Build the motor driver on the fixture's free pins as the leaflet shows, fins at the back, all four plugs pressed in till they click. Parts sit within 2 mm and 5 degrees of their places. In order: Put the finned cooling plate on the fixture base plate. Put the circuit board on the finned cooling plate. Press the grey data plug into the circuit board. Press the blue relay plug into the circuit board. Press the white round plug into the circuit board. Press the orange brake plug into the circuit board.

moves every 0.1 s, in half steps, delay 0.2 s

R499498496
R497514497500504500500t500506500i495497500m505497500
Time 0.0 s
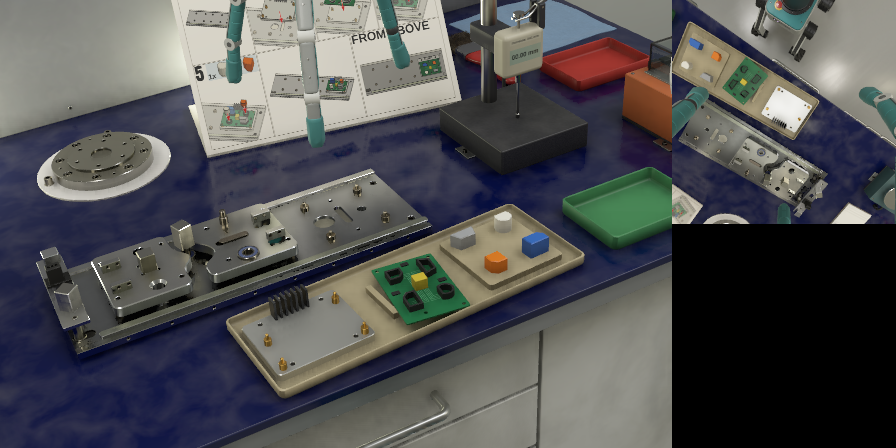C534 R486602463500600500414500449175t500404700i583548700m417548700e569533502

R493536498500508500500t500512500i490494500m510494500
R489572499500516500500t500512500i490494500m510494500
R482602500500526500500t500511500i491495500m509495500
R479624499500534500500t500511500i490495500m510495500
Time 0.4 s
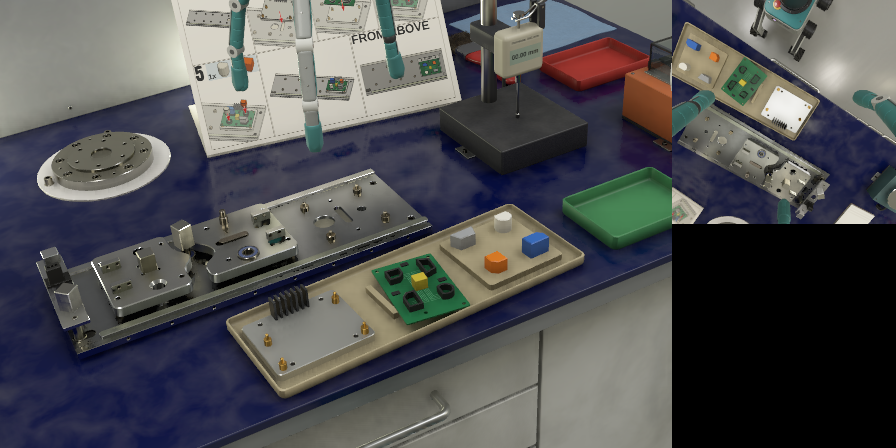C534 R486605463500600500413500451160t500414700i575543700m425543700e569534502

R476636499500538500500t500506501i492496502m508496502e476564499
R477640501501540502500t500522502i472484502m528484502
R477642501501540502500t500502499i499499499m501499499
R479642499501540502500t500511499i488493499m512493499
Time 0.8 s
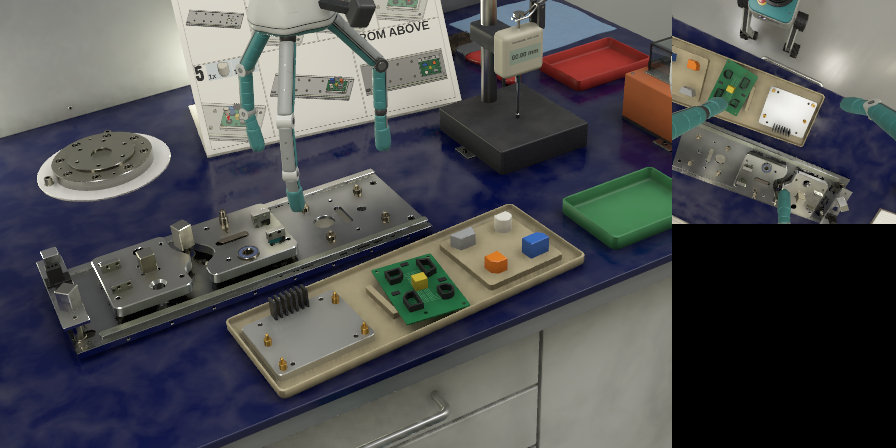C534 R482627463501600499404500471124t500430701i558534702m442534702e564545502

R479642499501540502500t500493499i511506498m489506498
R480642501501536502500t500494500i508505499m492505499e476578486
R483638498501528502500i511506499m489506499
R489622499501520502500t500496499
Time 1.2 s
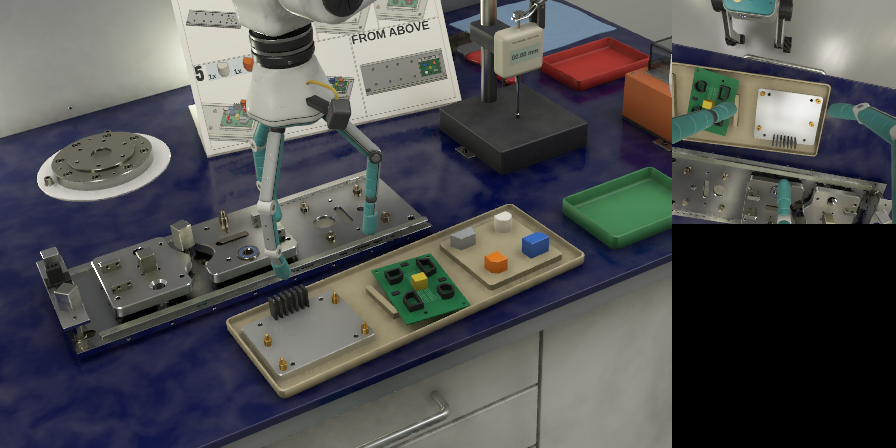C534 R479647463500600500401500490118t500433700i556532701m444532700e561555501

R493598498
R496566498
R499536498
hold
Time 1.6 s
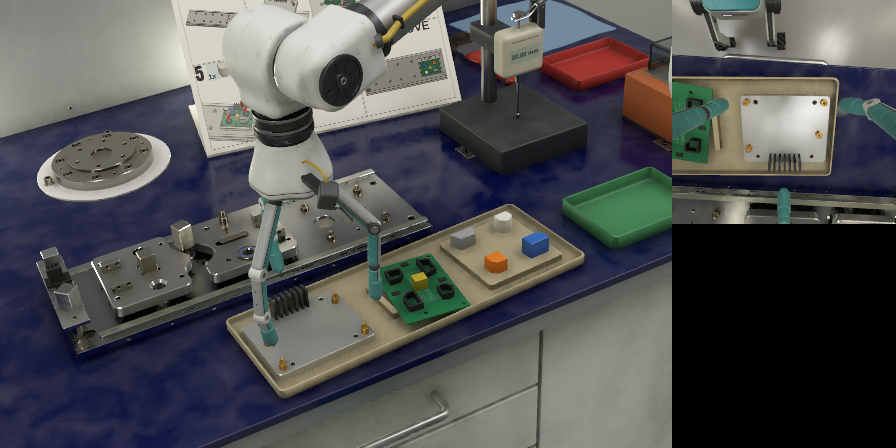C534 R477666464500600500400500501134t500427699i563536700m437537700e558566499

hold
hold
hold
hold
hold
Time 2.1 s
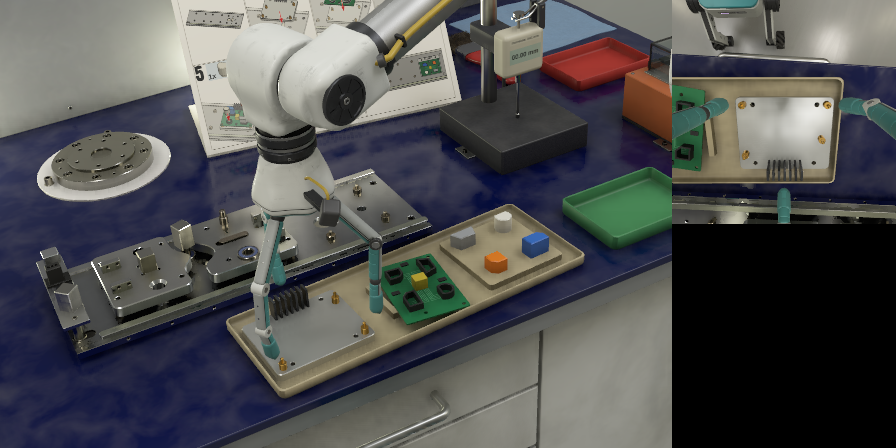C534 R477670464500600500400500501134t500427699i563537700m437537700e558569498

R499496496
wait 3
R499510496
R499522496
R499532496500500497500
R499536496
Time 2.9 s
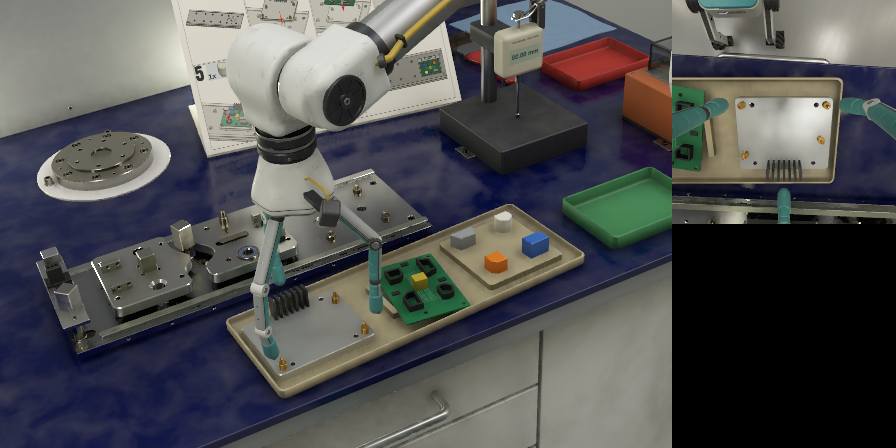C534 R477670463500600500400500501134t500427699i563537700m437537700e558569498

R499532496
R500526497
hold
hold
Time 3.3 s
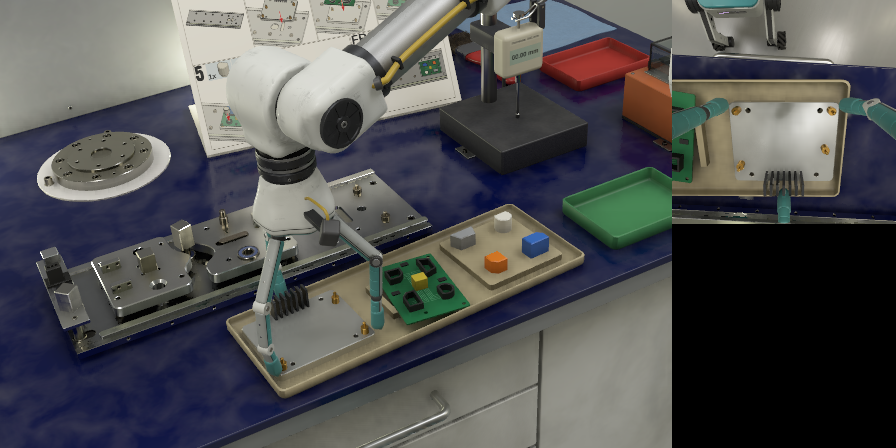C534 R477676463501600500400501501134t500427699i563537700m437537700e557573497

hold
R500502497
R500504497
hold
hold
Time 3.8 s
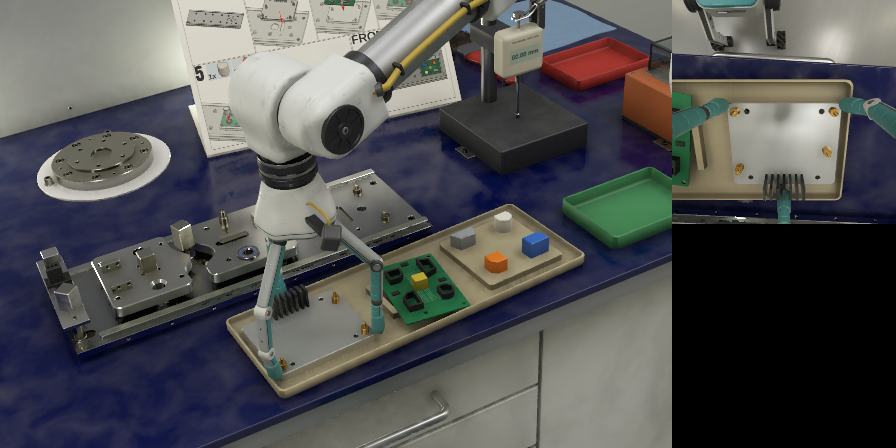C534 R477677463501600500400501501134t500426699i564536700m437537700e557574497

hold
Rt500501500m504498500
Rm509495500
Rm510494500
Rm510494500
Rt500510501i488494501
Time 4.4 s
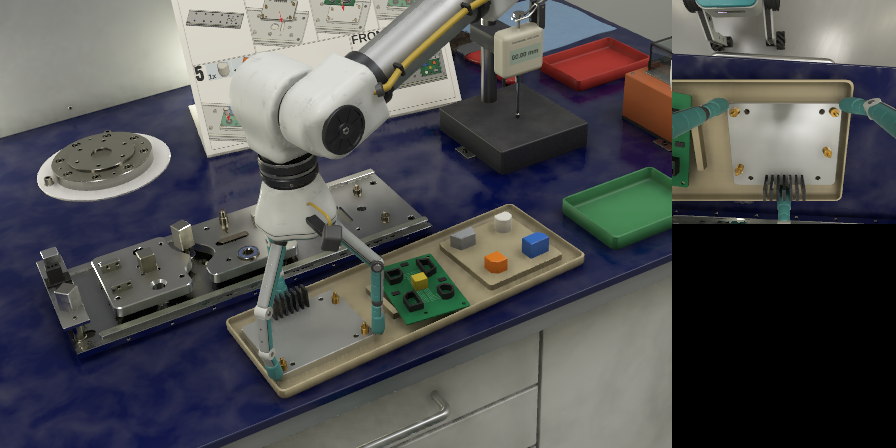C534 R477677463501600499400501501130t500426699i564536699m442534699e557574497

Rm507496501
Rt500511501i487493501m510494501
Rt500510500i488493501m514492500
Rt500511500i487492501m516491500
Rt500512501i485491501m517490500
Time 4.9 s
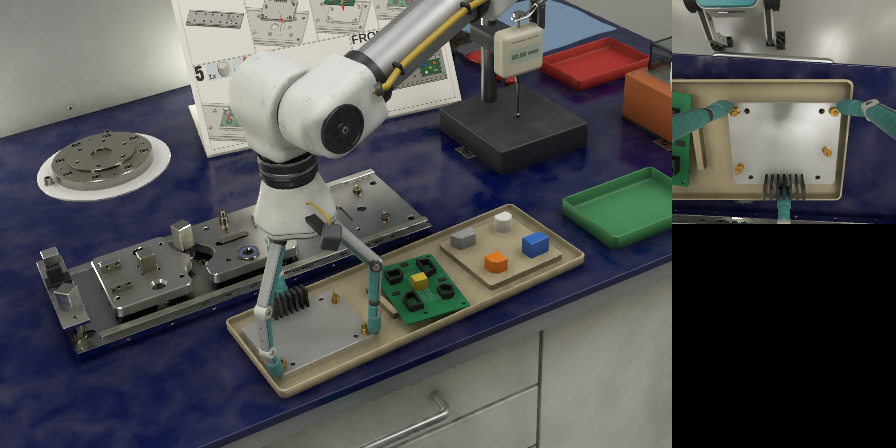C534 R477677463501600499400501501123t500432699i560535699m443533699e557574497

Rt500513501i483491501m519489500
Rt500514501i482490501m520488500
Rt500515501i480489501m522487500
Rt500517501i479488501m523486500
Rt500518501i477487501m525485499
Rt500519501i476486501m526484499
Rt500520500i474486500m528483498
Rt500522500i472485500m529482498
Rt500523500i471484500m531482498
Rt500524500i469483500m533481498
Rt500525500i467482499m534480497
Rt500526500i466481499m536479497
Rt500527499i464480498m537478496
Rt500529499i463479498m539477496
Rt500530499i461478498m540476495
Rt500531499i459477497m542475495
R499492496t500532499i458476497m543474494
R499472496t500533498i456476496m545473493e496478501
R500448510e506462511
R506420532i456475496m544474494e518448522
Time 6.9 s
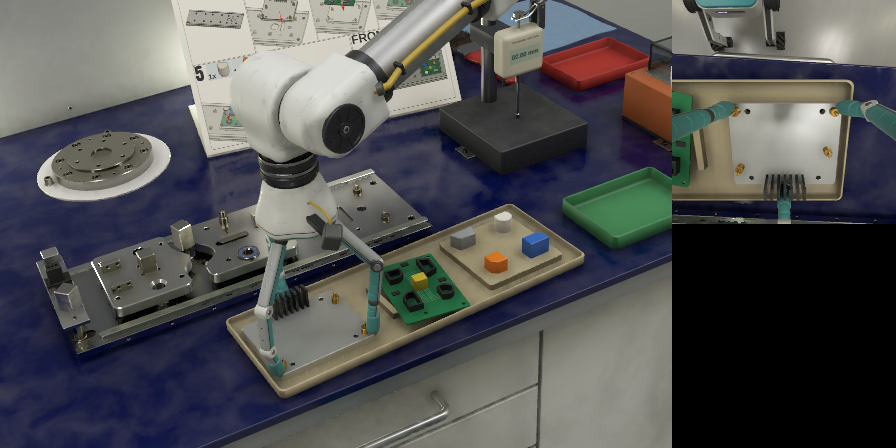C534 R477677463501600499400501501121t500433699i559535699m443533699e557574497

R511416564501502502500e535448533
R518430594500504500500e546460537
R523454616e555474538
R525474627500504500500e548486533
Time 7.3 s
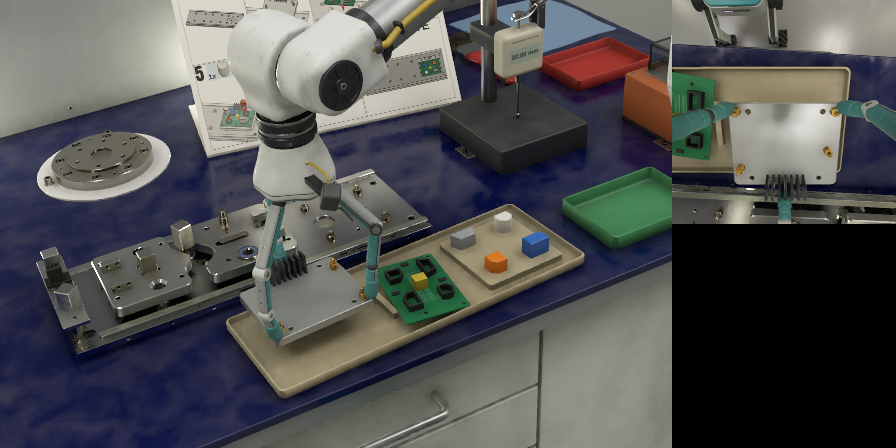C534 R478666469501600500400501501121t500434699i559536699m444534699e559568500

R526488632500504500500e548494530
R526494635e542498525
R527496633502504499500
R526496635503504500500
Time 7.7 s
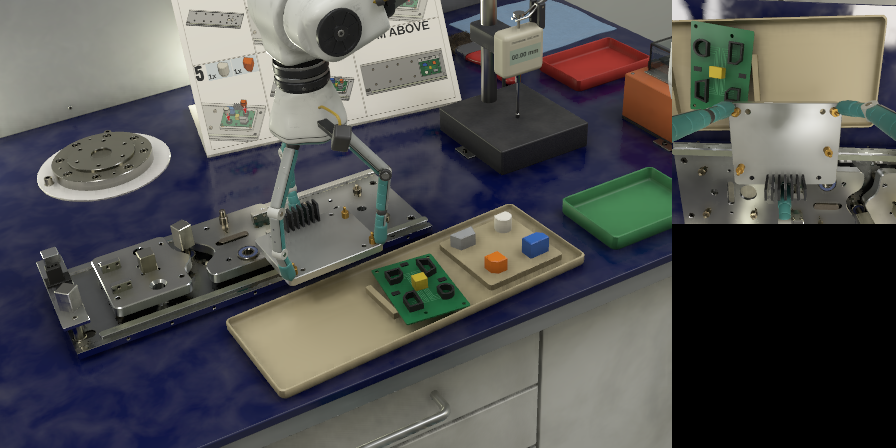C534 R482662490501600499400501504121t500434699i559536699m444534699e568564506

R525504630503504500500
R524514623503504500500
R520528600
R514538567
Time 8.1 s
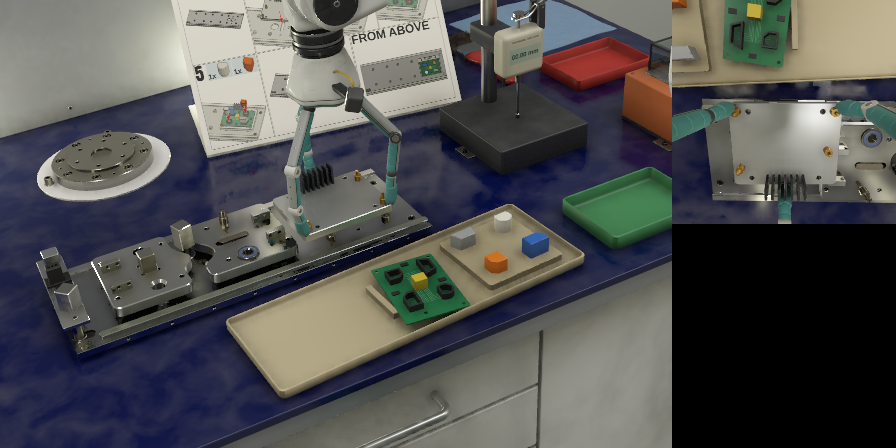C534 R486663512501600499400501506121t500434699i559536699m444534699e574565509

R507536533e496522495
Re492514496
R501508502
Rt499532499i456476496m544474494
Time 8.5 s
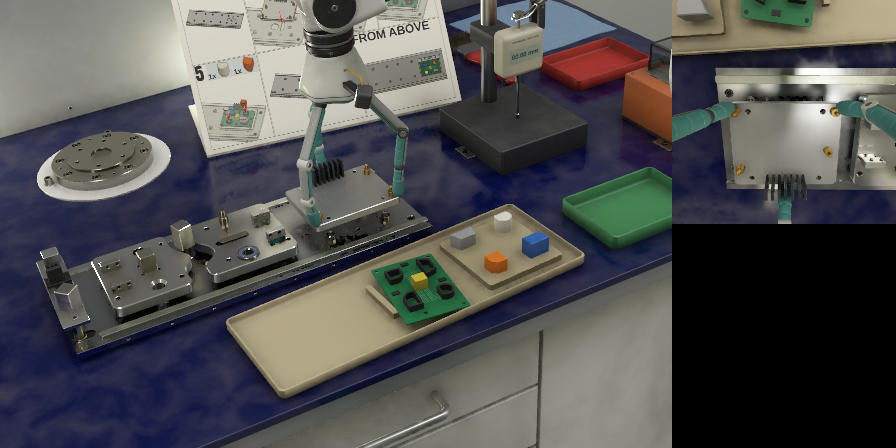C534 R488669523501600500400501507121t500434699i559536699m444534699e575569509

R500496497500500500500
hold
hold
hold
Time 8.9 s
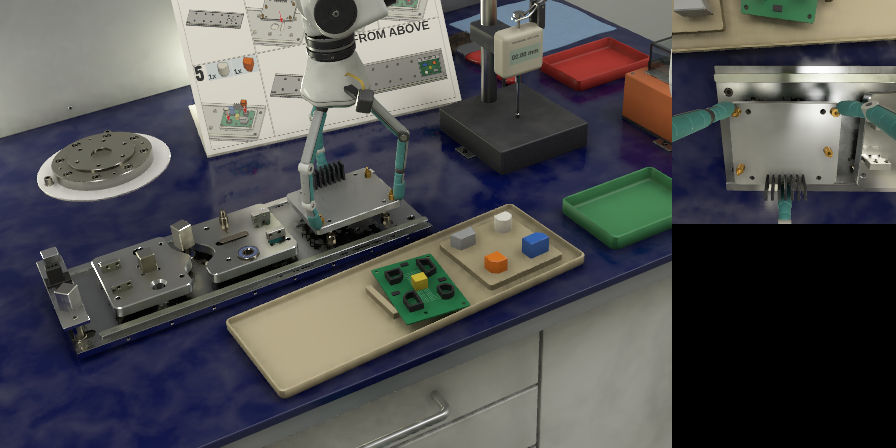C534 R488670523501600500400501507121t500434699i559536699m444534699e575570509

R502498499
R503502497500500503500
R503504497
R502506496
R500506497
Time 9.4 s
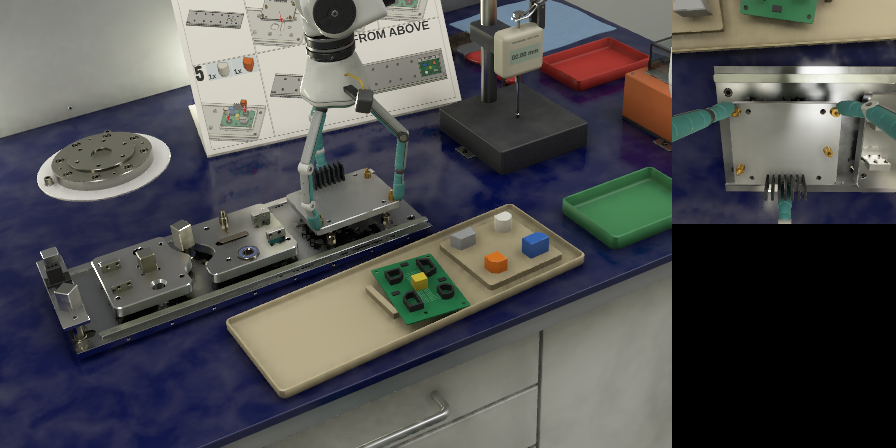C534 R488671523501600499400501507121t500434699i559536699m444534699e575570509

R500508497500500500500
R500506497
R500506497
hold
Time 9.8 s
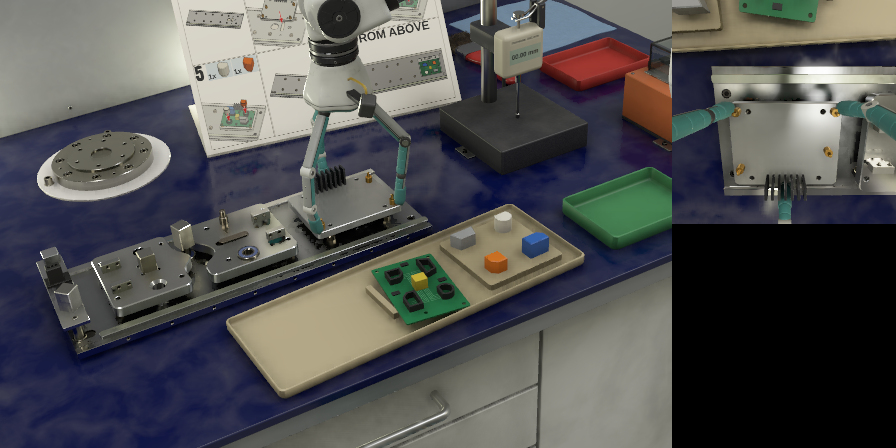C534 R488672523500600499400500507121t500434699i559536699m444534699e575571509

hold
hold
R500502497t499516500i477488500m522487499
R500502497500500500500t500501500i500500501m500500501
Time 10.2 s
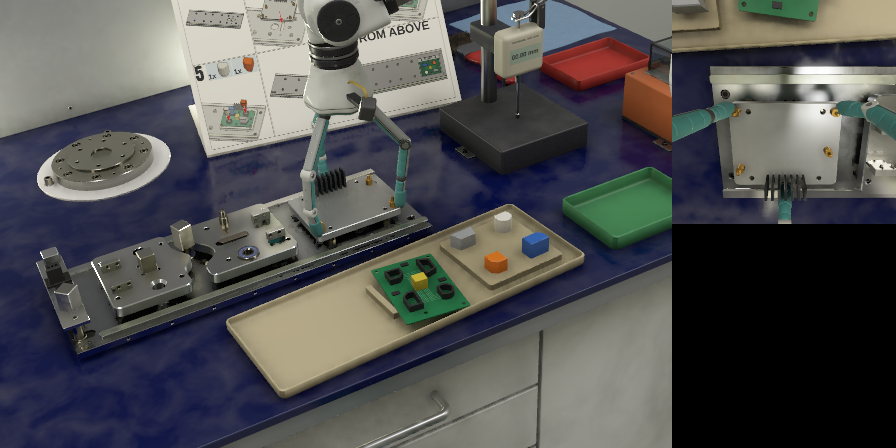C534 R488673523500600499400500507121t500434699i559536699m443534699e575572509

Rt500499500i501500500m499500500
Rt500498500i502501500m499501500
Rt500498500i502501500m499500500
Rt500497500i502501500m498501500
Rt500494500i505502500m496502500
Rt500494501m497501500
Ri505502500
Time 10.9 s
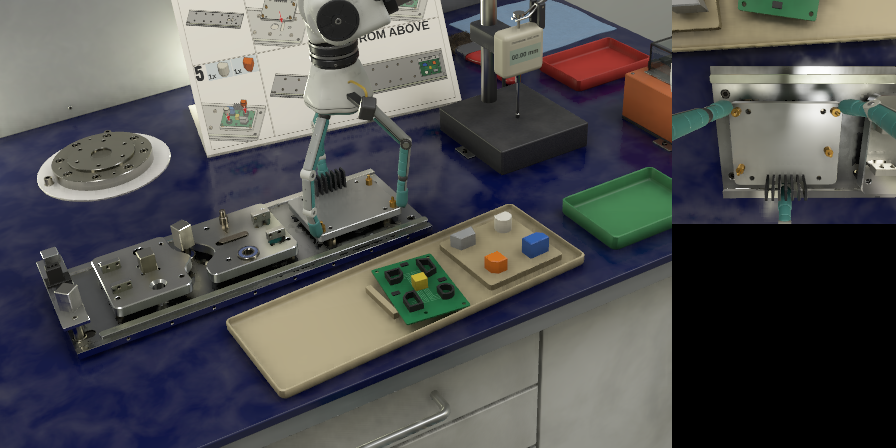C534 R488673523500600499400500507127t500431699i562537699m441535700e575572509

Rt500500501
R500494497t500502500i498498500
R499490498t500503500i495497501m504497500
R499490498t500508501i489493502m511493501
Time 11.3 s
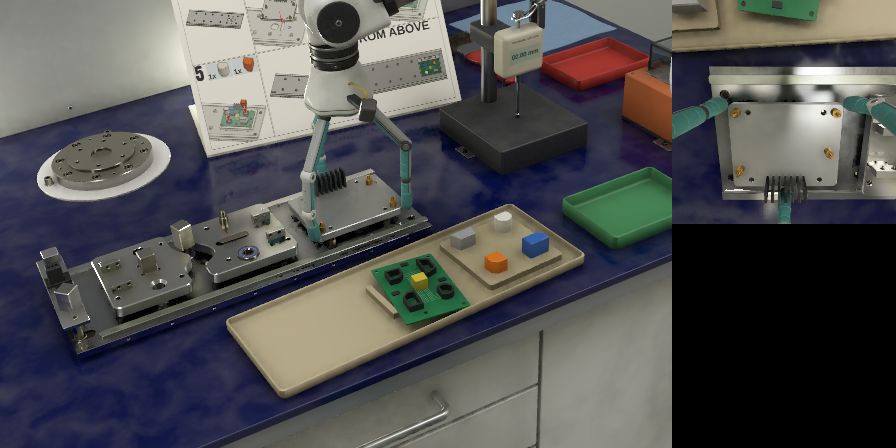C534 R488674523500600499400500507137t500425700i567539699m438536700e575572509

Rm510494501
Rt500508501i490494501m510495501
Rt500506500m509495500
Rt500503500i494497500m506497500
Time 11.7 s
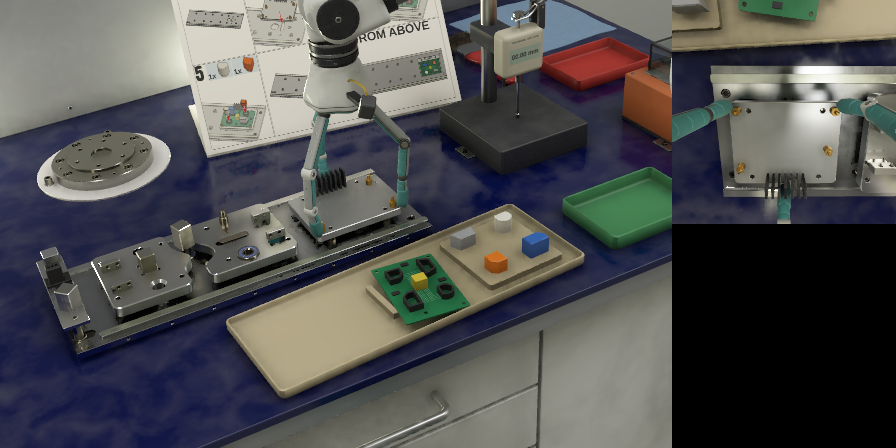C534 R488673523500600499400500507124t500432700i561535700m442533700e575572509

Rt500501500i496498500m504498500
Rt500500499i497499500m503498500
R499480496t500499500i498500500m502499500
R501452494i499500500
R509434480500506500500t500504501i493496501m508496501e520458512
R522434451500518500500t500509501i488493501m513493501e531456519
R536452424500530500500t500511500i486492500m516491500e541460521
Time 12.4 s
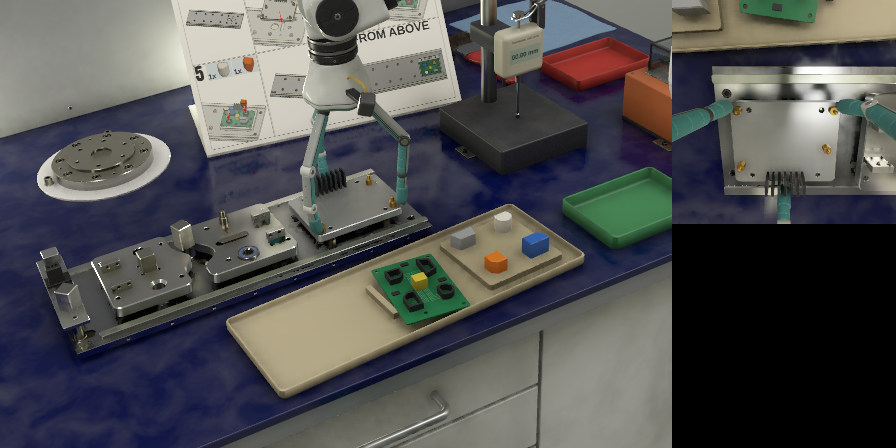C534 R488671523500600499400500507124t500431700i561535700m442533700e576570509

R544472406500540497500t500512499i487492499m515491499e541472518
R548484404500546497500t500514498i487492498m513492498e538478515
R548492401500548497500t500499499i500500499m500500499
R546498399499550498500t500501500i499500500m501499500
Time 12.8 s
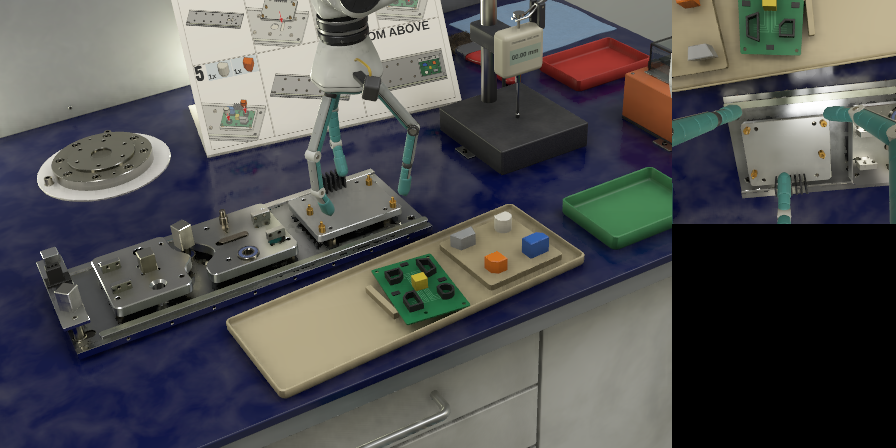C534 R494662512500600499403500523088t500446700i544525700m460523700e583563513

R548500398499550498500t500504501i497498501m504497501
R546504399499550498500t500512500i490494500m510494500
R546510399499548498500t500512500i490494500m510494500e518504506
R541520412500540497500t500512500i489494500m510494500
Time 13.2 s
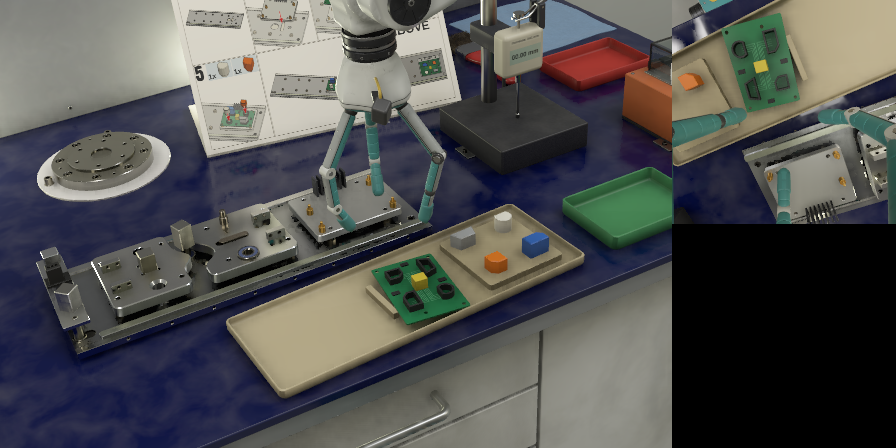C534 R500661499500600500411501545081t500449700i541524700m463521699e587562514

R530530433t500512500i490494500m510495500
R518532456499512498500t500512500i489494500m510495500
Rt500512500i489494500m504498500
Rt500512500i496497500m504498500
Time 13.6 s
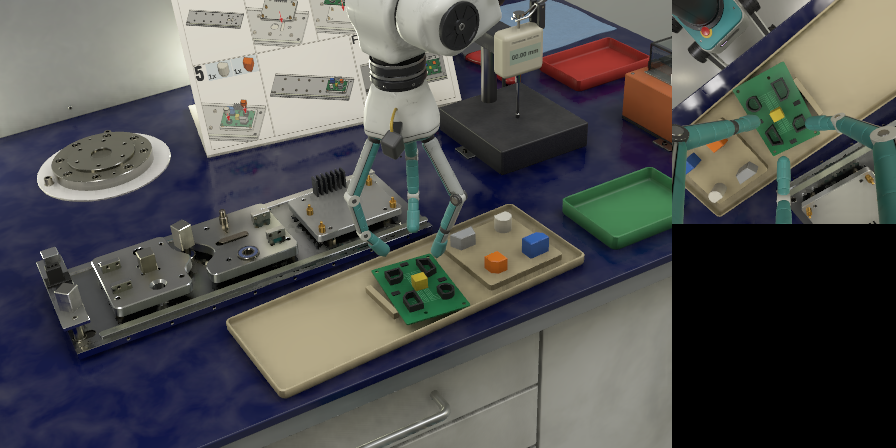C534 R507664485501600500423501564049t500466700i527516700m476513699e588563515

Rt500505500i496497500m503498500
Rm501499500
Rt500505498i490495497m507496498
Rt500502500i499500500m501500500
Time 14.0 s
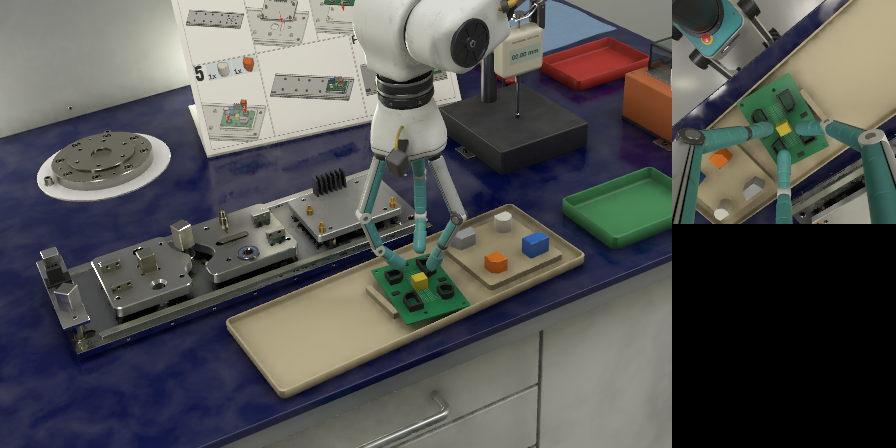C534 R508667482501600499425502566027t500480700i517510700m484510699e588565515

R500504497t500505499i495497499m506497499
R499514496t500499501i504502501m497502501
R499526496503502500500
R499532496i504502501m496502501
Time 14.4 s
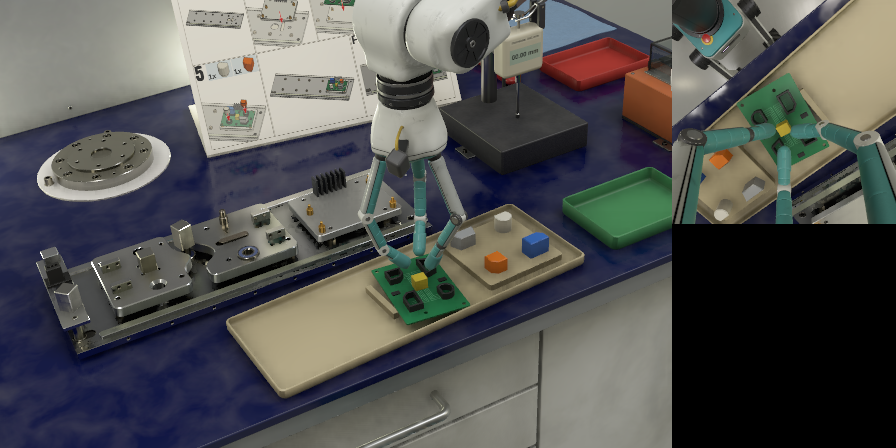C534 R508667482501600499424502565019t500483699i513508699m487508699e588565515

R499532498
R499526498500500500500
R499518498t500505500i496498500m504498500
hold
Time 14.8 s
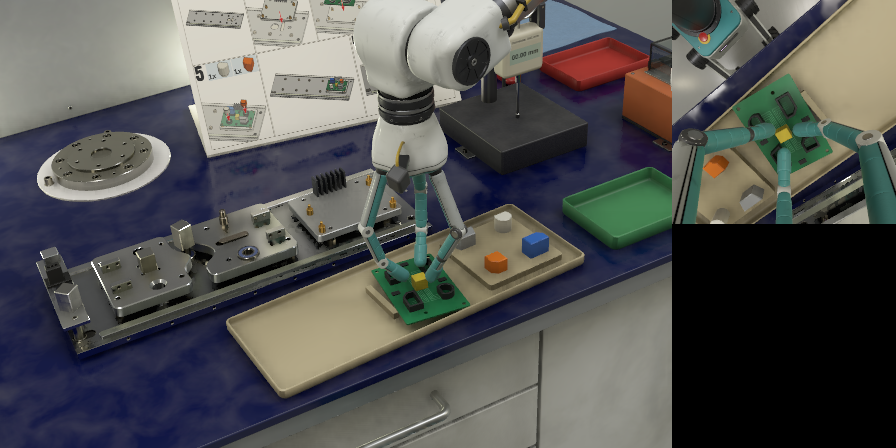C534 R508672482501600500425501566024t500482699i516509699m484509699e588568514

R500504497t500505500i496498500m504498500
Rt500501500i496498500m504497500
Rt500504499i496498499m504497499
Rt500510496i489494495m512493495
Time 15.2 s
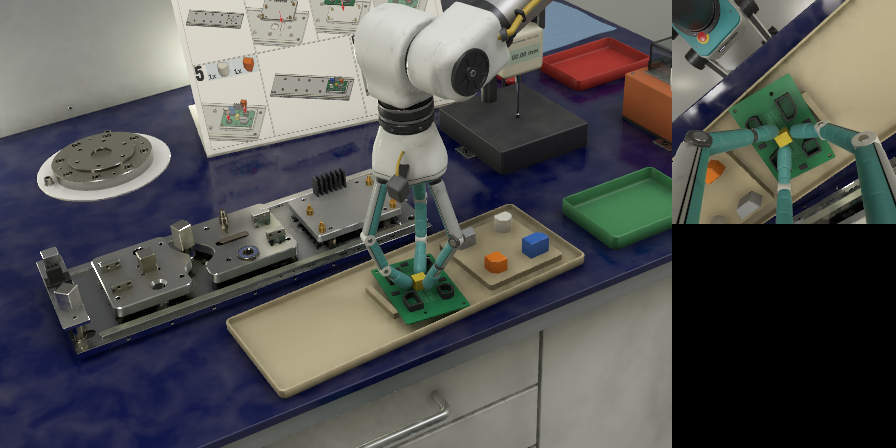C534 R508674482501600499425502566016t500486700i512507699m487508699e587570514

Rt500516493i482490491m518488491
Rt500513495i485491493m516489492
Rt500510497i489493496m512491495
Ri490494496
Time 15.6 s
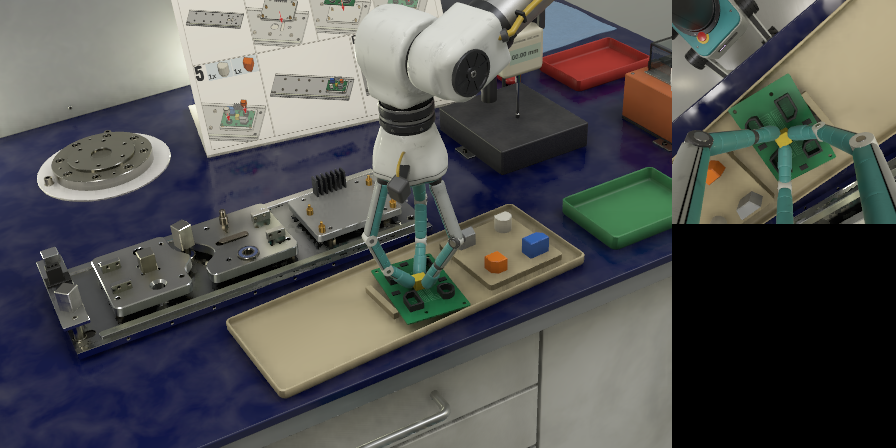C534 R508675482501600499425502566011t500489698i509506698m489508699e588570514

Rm512490495
R499488498
R499468498
R495450504500508500500
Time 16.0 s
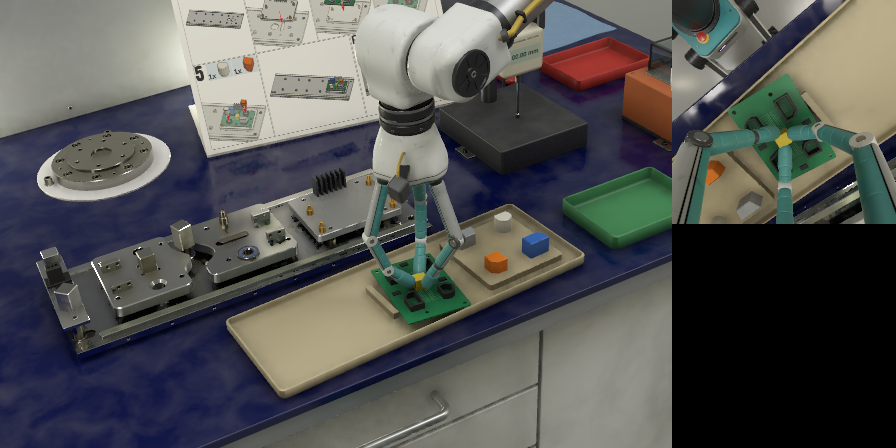C534 R508675482501600499425502566011t500488699i509505698m489507699e588570514

R490442513500520500500
R486446524500534500500e505470503
R481458531502542499500e501476502
R480468535502546499500t500511496i488494495m513489494e497482500
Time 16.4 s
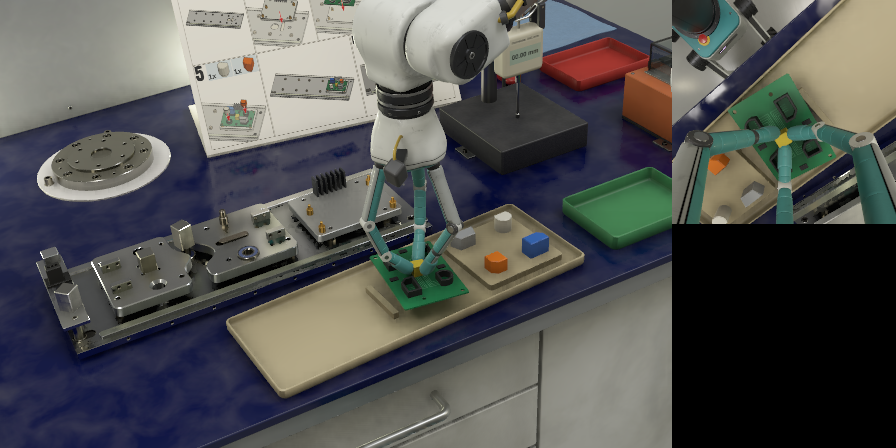C534 R508668483501600499429501570011t500488699i509505698m489507699e589566515

R479478538502548499500t500513496i486492495m515488493
R478482542500550500500t500514495i484491494m517486492
R478488542500550500500t500515494i484491493m518486491
R478490542500550500500t500510497i490494496m512490494
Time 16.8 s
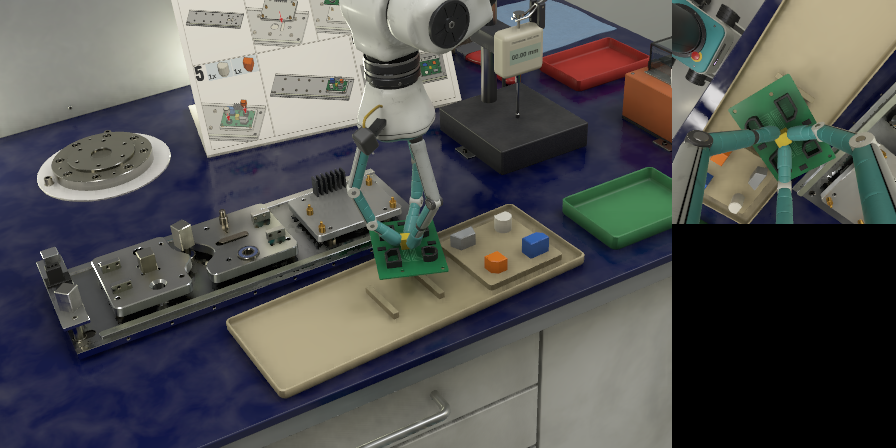C534 R505663489502600499449501586010t500488699i509505698m489507699e588564515

R478494542502548499500
R476496543503548500500i491494496
R476496543503548500500
R478498542501548502500e486502496
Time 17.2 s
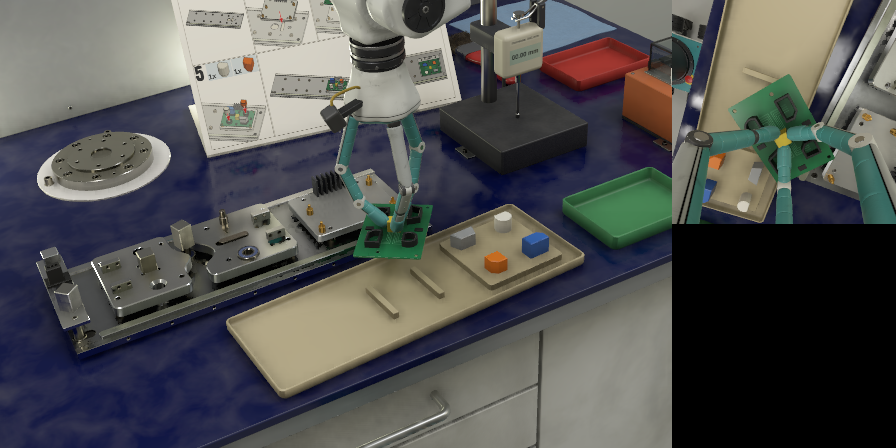C534 R502662496501600499471502596011t500488699i508505699m489507699e587564514

R478498542501550502500
R478498542500550500500
R478498542500550500500
R477498545500548500500
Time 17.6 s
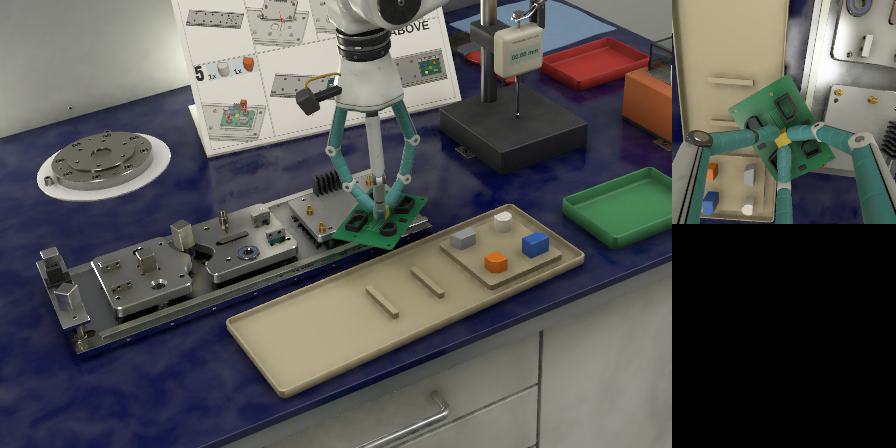C534 R498662503501600499497501600011t500488699i509505699m489507699e585565514

R477498545503548500500
R476498543503548500500
R476498540503548500500
R474498544501548502500e477504491
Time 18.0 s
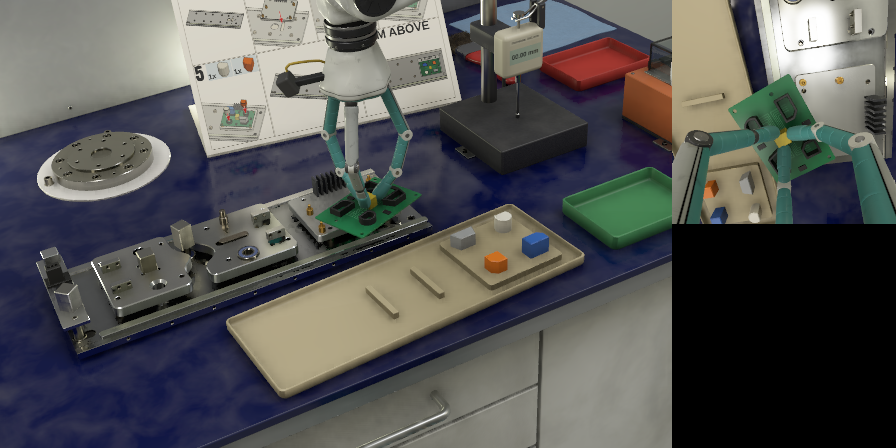C534 R494662511501600499528501596011t500488699i509505699m489507699e582566512

R474500550501546502500e473504489
R474508550500538500500
R478518542m512489494
R485522528
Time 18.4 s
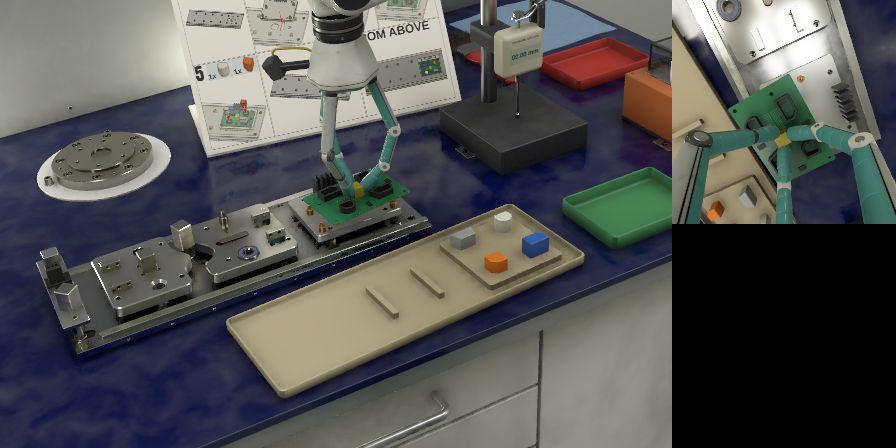C534 R490662518501600499549501587011t500488699i509505699m489507699e579567511

hold
R497508505
hold
hold
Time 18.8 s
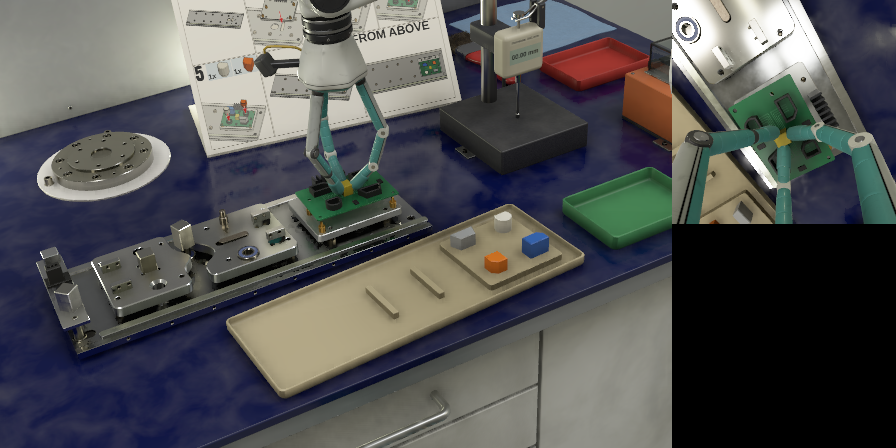C534 R487666524501600498558501582011t500488699i509505698m489506699e575569509

hold
hold
R502496496500496503500
R503496497501492504500
R504496499
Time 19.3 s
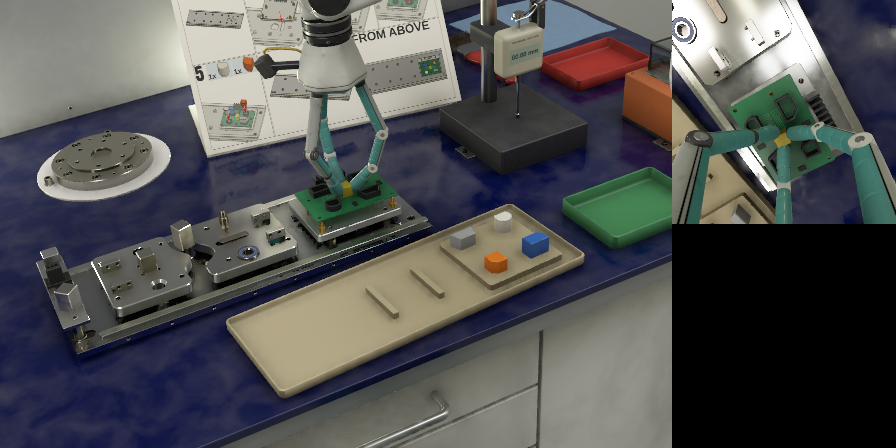C534 R487666524501600499558501582011t500488699i509505698m489506699e575569509

hold
Rt499511496i492495497
hold
hold
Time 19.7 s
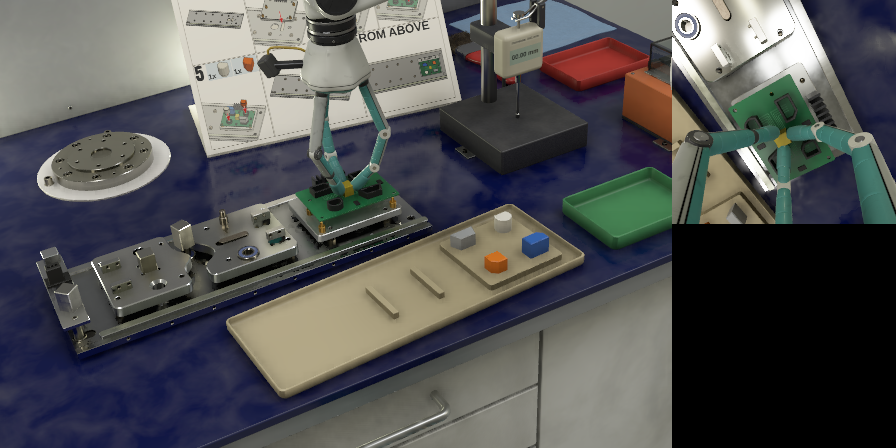C534 R488666524499600499555502584011t500488699i509505698m489506699e577569510

R497498497
R496502495498500501500
R496504495
R498508494
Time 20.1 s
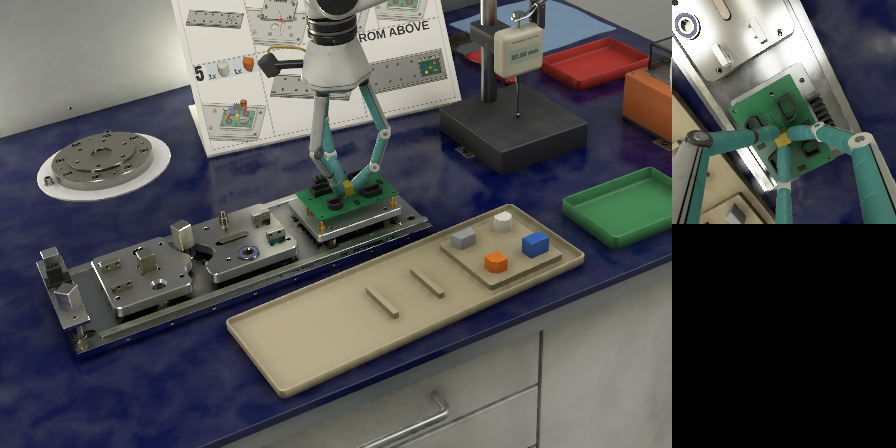C534 R488666524499600499555502584011t500488699i509505699m489507699e577569510

R499508496
R499510496
R500508497
R500508497
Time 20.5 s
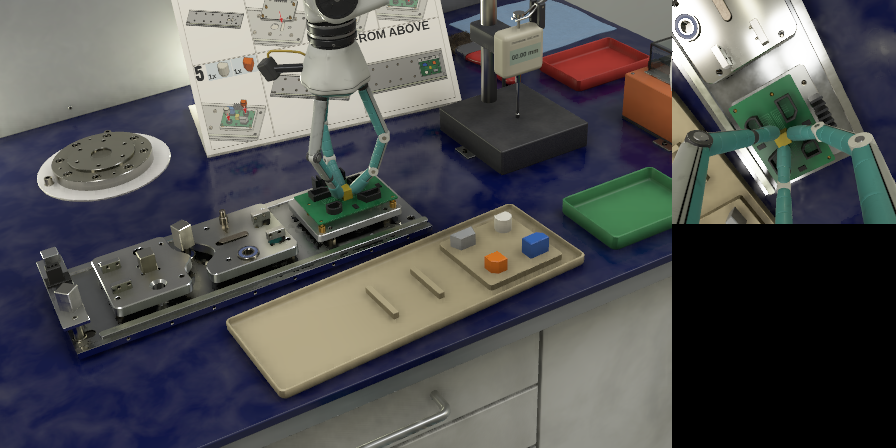C534 R487667524498600498555503584011t500488699i509505699m489507699e577570510

hold
hold
hold
Rt500506498i496497498m507494497
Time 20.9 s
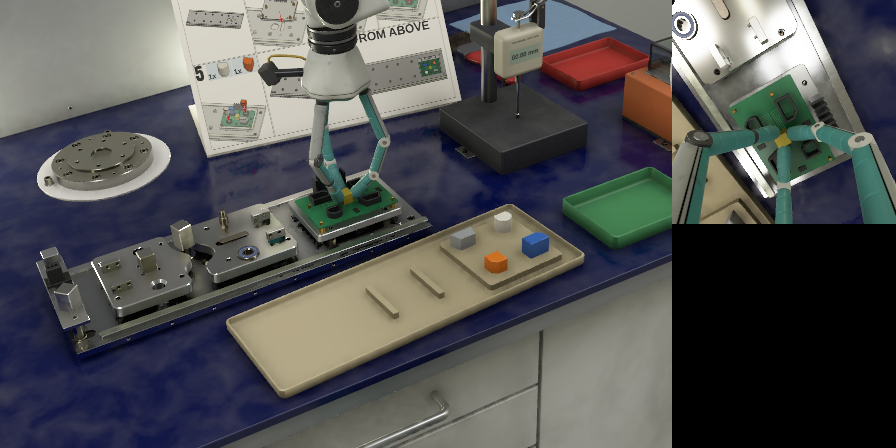C534 R487669524498600498555503584011t500488699i509505699m489507699e577571510

Rt500501500i500500501m500500501
Rt500499500i501501500m499500500
Rt500498500i501501500m499501500
Ri502501499m498501499
Rt500498500
hold
Ri501501500m500499500
R500496497t500499500i503501501m500500501
R500492497i503501501
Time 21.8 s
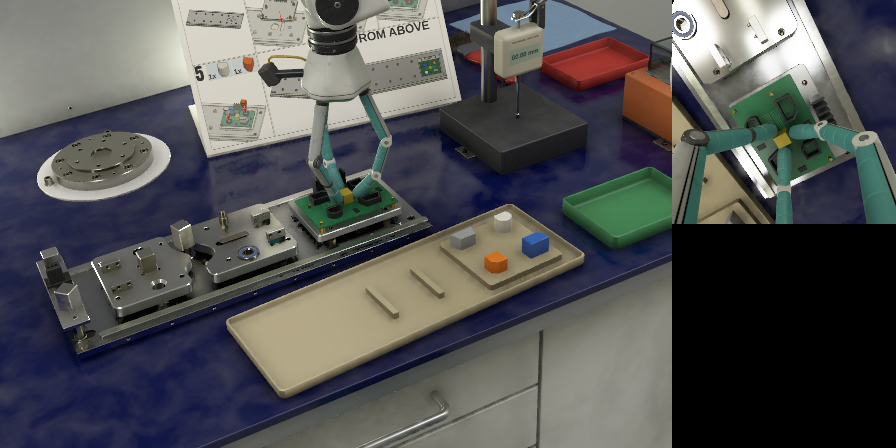C534 R487669524498600498555503584018t500484699i512507698m486508698e577572510

R499490498i502501501
hold
Rt500499500
Rm499500500
hold
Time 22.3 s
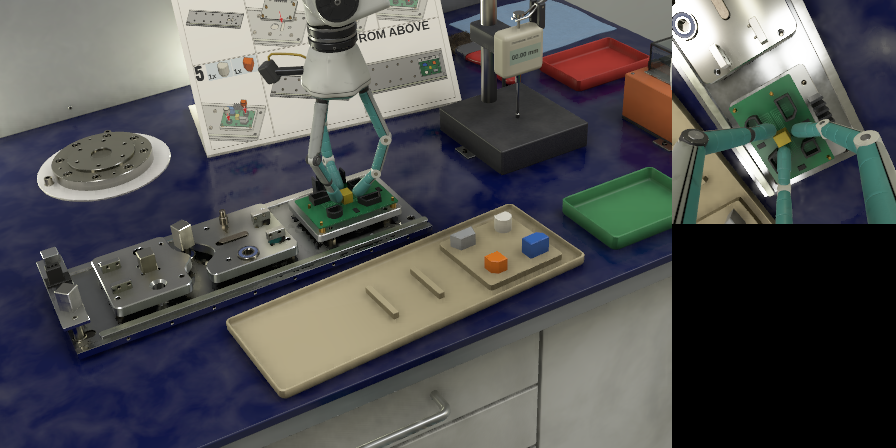C534 R487668524498600498555503584021t500483699i514508699m486509699e577571510

hold
R508478491
R520460483t500497500i503502500m497502500
R549454468502498499500t500494500i506504500m495503500e550464526
R577464452m495503500e574466533
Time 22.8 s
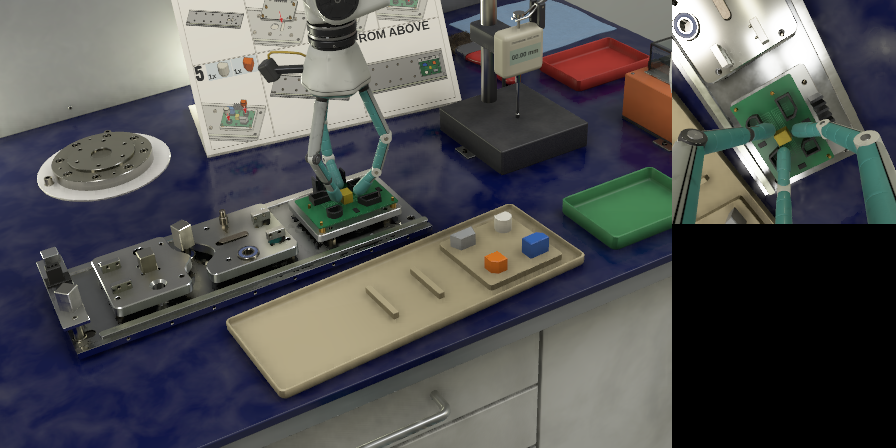C534 R488667524498600498555503584022t500482699i515508700m485509699e577571510

R599478441500496497500e595472533
R607488435500496497500e599480529
R610496432500496497500e598486525
R609504431500496497500e593492519
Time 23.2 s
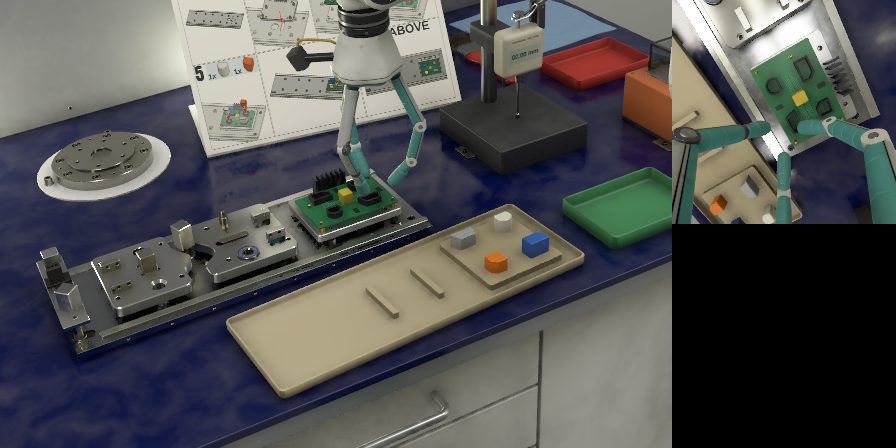C534 R502661516499600499553501585035t500477699i520512700m479512700e592564516

R604512435500496497500
R594520441500496497500
R570534455
R541538471
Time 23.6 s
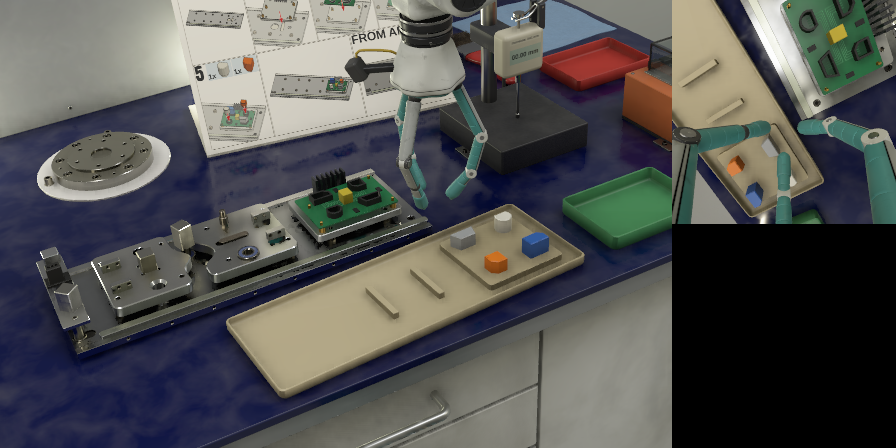C534 R519663506499600500551500586035t500477699i520512700m479512700e606564519

R518530485
R506516492
hold
hold
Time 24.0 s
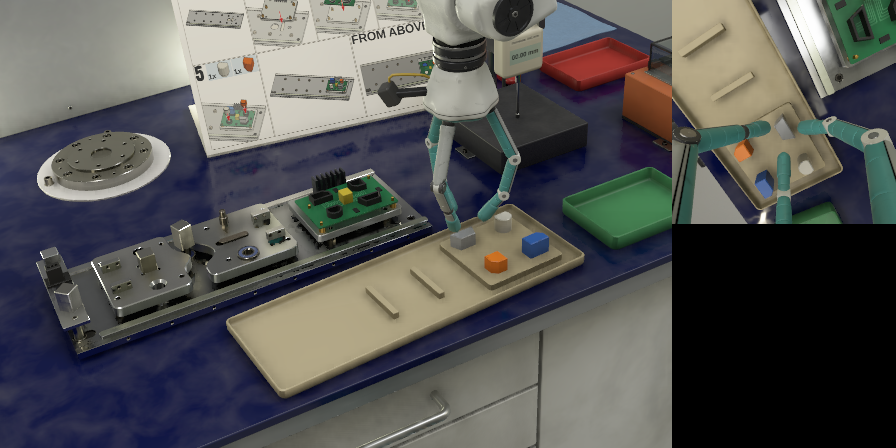C534 R524668503500600500551500586035t500477699i520512700m479512700e610566519

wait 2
R499510498
R499520498
R499532498
R499534498
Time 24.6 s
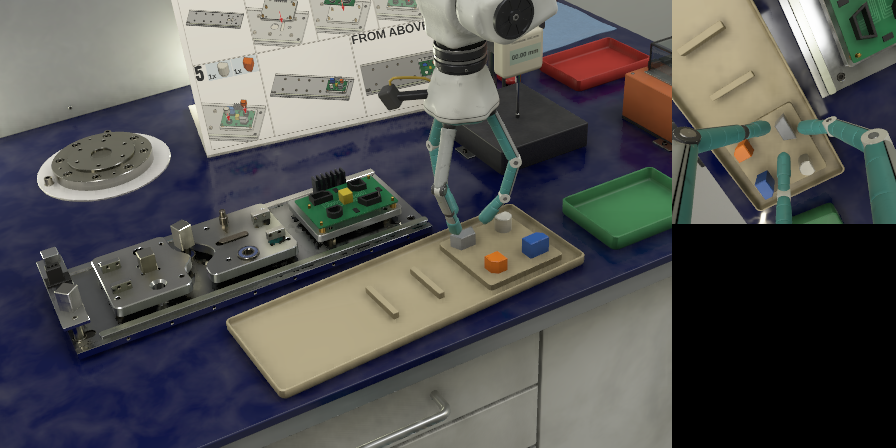C534 R524669503500600500551500586035t500477699i520512700m479512700e610568519

R499530498e497512500
R500522497t500502500i498498500m503499500
R500514497t500508500i493495500m507496500
Rt500511500i490494500m510494500
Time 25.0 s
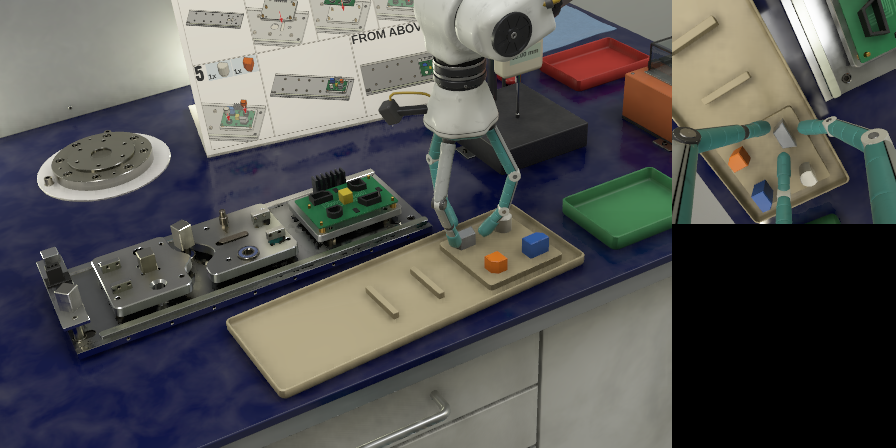C534 R524674503500600500551500586035t500477699i520512700m479512700e609570518

Rt500502500i496498499m503498499
Rt500505498i493496497m509494496
Rt500511495i487493494m516490493
Rt500514495i484491494m518489493
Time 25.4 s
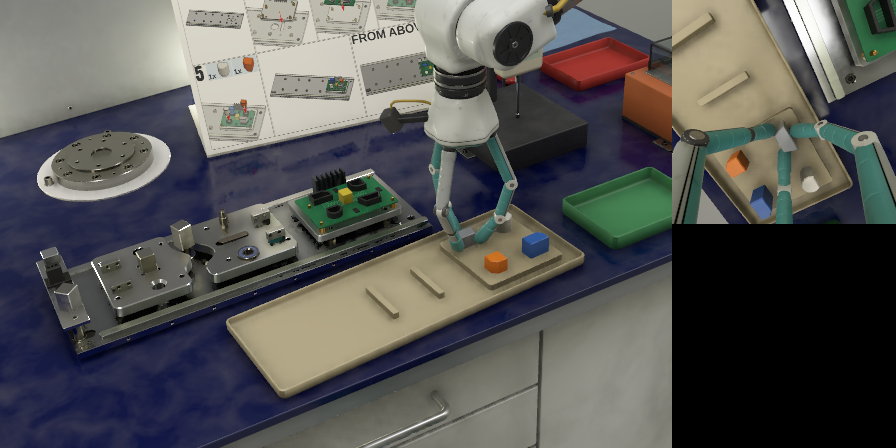C534 R524676503500600500551500586021t500483700i513507700m484510700e608570518

Rt500511496i489494495m515490494
Rt500507498i492495497m512492496
hold
hold
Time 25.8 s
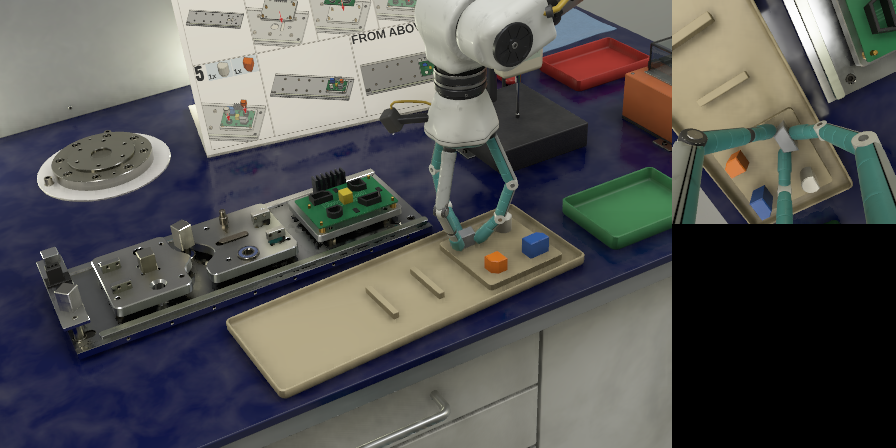C534 R524676503500600500551500586018t500484698i511506698m485509699e608571518

R499476498
R494454502500502500500
R472430516
R446420532502504499500
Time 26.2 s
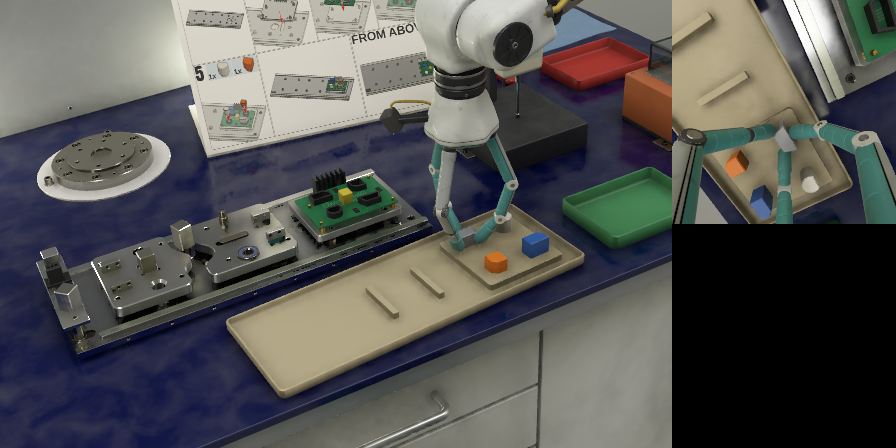C534 R524675503500600500551500586018t500483698i511506698m485509699e609569518

R417434550502506499500i492496497m511491496
R394454564500506497500e410480486
R385476571500506497500e397494479
R387490570502506499500e390504474
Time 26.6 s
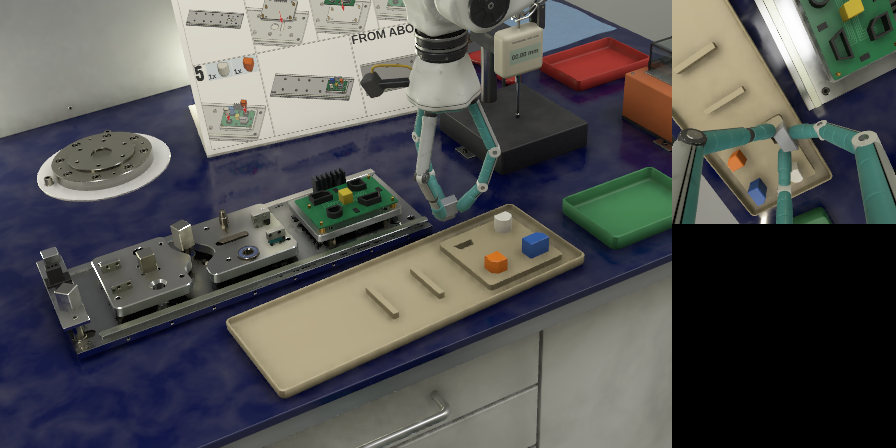C534 R518665507500600500553500585018t500483698i511506698m485509699e604565518

R408504555t500509497i491495496m512490495
R435510538
R465510521t500508497i492496497m511491495
hold
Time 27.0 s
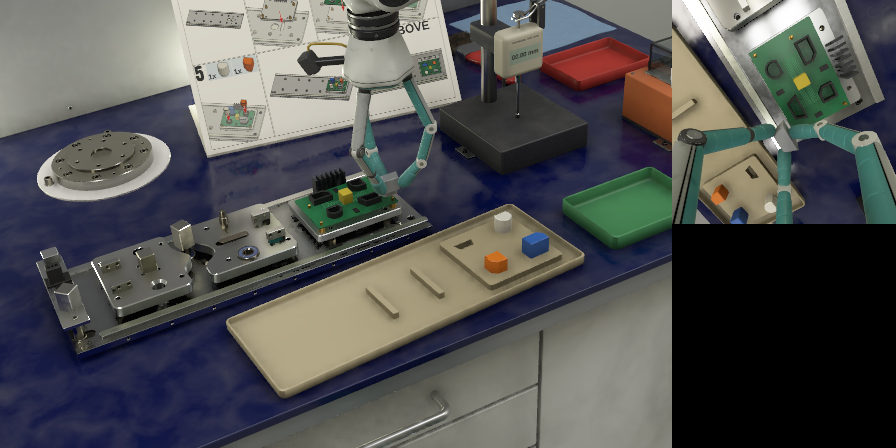C534 R500662519502600500555499583018t500483698i511506698m485509699e588565515

hold
hold
hold
R500500497
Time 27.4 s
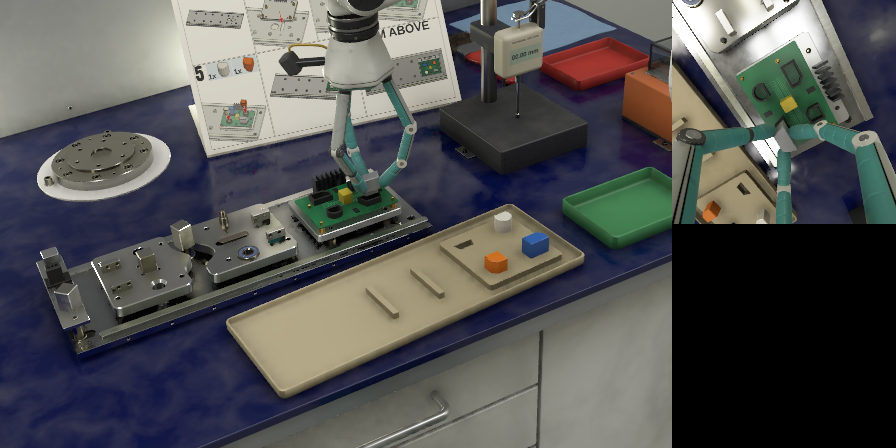C534 R496664522502600500556499583018t500483698i511506698m485509699e584567513

R500504497499500498500
R500506497
R500508497
R500508497
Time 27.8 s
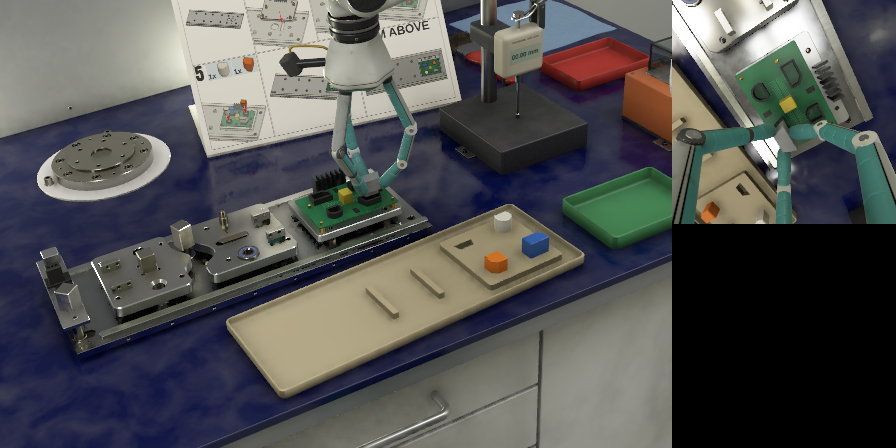C534 R496665522502600500556499583018t500483698i511506698m485509699e584567513

R500510497
R500510497
R499512498t500510498i491495497m513489495
Rt500511497i489494496m515488494
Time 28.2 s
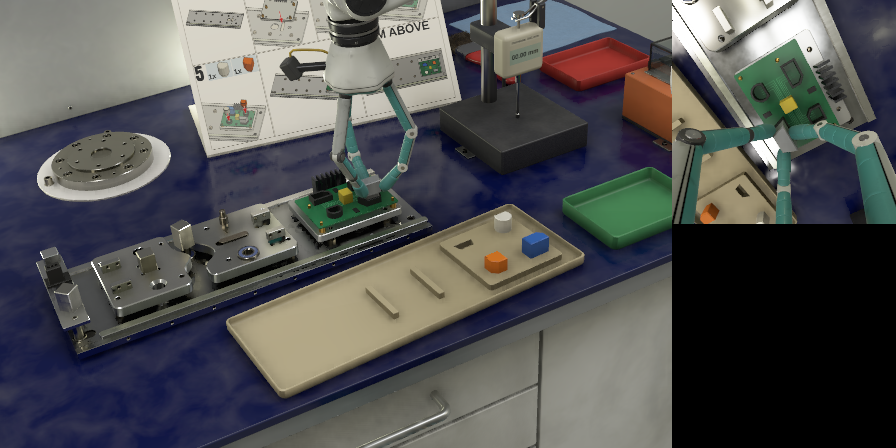C534 R496666522502600500556499583018t500483698i511506698m485508699e583568513

Rt500513496i488493495m517488493
R500508497
Ri489494496m518489493
hold
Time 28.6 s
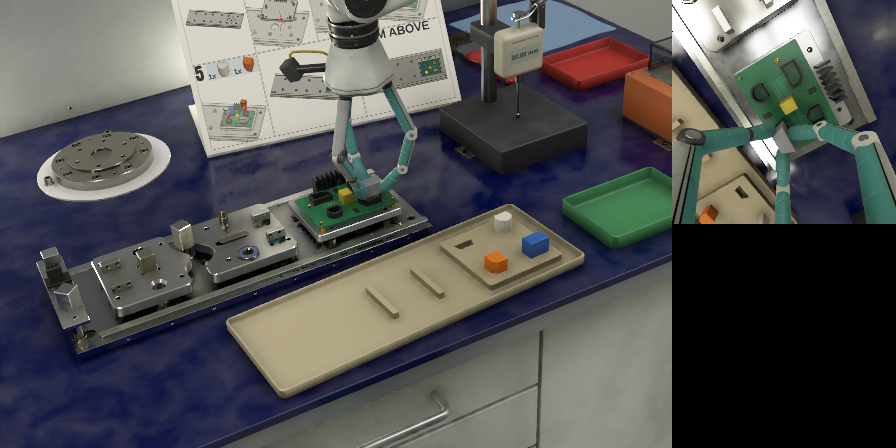C534 R496666522502600500555499583018t500483698i510505697m485508698e583568513

hold
R500502497
R500498497
R500492497
R500488497
hold
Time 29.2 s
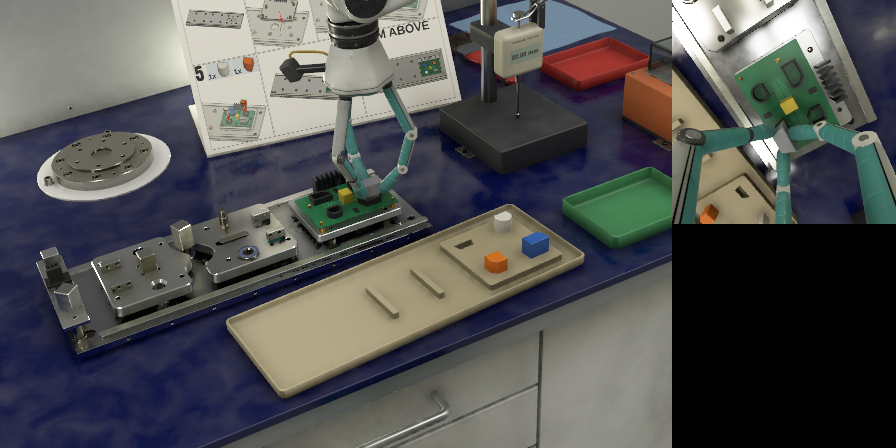C534 R496666521502600500555499583018t500483698i510506697m485508698e583568513

Rt500509498i495496498m511491496
hold
hold
Ri494496498
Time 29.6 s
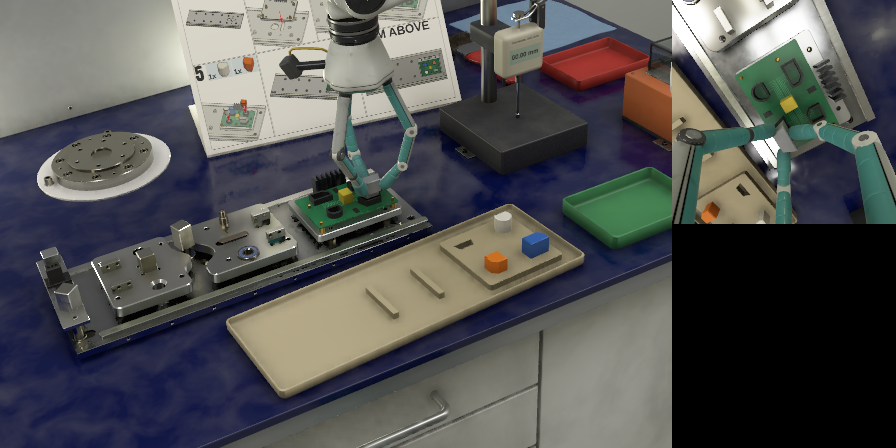C534 R496665522502600500556499583018t500483698i511506698m485508699e583568513

hold
hold
R499496498496500501500
R500496500494500502500
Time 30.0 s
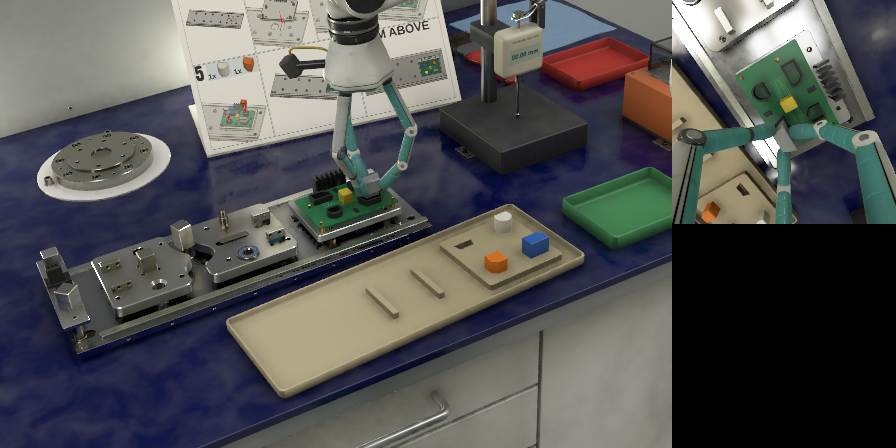C534 R496665522502600500556499583019t500483699i511506698m485508699e583567513

R500500500494500502500
R500504500
R500508497
R499510496
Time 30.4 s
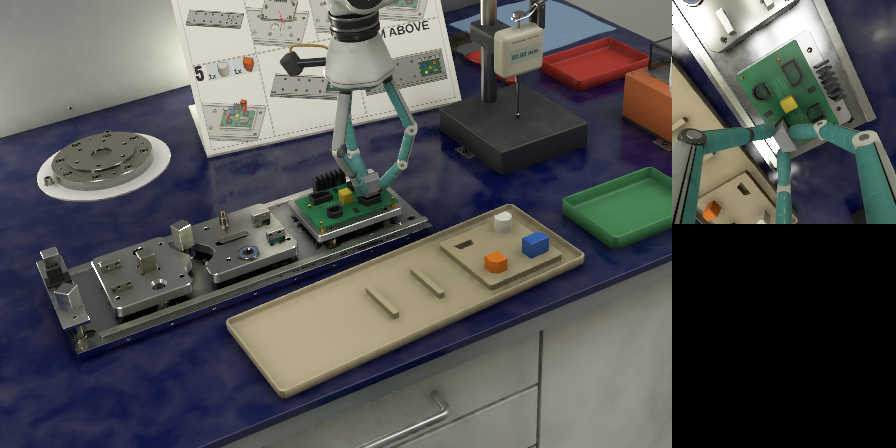C534 R496665522501600497556502583019t500483699i511506698m485508699e584568513

R499510496
R500510497t500510497i493495498m512490495
Rt500511496i491494497m514488494
R500508497t500513496i489493496m516487494
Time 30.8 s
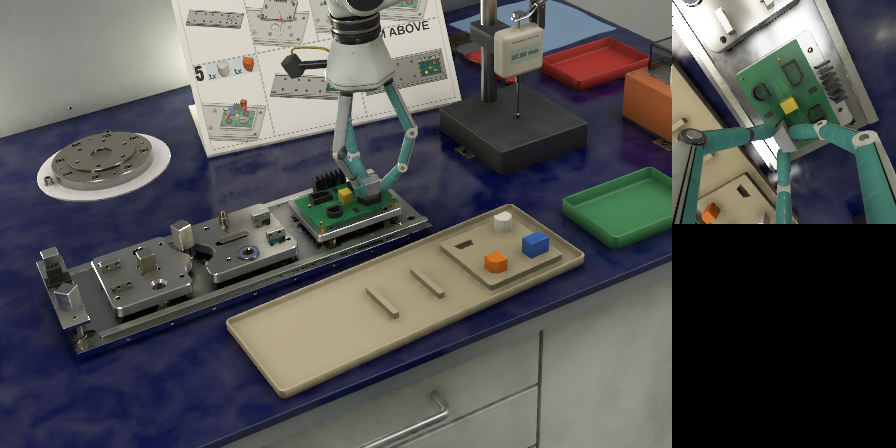C534 R496666522501600497556502583018t500483699i511506698m485508699e584569513

Ri488493496m517487493
Ri489493496
Rt499514496
hold
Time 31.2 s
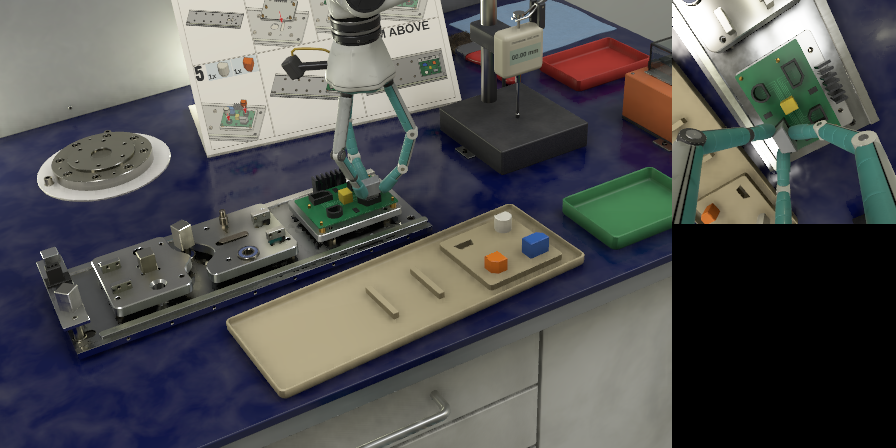C534 R496666522501600497556502583018t500483698i511505697m485508698e584569513

Rt499517494i485491494m521485491
R500512497t499524490i476486488m530480485
R500516497t499525490i475485488m531479484
R500520497
R500522497m532478484
R500524497
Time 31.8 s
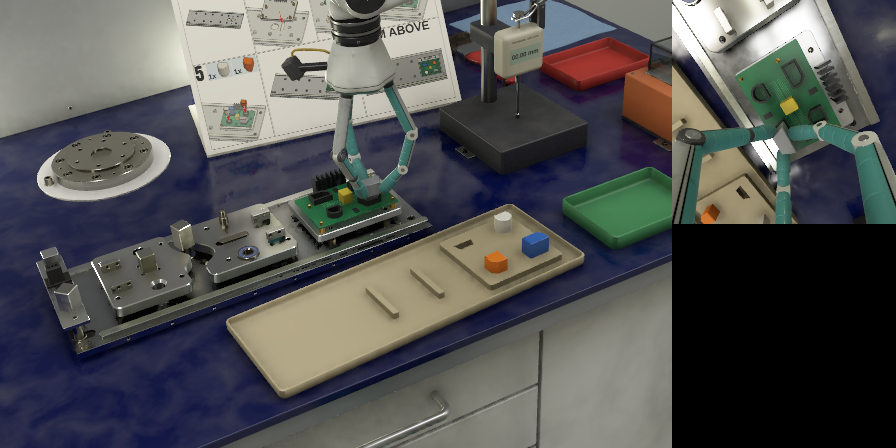C534 R496667522501600497556502583017t500484697i510505697m485508698e584569513

R500526497e495510497
hold
R500520497i473485487m533482485
hold
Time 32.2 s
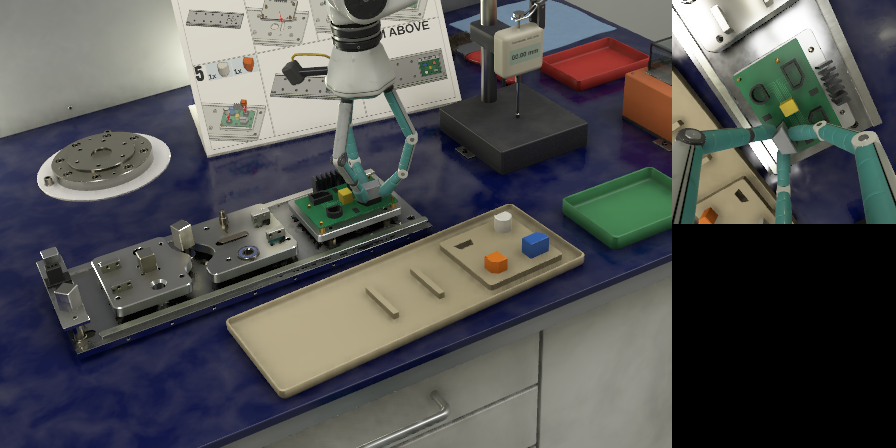C534 R496668522501600497556502583016t500484697i510505697m485508698e583570513

hold
hold
R500512497t500519493i478487490m527484488
R502504496t500513496i485491494m519489493
R500500497t500505499i495497498m507496498
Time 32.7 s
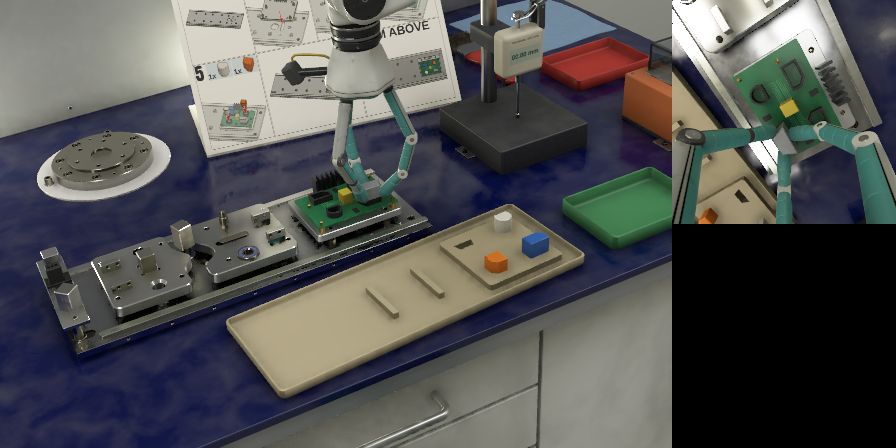C534 R496668522501600497556502583016t500484697i509506697m485509698e583570512

R502498496t500499500i500501500m500500501
R502498496i501500500m499501500
Rt500499500i501501500m499501500
R500498497t500499500i501501500m499501500
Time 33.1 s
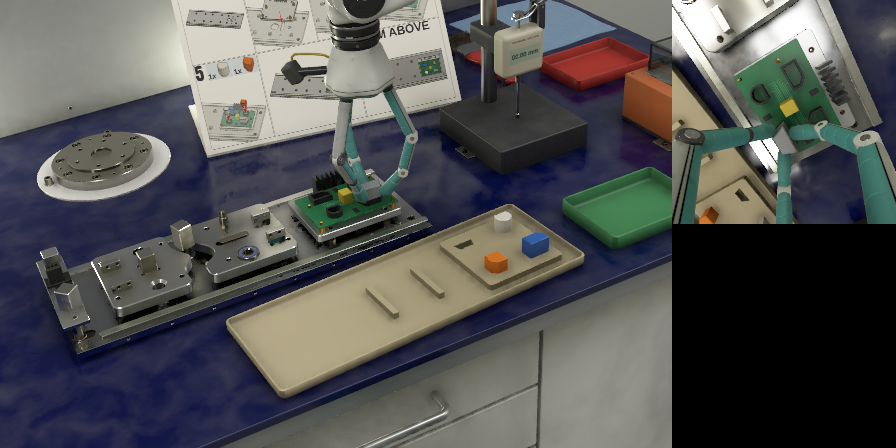C534 R496668522501600496556502583020t500482698i511507697m484510699e583570513

Rt500499500m499500500
Rt500499500
hold
Rt500499500i502501500m499501500
Rt500498501i505503501m498501500
R500492497t500497501i506503501
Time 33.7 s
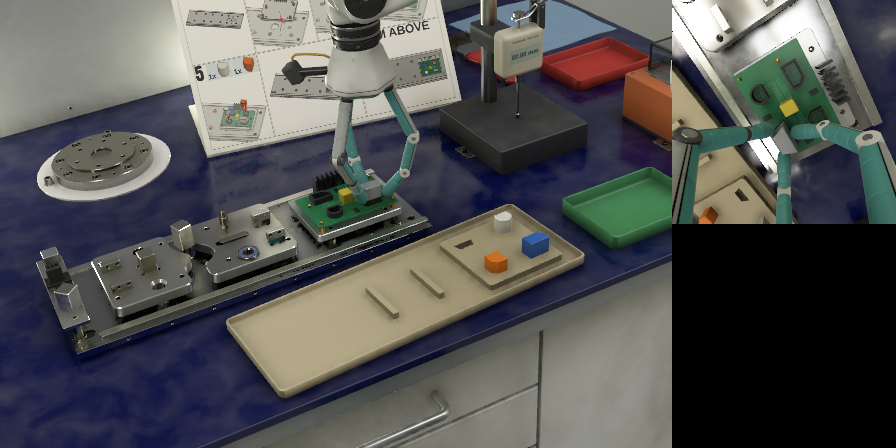C534 R496668522501600496556502583024t500480698i513508697m482510699e583569513

R503470495i505503502
R511446491500498500500t500497501i505502502m498501501
R529444481500486500500m498501501
R547456472500472500500i502501500e551468518
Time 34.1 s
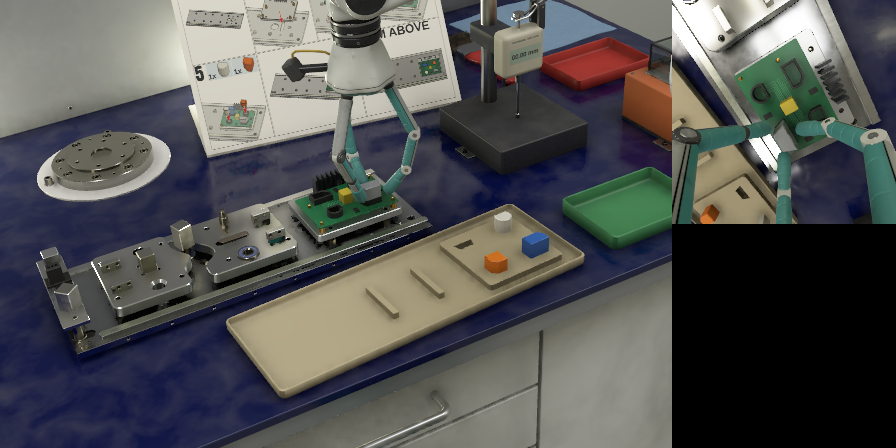C534 R496666522501600497556502583032t500478699i519511699m481511699e584569513

R557474466500460500500t500499500
R562484465500454500500
R559492464500452500500
R559494464500450500500
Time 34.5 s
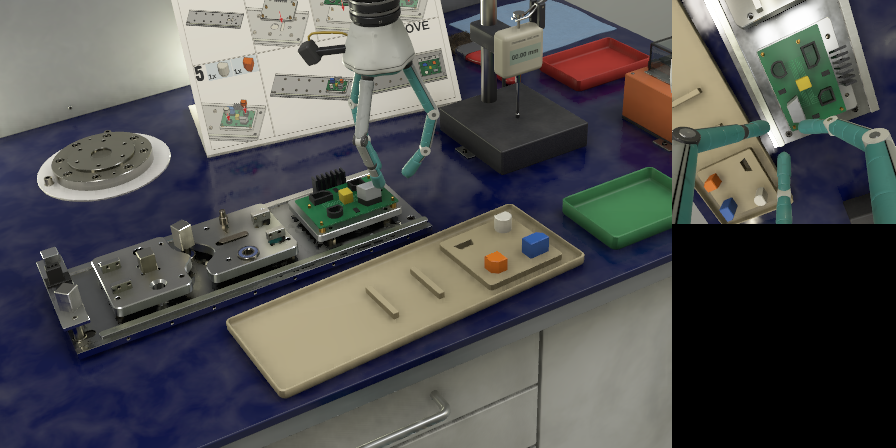C534 R503659518501600497542502591036t500476699i521512699m479512700e591564516

R559496464500450500500
R559498464500450500500
R559498464500450500500e550490508
R557498466500450500500
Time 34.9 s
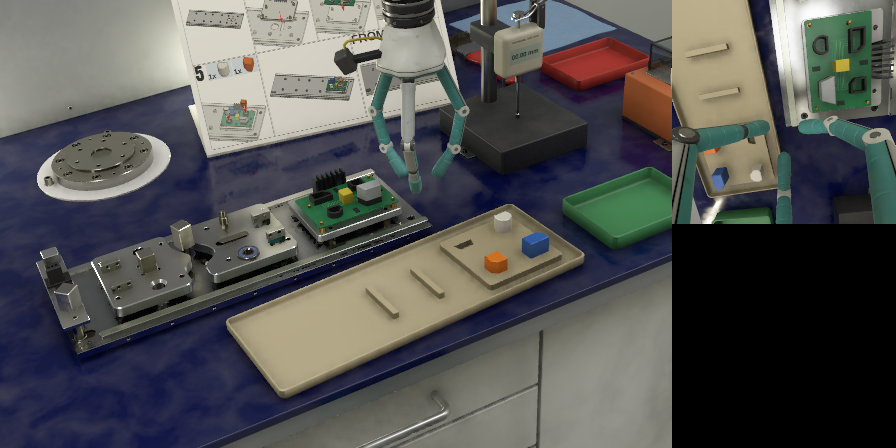C534 R513658513501600498516502599036t500475699i521512699m479512700e600562518

R557498466500450500500
R557498466500450500500
R560498466500450500500
R559498464501450502500
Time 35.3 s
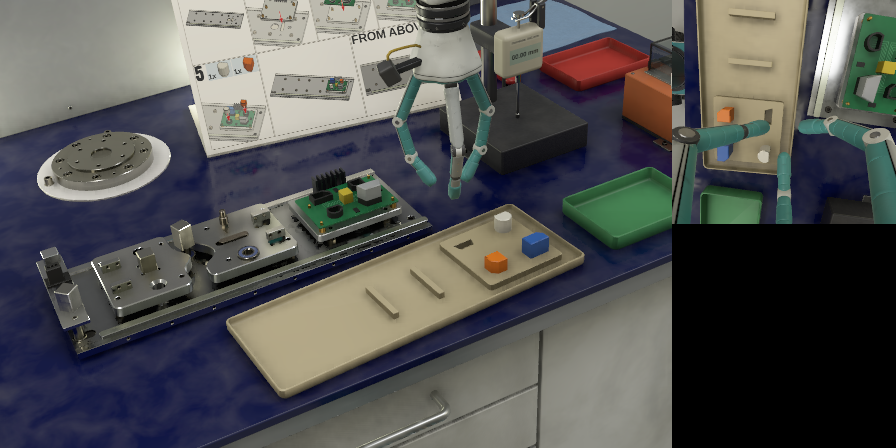C534 R522658508501600498489502599036t500475699i521512699m479512700e608561519

R559500464501450502500
R559502464501450502500
R557506466502452499500e550494498
R557510466502452499500
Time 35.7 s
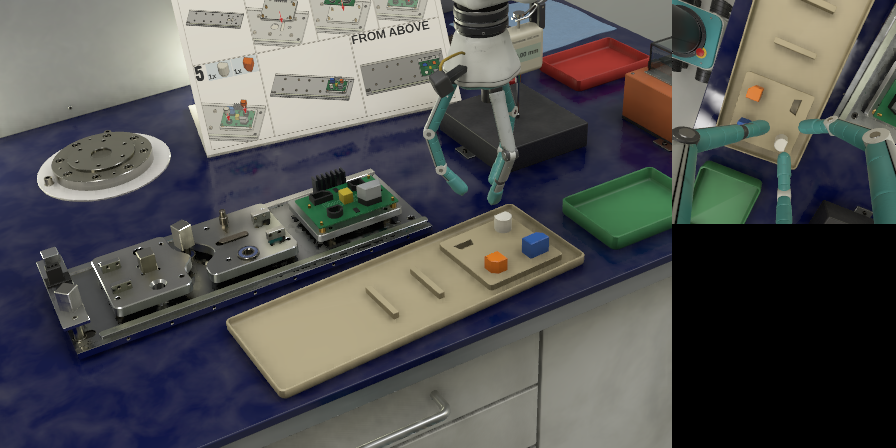C534 R532658503500600499462501592036t500475699i521512699m479512700e617561519

R557520466500452500500
R556532467500456500500
R544542474500468500500
R529548481
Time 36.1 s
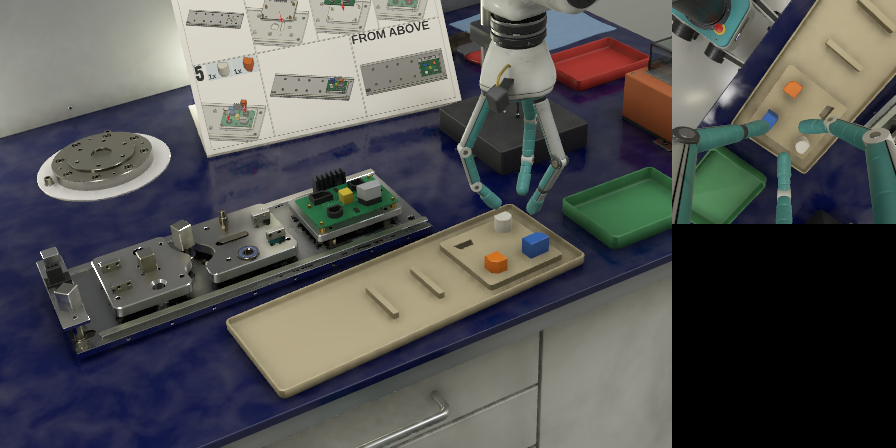C534 R541661498500600500438500579036t500475699i521512699m479512700e625560519

R514538489
hold
hold
hold
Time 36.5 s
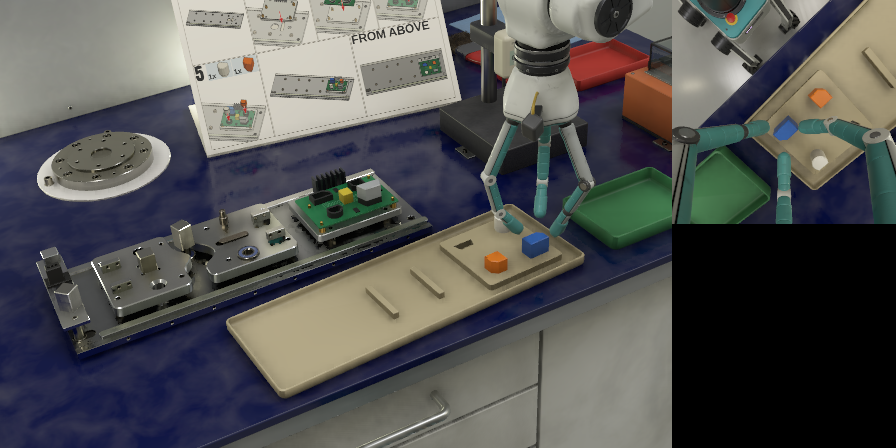C534 R546668495500600500430500572036t500475699i521512699m479512700e629565518

hold
R499508498
R499518498
R499530498
R499534498
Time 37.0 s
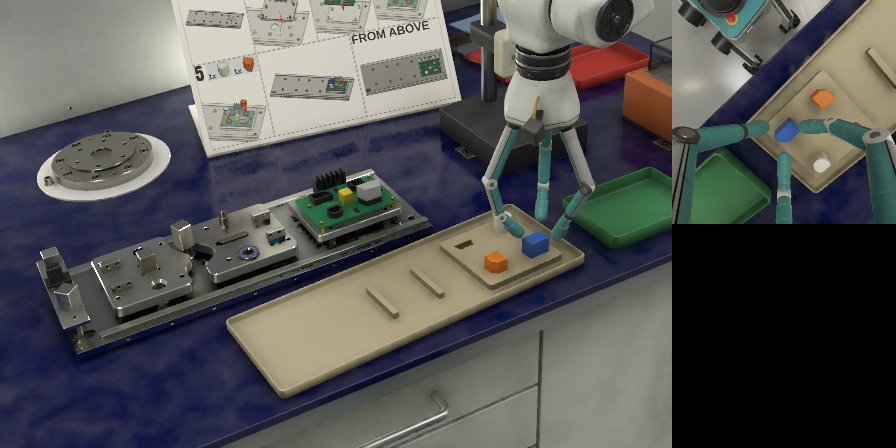C534 R546669495500600500430500572036t500475699i521512699m479512700e629565518

R500530497
R500522497t500502500i498499500m503498500
R500514497t500508500i493496500m508495500
Rt500511500i490494500m510494500
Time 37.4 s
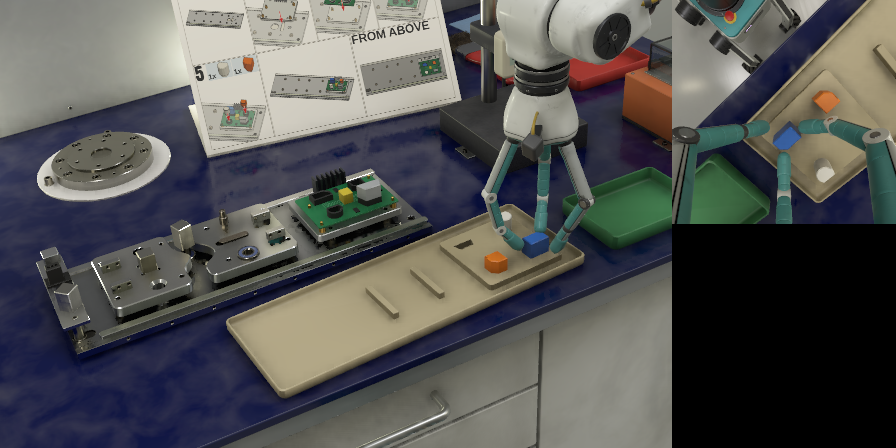C534 R546674496500600500430500572036t500475699i521512699m479512700e628569518

Rt500510500i491495500m505497500
Rt500505500i501501500m501500499
Rt500501499i495498498m506497498
Rt500505497i488494495m514493495
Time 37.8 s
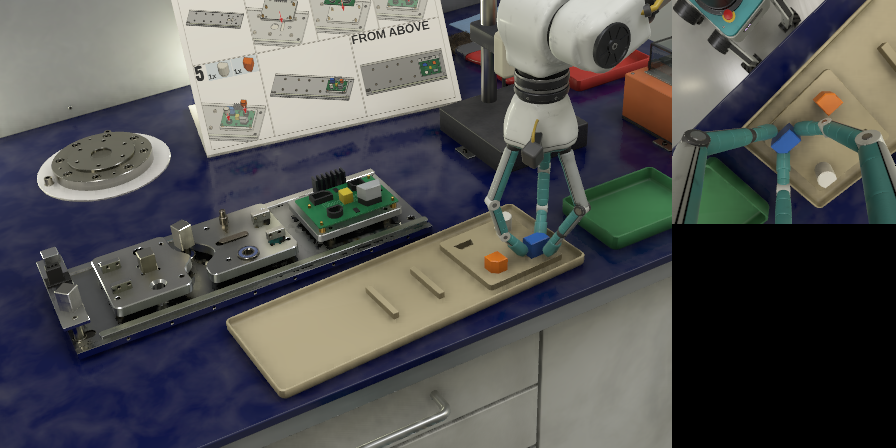C534 R546675496500600500430500572021t500486699i517509700m484508701e628569518

Rt500510496i481489493m520489493
Rt500508497i484492494m516492494
Rt500507498i484493495
Ri484494495
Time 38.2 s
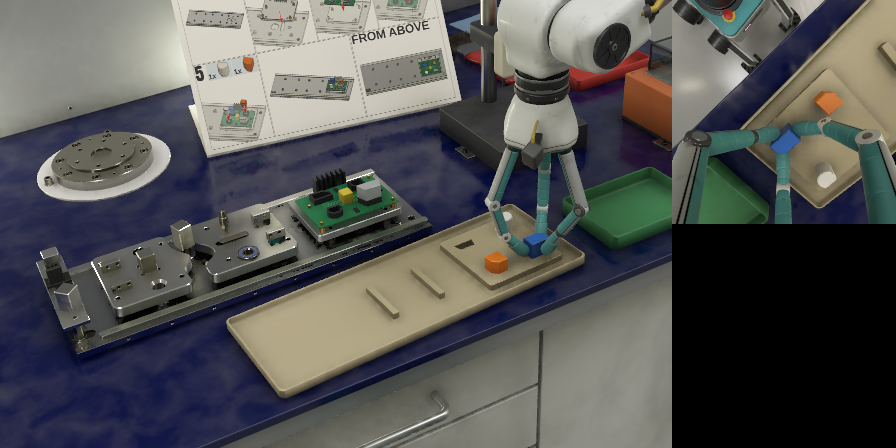C534 R546676496500600500430500572018t500488698i516508699m485507700e628570518

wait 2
R500478497
R496454498
R481422505e498454504
R463406512e484446506
R432410528e454444507
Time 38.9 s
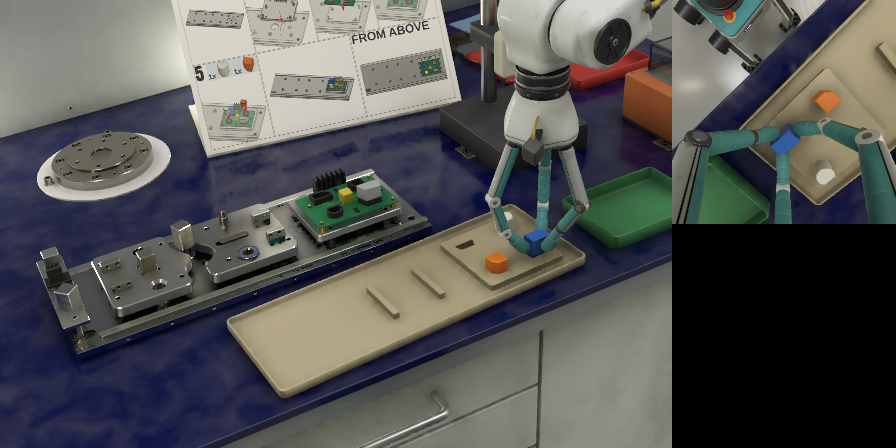C534 R546673496500600500430500572018t500488698i516508699m485507700e628568518

R407430538500502500500
R386454547
R374476552500504500500
R370488553
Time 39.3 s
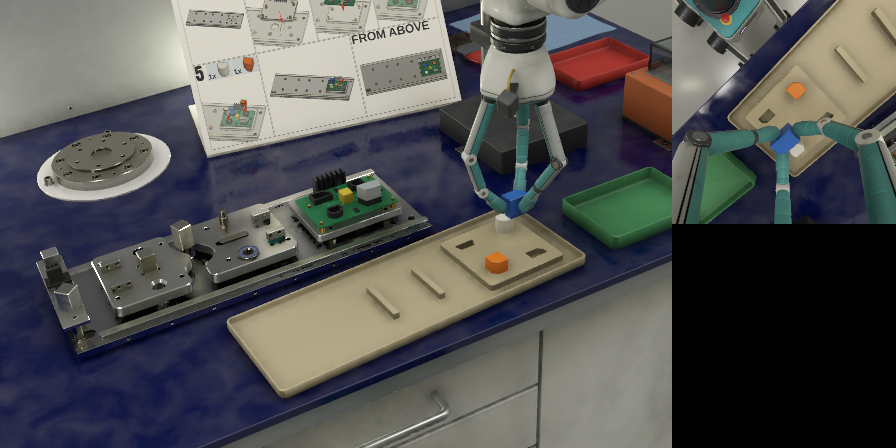C534 R537660500500600500431500572018t500488698i516508699m485507700e622560519

R368494554500504500500
R368496554e384506482
R368498554503504500500
R368498554503504500500i484495495m517493494
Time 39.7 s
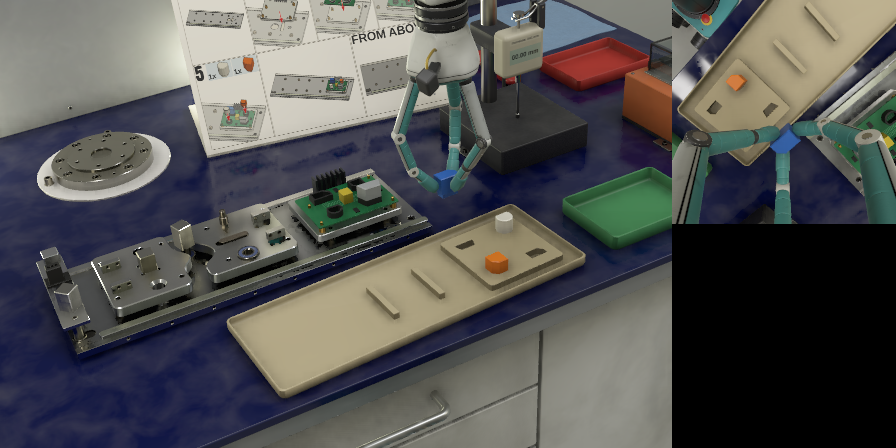C534 R517657508501600500432501573018t500488698i516508699m485507700e605560518

R370498553t500509497i482493494m519492493
R374506552501504502500t500510496i481492493m520491492
R385514549t500511496i479491492m522489491
R413528536
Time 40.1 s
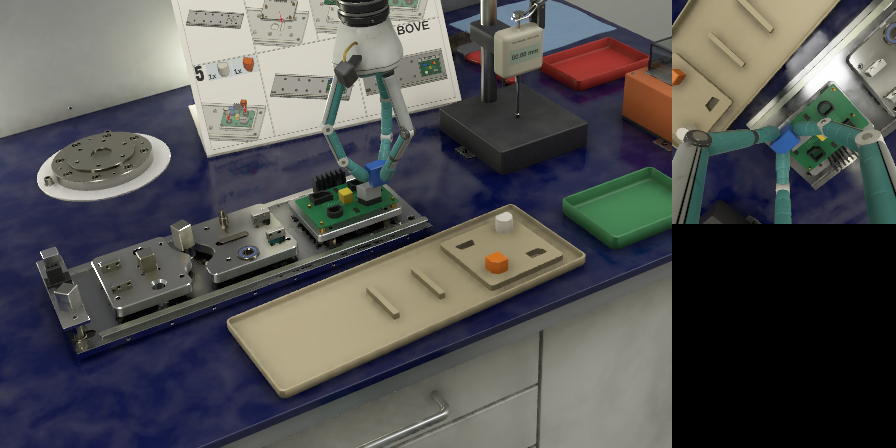C534 R494658519501600500433501575018t500488698i516508699m485507700e579563511

R445536522e434530461
R475530510
Rt500506498i485494495m517493494
hold
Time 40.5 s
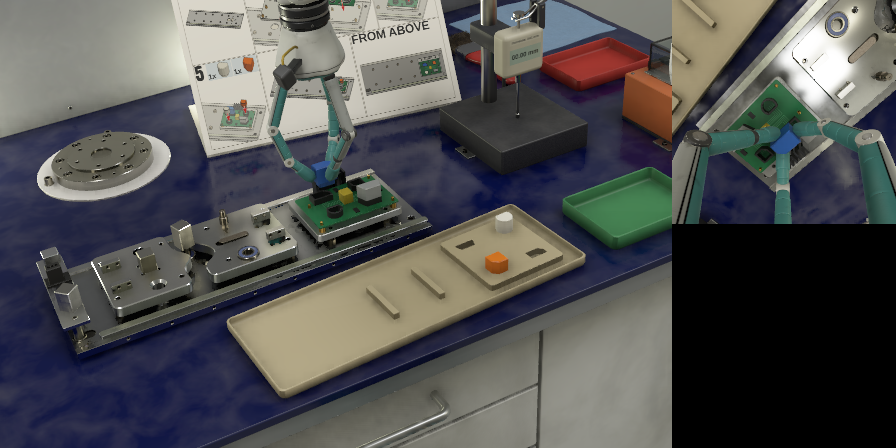C534 R480662524501600499434502575017t500489698i516508699m485507700e567568505

R499500498
hold
hold
R501500494507496502500
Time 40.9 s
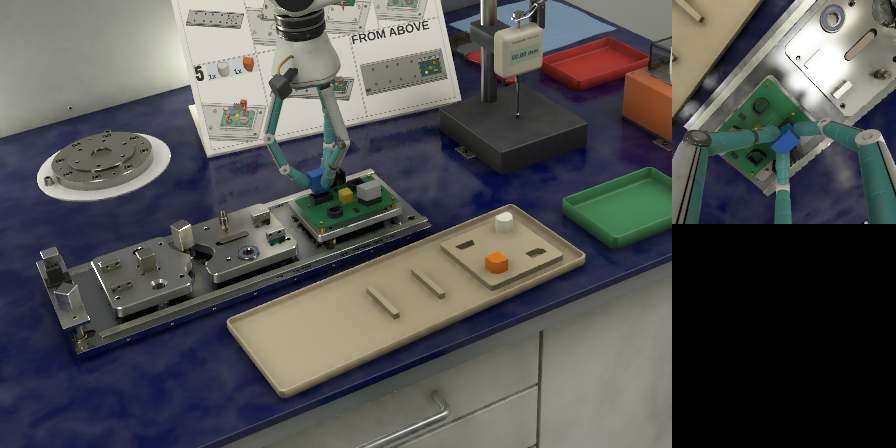C534 R480664525501600500434501575018t500488698i516508699m485507700e567568504

R502502493511494504500
R502504493
R501506494
R499508496
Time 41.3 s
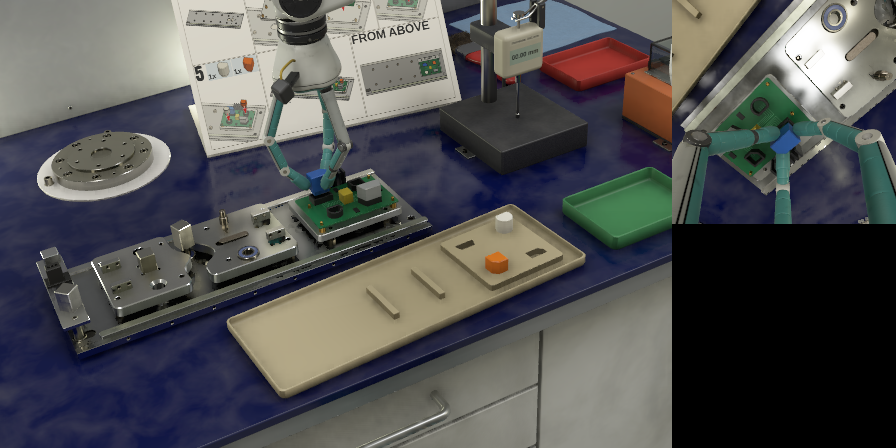C534 R480664525499600503433497574018t500488698i516508699m485507700e568568505

R500510497
R500510497
R500512497t500508498i482493495m519492493
Rt500509498i480492494m521491492
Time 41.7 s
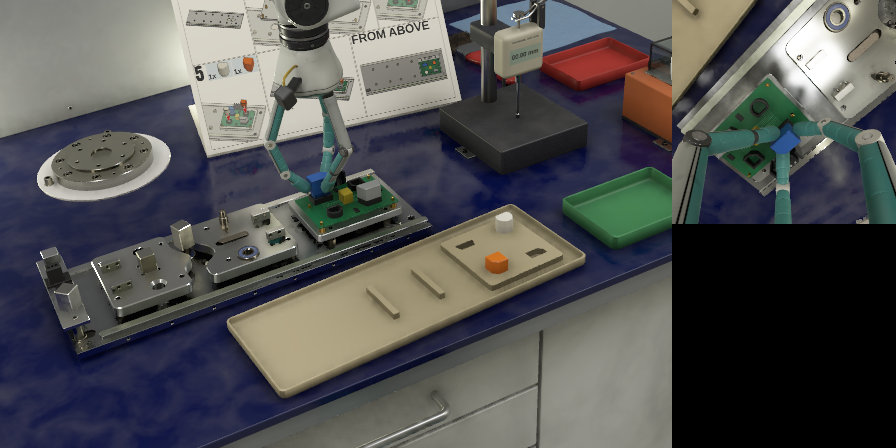C534 R479665525499600505432496574018t500488698i516508699m485507700e568568505

Rt500511497i479491493m523490491
hold
hold
R500512497t500518493i470486487m532485485
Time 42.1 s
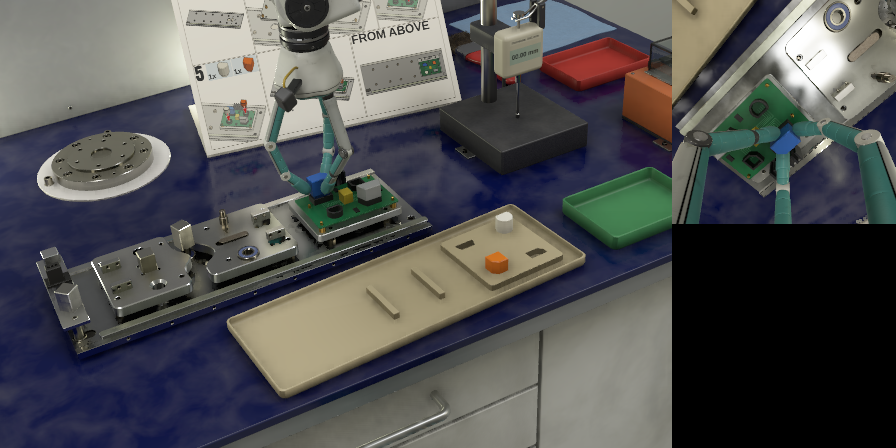C534 R479666525498600505432495574017t500489698i516508699m485507700e568569505

R500518497t500522491i465483484m537482482
R500522497i464483483m537482481
R500524497m538481481
R502526496m537481481
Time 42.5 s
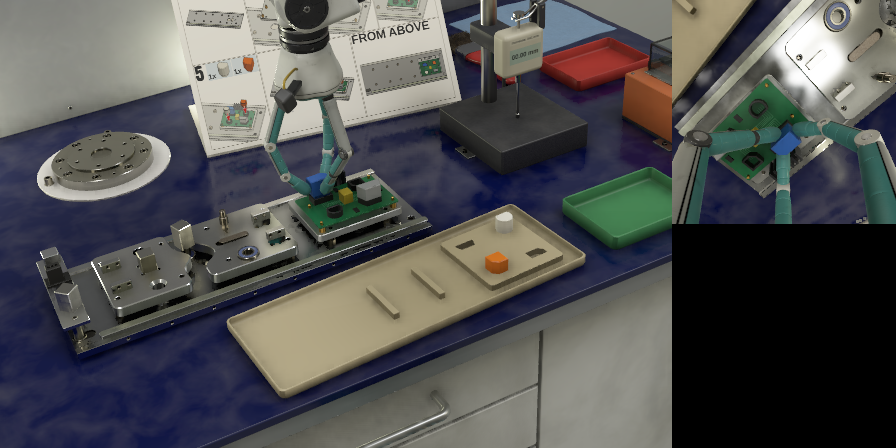C534 R479666525498600505432495574016t500490697i515508699m486507699e568569505

R502528496
hold
Rt500522491i466481483m536480482
hold
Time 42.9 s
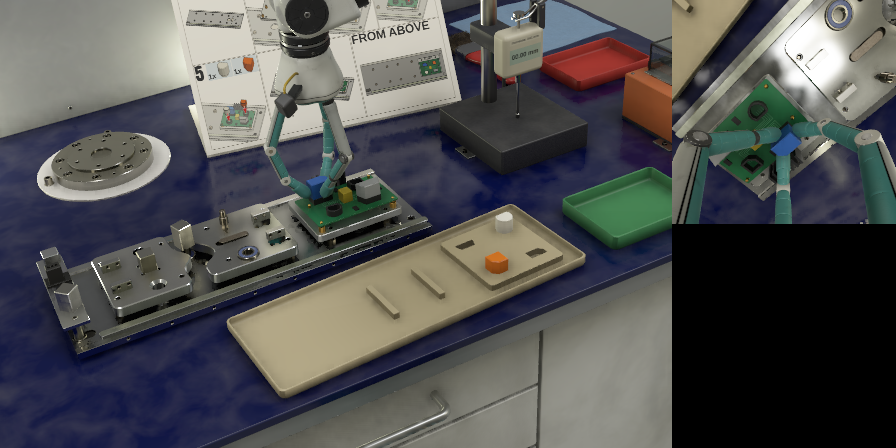C534 R479668525498600505432495574016t500490697i515508699m486507699e568570505

hold
R503512497t500518493i471484487m531483486
R503506497t500512496i479489492m522488491
R502502496t500504499i493496498m508496498
R502498496t500500499i500501500m500501500
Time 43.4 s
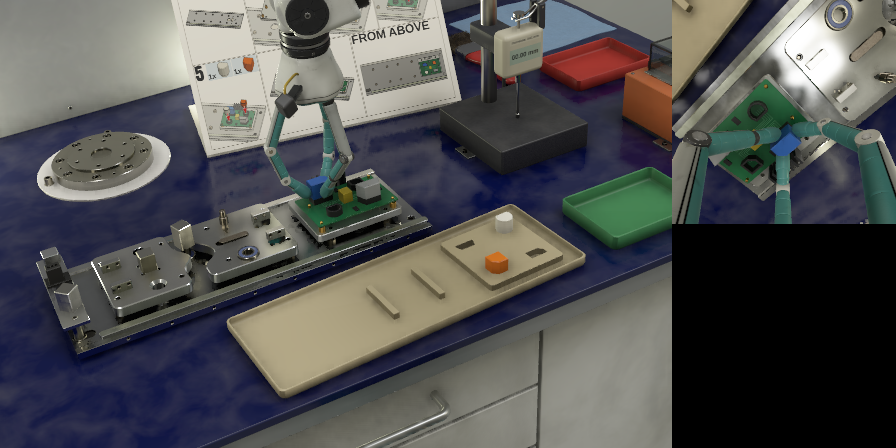C534 R479668525498600505432495574016t500490697i515507698m485507699e568570505

Rt500499500i501501500m499501500
Rt500499500i501501500m499501500
Rt500498500i501501500m499501500
Rt500494501i504502500m495503500
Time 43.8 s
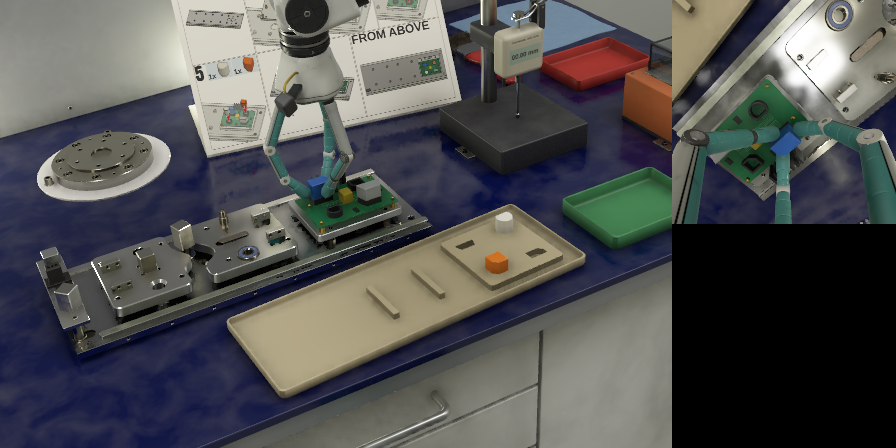C534 R479668525499600505432496574020t500488697i517509699m484508700e568570505

Rt500492501i504503500
Rt500492502m497502500
Ri500501500
Rt500497501
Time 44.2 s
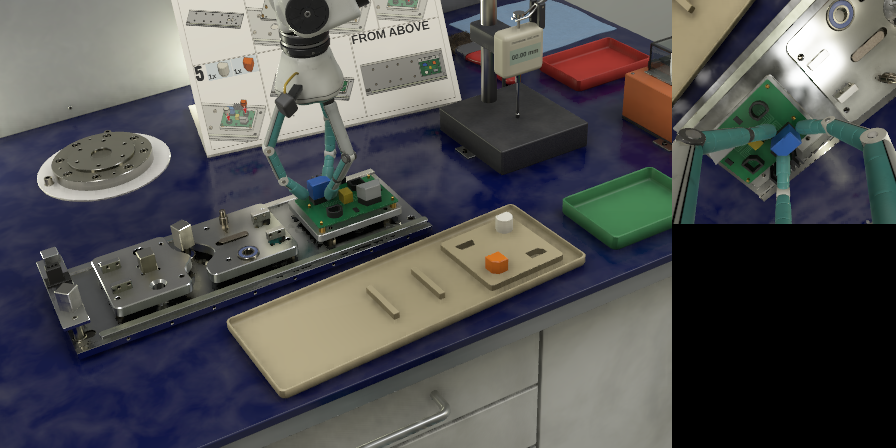C534 R480668525499600505432496574030t500482698i521511699m479511700e568570505

R500492497
R503468497
R513442494t500502500i498499500m503499499e517462514
R550436485500506500500i497499500m505498499
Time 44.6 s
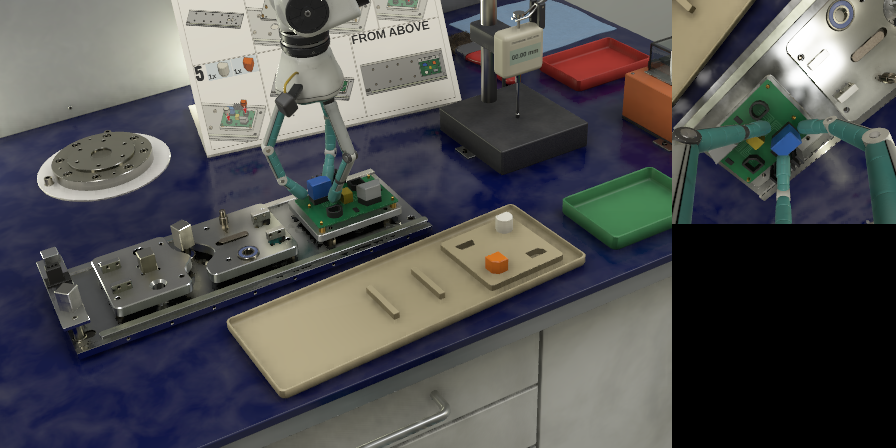C534 R480667525499600505432496574035t500476699i521512699m479511700e569569505

R591448472497512500500t500507498i492496498m510495497
R624470465496520498500t500501500i499500500m501500500
R640484462494524499500t500499501m497502501
R644492461496526498500e637482540
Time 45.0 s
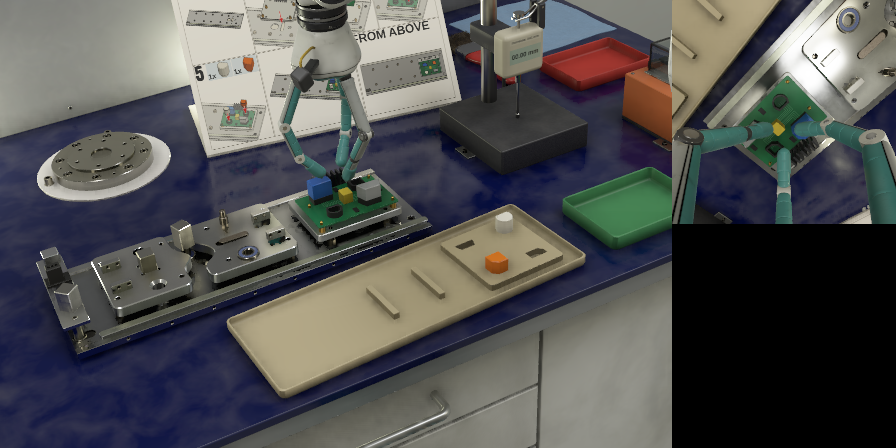C534 R488659523499600505435496576022t500481698i515509698m486508698e576564510

R645496458496526498500m498501501e638482532
R645498458496526498500i501500501e636486523
R643506457495526497500e629494515
R637520459496524498500e626504508
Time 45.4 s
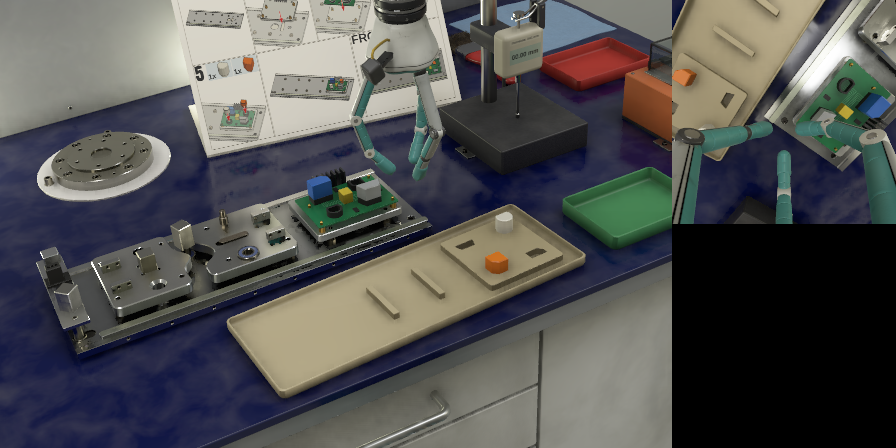C534 R511657517499600503446497584030t500479700i518511699m481511700e598560517

R623536463496522498500
R591550472
R554554481
R525542490
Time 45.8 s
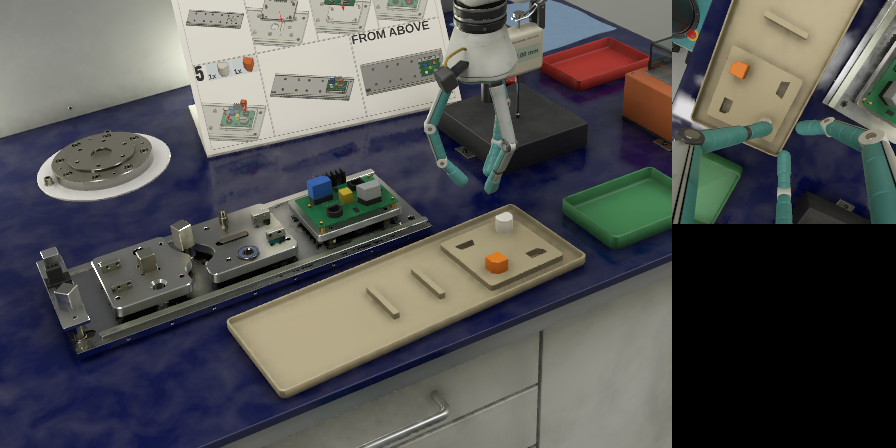C534 R534662511500600501459499591030t500479700i519511700m481511700e621561519

R506524495
hold
hold
R500498497
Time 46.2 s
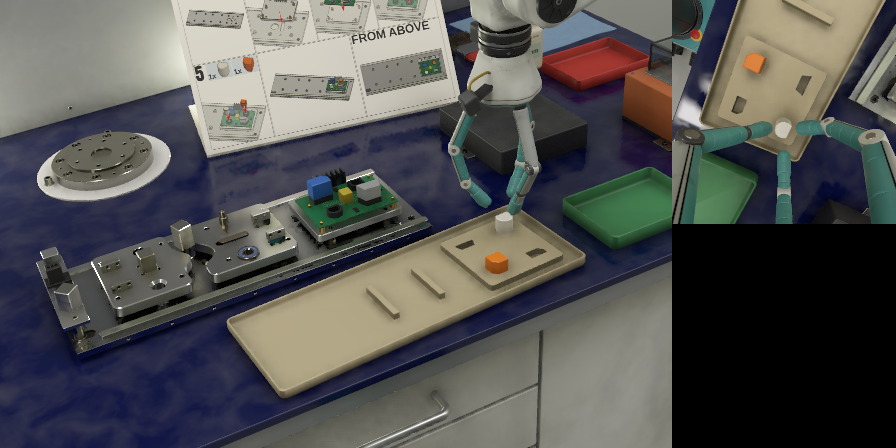C534 R538668510500600500460500592030t500479700i519511700m481511700e623564519

R500498497
R500500497
R500508497
R500518497
R500528497
R500532497
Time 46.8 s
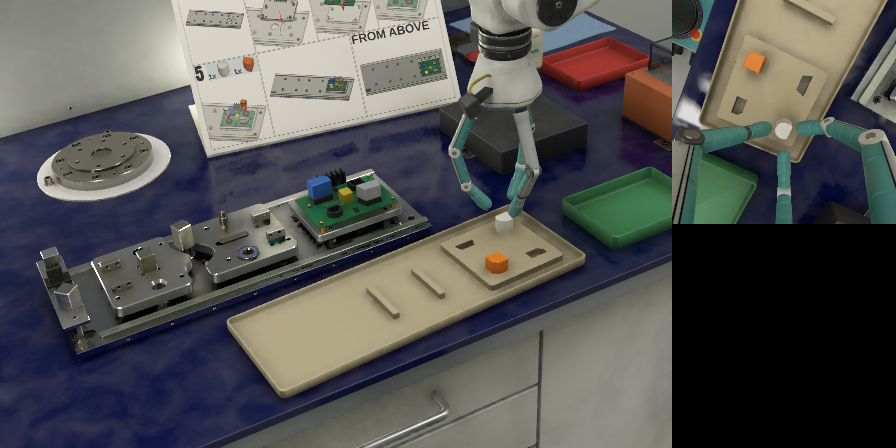C534 R538669510500600500460500592030t500479700i519511700m481511700e623564519

R500530497
R500524497t500504500i497498500m503498500
Rt500506500i495497500m505497500
R499506496t500506500i495497500
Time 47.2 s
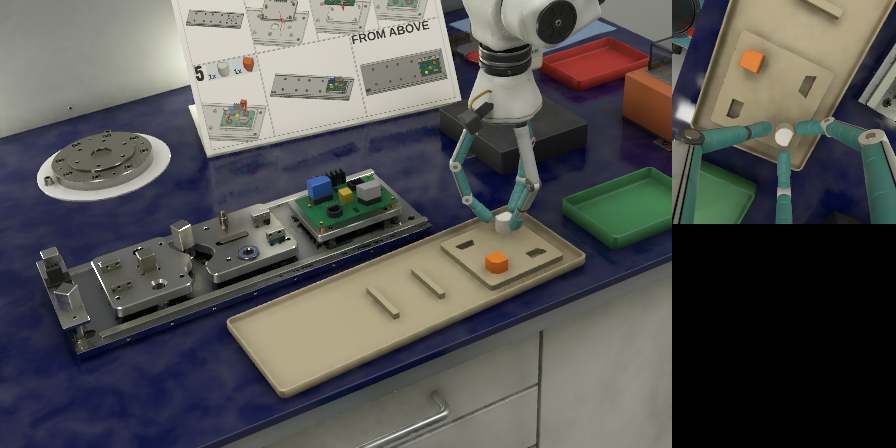C534 R538674510500600500460500592030t500479700i519511700m481511700e623567519

Rt500506500i495497500m505497500
Rt500501500i499499500m501499500
R499500498t500506498i492495497m508495497
Rt500512495i485491493m515491493
Rt500516493i480489491m520489491
Rt500515494m519489492
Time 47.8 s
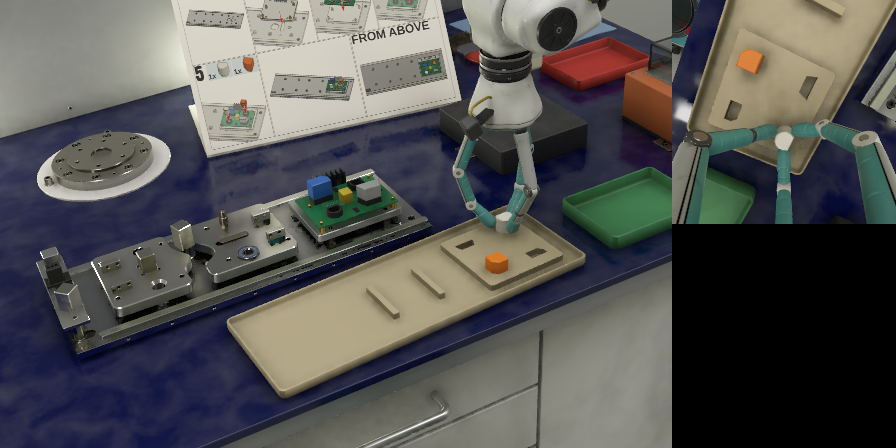C534 R538675510500600501460500592018t500485700i514508700m486508700e622569519

Rt500514495
hold
R500494497
R500476497
R495450497e507472502
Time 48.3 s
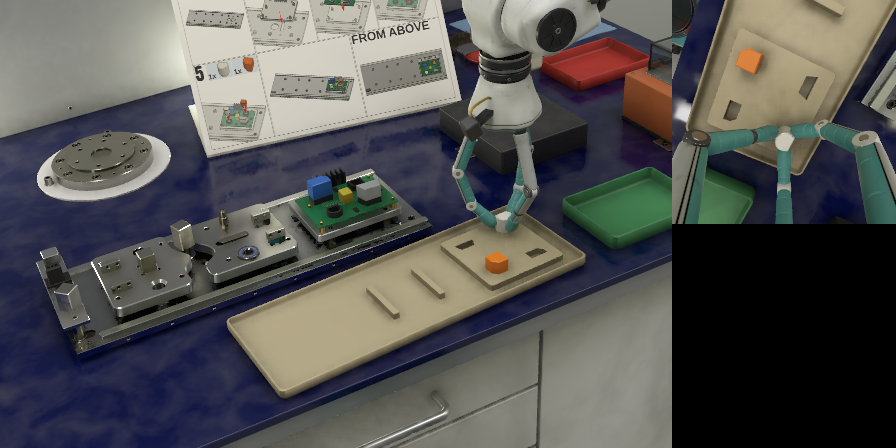C534 R538675510500600500460500592016t500487698i513507699m487508699e622569519

R476420499e495454504
R452402501500502500500e473446504
R417412506e433454504
R387432508502504499500
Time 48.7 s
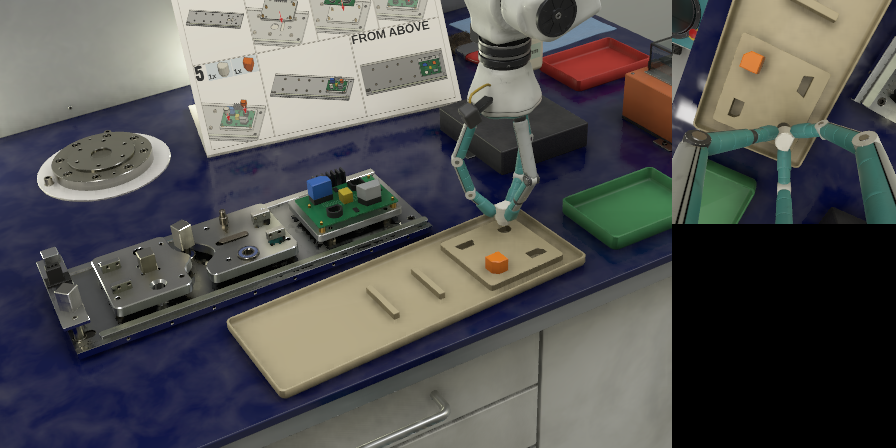C534 R537669510500600501460499592016t500487698i513507699m487508699e623565519

R366460510
R354476512503504500500
R351490511503504500500
R351498511504504502500e364510467
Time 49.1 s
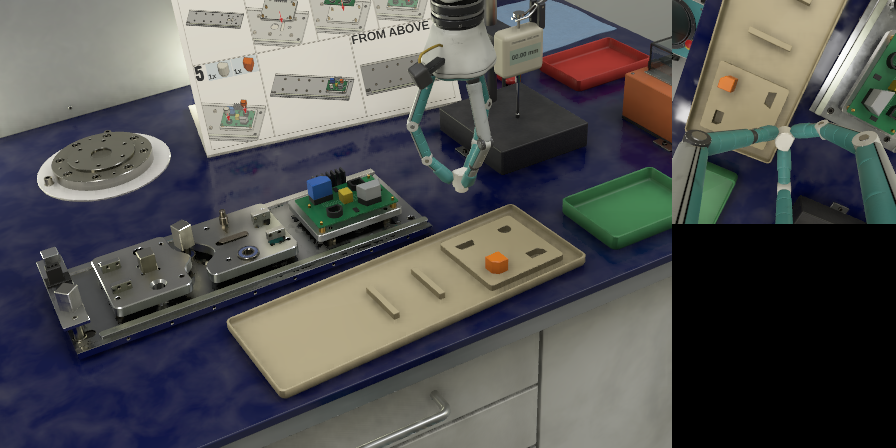C534 R522658512500600501461499592016t500487698i513507699m487508699e609559519

R356506510504504502500
R363514510t500513496i480491492
R397530507
R434538505
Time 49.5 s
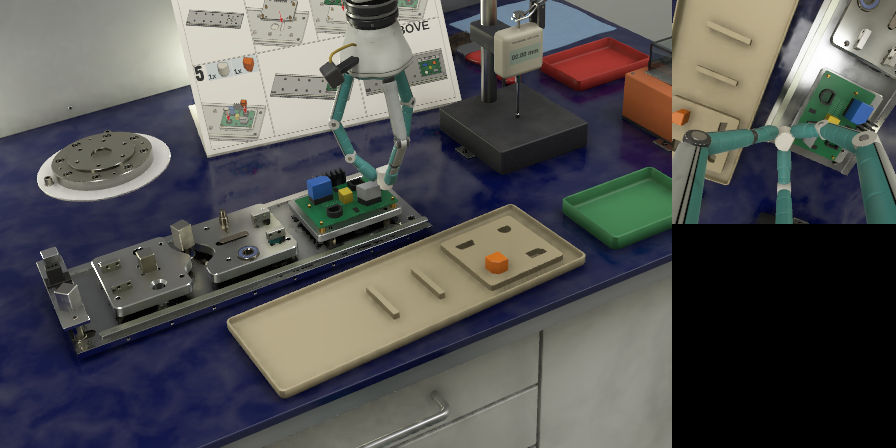C534 R495657514501600502464498593016t500487698i513507699m487508699e581562512

R468532503
hold
hold
hold
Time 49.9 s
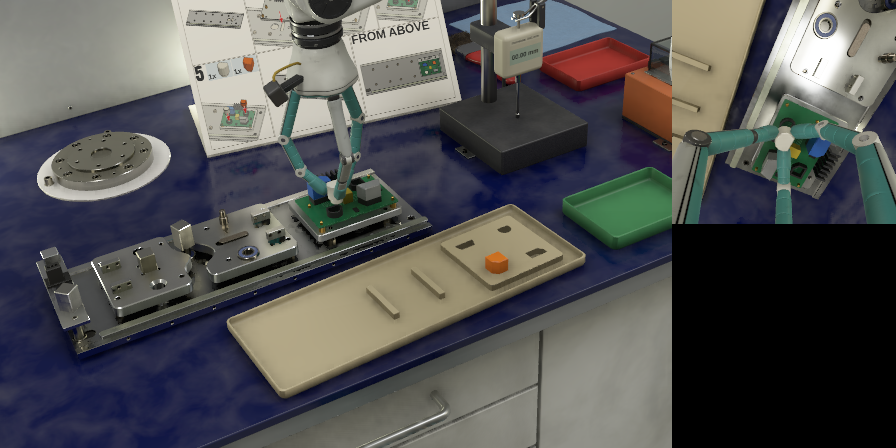C534 R484662515501600502464498593016t500487699i512508699m487507699e573566508

R499500496501500502500
hold
hold
R499500498500498500500i481490492m520490492
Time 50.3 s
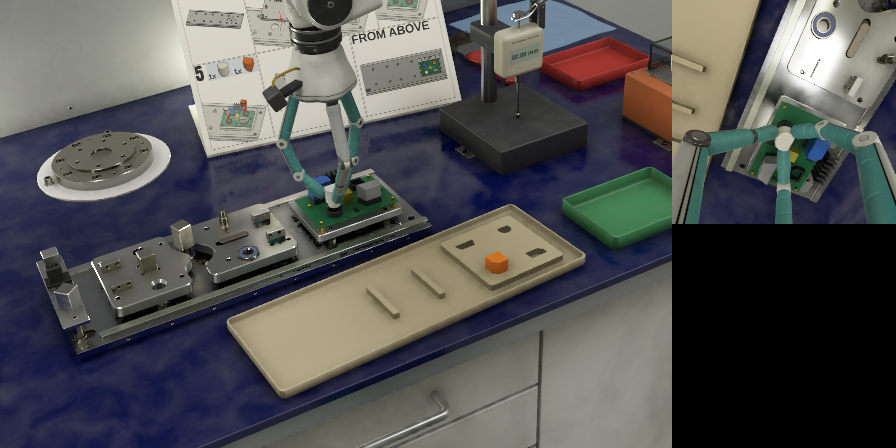C534 R484663516500600503464497593016t500487699i512508699m487507699e573567508

R499502498499496498500
R499504498
R497506497
R499508496502498499500
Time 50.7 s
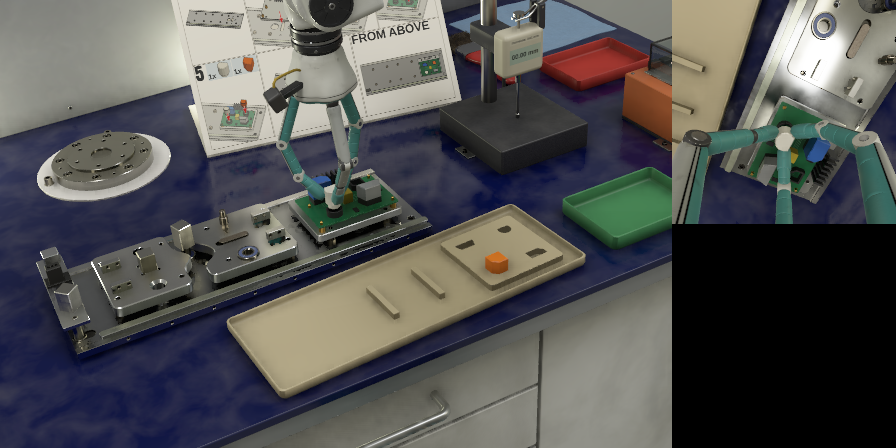C534 R484664516500600503463497593016t500487699i513507699m487508699e573567508

R499510496
R499512496
R500512497
hold
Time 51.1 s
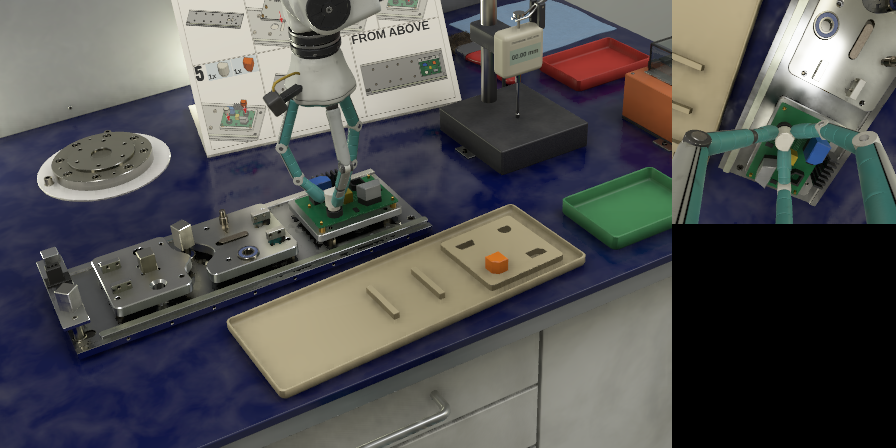C534 R484665516500600503462497592016t500487699i513507699m487508699e573567508

hold
hold
R500514497t500520493i472486487m529484486
R500518497t500524491i467483484m534481483
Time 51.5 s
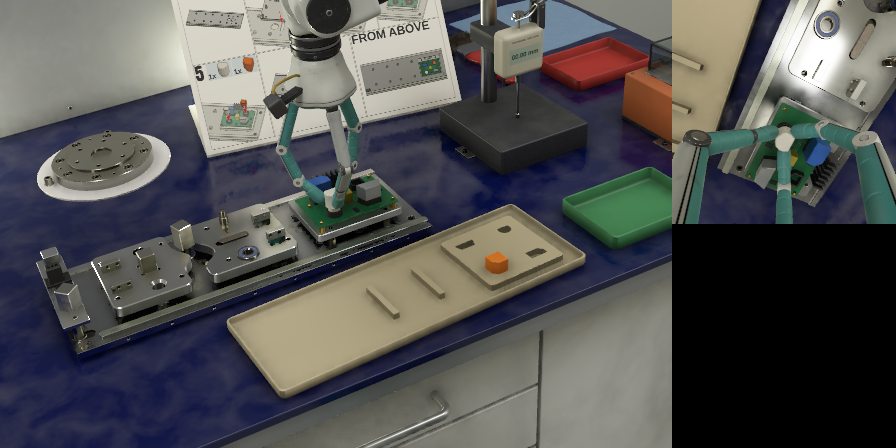C534 R484665516500600503462497592016t500487699i513507699m487508699e572568508

R500522497t500524490i466483483m534481482
R500526497
R500528497t500523491
R500528497
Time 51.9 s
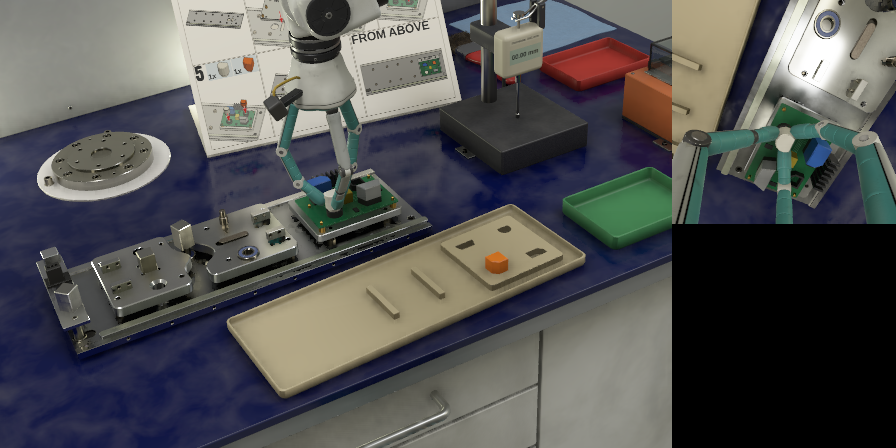C534 R484666516500600503462497592015t500488698i512508699m487508699e572568507

R500522497t500525490i468481484m533481484
hold
hold
R500514497t500521492i473484487m528484487
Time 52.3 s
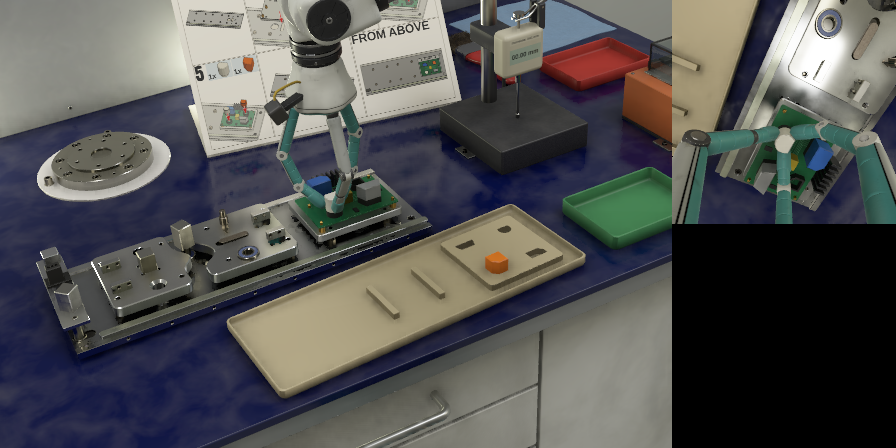C534 R484667516500600504462497592015t500488698i512507698m487508698e572569507

R500506497t500514495i481489492m520488492
R500502497t500505499i493496498m507496498
R500500497t500499500i500500501m500500501
R500500497t500499500i501500500m499501500
Rt500499500i501501500m499501500
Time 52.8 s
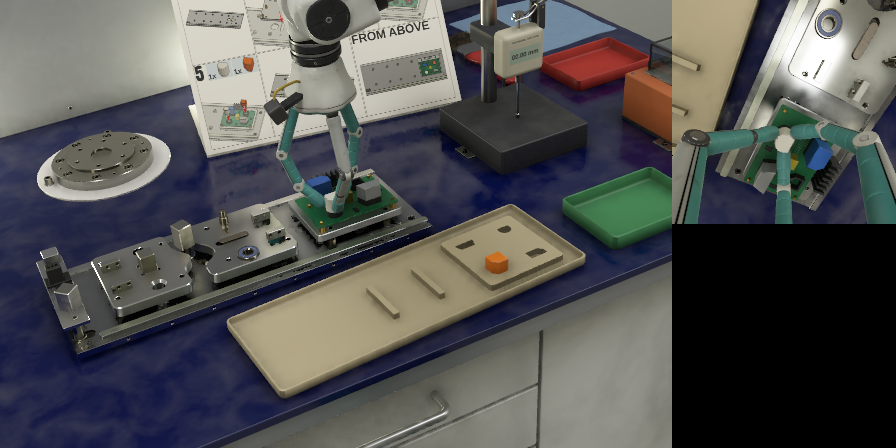C534 R484667516500600503462497592016t500487698i512508698m486508699e572569507

Ri501501499
hold
hold
R503468495t500500499e508478506
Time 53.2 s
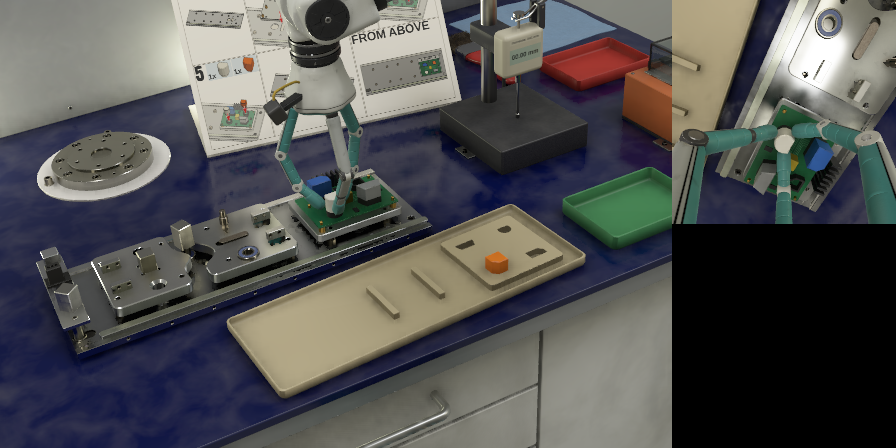C534 R484667516501600503462497592020t500485698i514509699m484509699e572569507

R514442489500502500500t500498499i501501500m499501500e520462515
R545434473500514500500e550456529
R580448452497528500500t500498500i501501500e575462537
R607470441497540500500t500497501i502501500m499500500e601472541
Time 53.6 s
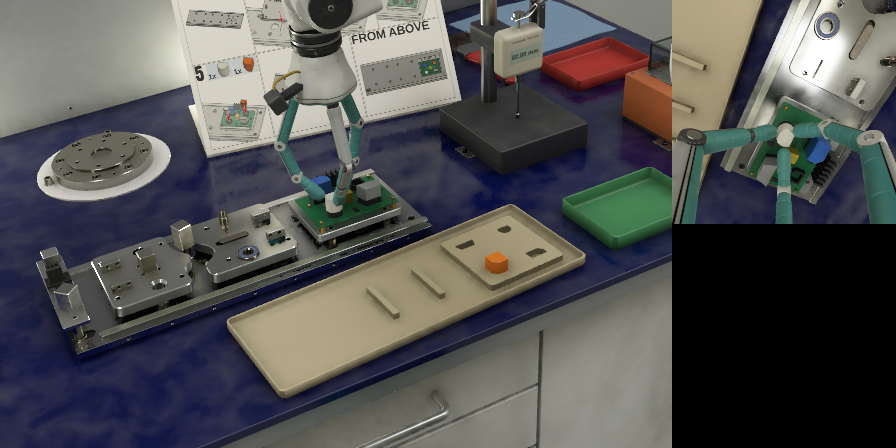C534 R485663515500600503462497593022t500484697i515509698m484510699e573567508

R617484434497546500500t500497502i502501501m499500500e606482537
R620494429497548500500t500497502i502501501e604490531
R619498427497550500500t500498501m499501500e598494525
R619500427497552500500
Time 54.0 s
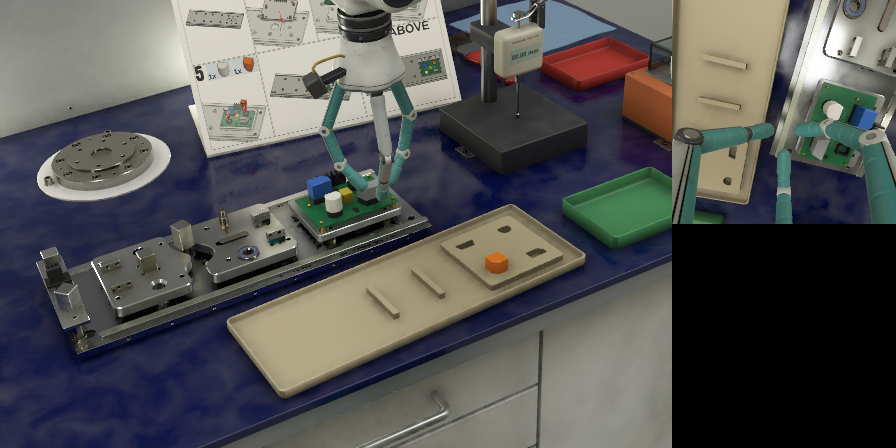C534 R503657505500600502486498599028t500480699i518511699m483510699e591561516

R619506430497552500500i501500500
R614522434497548500500
R602538439496544498500
R574552454497530500500
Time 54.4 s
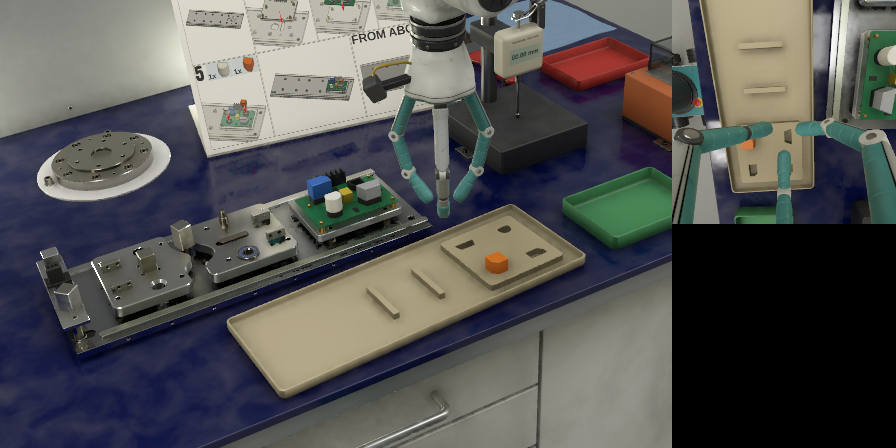C534 R520658496500600502511498599029t500479699i518511699m482511699e603560518

R545554470e533534499
R520542483
hold
hold
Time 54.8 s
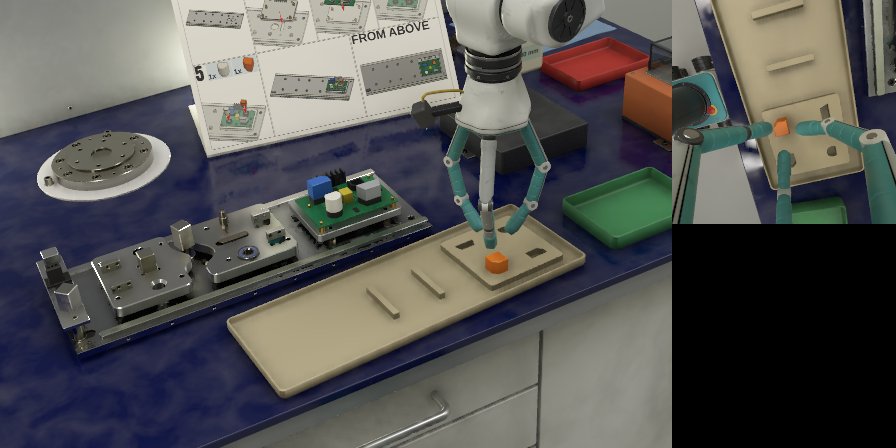C534 R532666489500600500526500596030t500479699i519511699m482511699e614566519

hold
hold
R499510498500502500500
R499520498
R500530497
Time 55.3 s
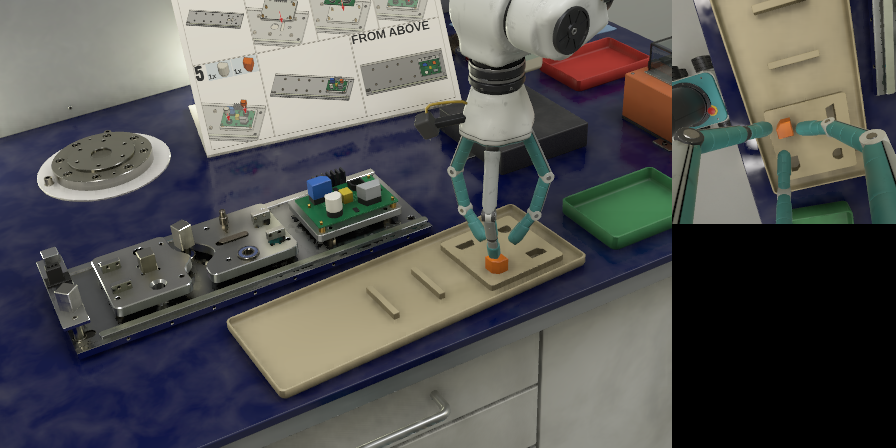C534 R532668489500600500527500596030t500479699i519511699m482511699e614567519

R500534497
R500530497
R500522497t500502500i498499500m502499500
R499514498t500505500i493496500m506496500
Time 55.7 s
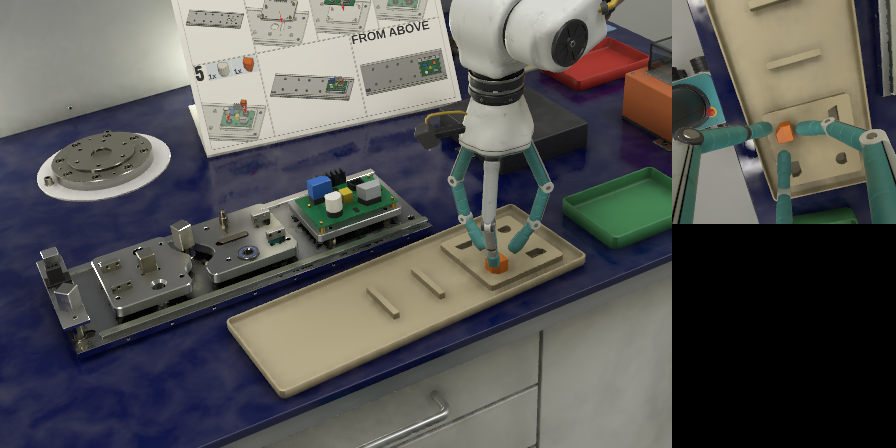C534 R532672489500600500528500596030t500479699i519511699m482511699e614570518

Ri492495500m508495500
Rt500505500i496497500m503498500
R499500496t500505500i500499500
Rt500501499i498499499m502499499
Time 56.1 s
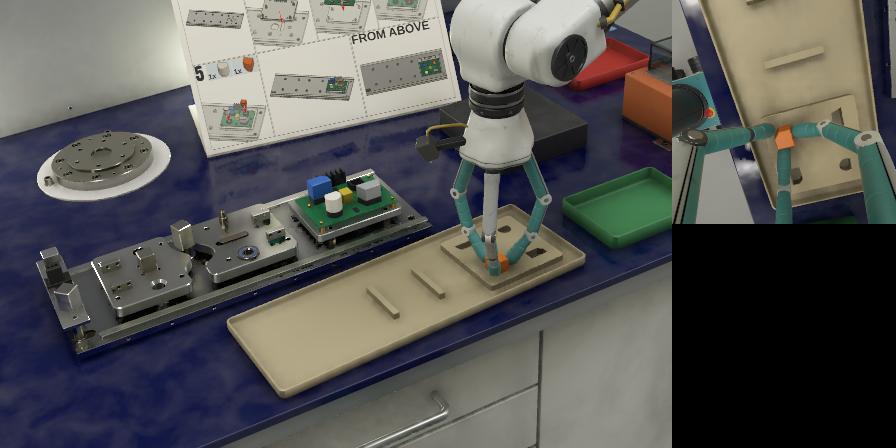C534 R532675489500600500528500596019t500483699i513508699m487508699e614572518

Rt500505498i490494497m510494497
Rt500510496i483490493m517490494
Rt500514495i480488492m520488492
Ri481489492m518489492
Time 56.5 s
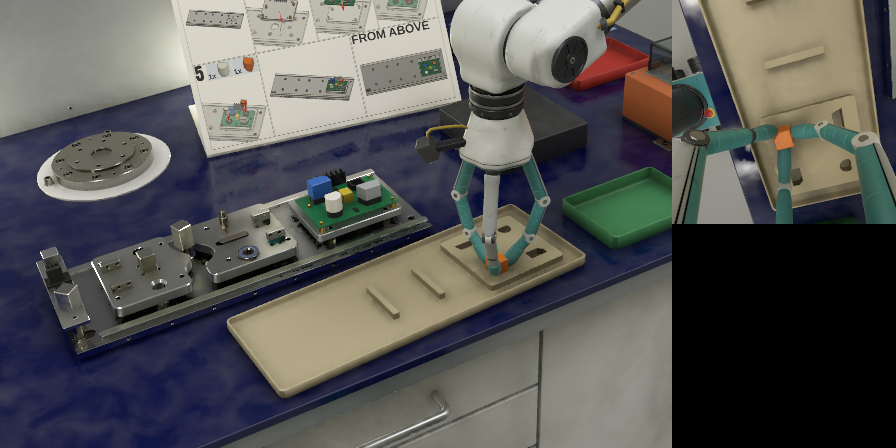C534 R532675489500600500528500596015t500485699i512507699m488507699e614572518

hold
R499494498
R499478498
R497456500e505470503
R488426510e501454504
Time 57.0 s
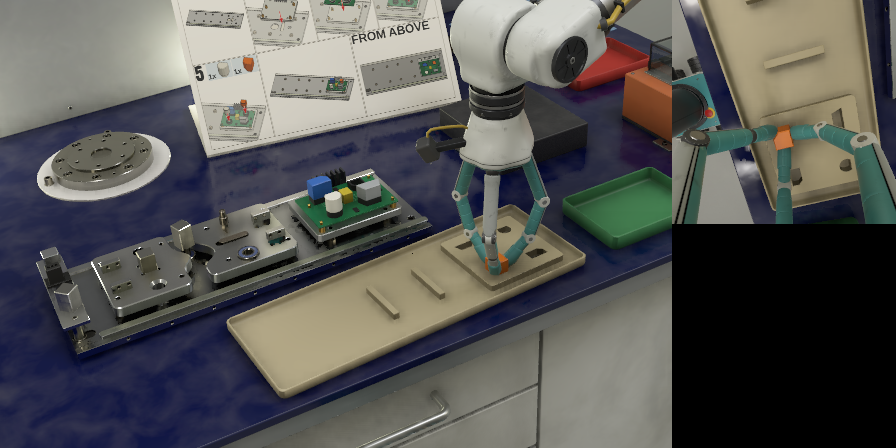C534 R532675489500600500528500596014t500486698i511507699m489507699e614572518

R475408523500502500500e497438505
R451410548e483444504
R432428569499504498500e467456501
R417454584e448478496
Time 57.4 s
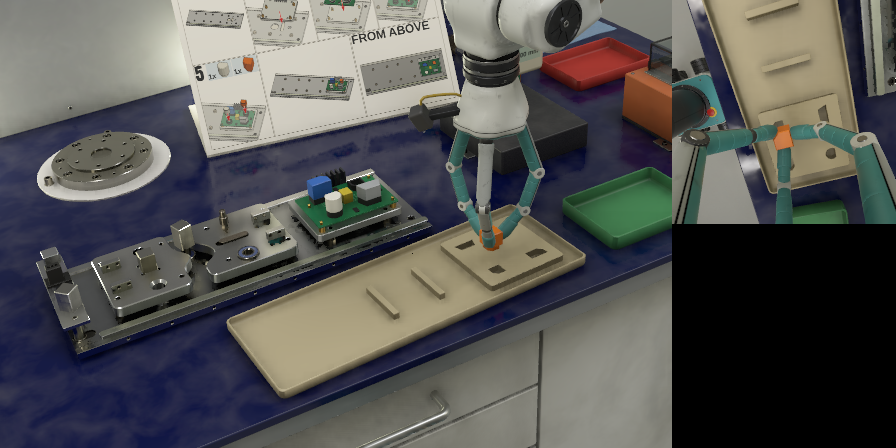C534 R529663492500600500528500596014t500486698i511507699m489507699e613564519

R409474594499504498500e438488494
R404488597500504500500e430500490
R404494597e427506487
R403496599501504502500e416510484
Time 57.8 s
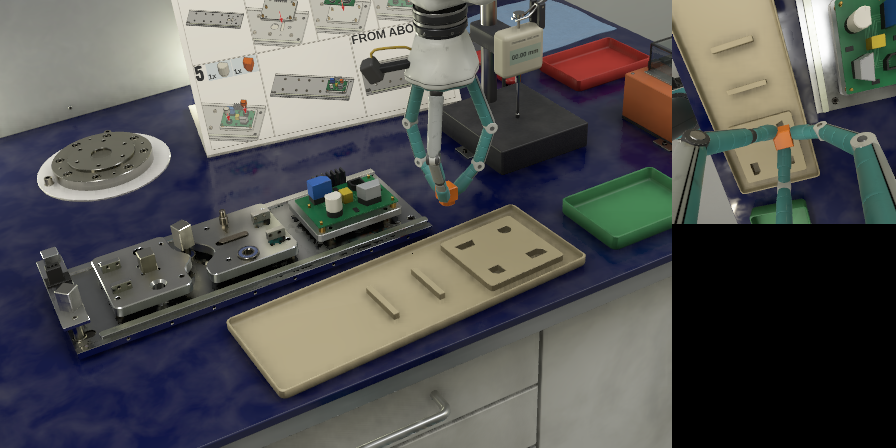C534 R517658505501600499530501595014t500486698i511507699m489507699e606561519

R404500597e414514478
R407506595e407520473
R415514589501502502500e411524467
R437530565
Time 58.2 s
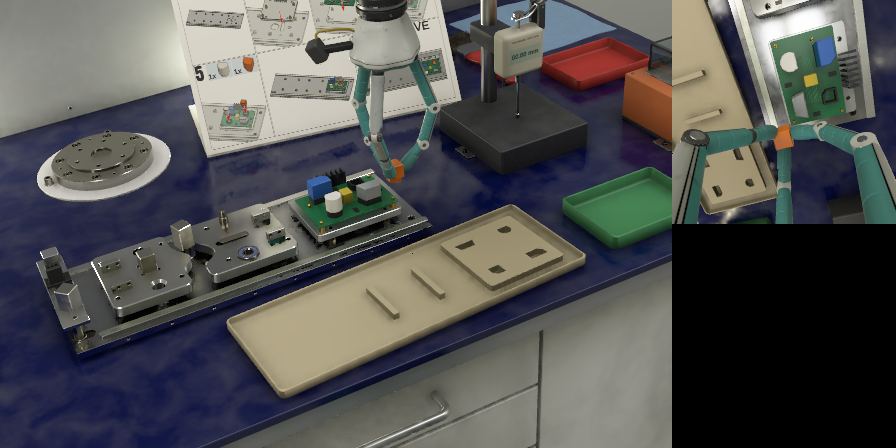C534 R500657523501600498532501595014t500486698i511507699m489507699e589563515

R461538540
R481530518
hold
hold
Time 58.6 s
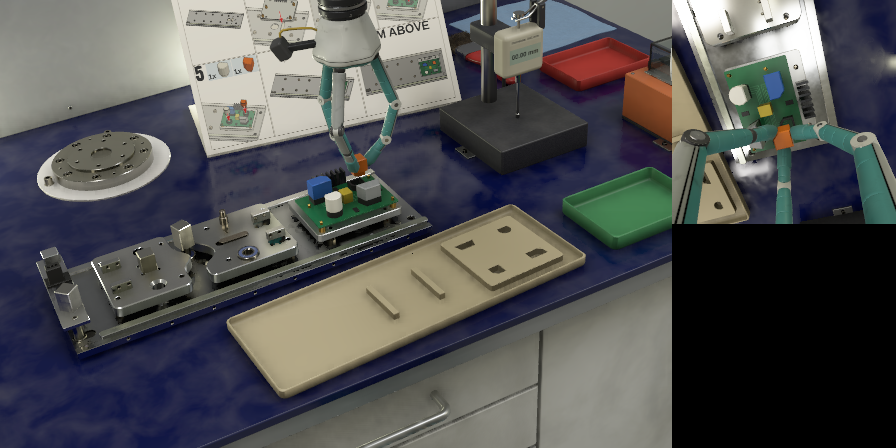C534 R492663531501600498532502595014t500486698i511507699m489507699e578567511

hold
R500498497503500500500
R500498497
hold
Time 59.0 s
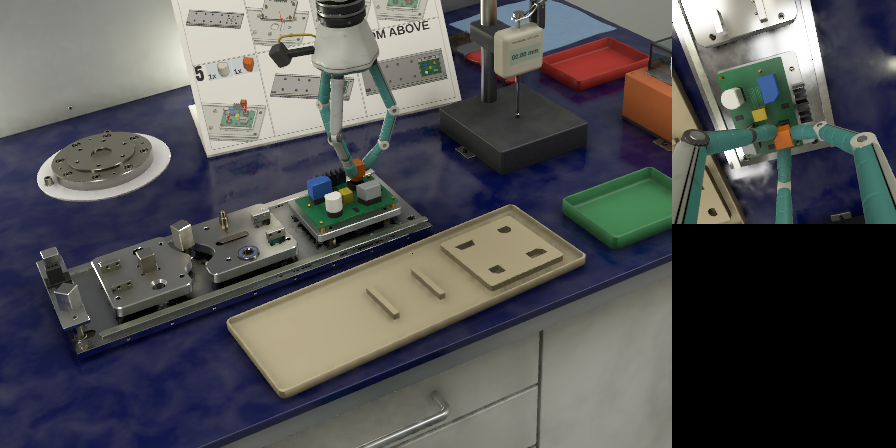C534 R491664532500600499532501595014t500486698i511507699m489507699e578568511

R500498497
hold
R497502497502500499500
R497504497
R499506496
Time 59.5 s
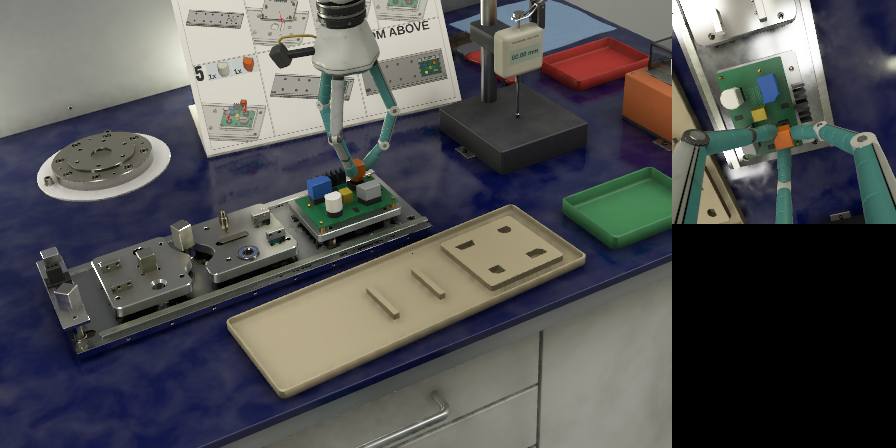C534 R492664532500600500532500595014t500486698i511507699m489507699e579568511

R500508497
R500510497
R500510497
R499508496
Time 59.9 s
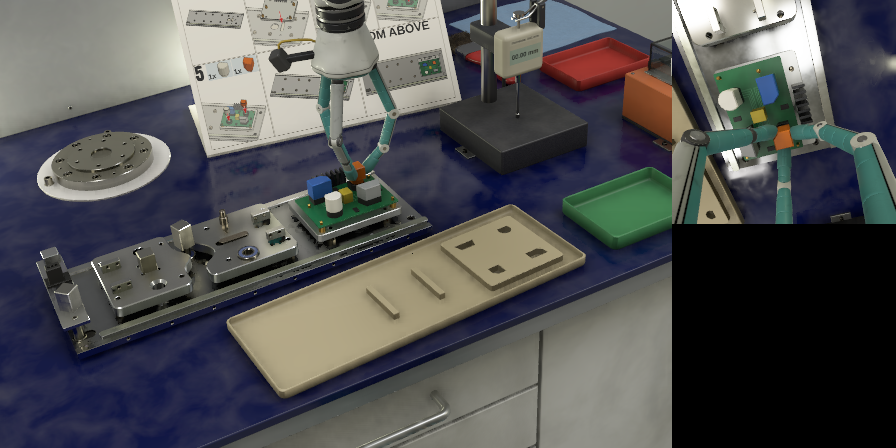C534 R492666532501600500532500595014t500486698i511507699m489507699e578569510

hold
hold
hold
R499506496t500520493i473483487m527484487
R500510497t500524490i468480483m532481483
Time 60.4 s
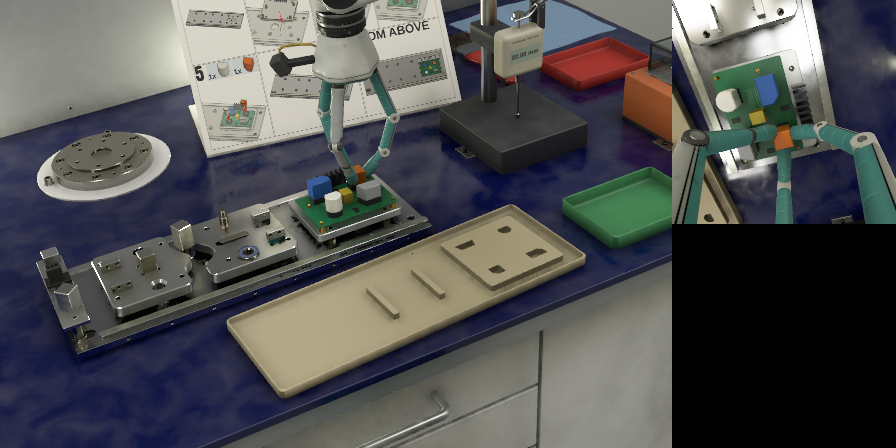C534 R491667532501600500532500595014t500486698i511507699m489507699e578569510

R500514497t500525490
R500518497m532480483
R500522497
R500524497
hold
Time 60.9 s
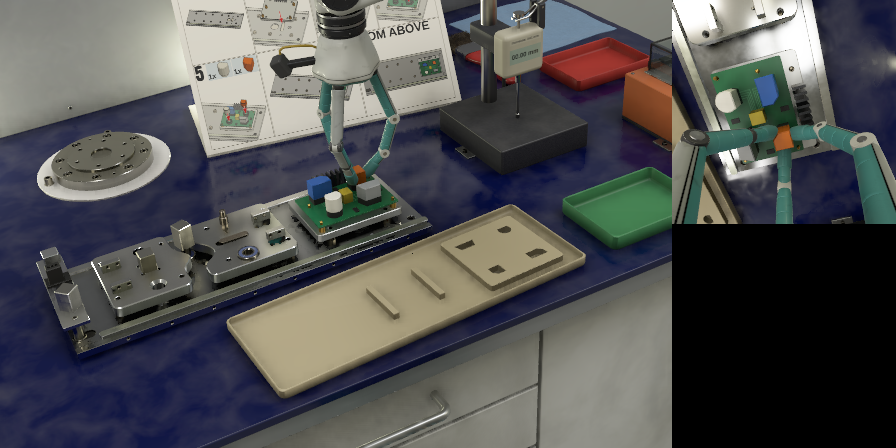C534 R491667532500600500532499595013t500486698i510507699m490507698e578570510

R500522497
hold
hold
R500514497t500521492i474484487m527484487
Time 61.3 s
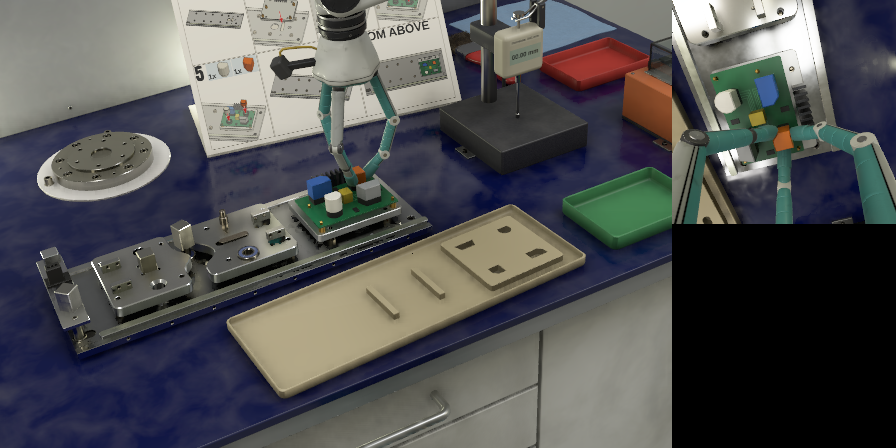C534 R491667532500600501532499595013t500486698i510507698m489507698e577570510

R500506497t500518494i477486490m523486490
R500502497t500516495i480487491m521488491
R500500497t500511496i486491494m515491494
R500500497t500504499i495497498m505497498
R500500497t500499500i500501500m500500501
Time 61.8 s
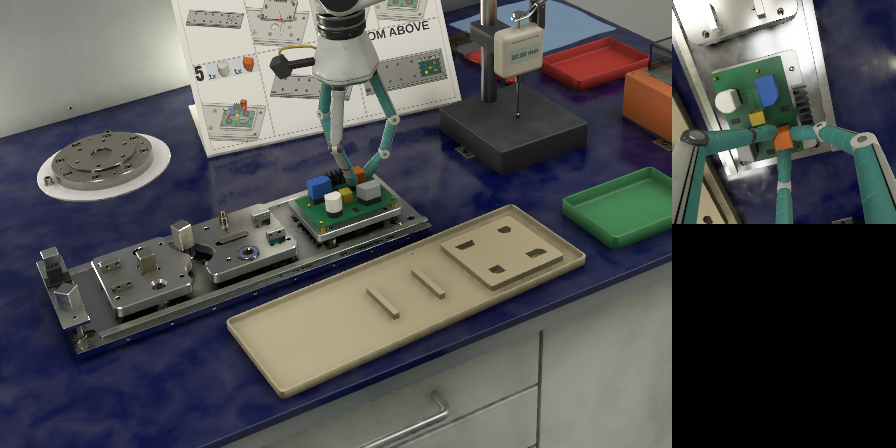C534 R491667532500600500532500595013t500486698i510507698m489507698e577570510

Rt500499500i501500500m499500500
Rt500499500i501500500m499501500
Rt500499500i501500500
R500494497
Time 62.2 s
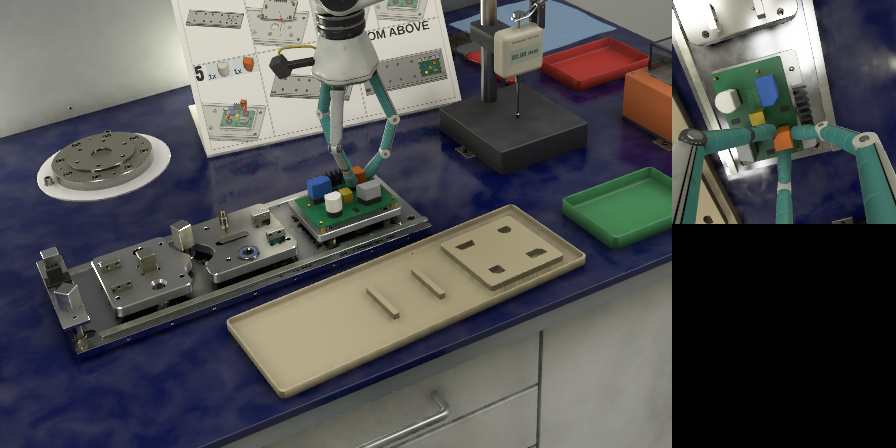C534 R491667532501600500532500595017t500484698i512508699m487508699e577570510

R500470497
R500440497t500498500i502501500m498501500e508464506
R501406494t500491500i509505500m491504500e510444510
R502384490t500485501i515508501m486507501
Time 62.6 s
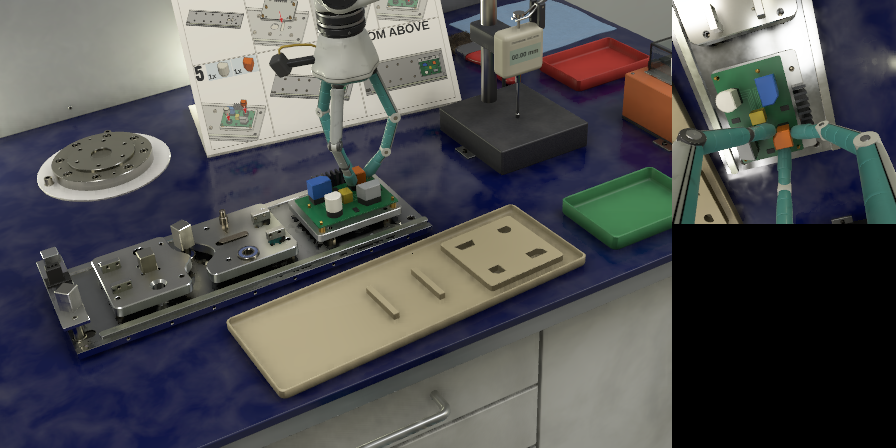C534 R491666532501600500532500595019t500483698i512508699m487508699e578570510

R508372478t500482501i517509501m484509501
R515374464t500482500i517509500m484509500
R527390441t500482500i516509500m484509500
R537412425t500486500i513507500m487508500e546446514
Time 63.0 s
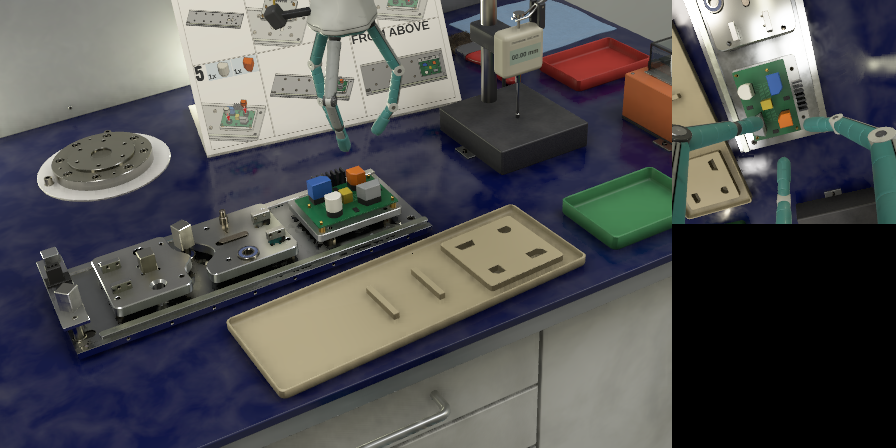C534 R492648530500600501532499595056t500464699i529517700m471517700e581560512

R536442424t500493500e540458511
R530466433t500498500
R520484455
hold
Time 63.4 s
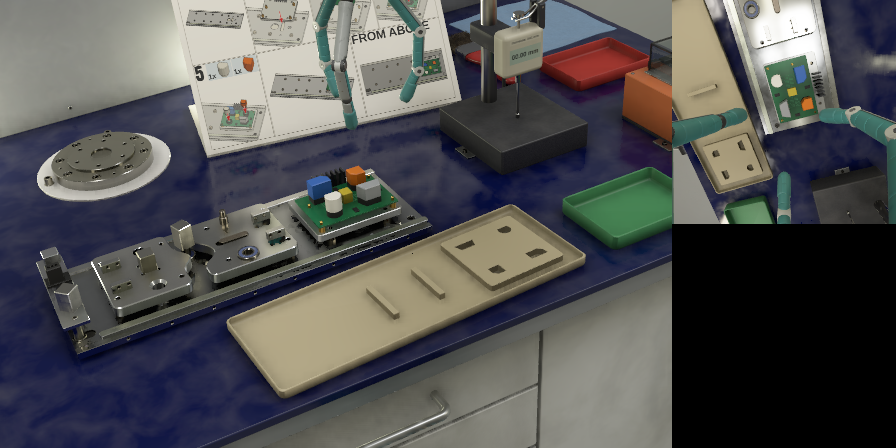C534 R498634519500600501532499595089t500448699i544525700m456526700e589550515

hold
hold
hold
hold
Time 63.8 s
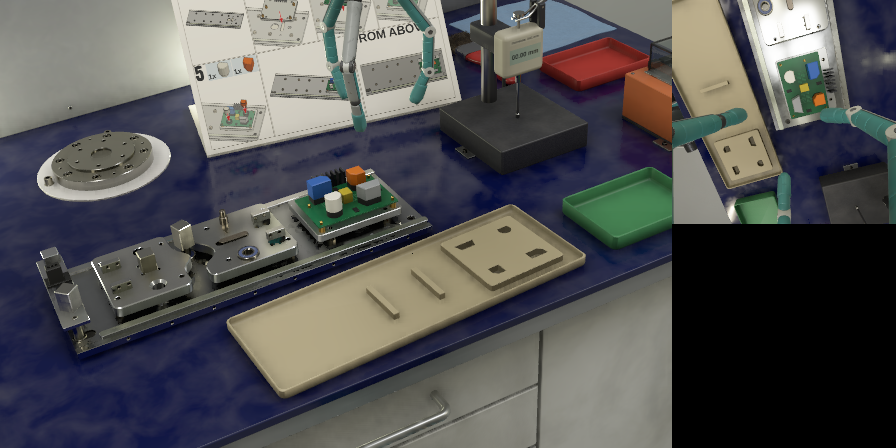C534 R499634516500600500532499595090t500448699i544525700m456526700e590549515

hold
hold
hold
hold
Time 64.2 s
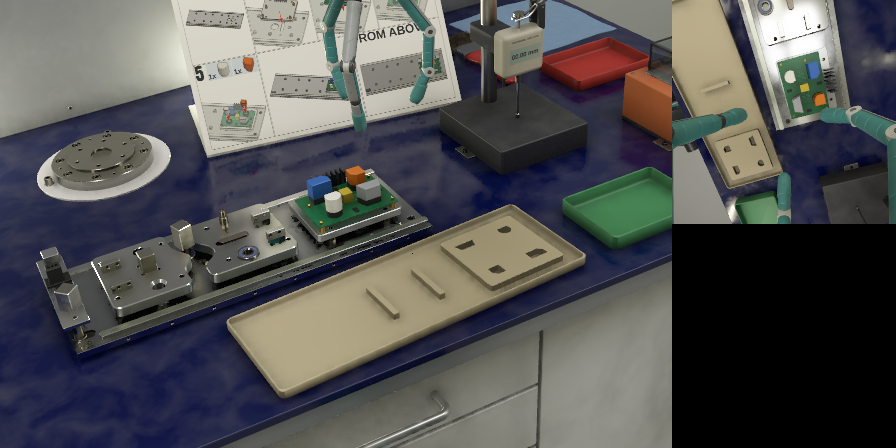C534 R499634516501600500532500595090t500448699i544525700m456526700e590549515

hold
hold
hold
hold
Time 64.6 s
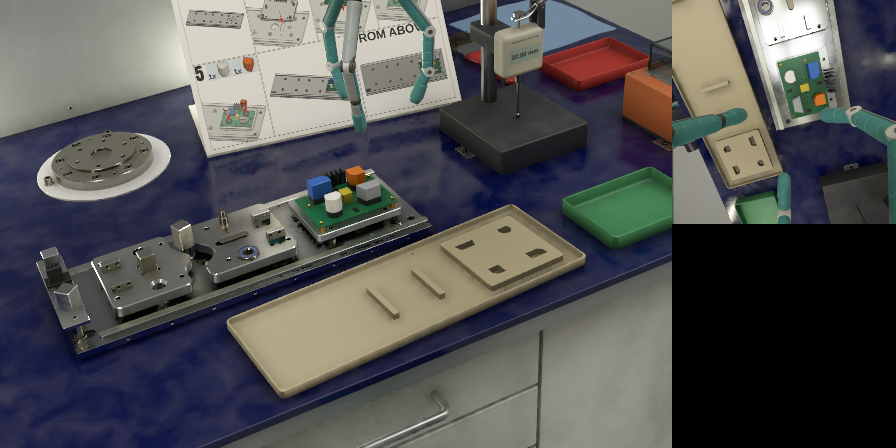C534 R499634516501600500532500595090t500448699i544525700m456526700e590549515

done
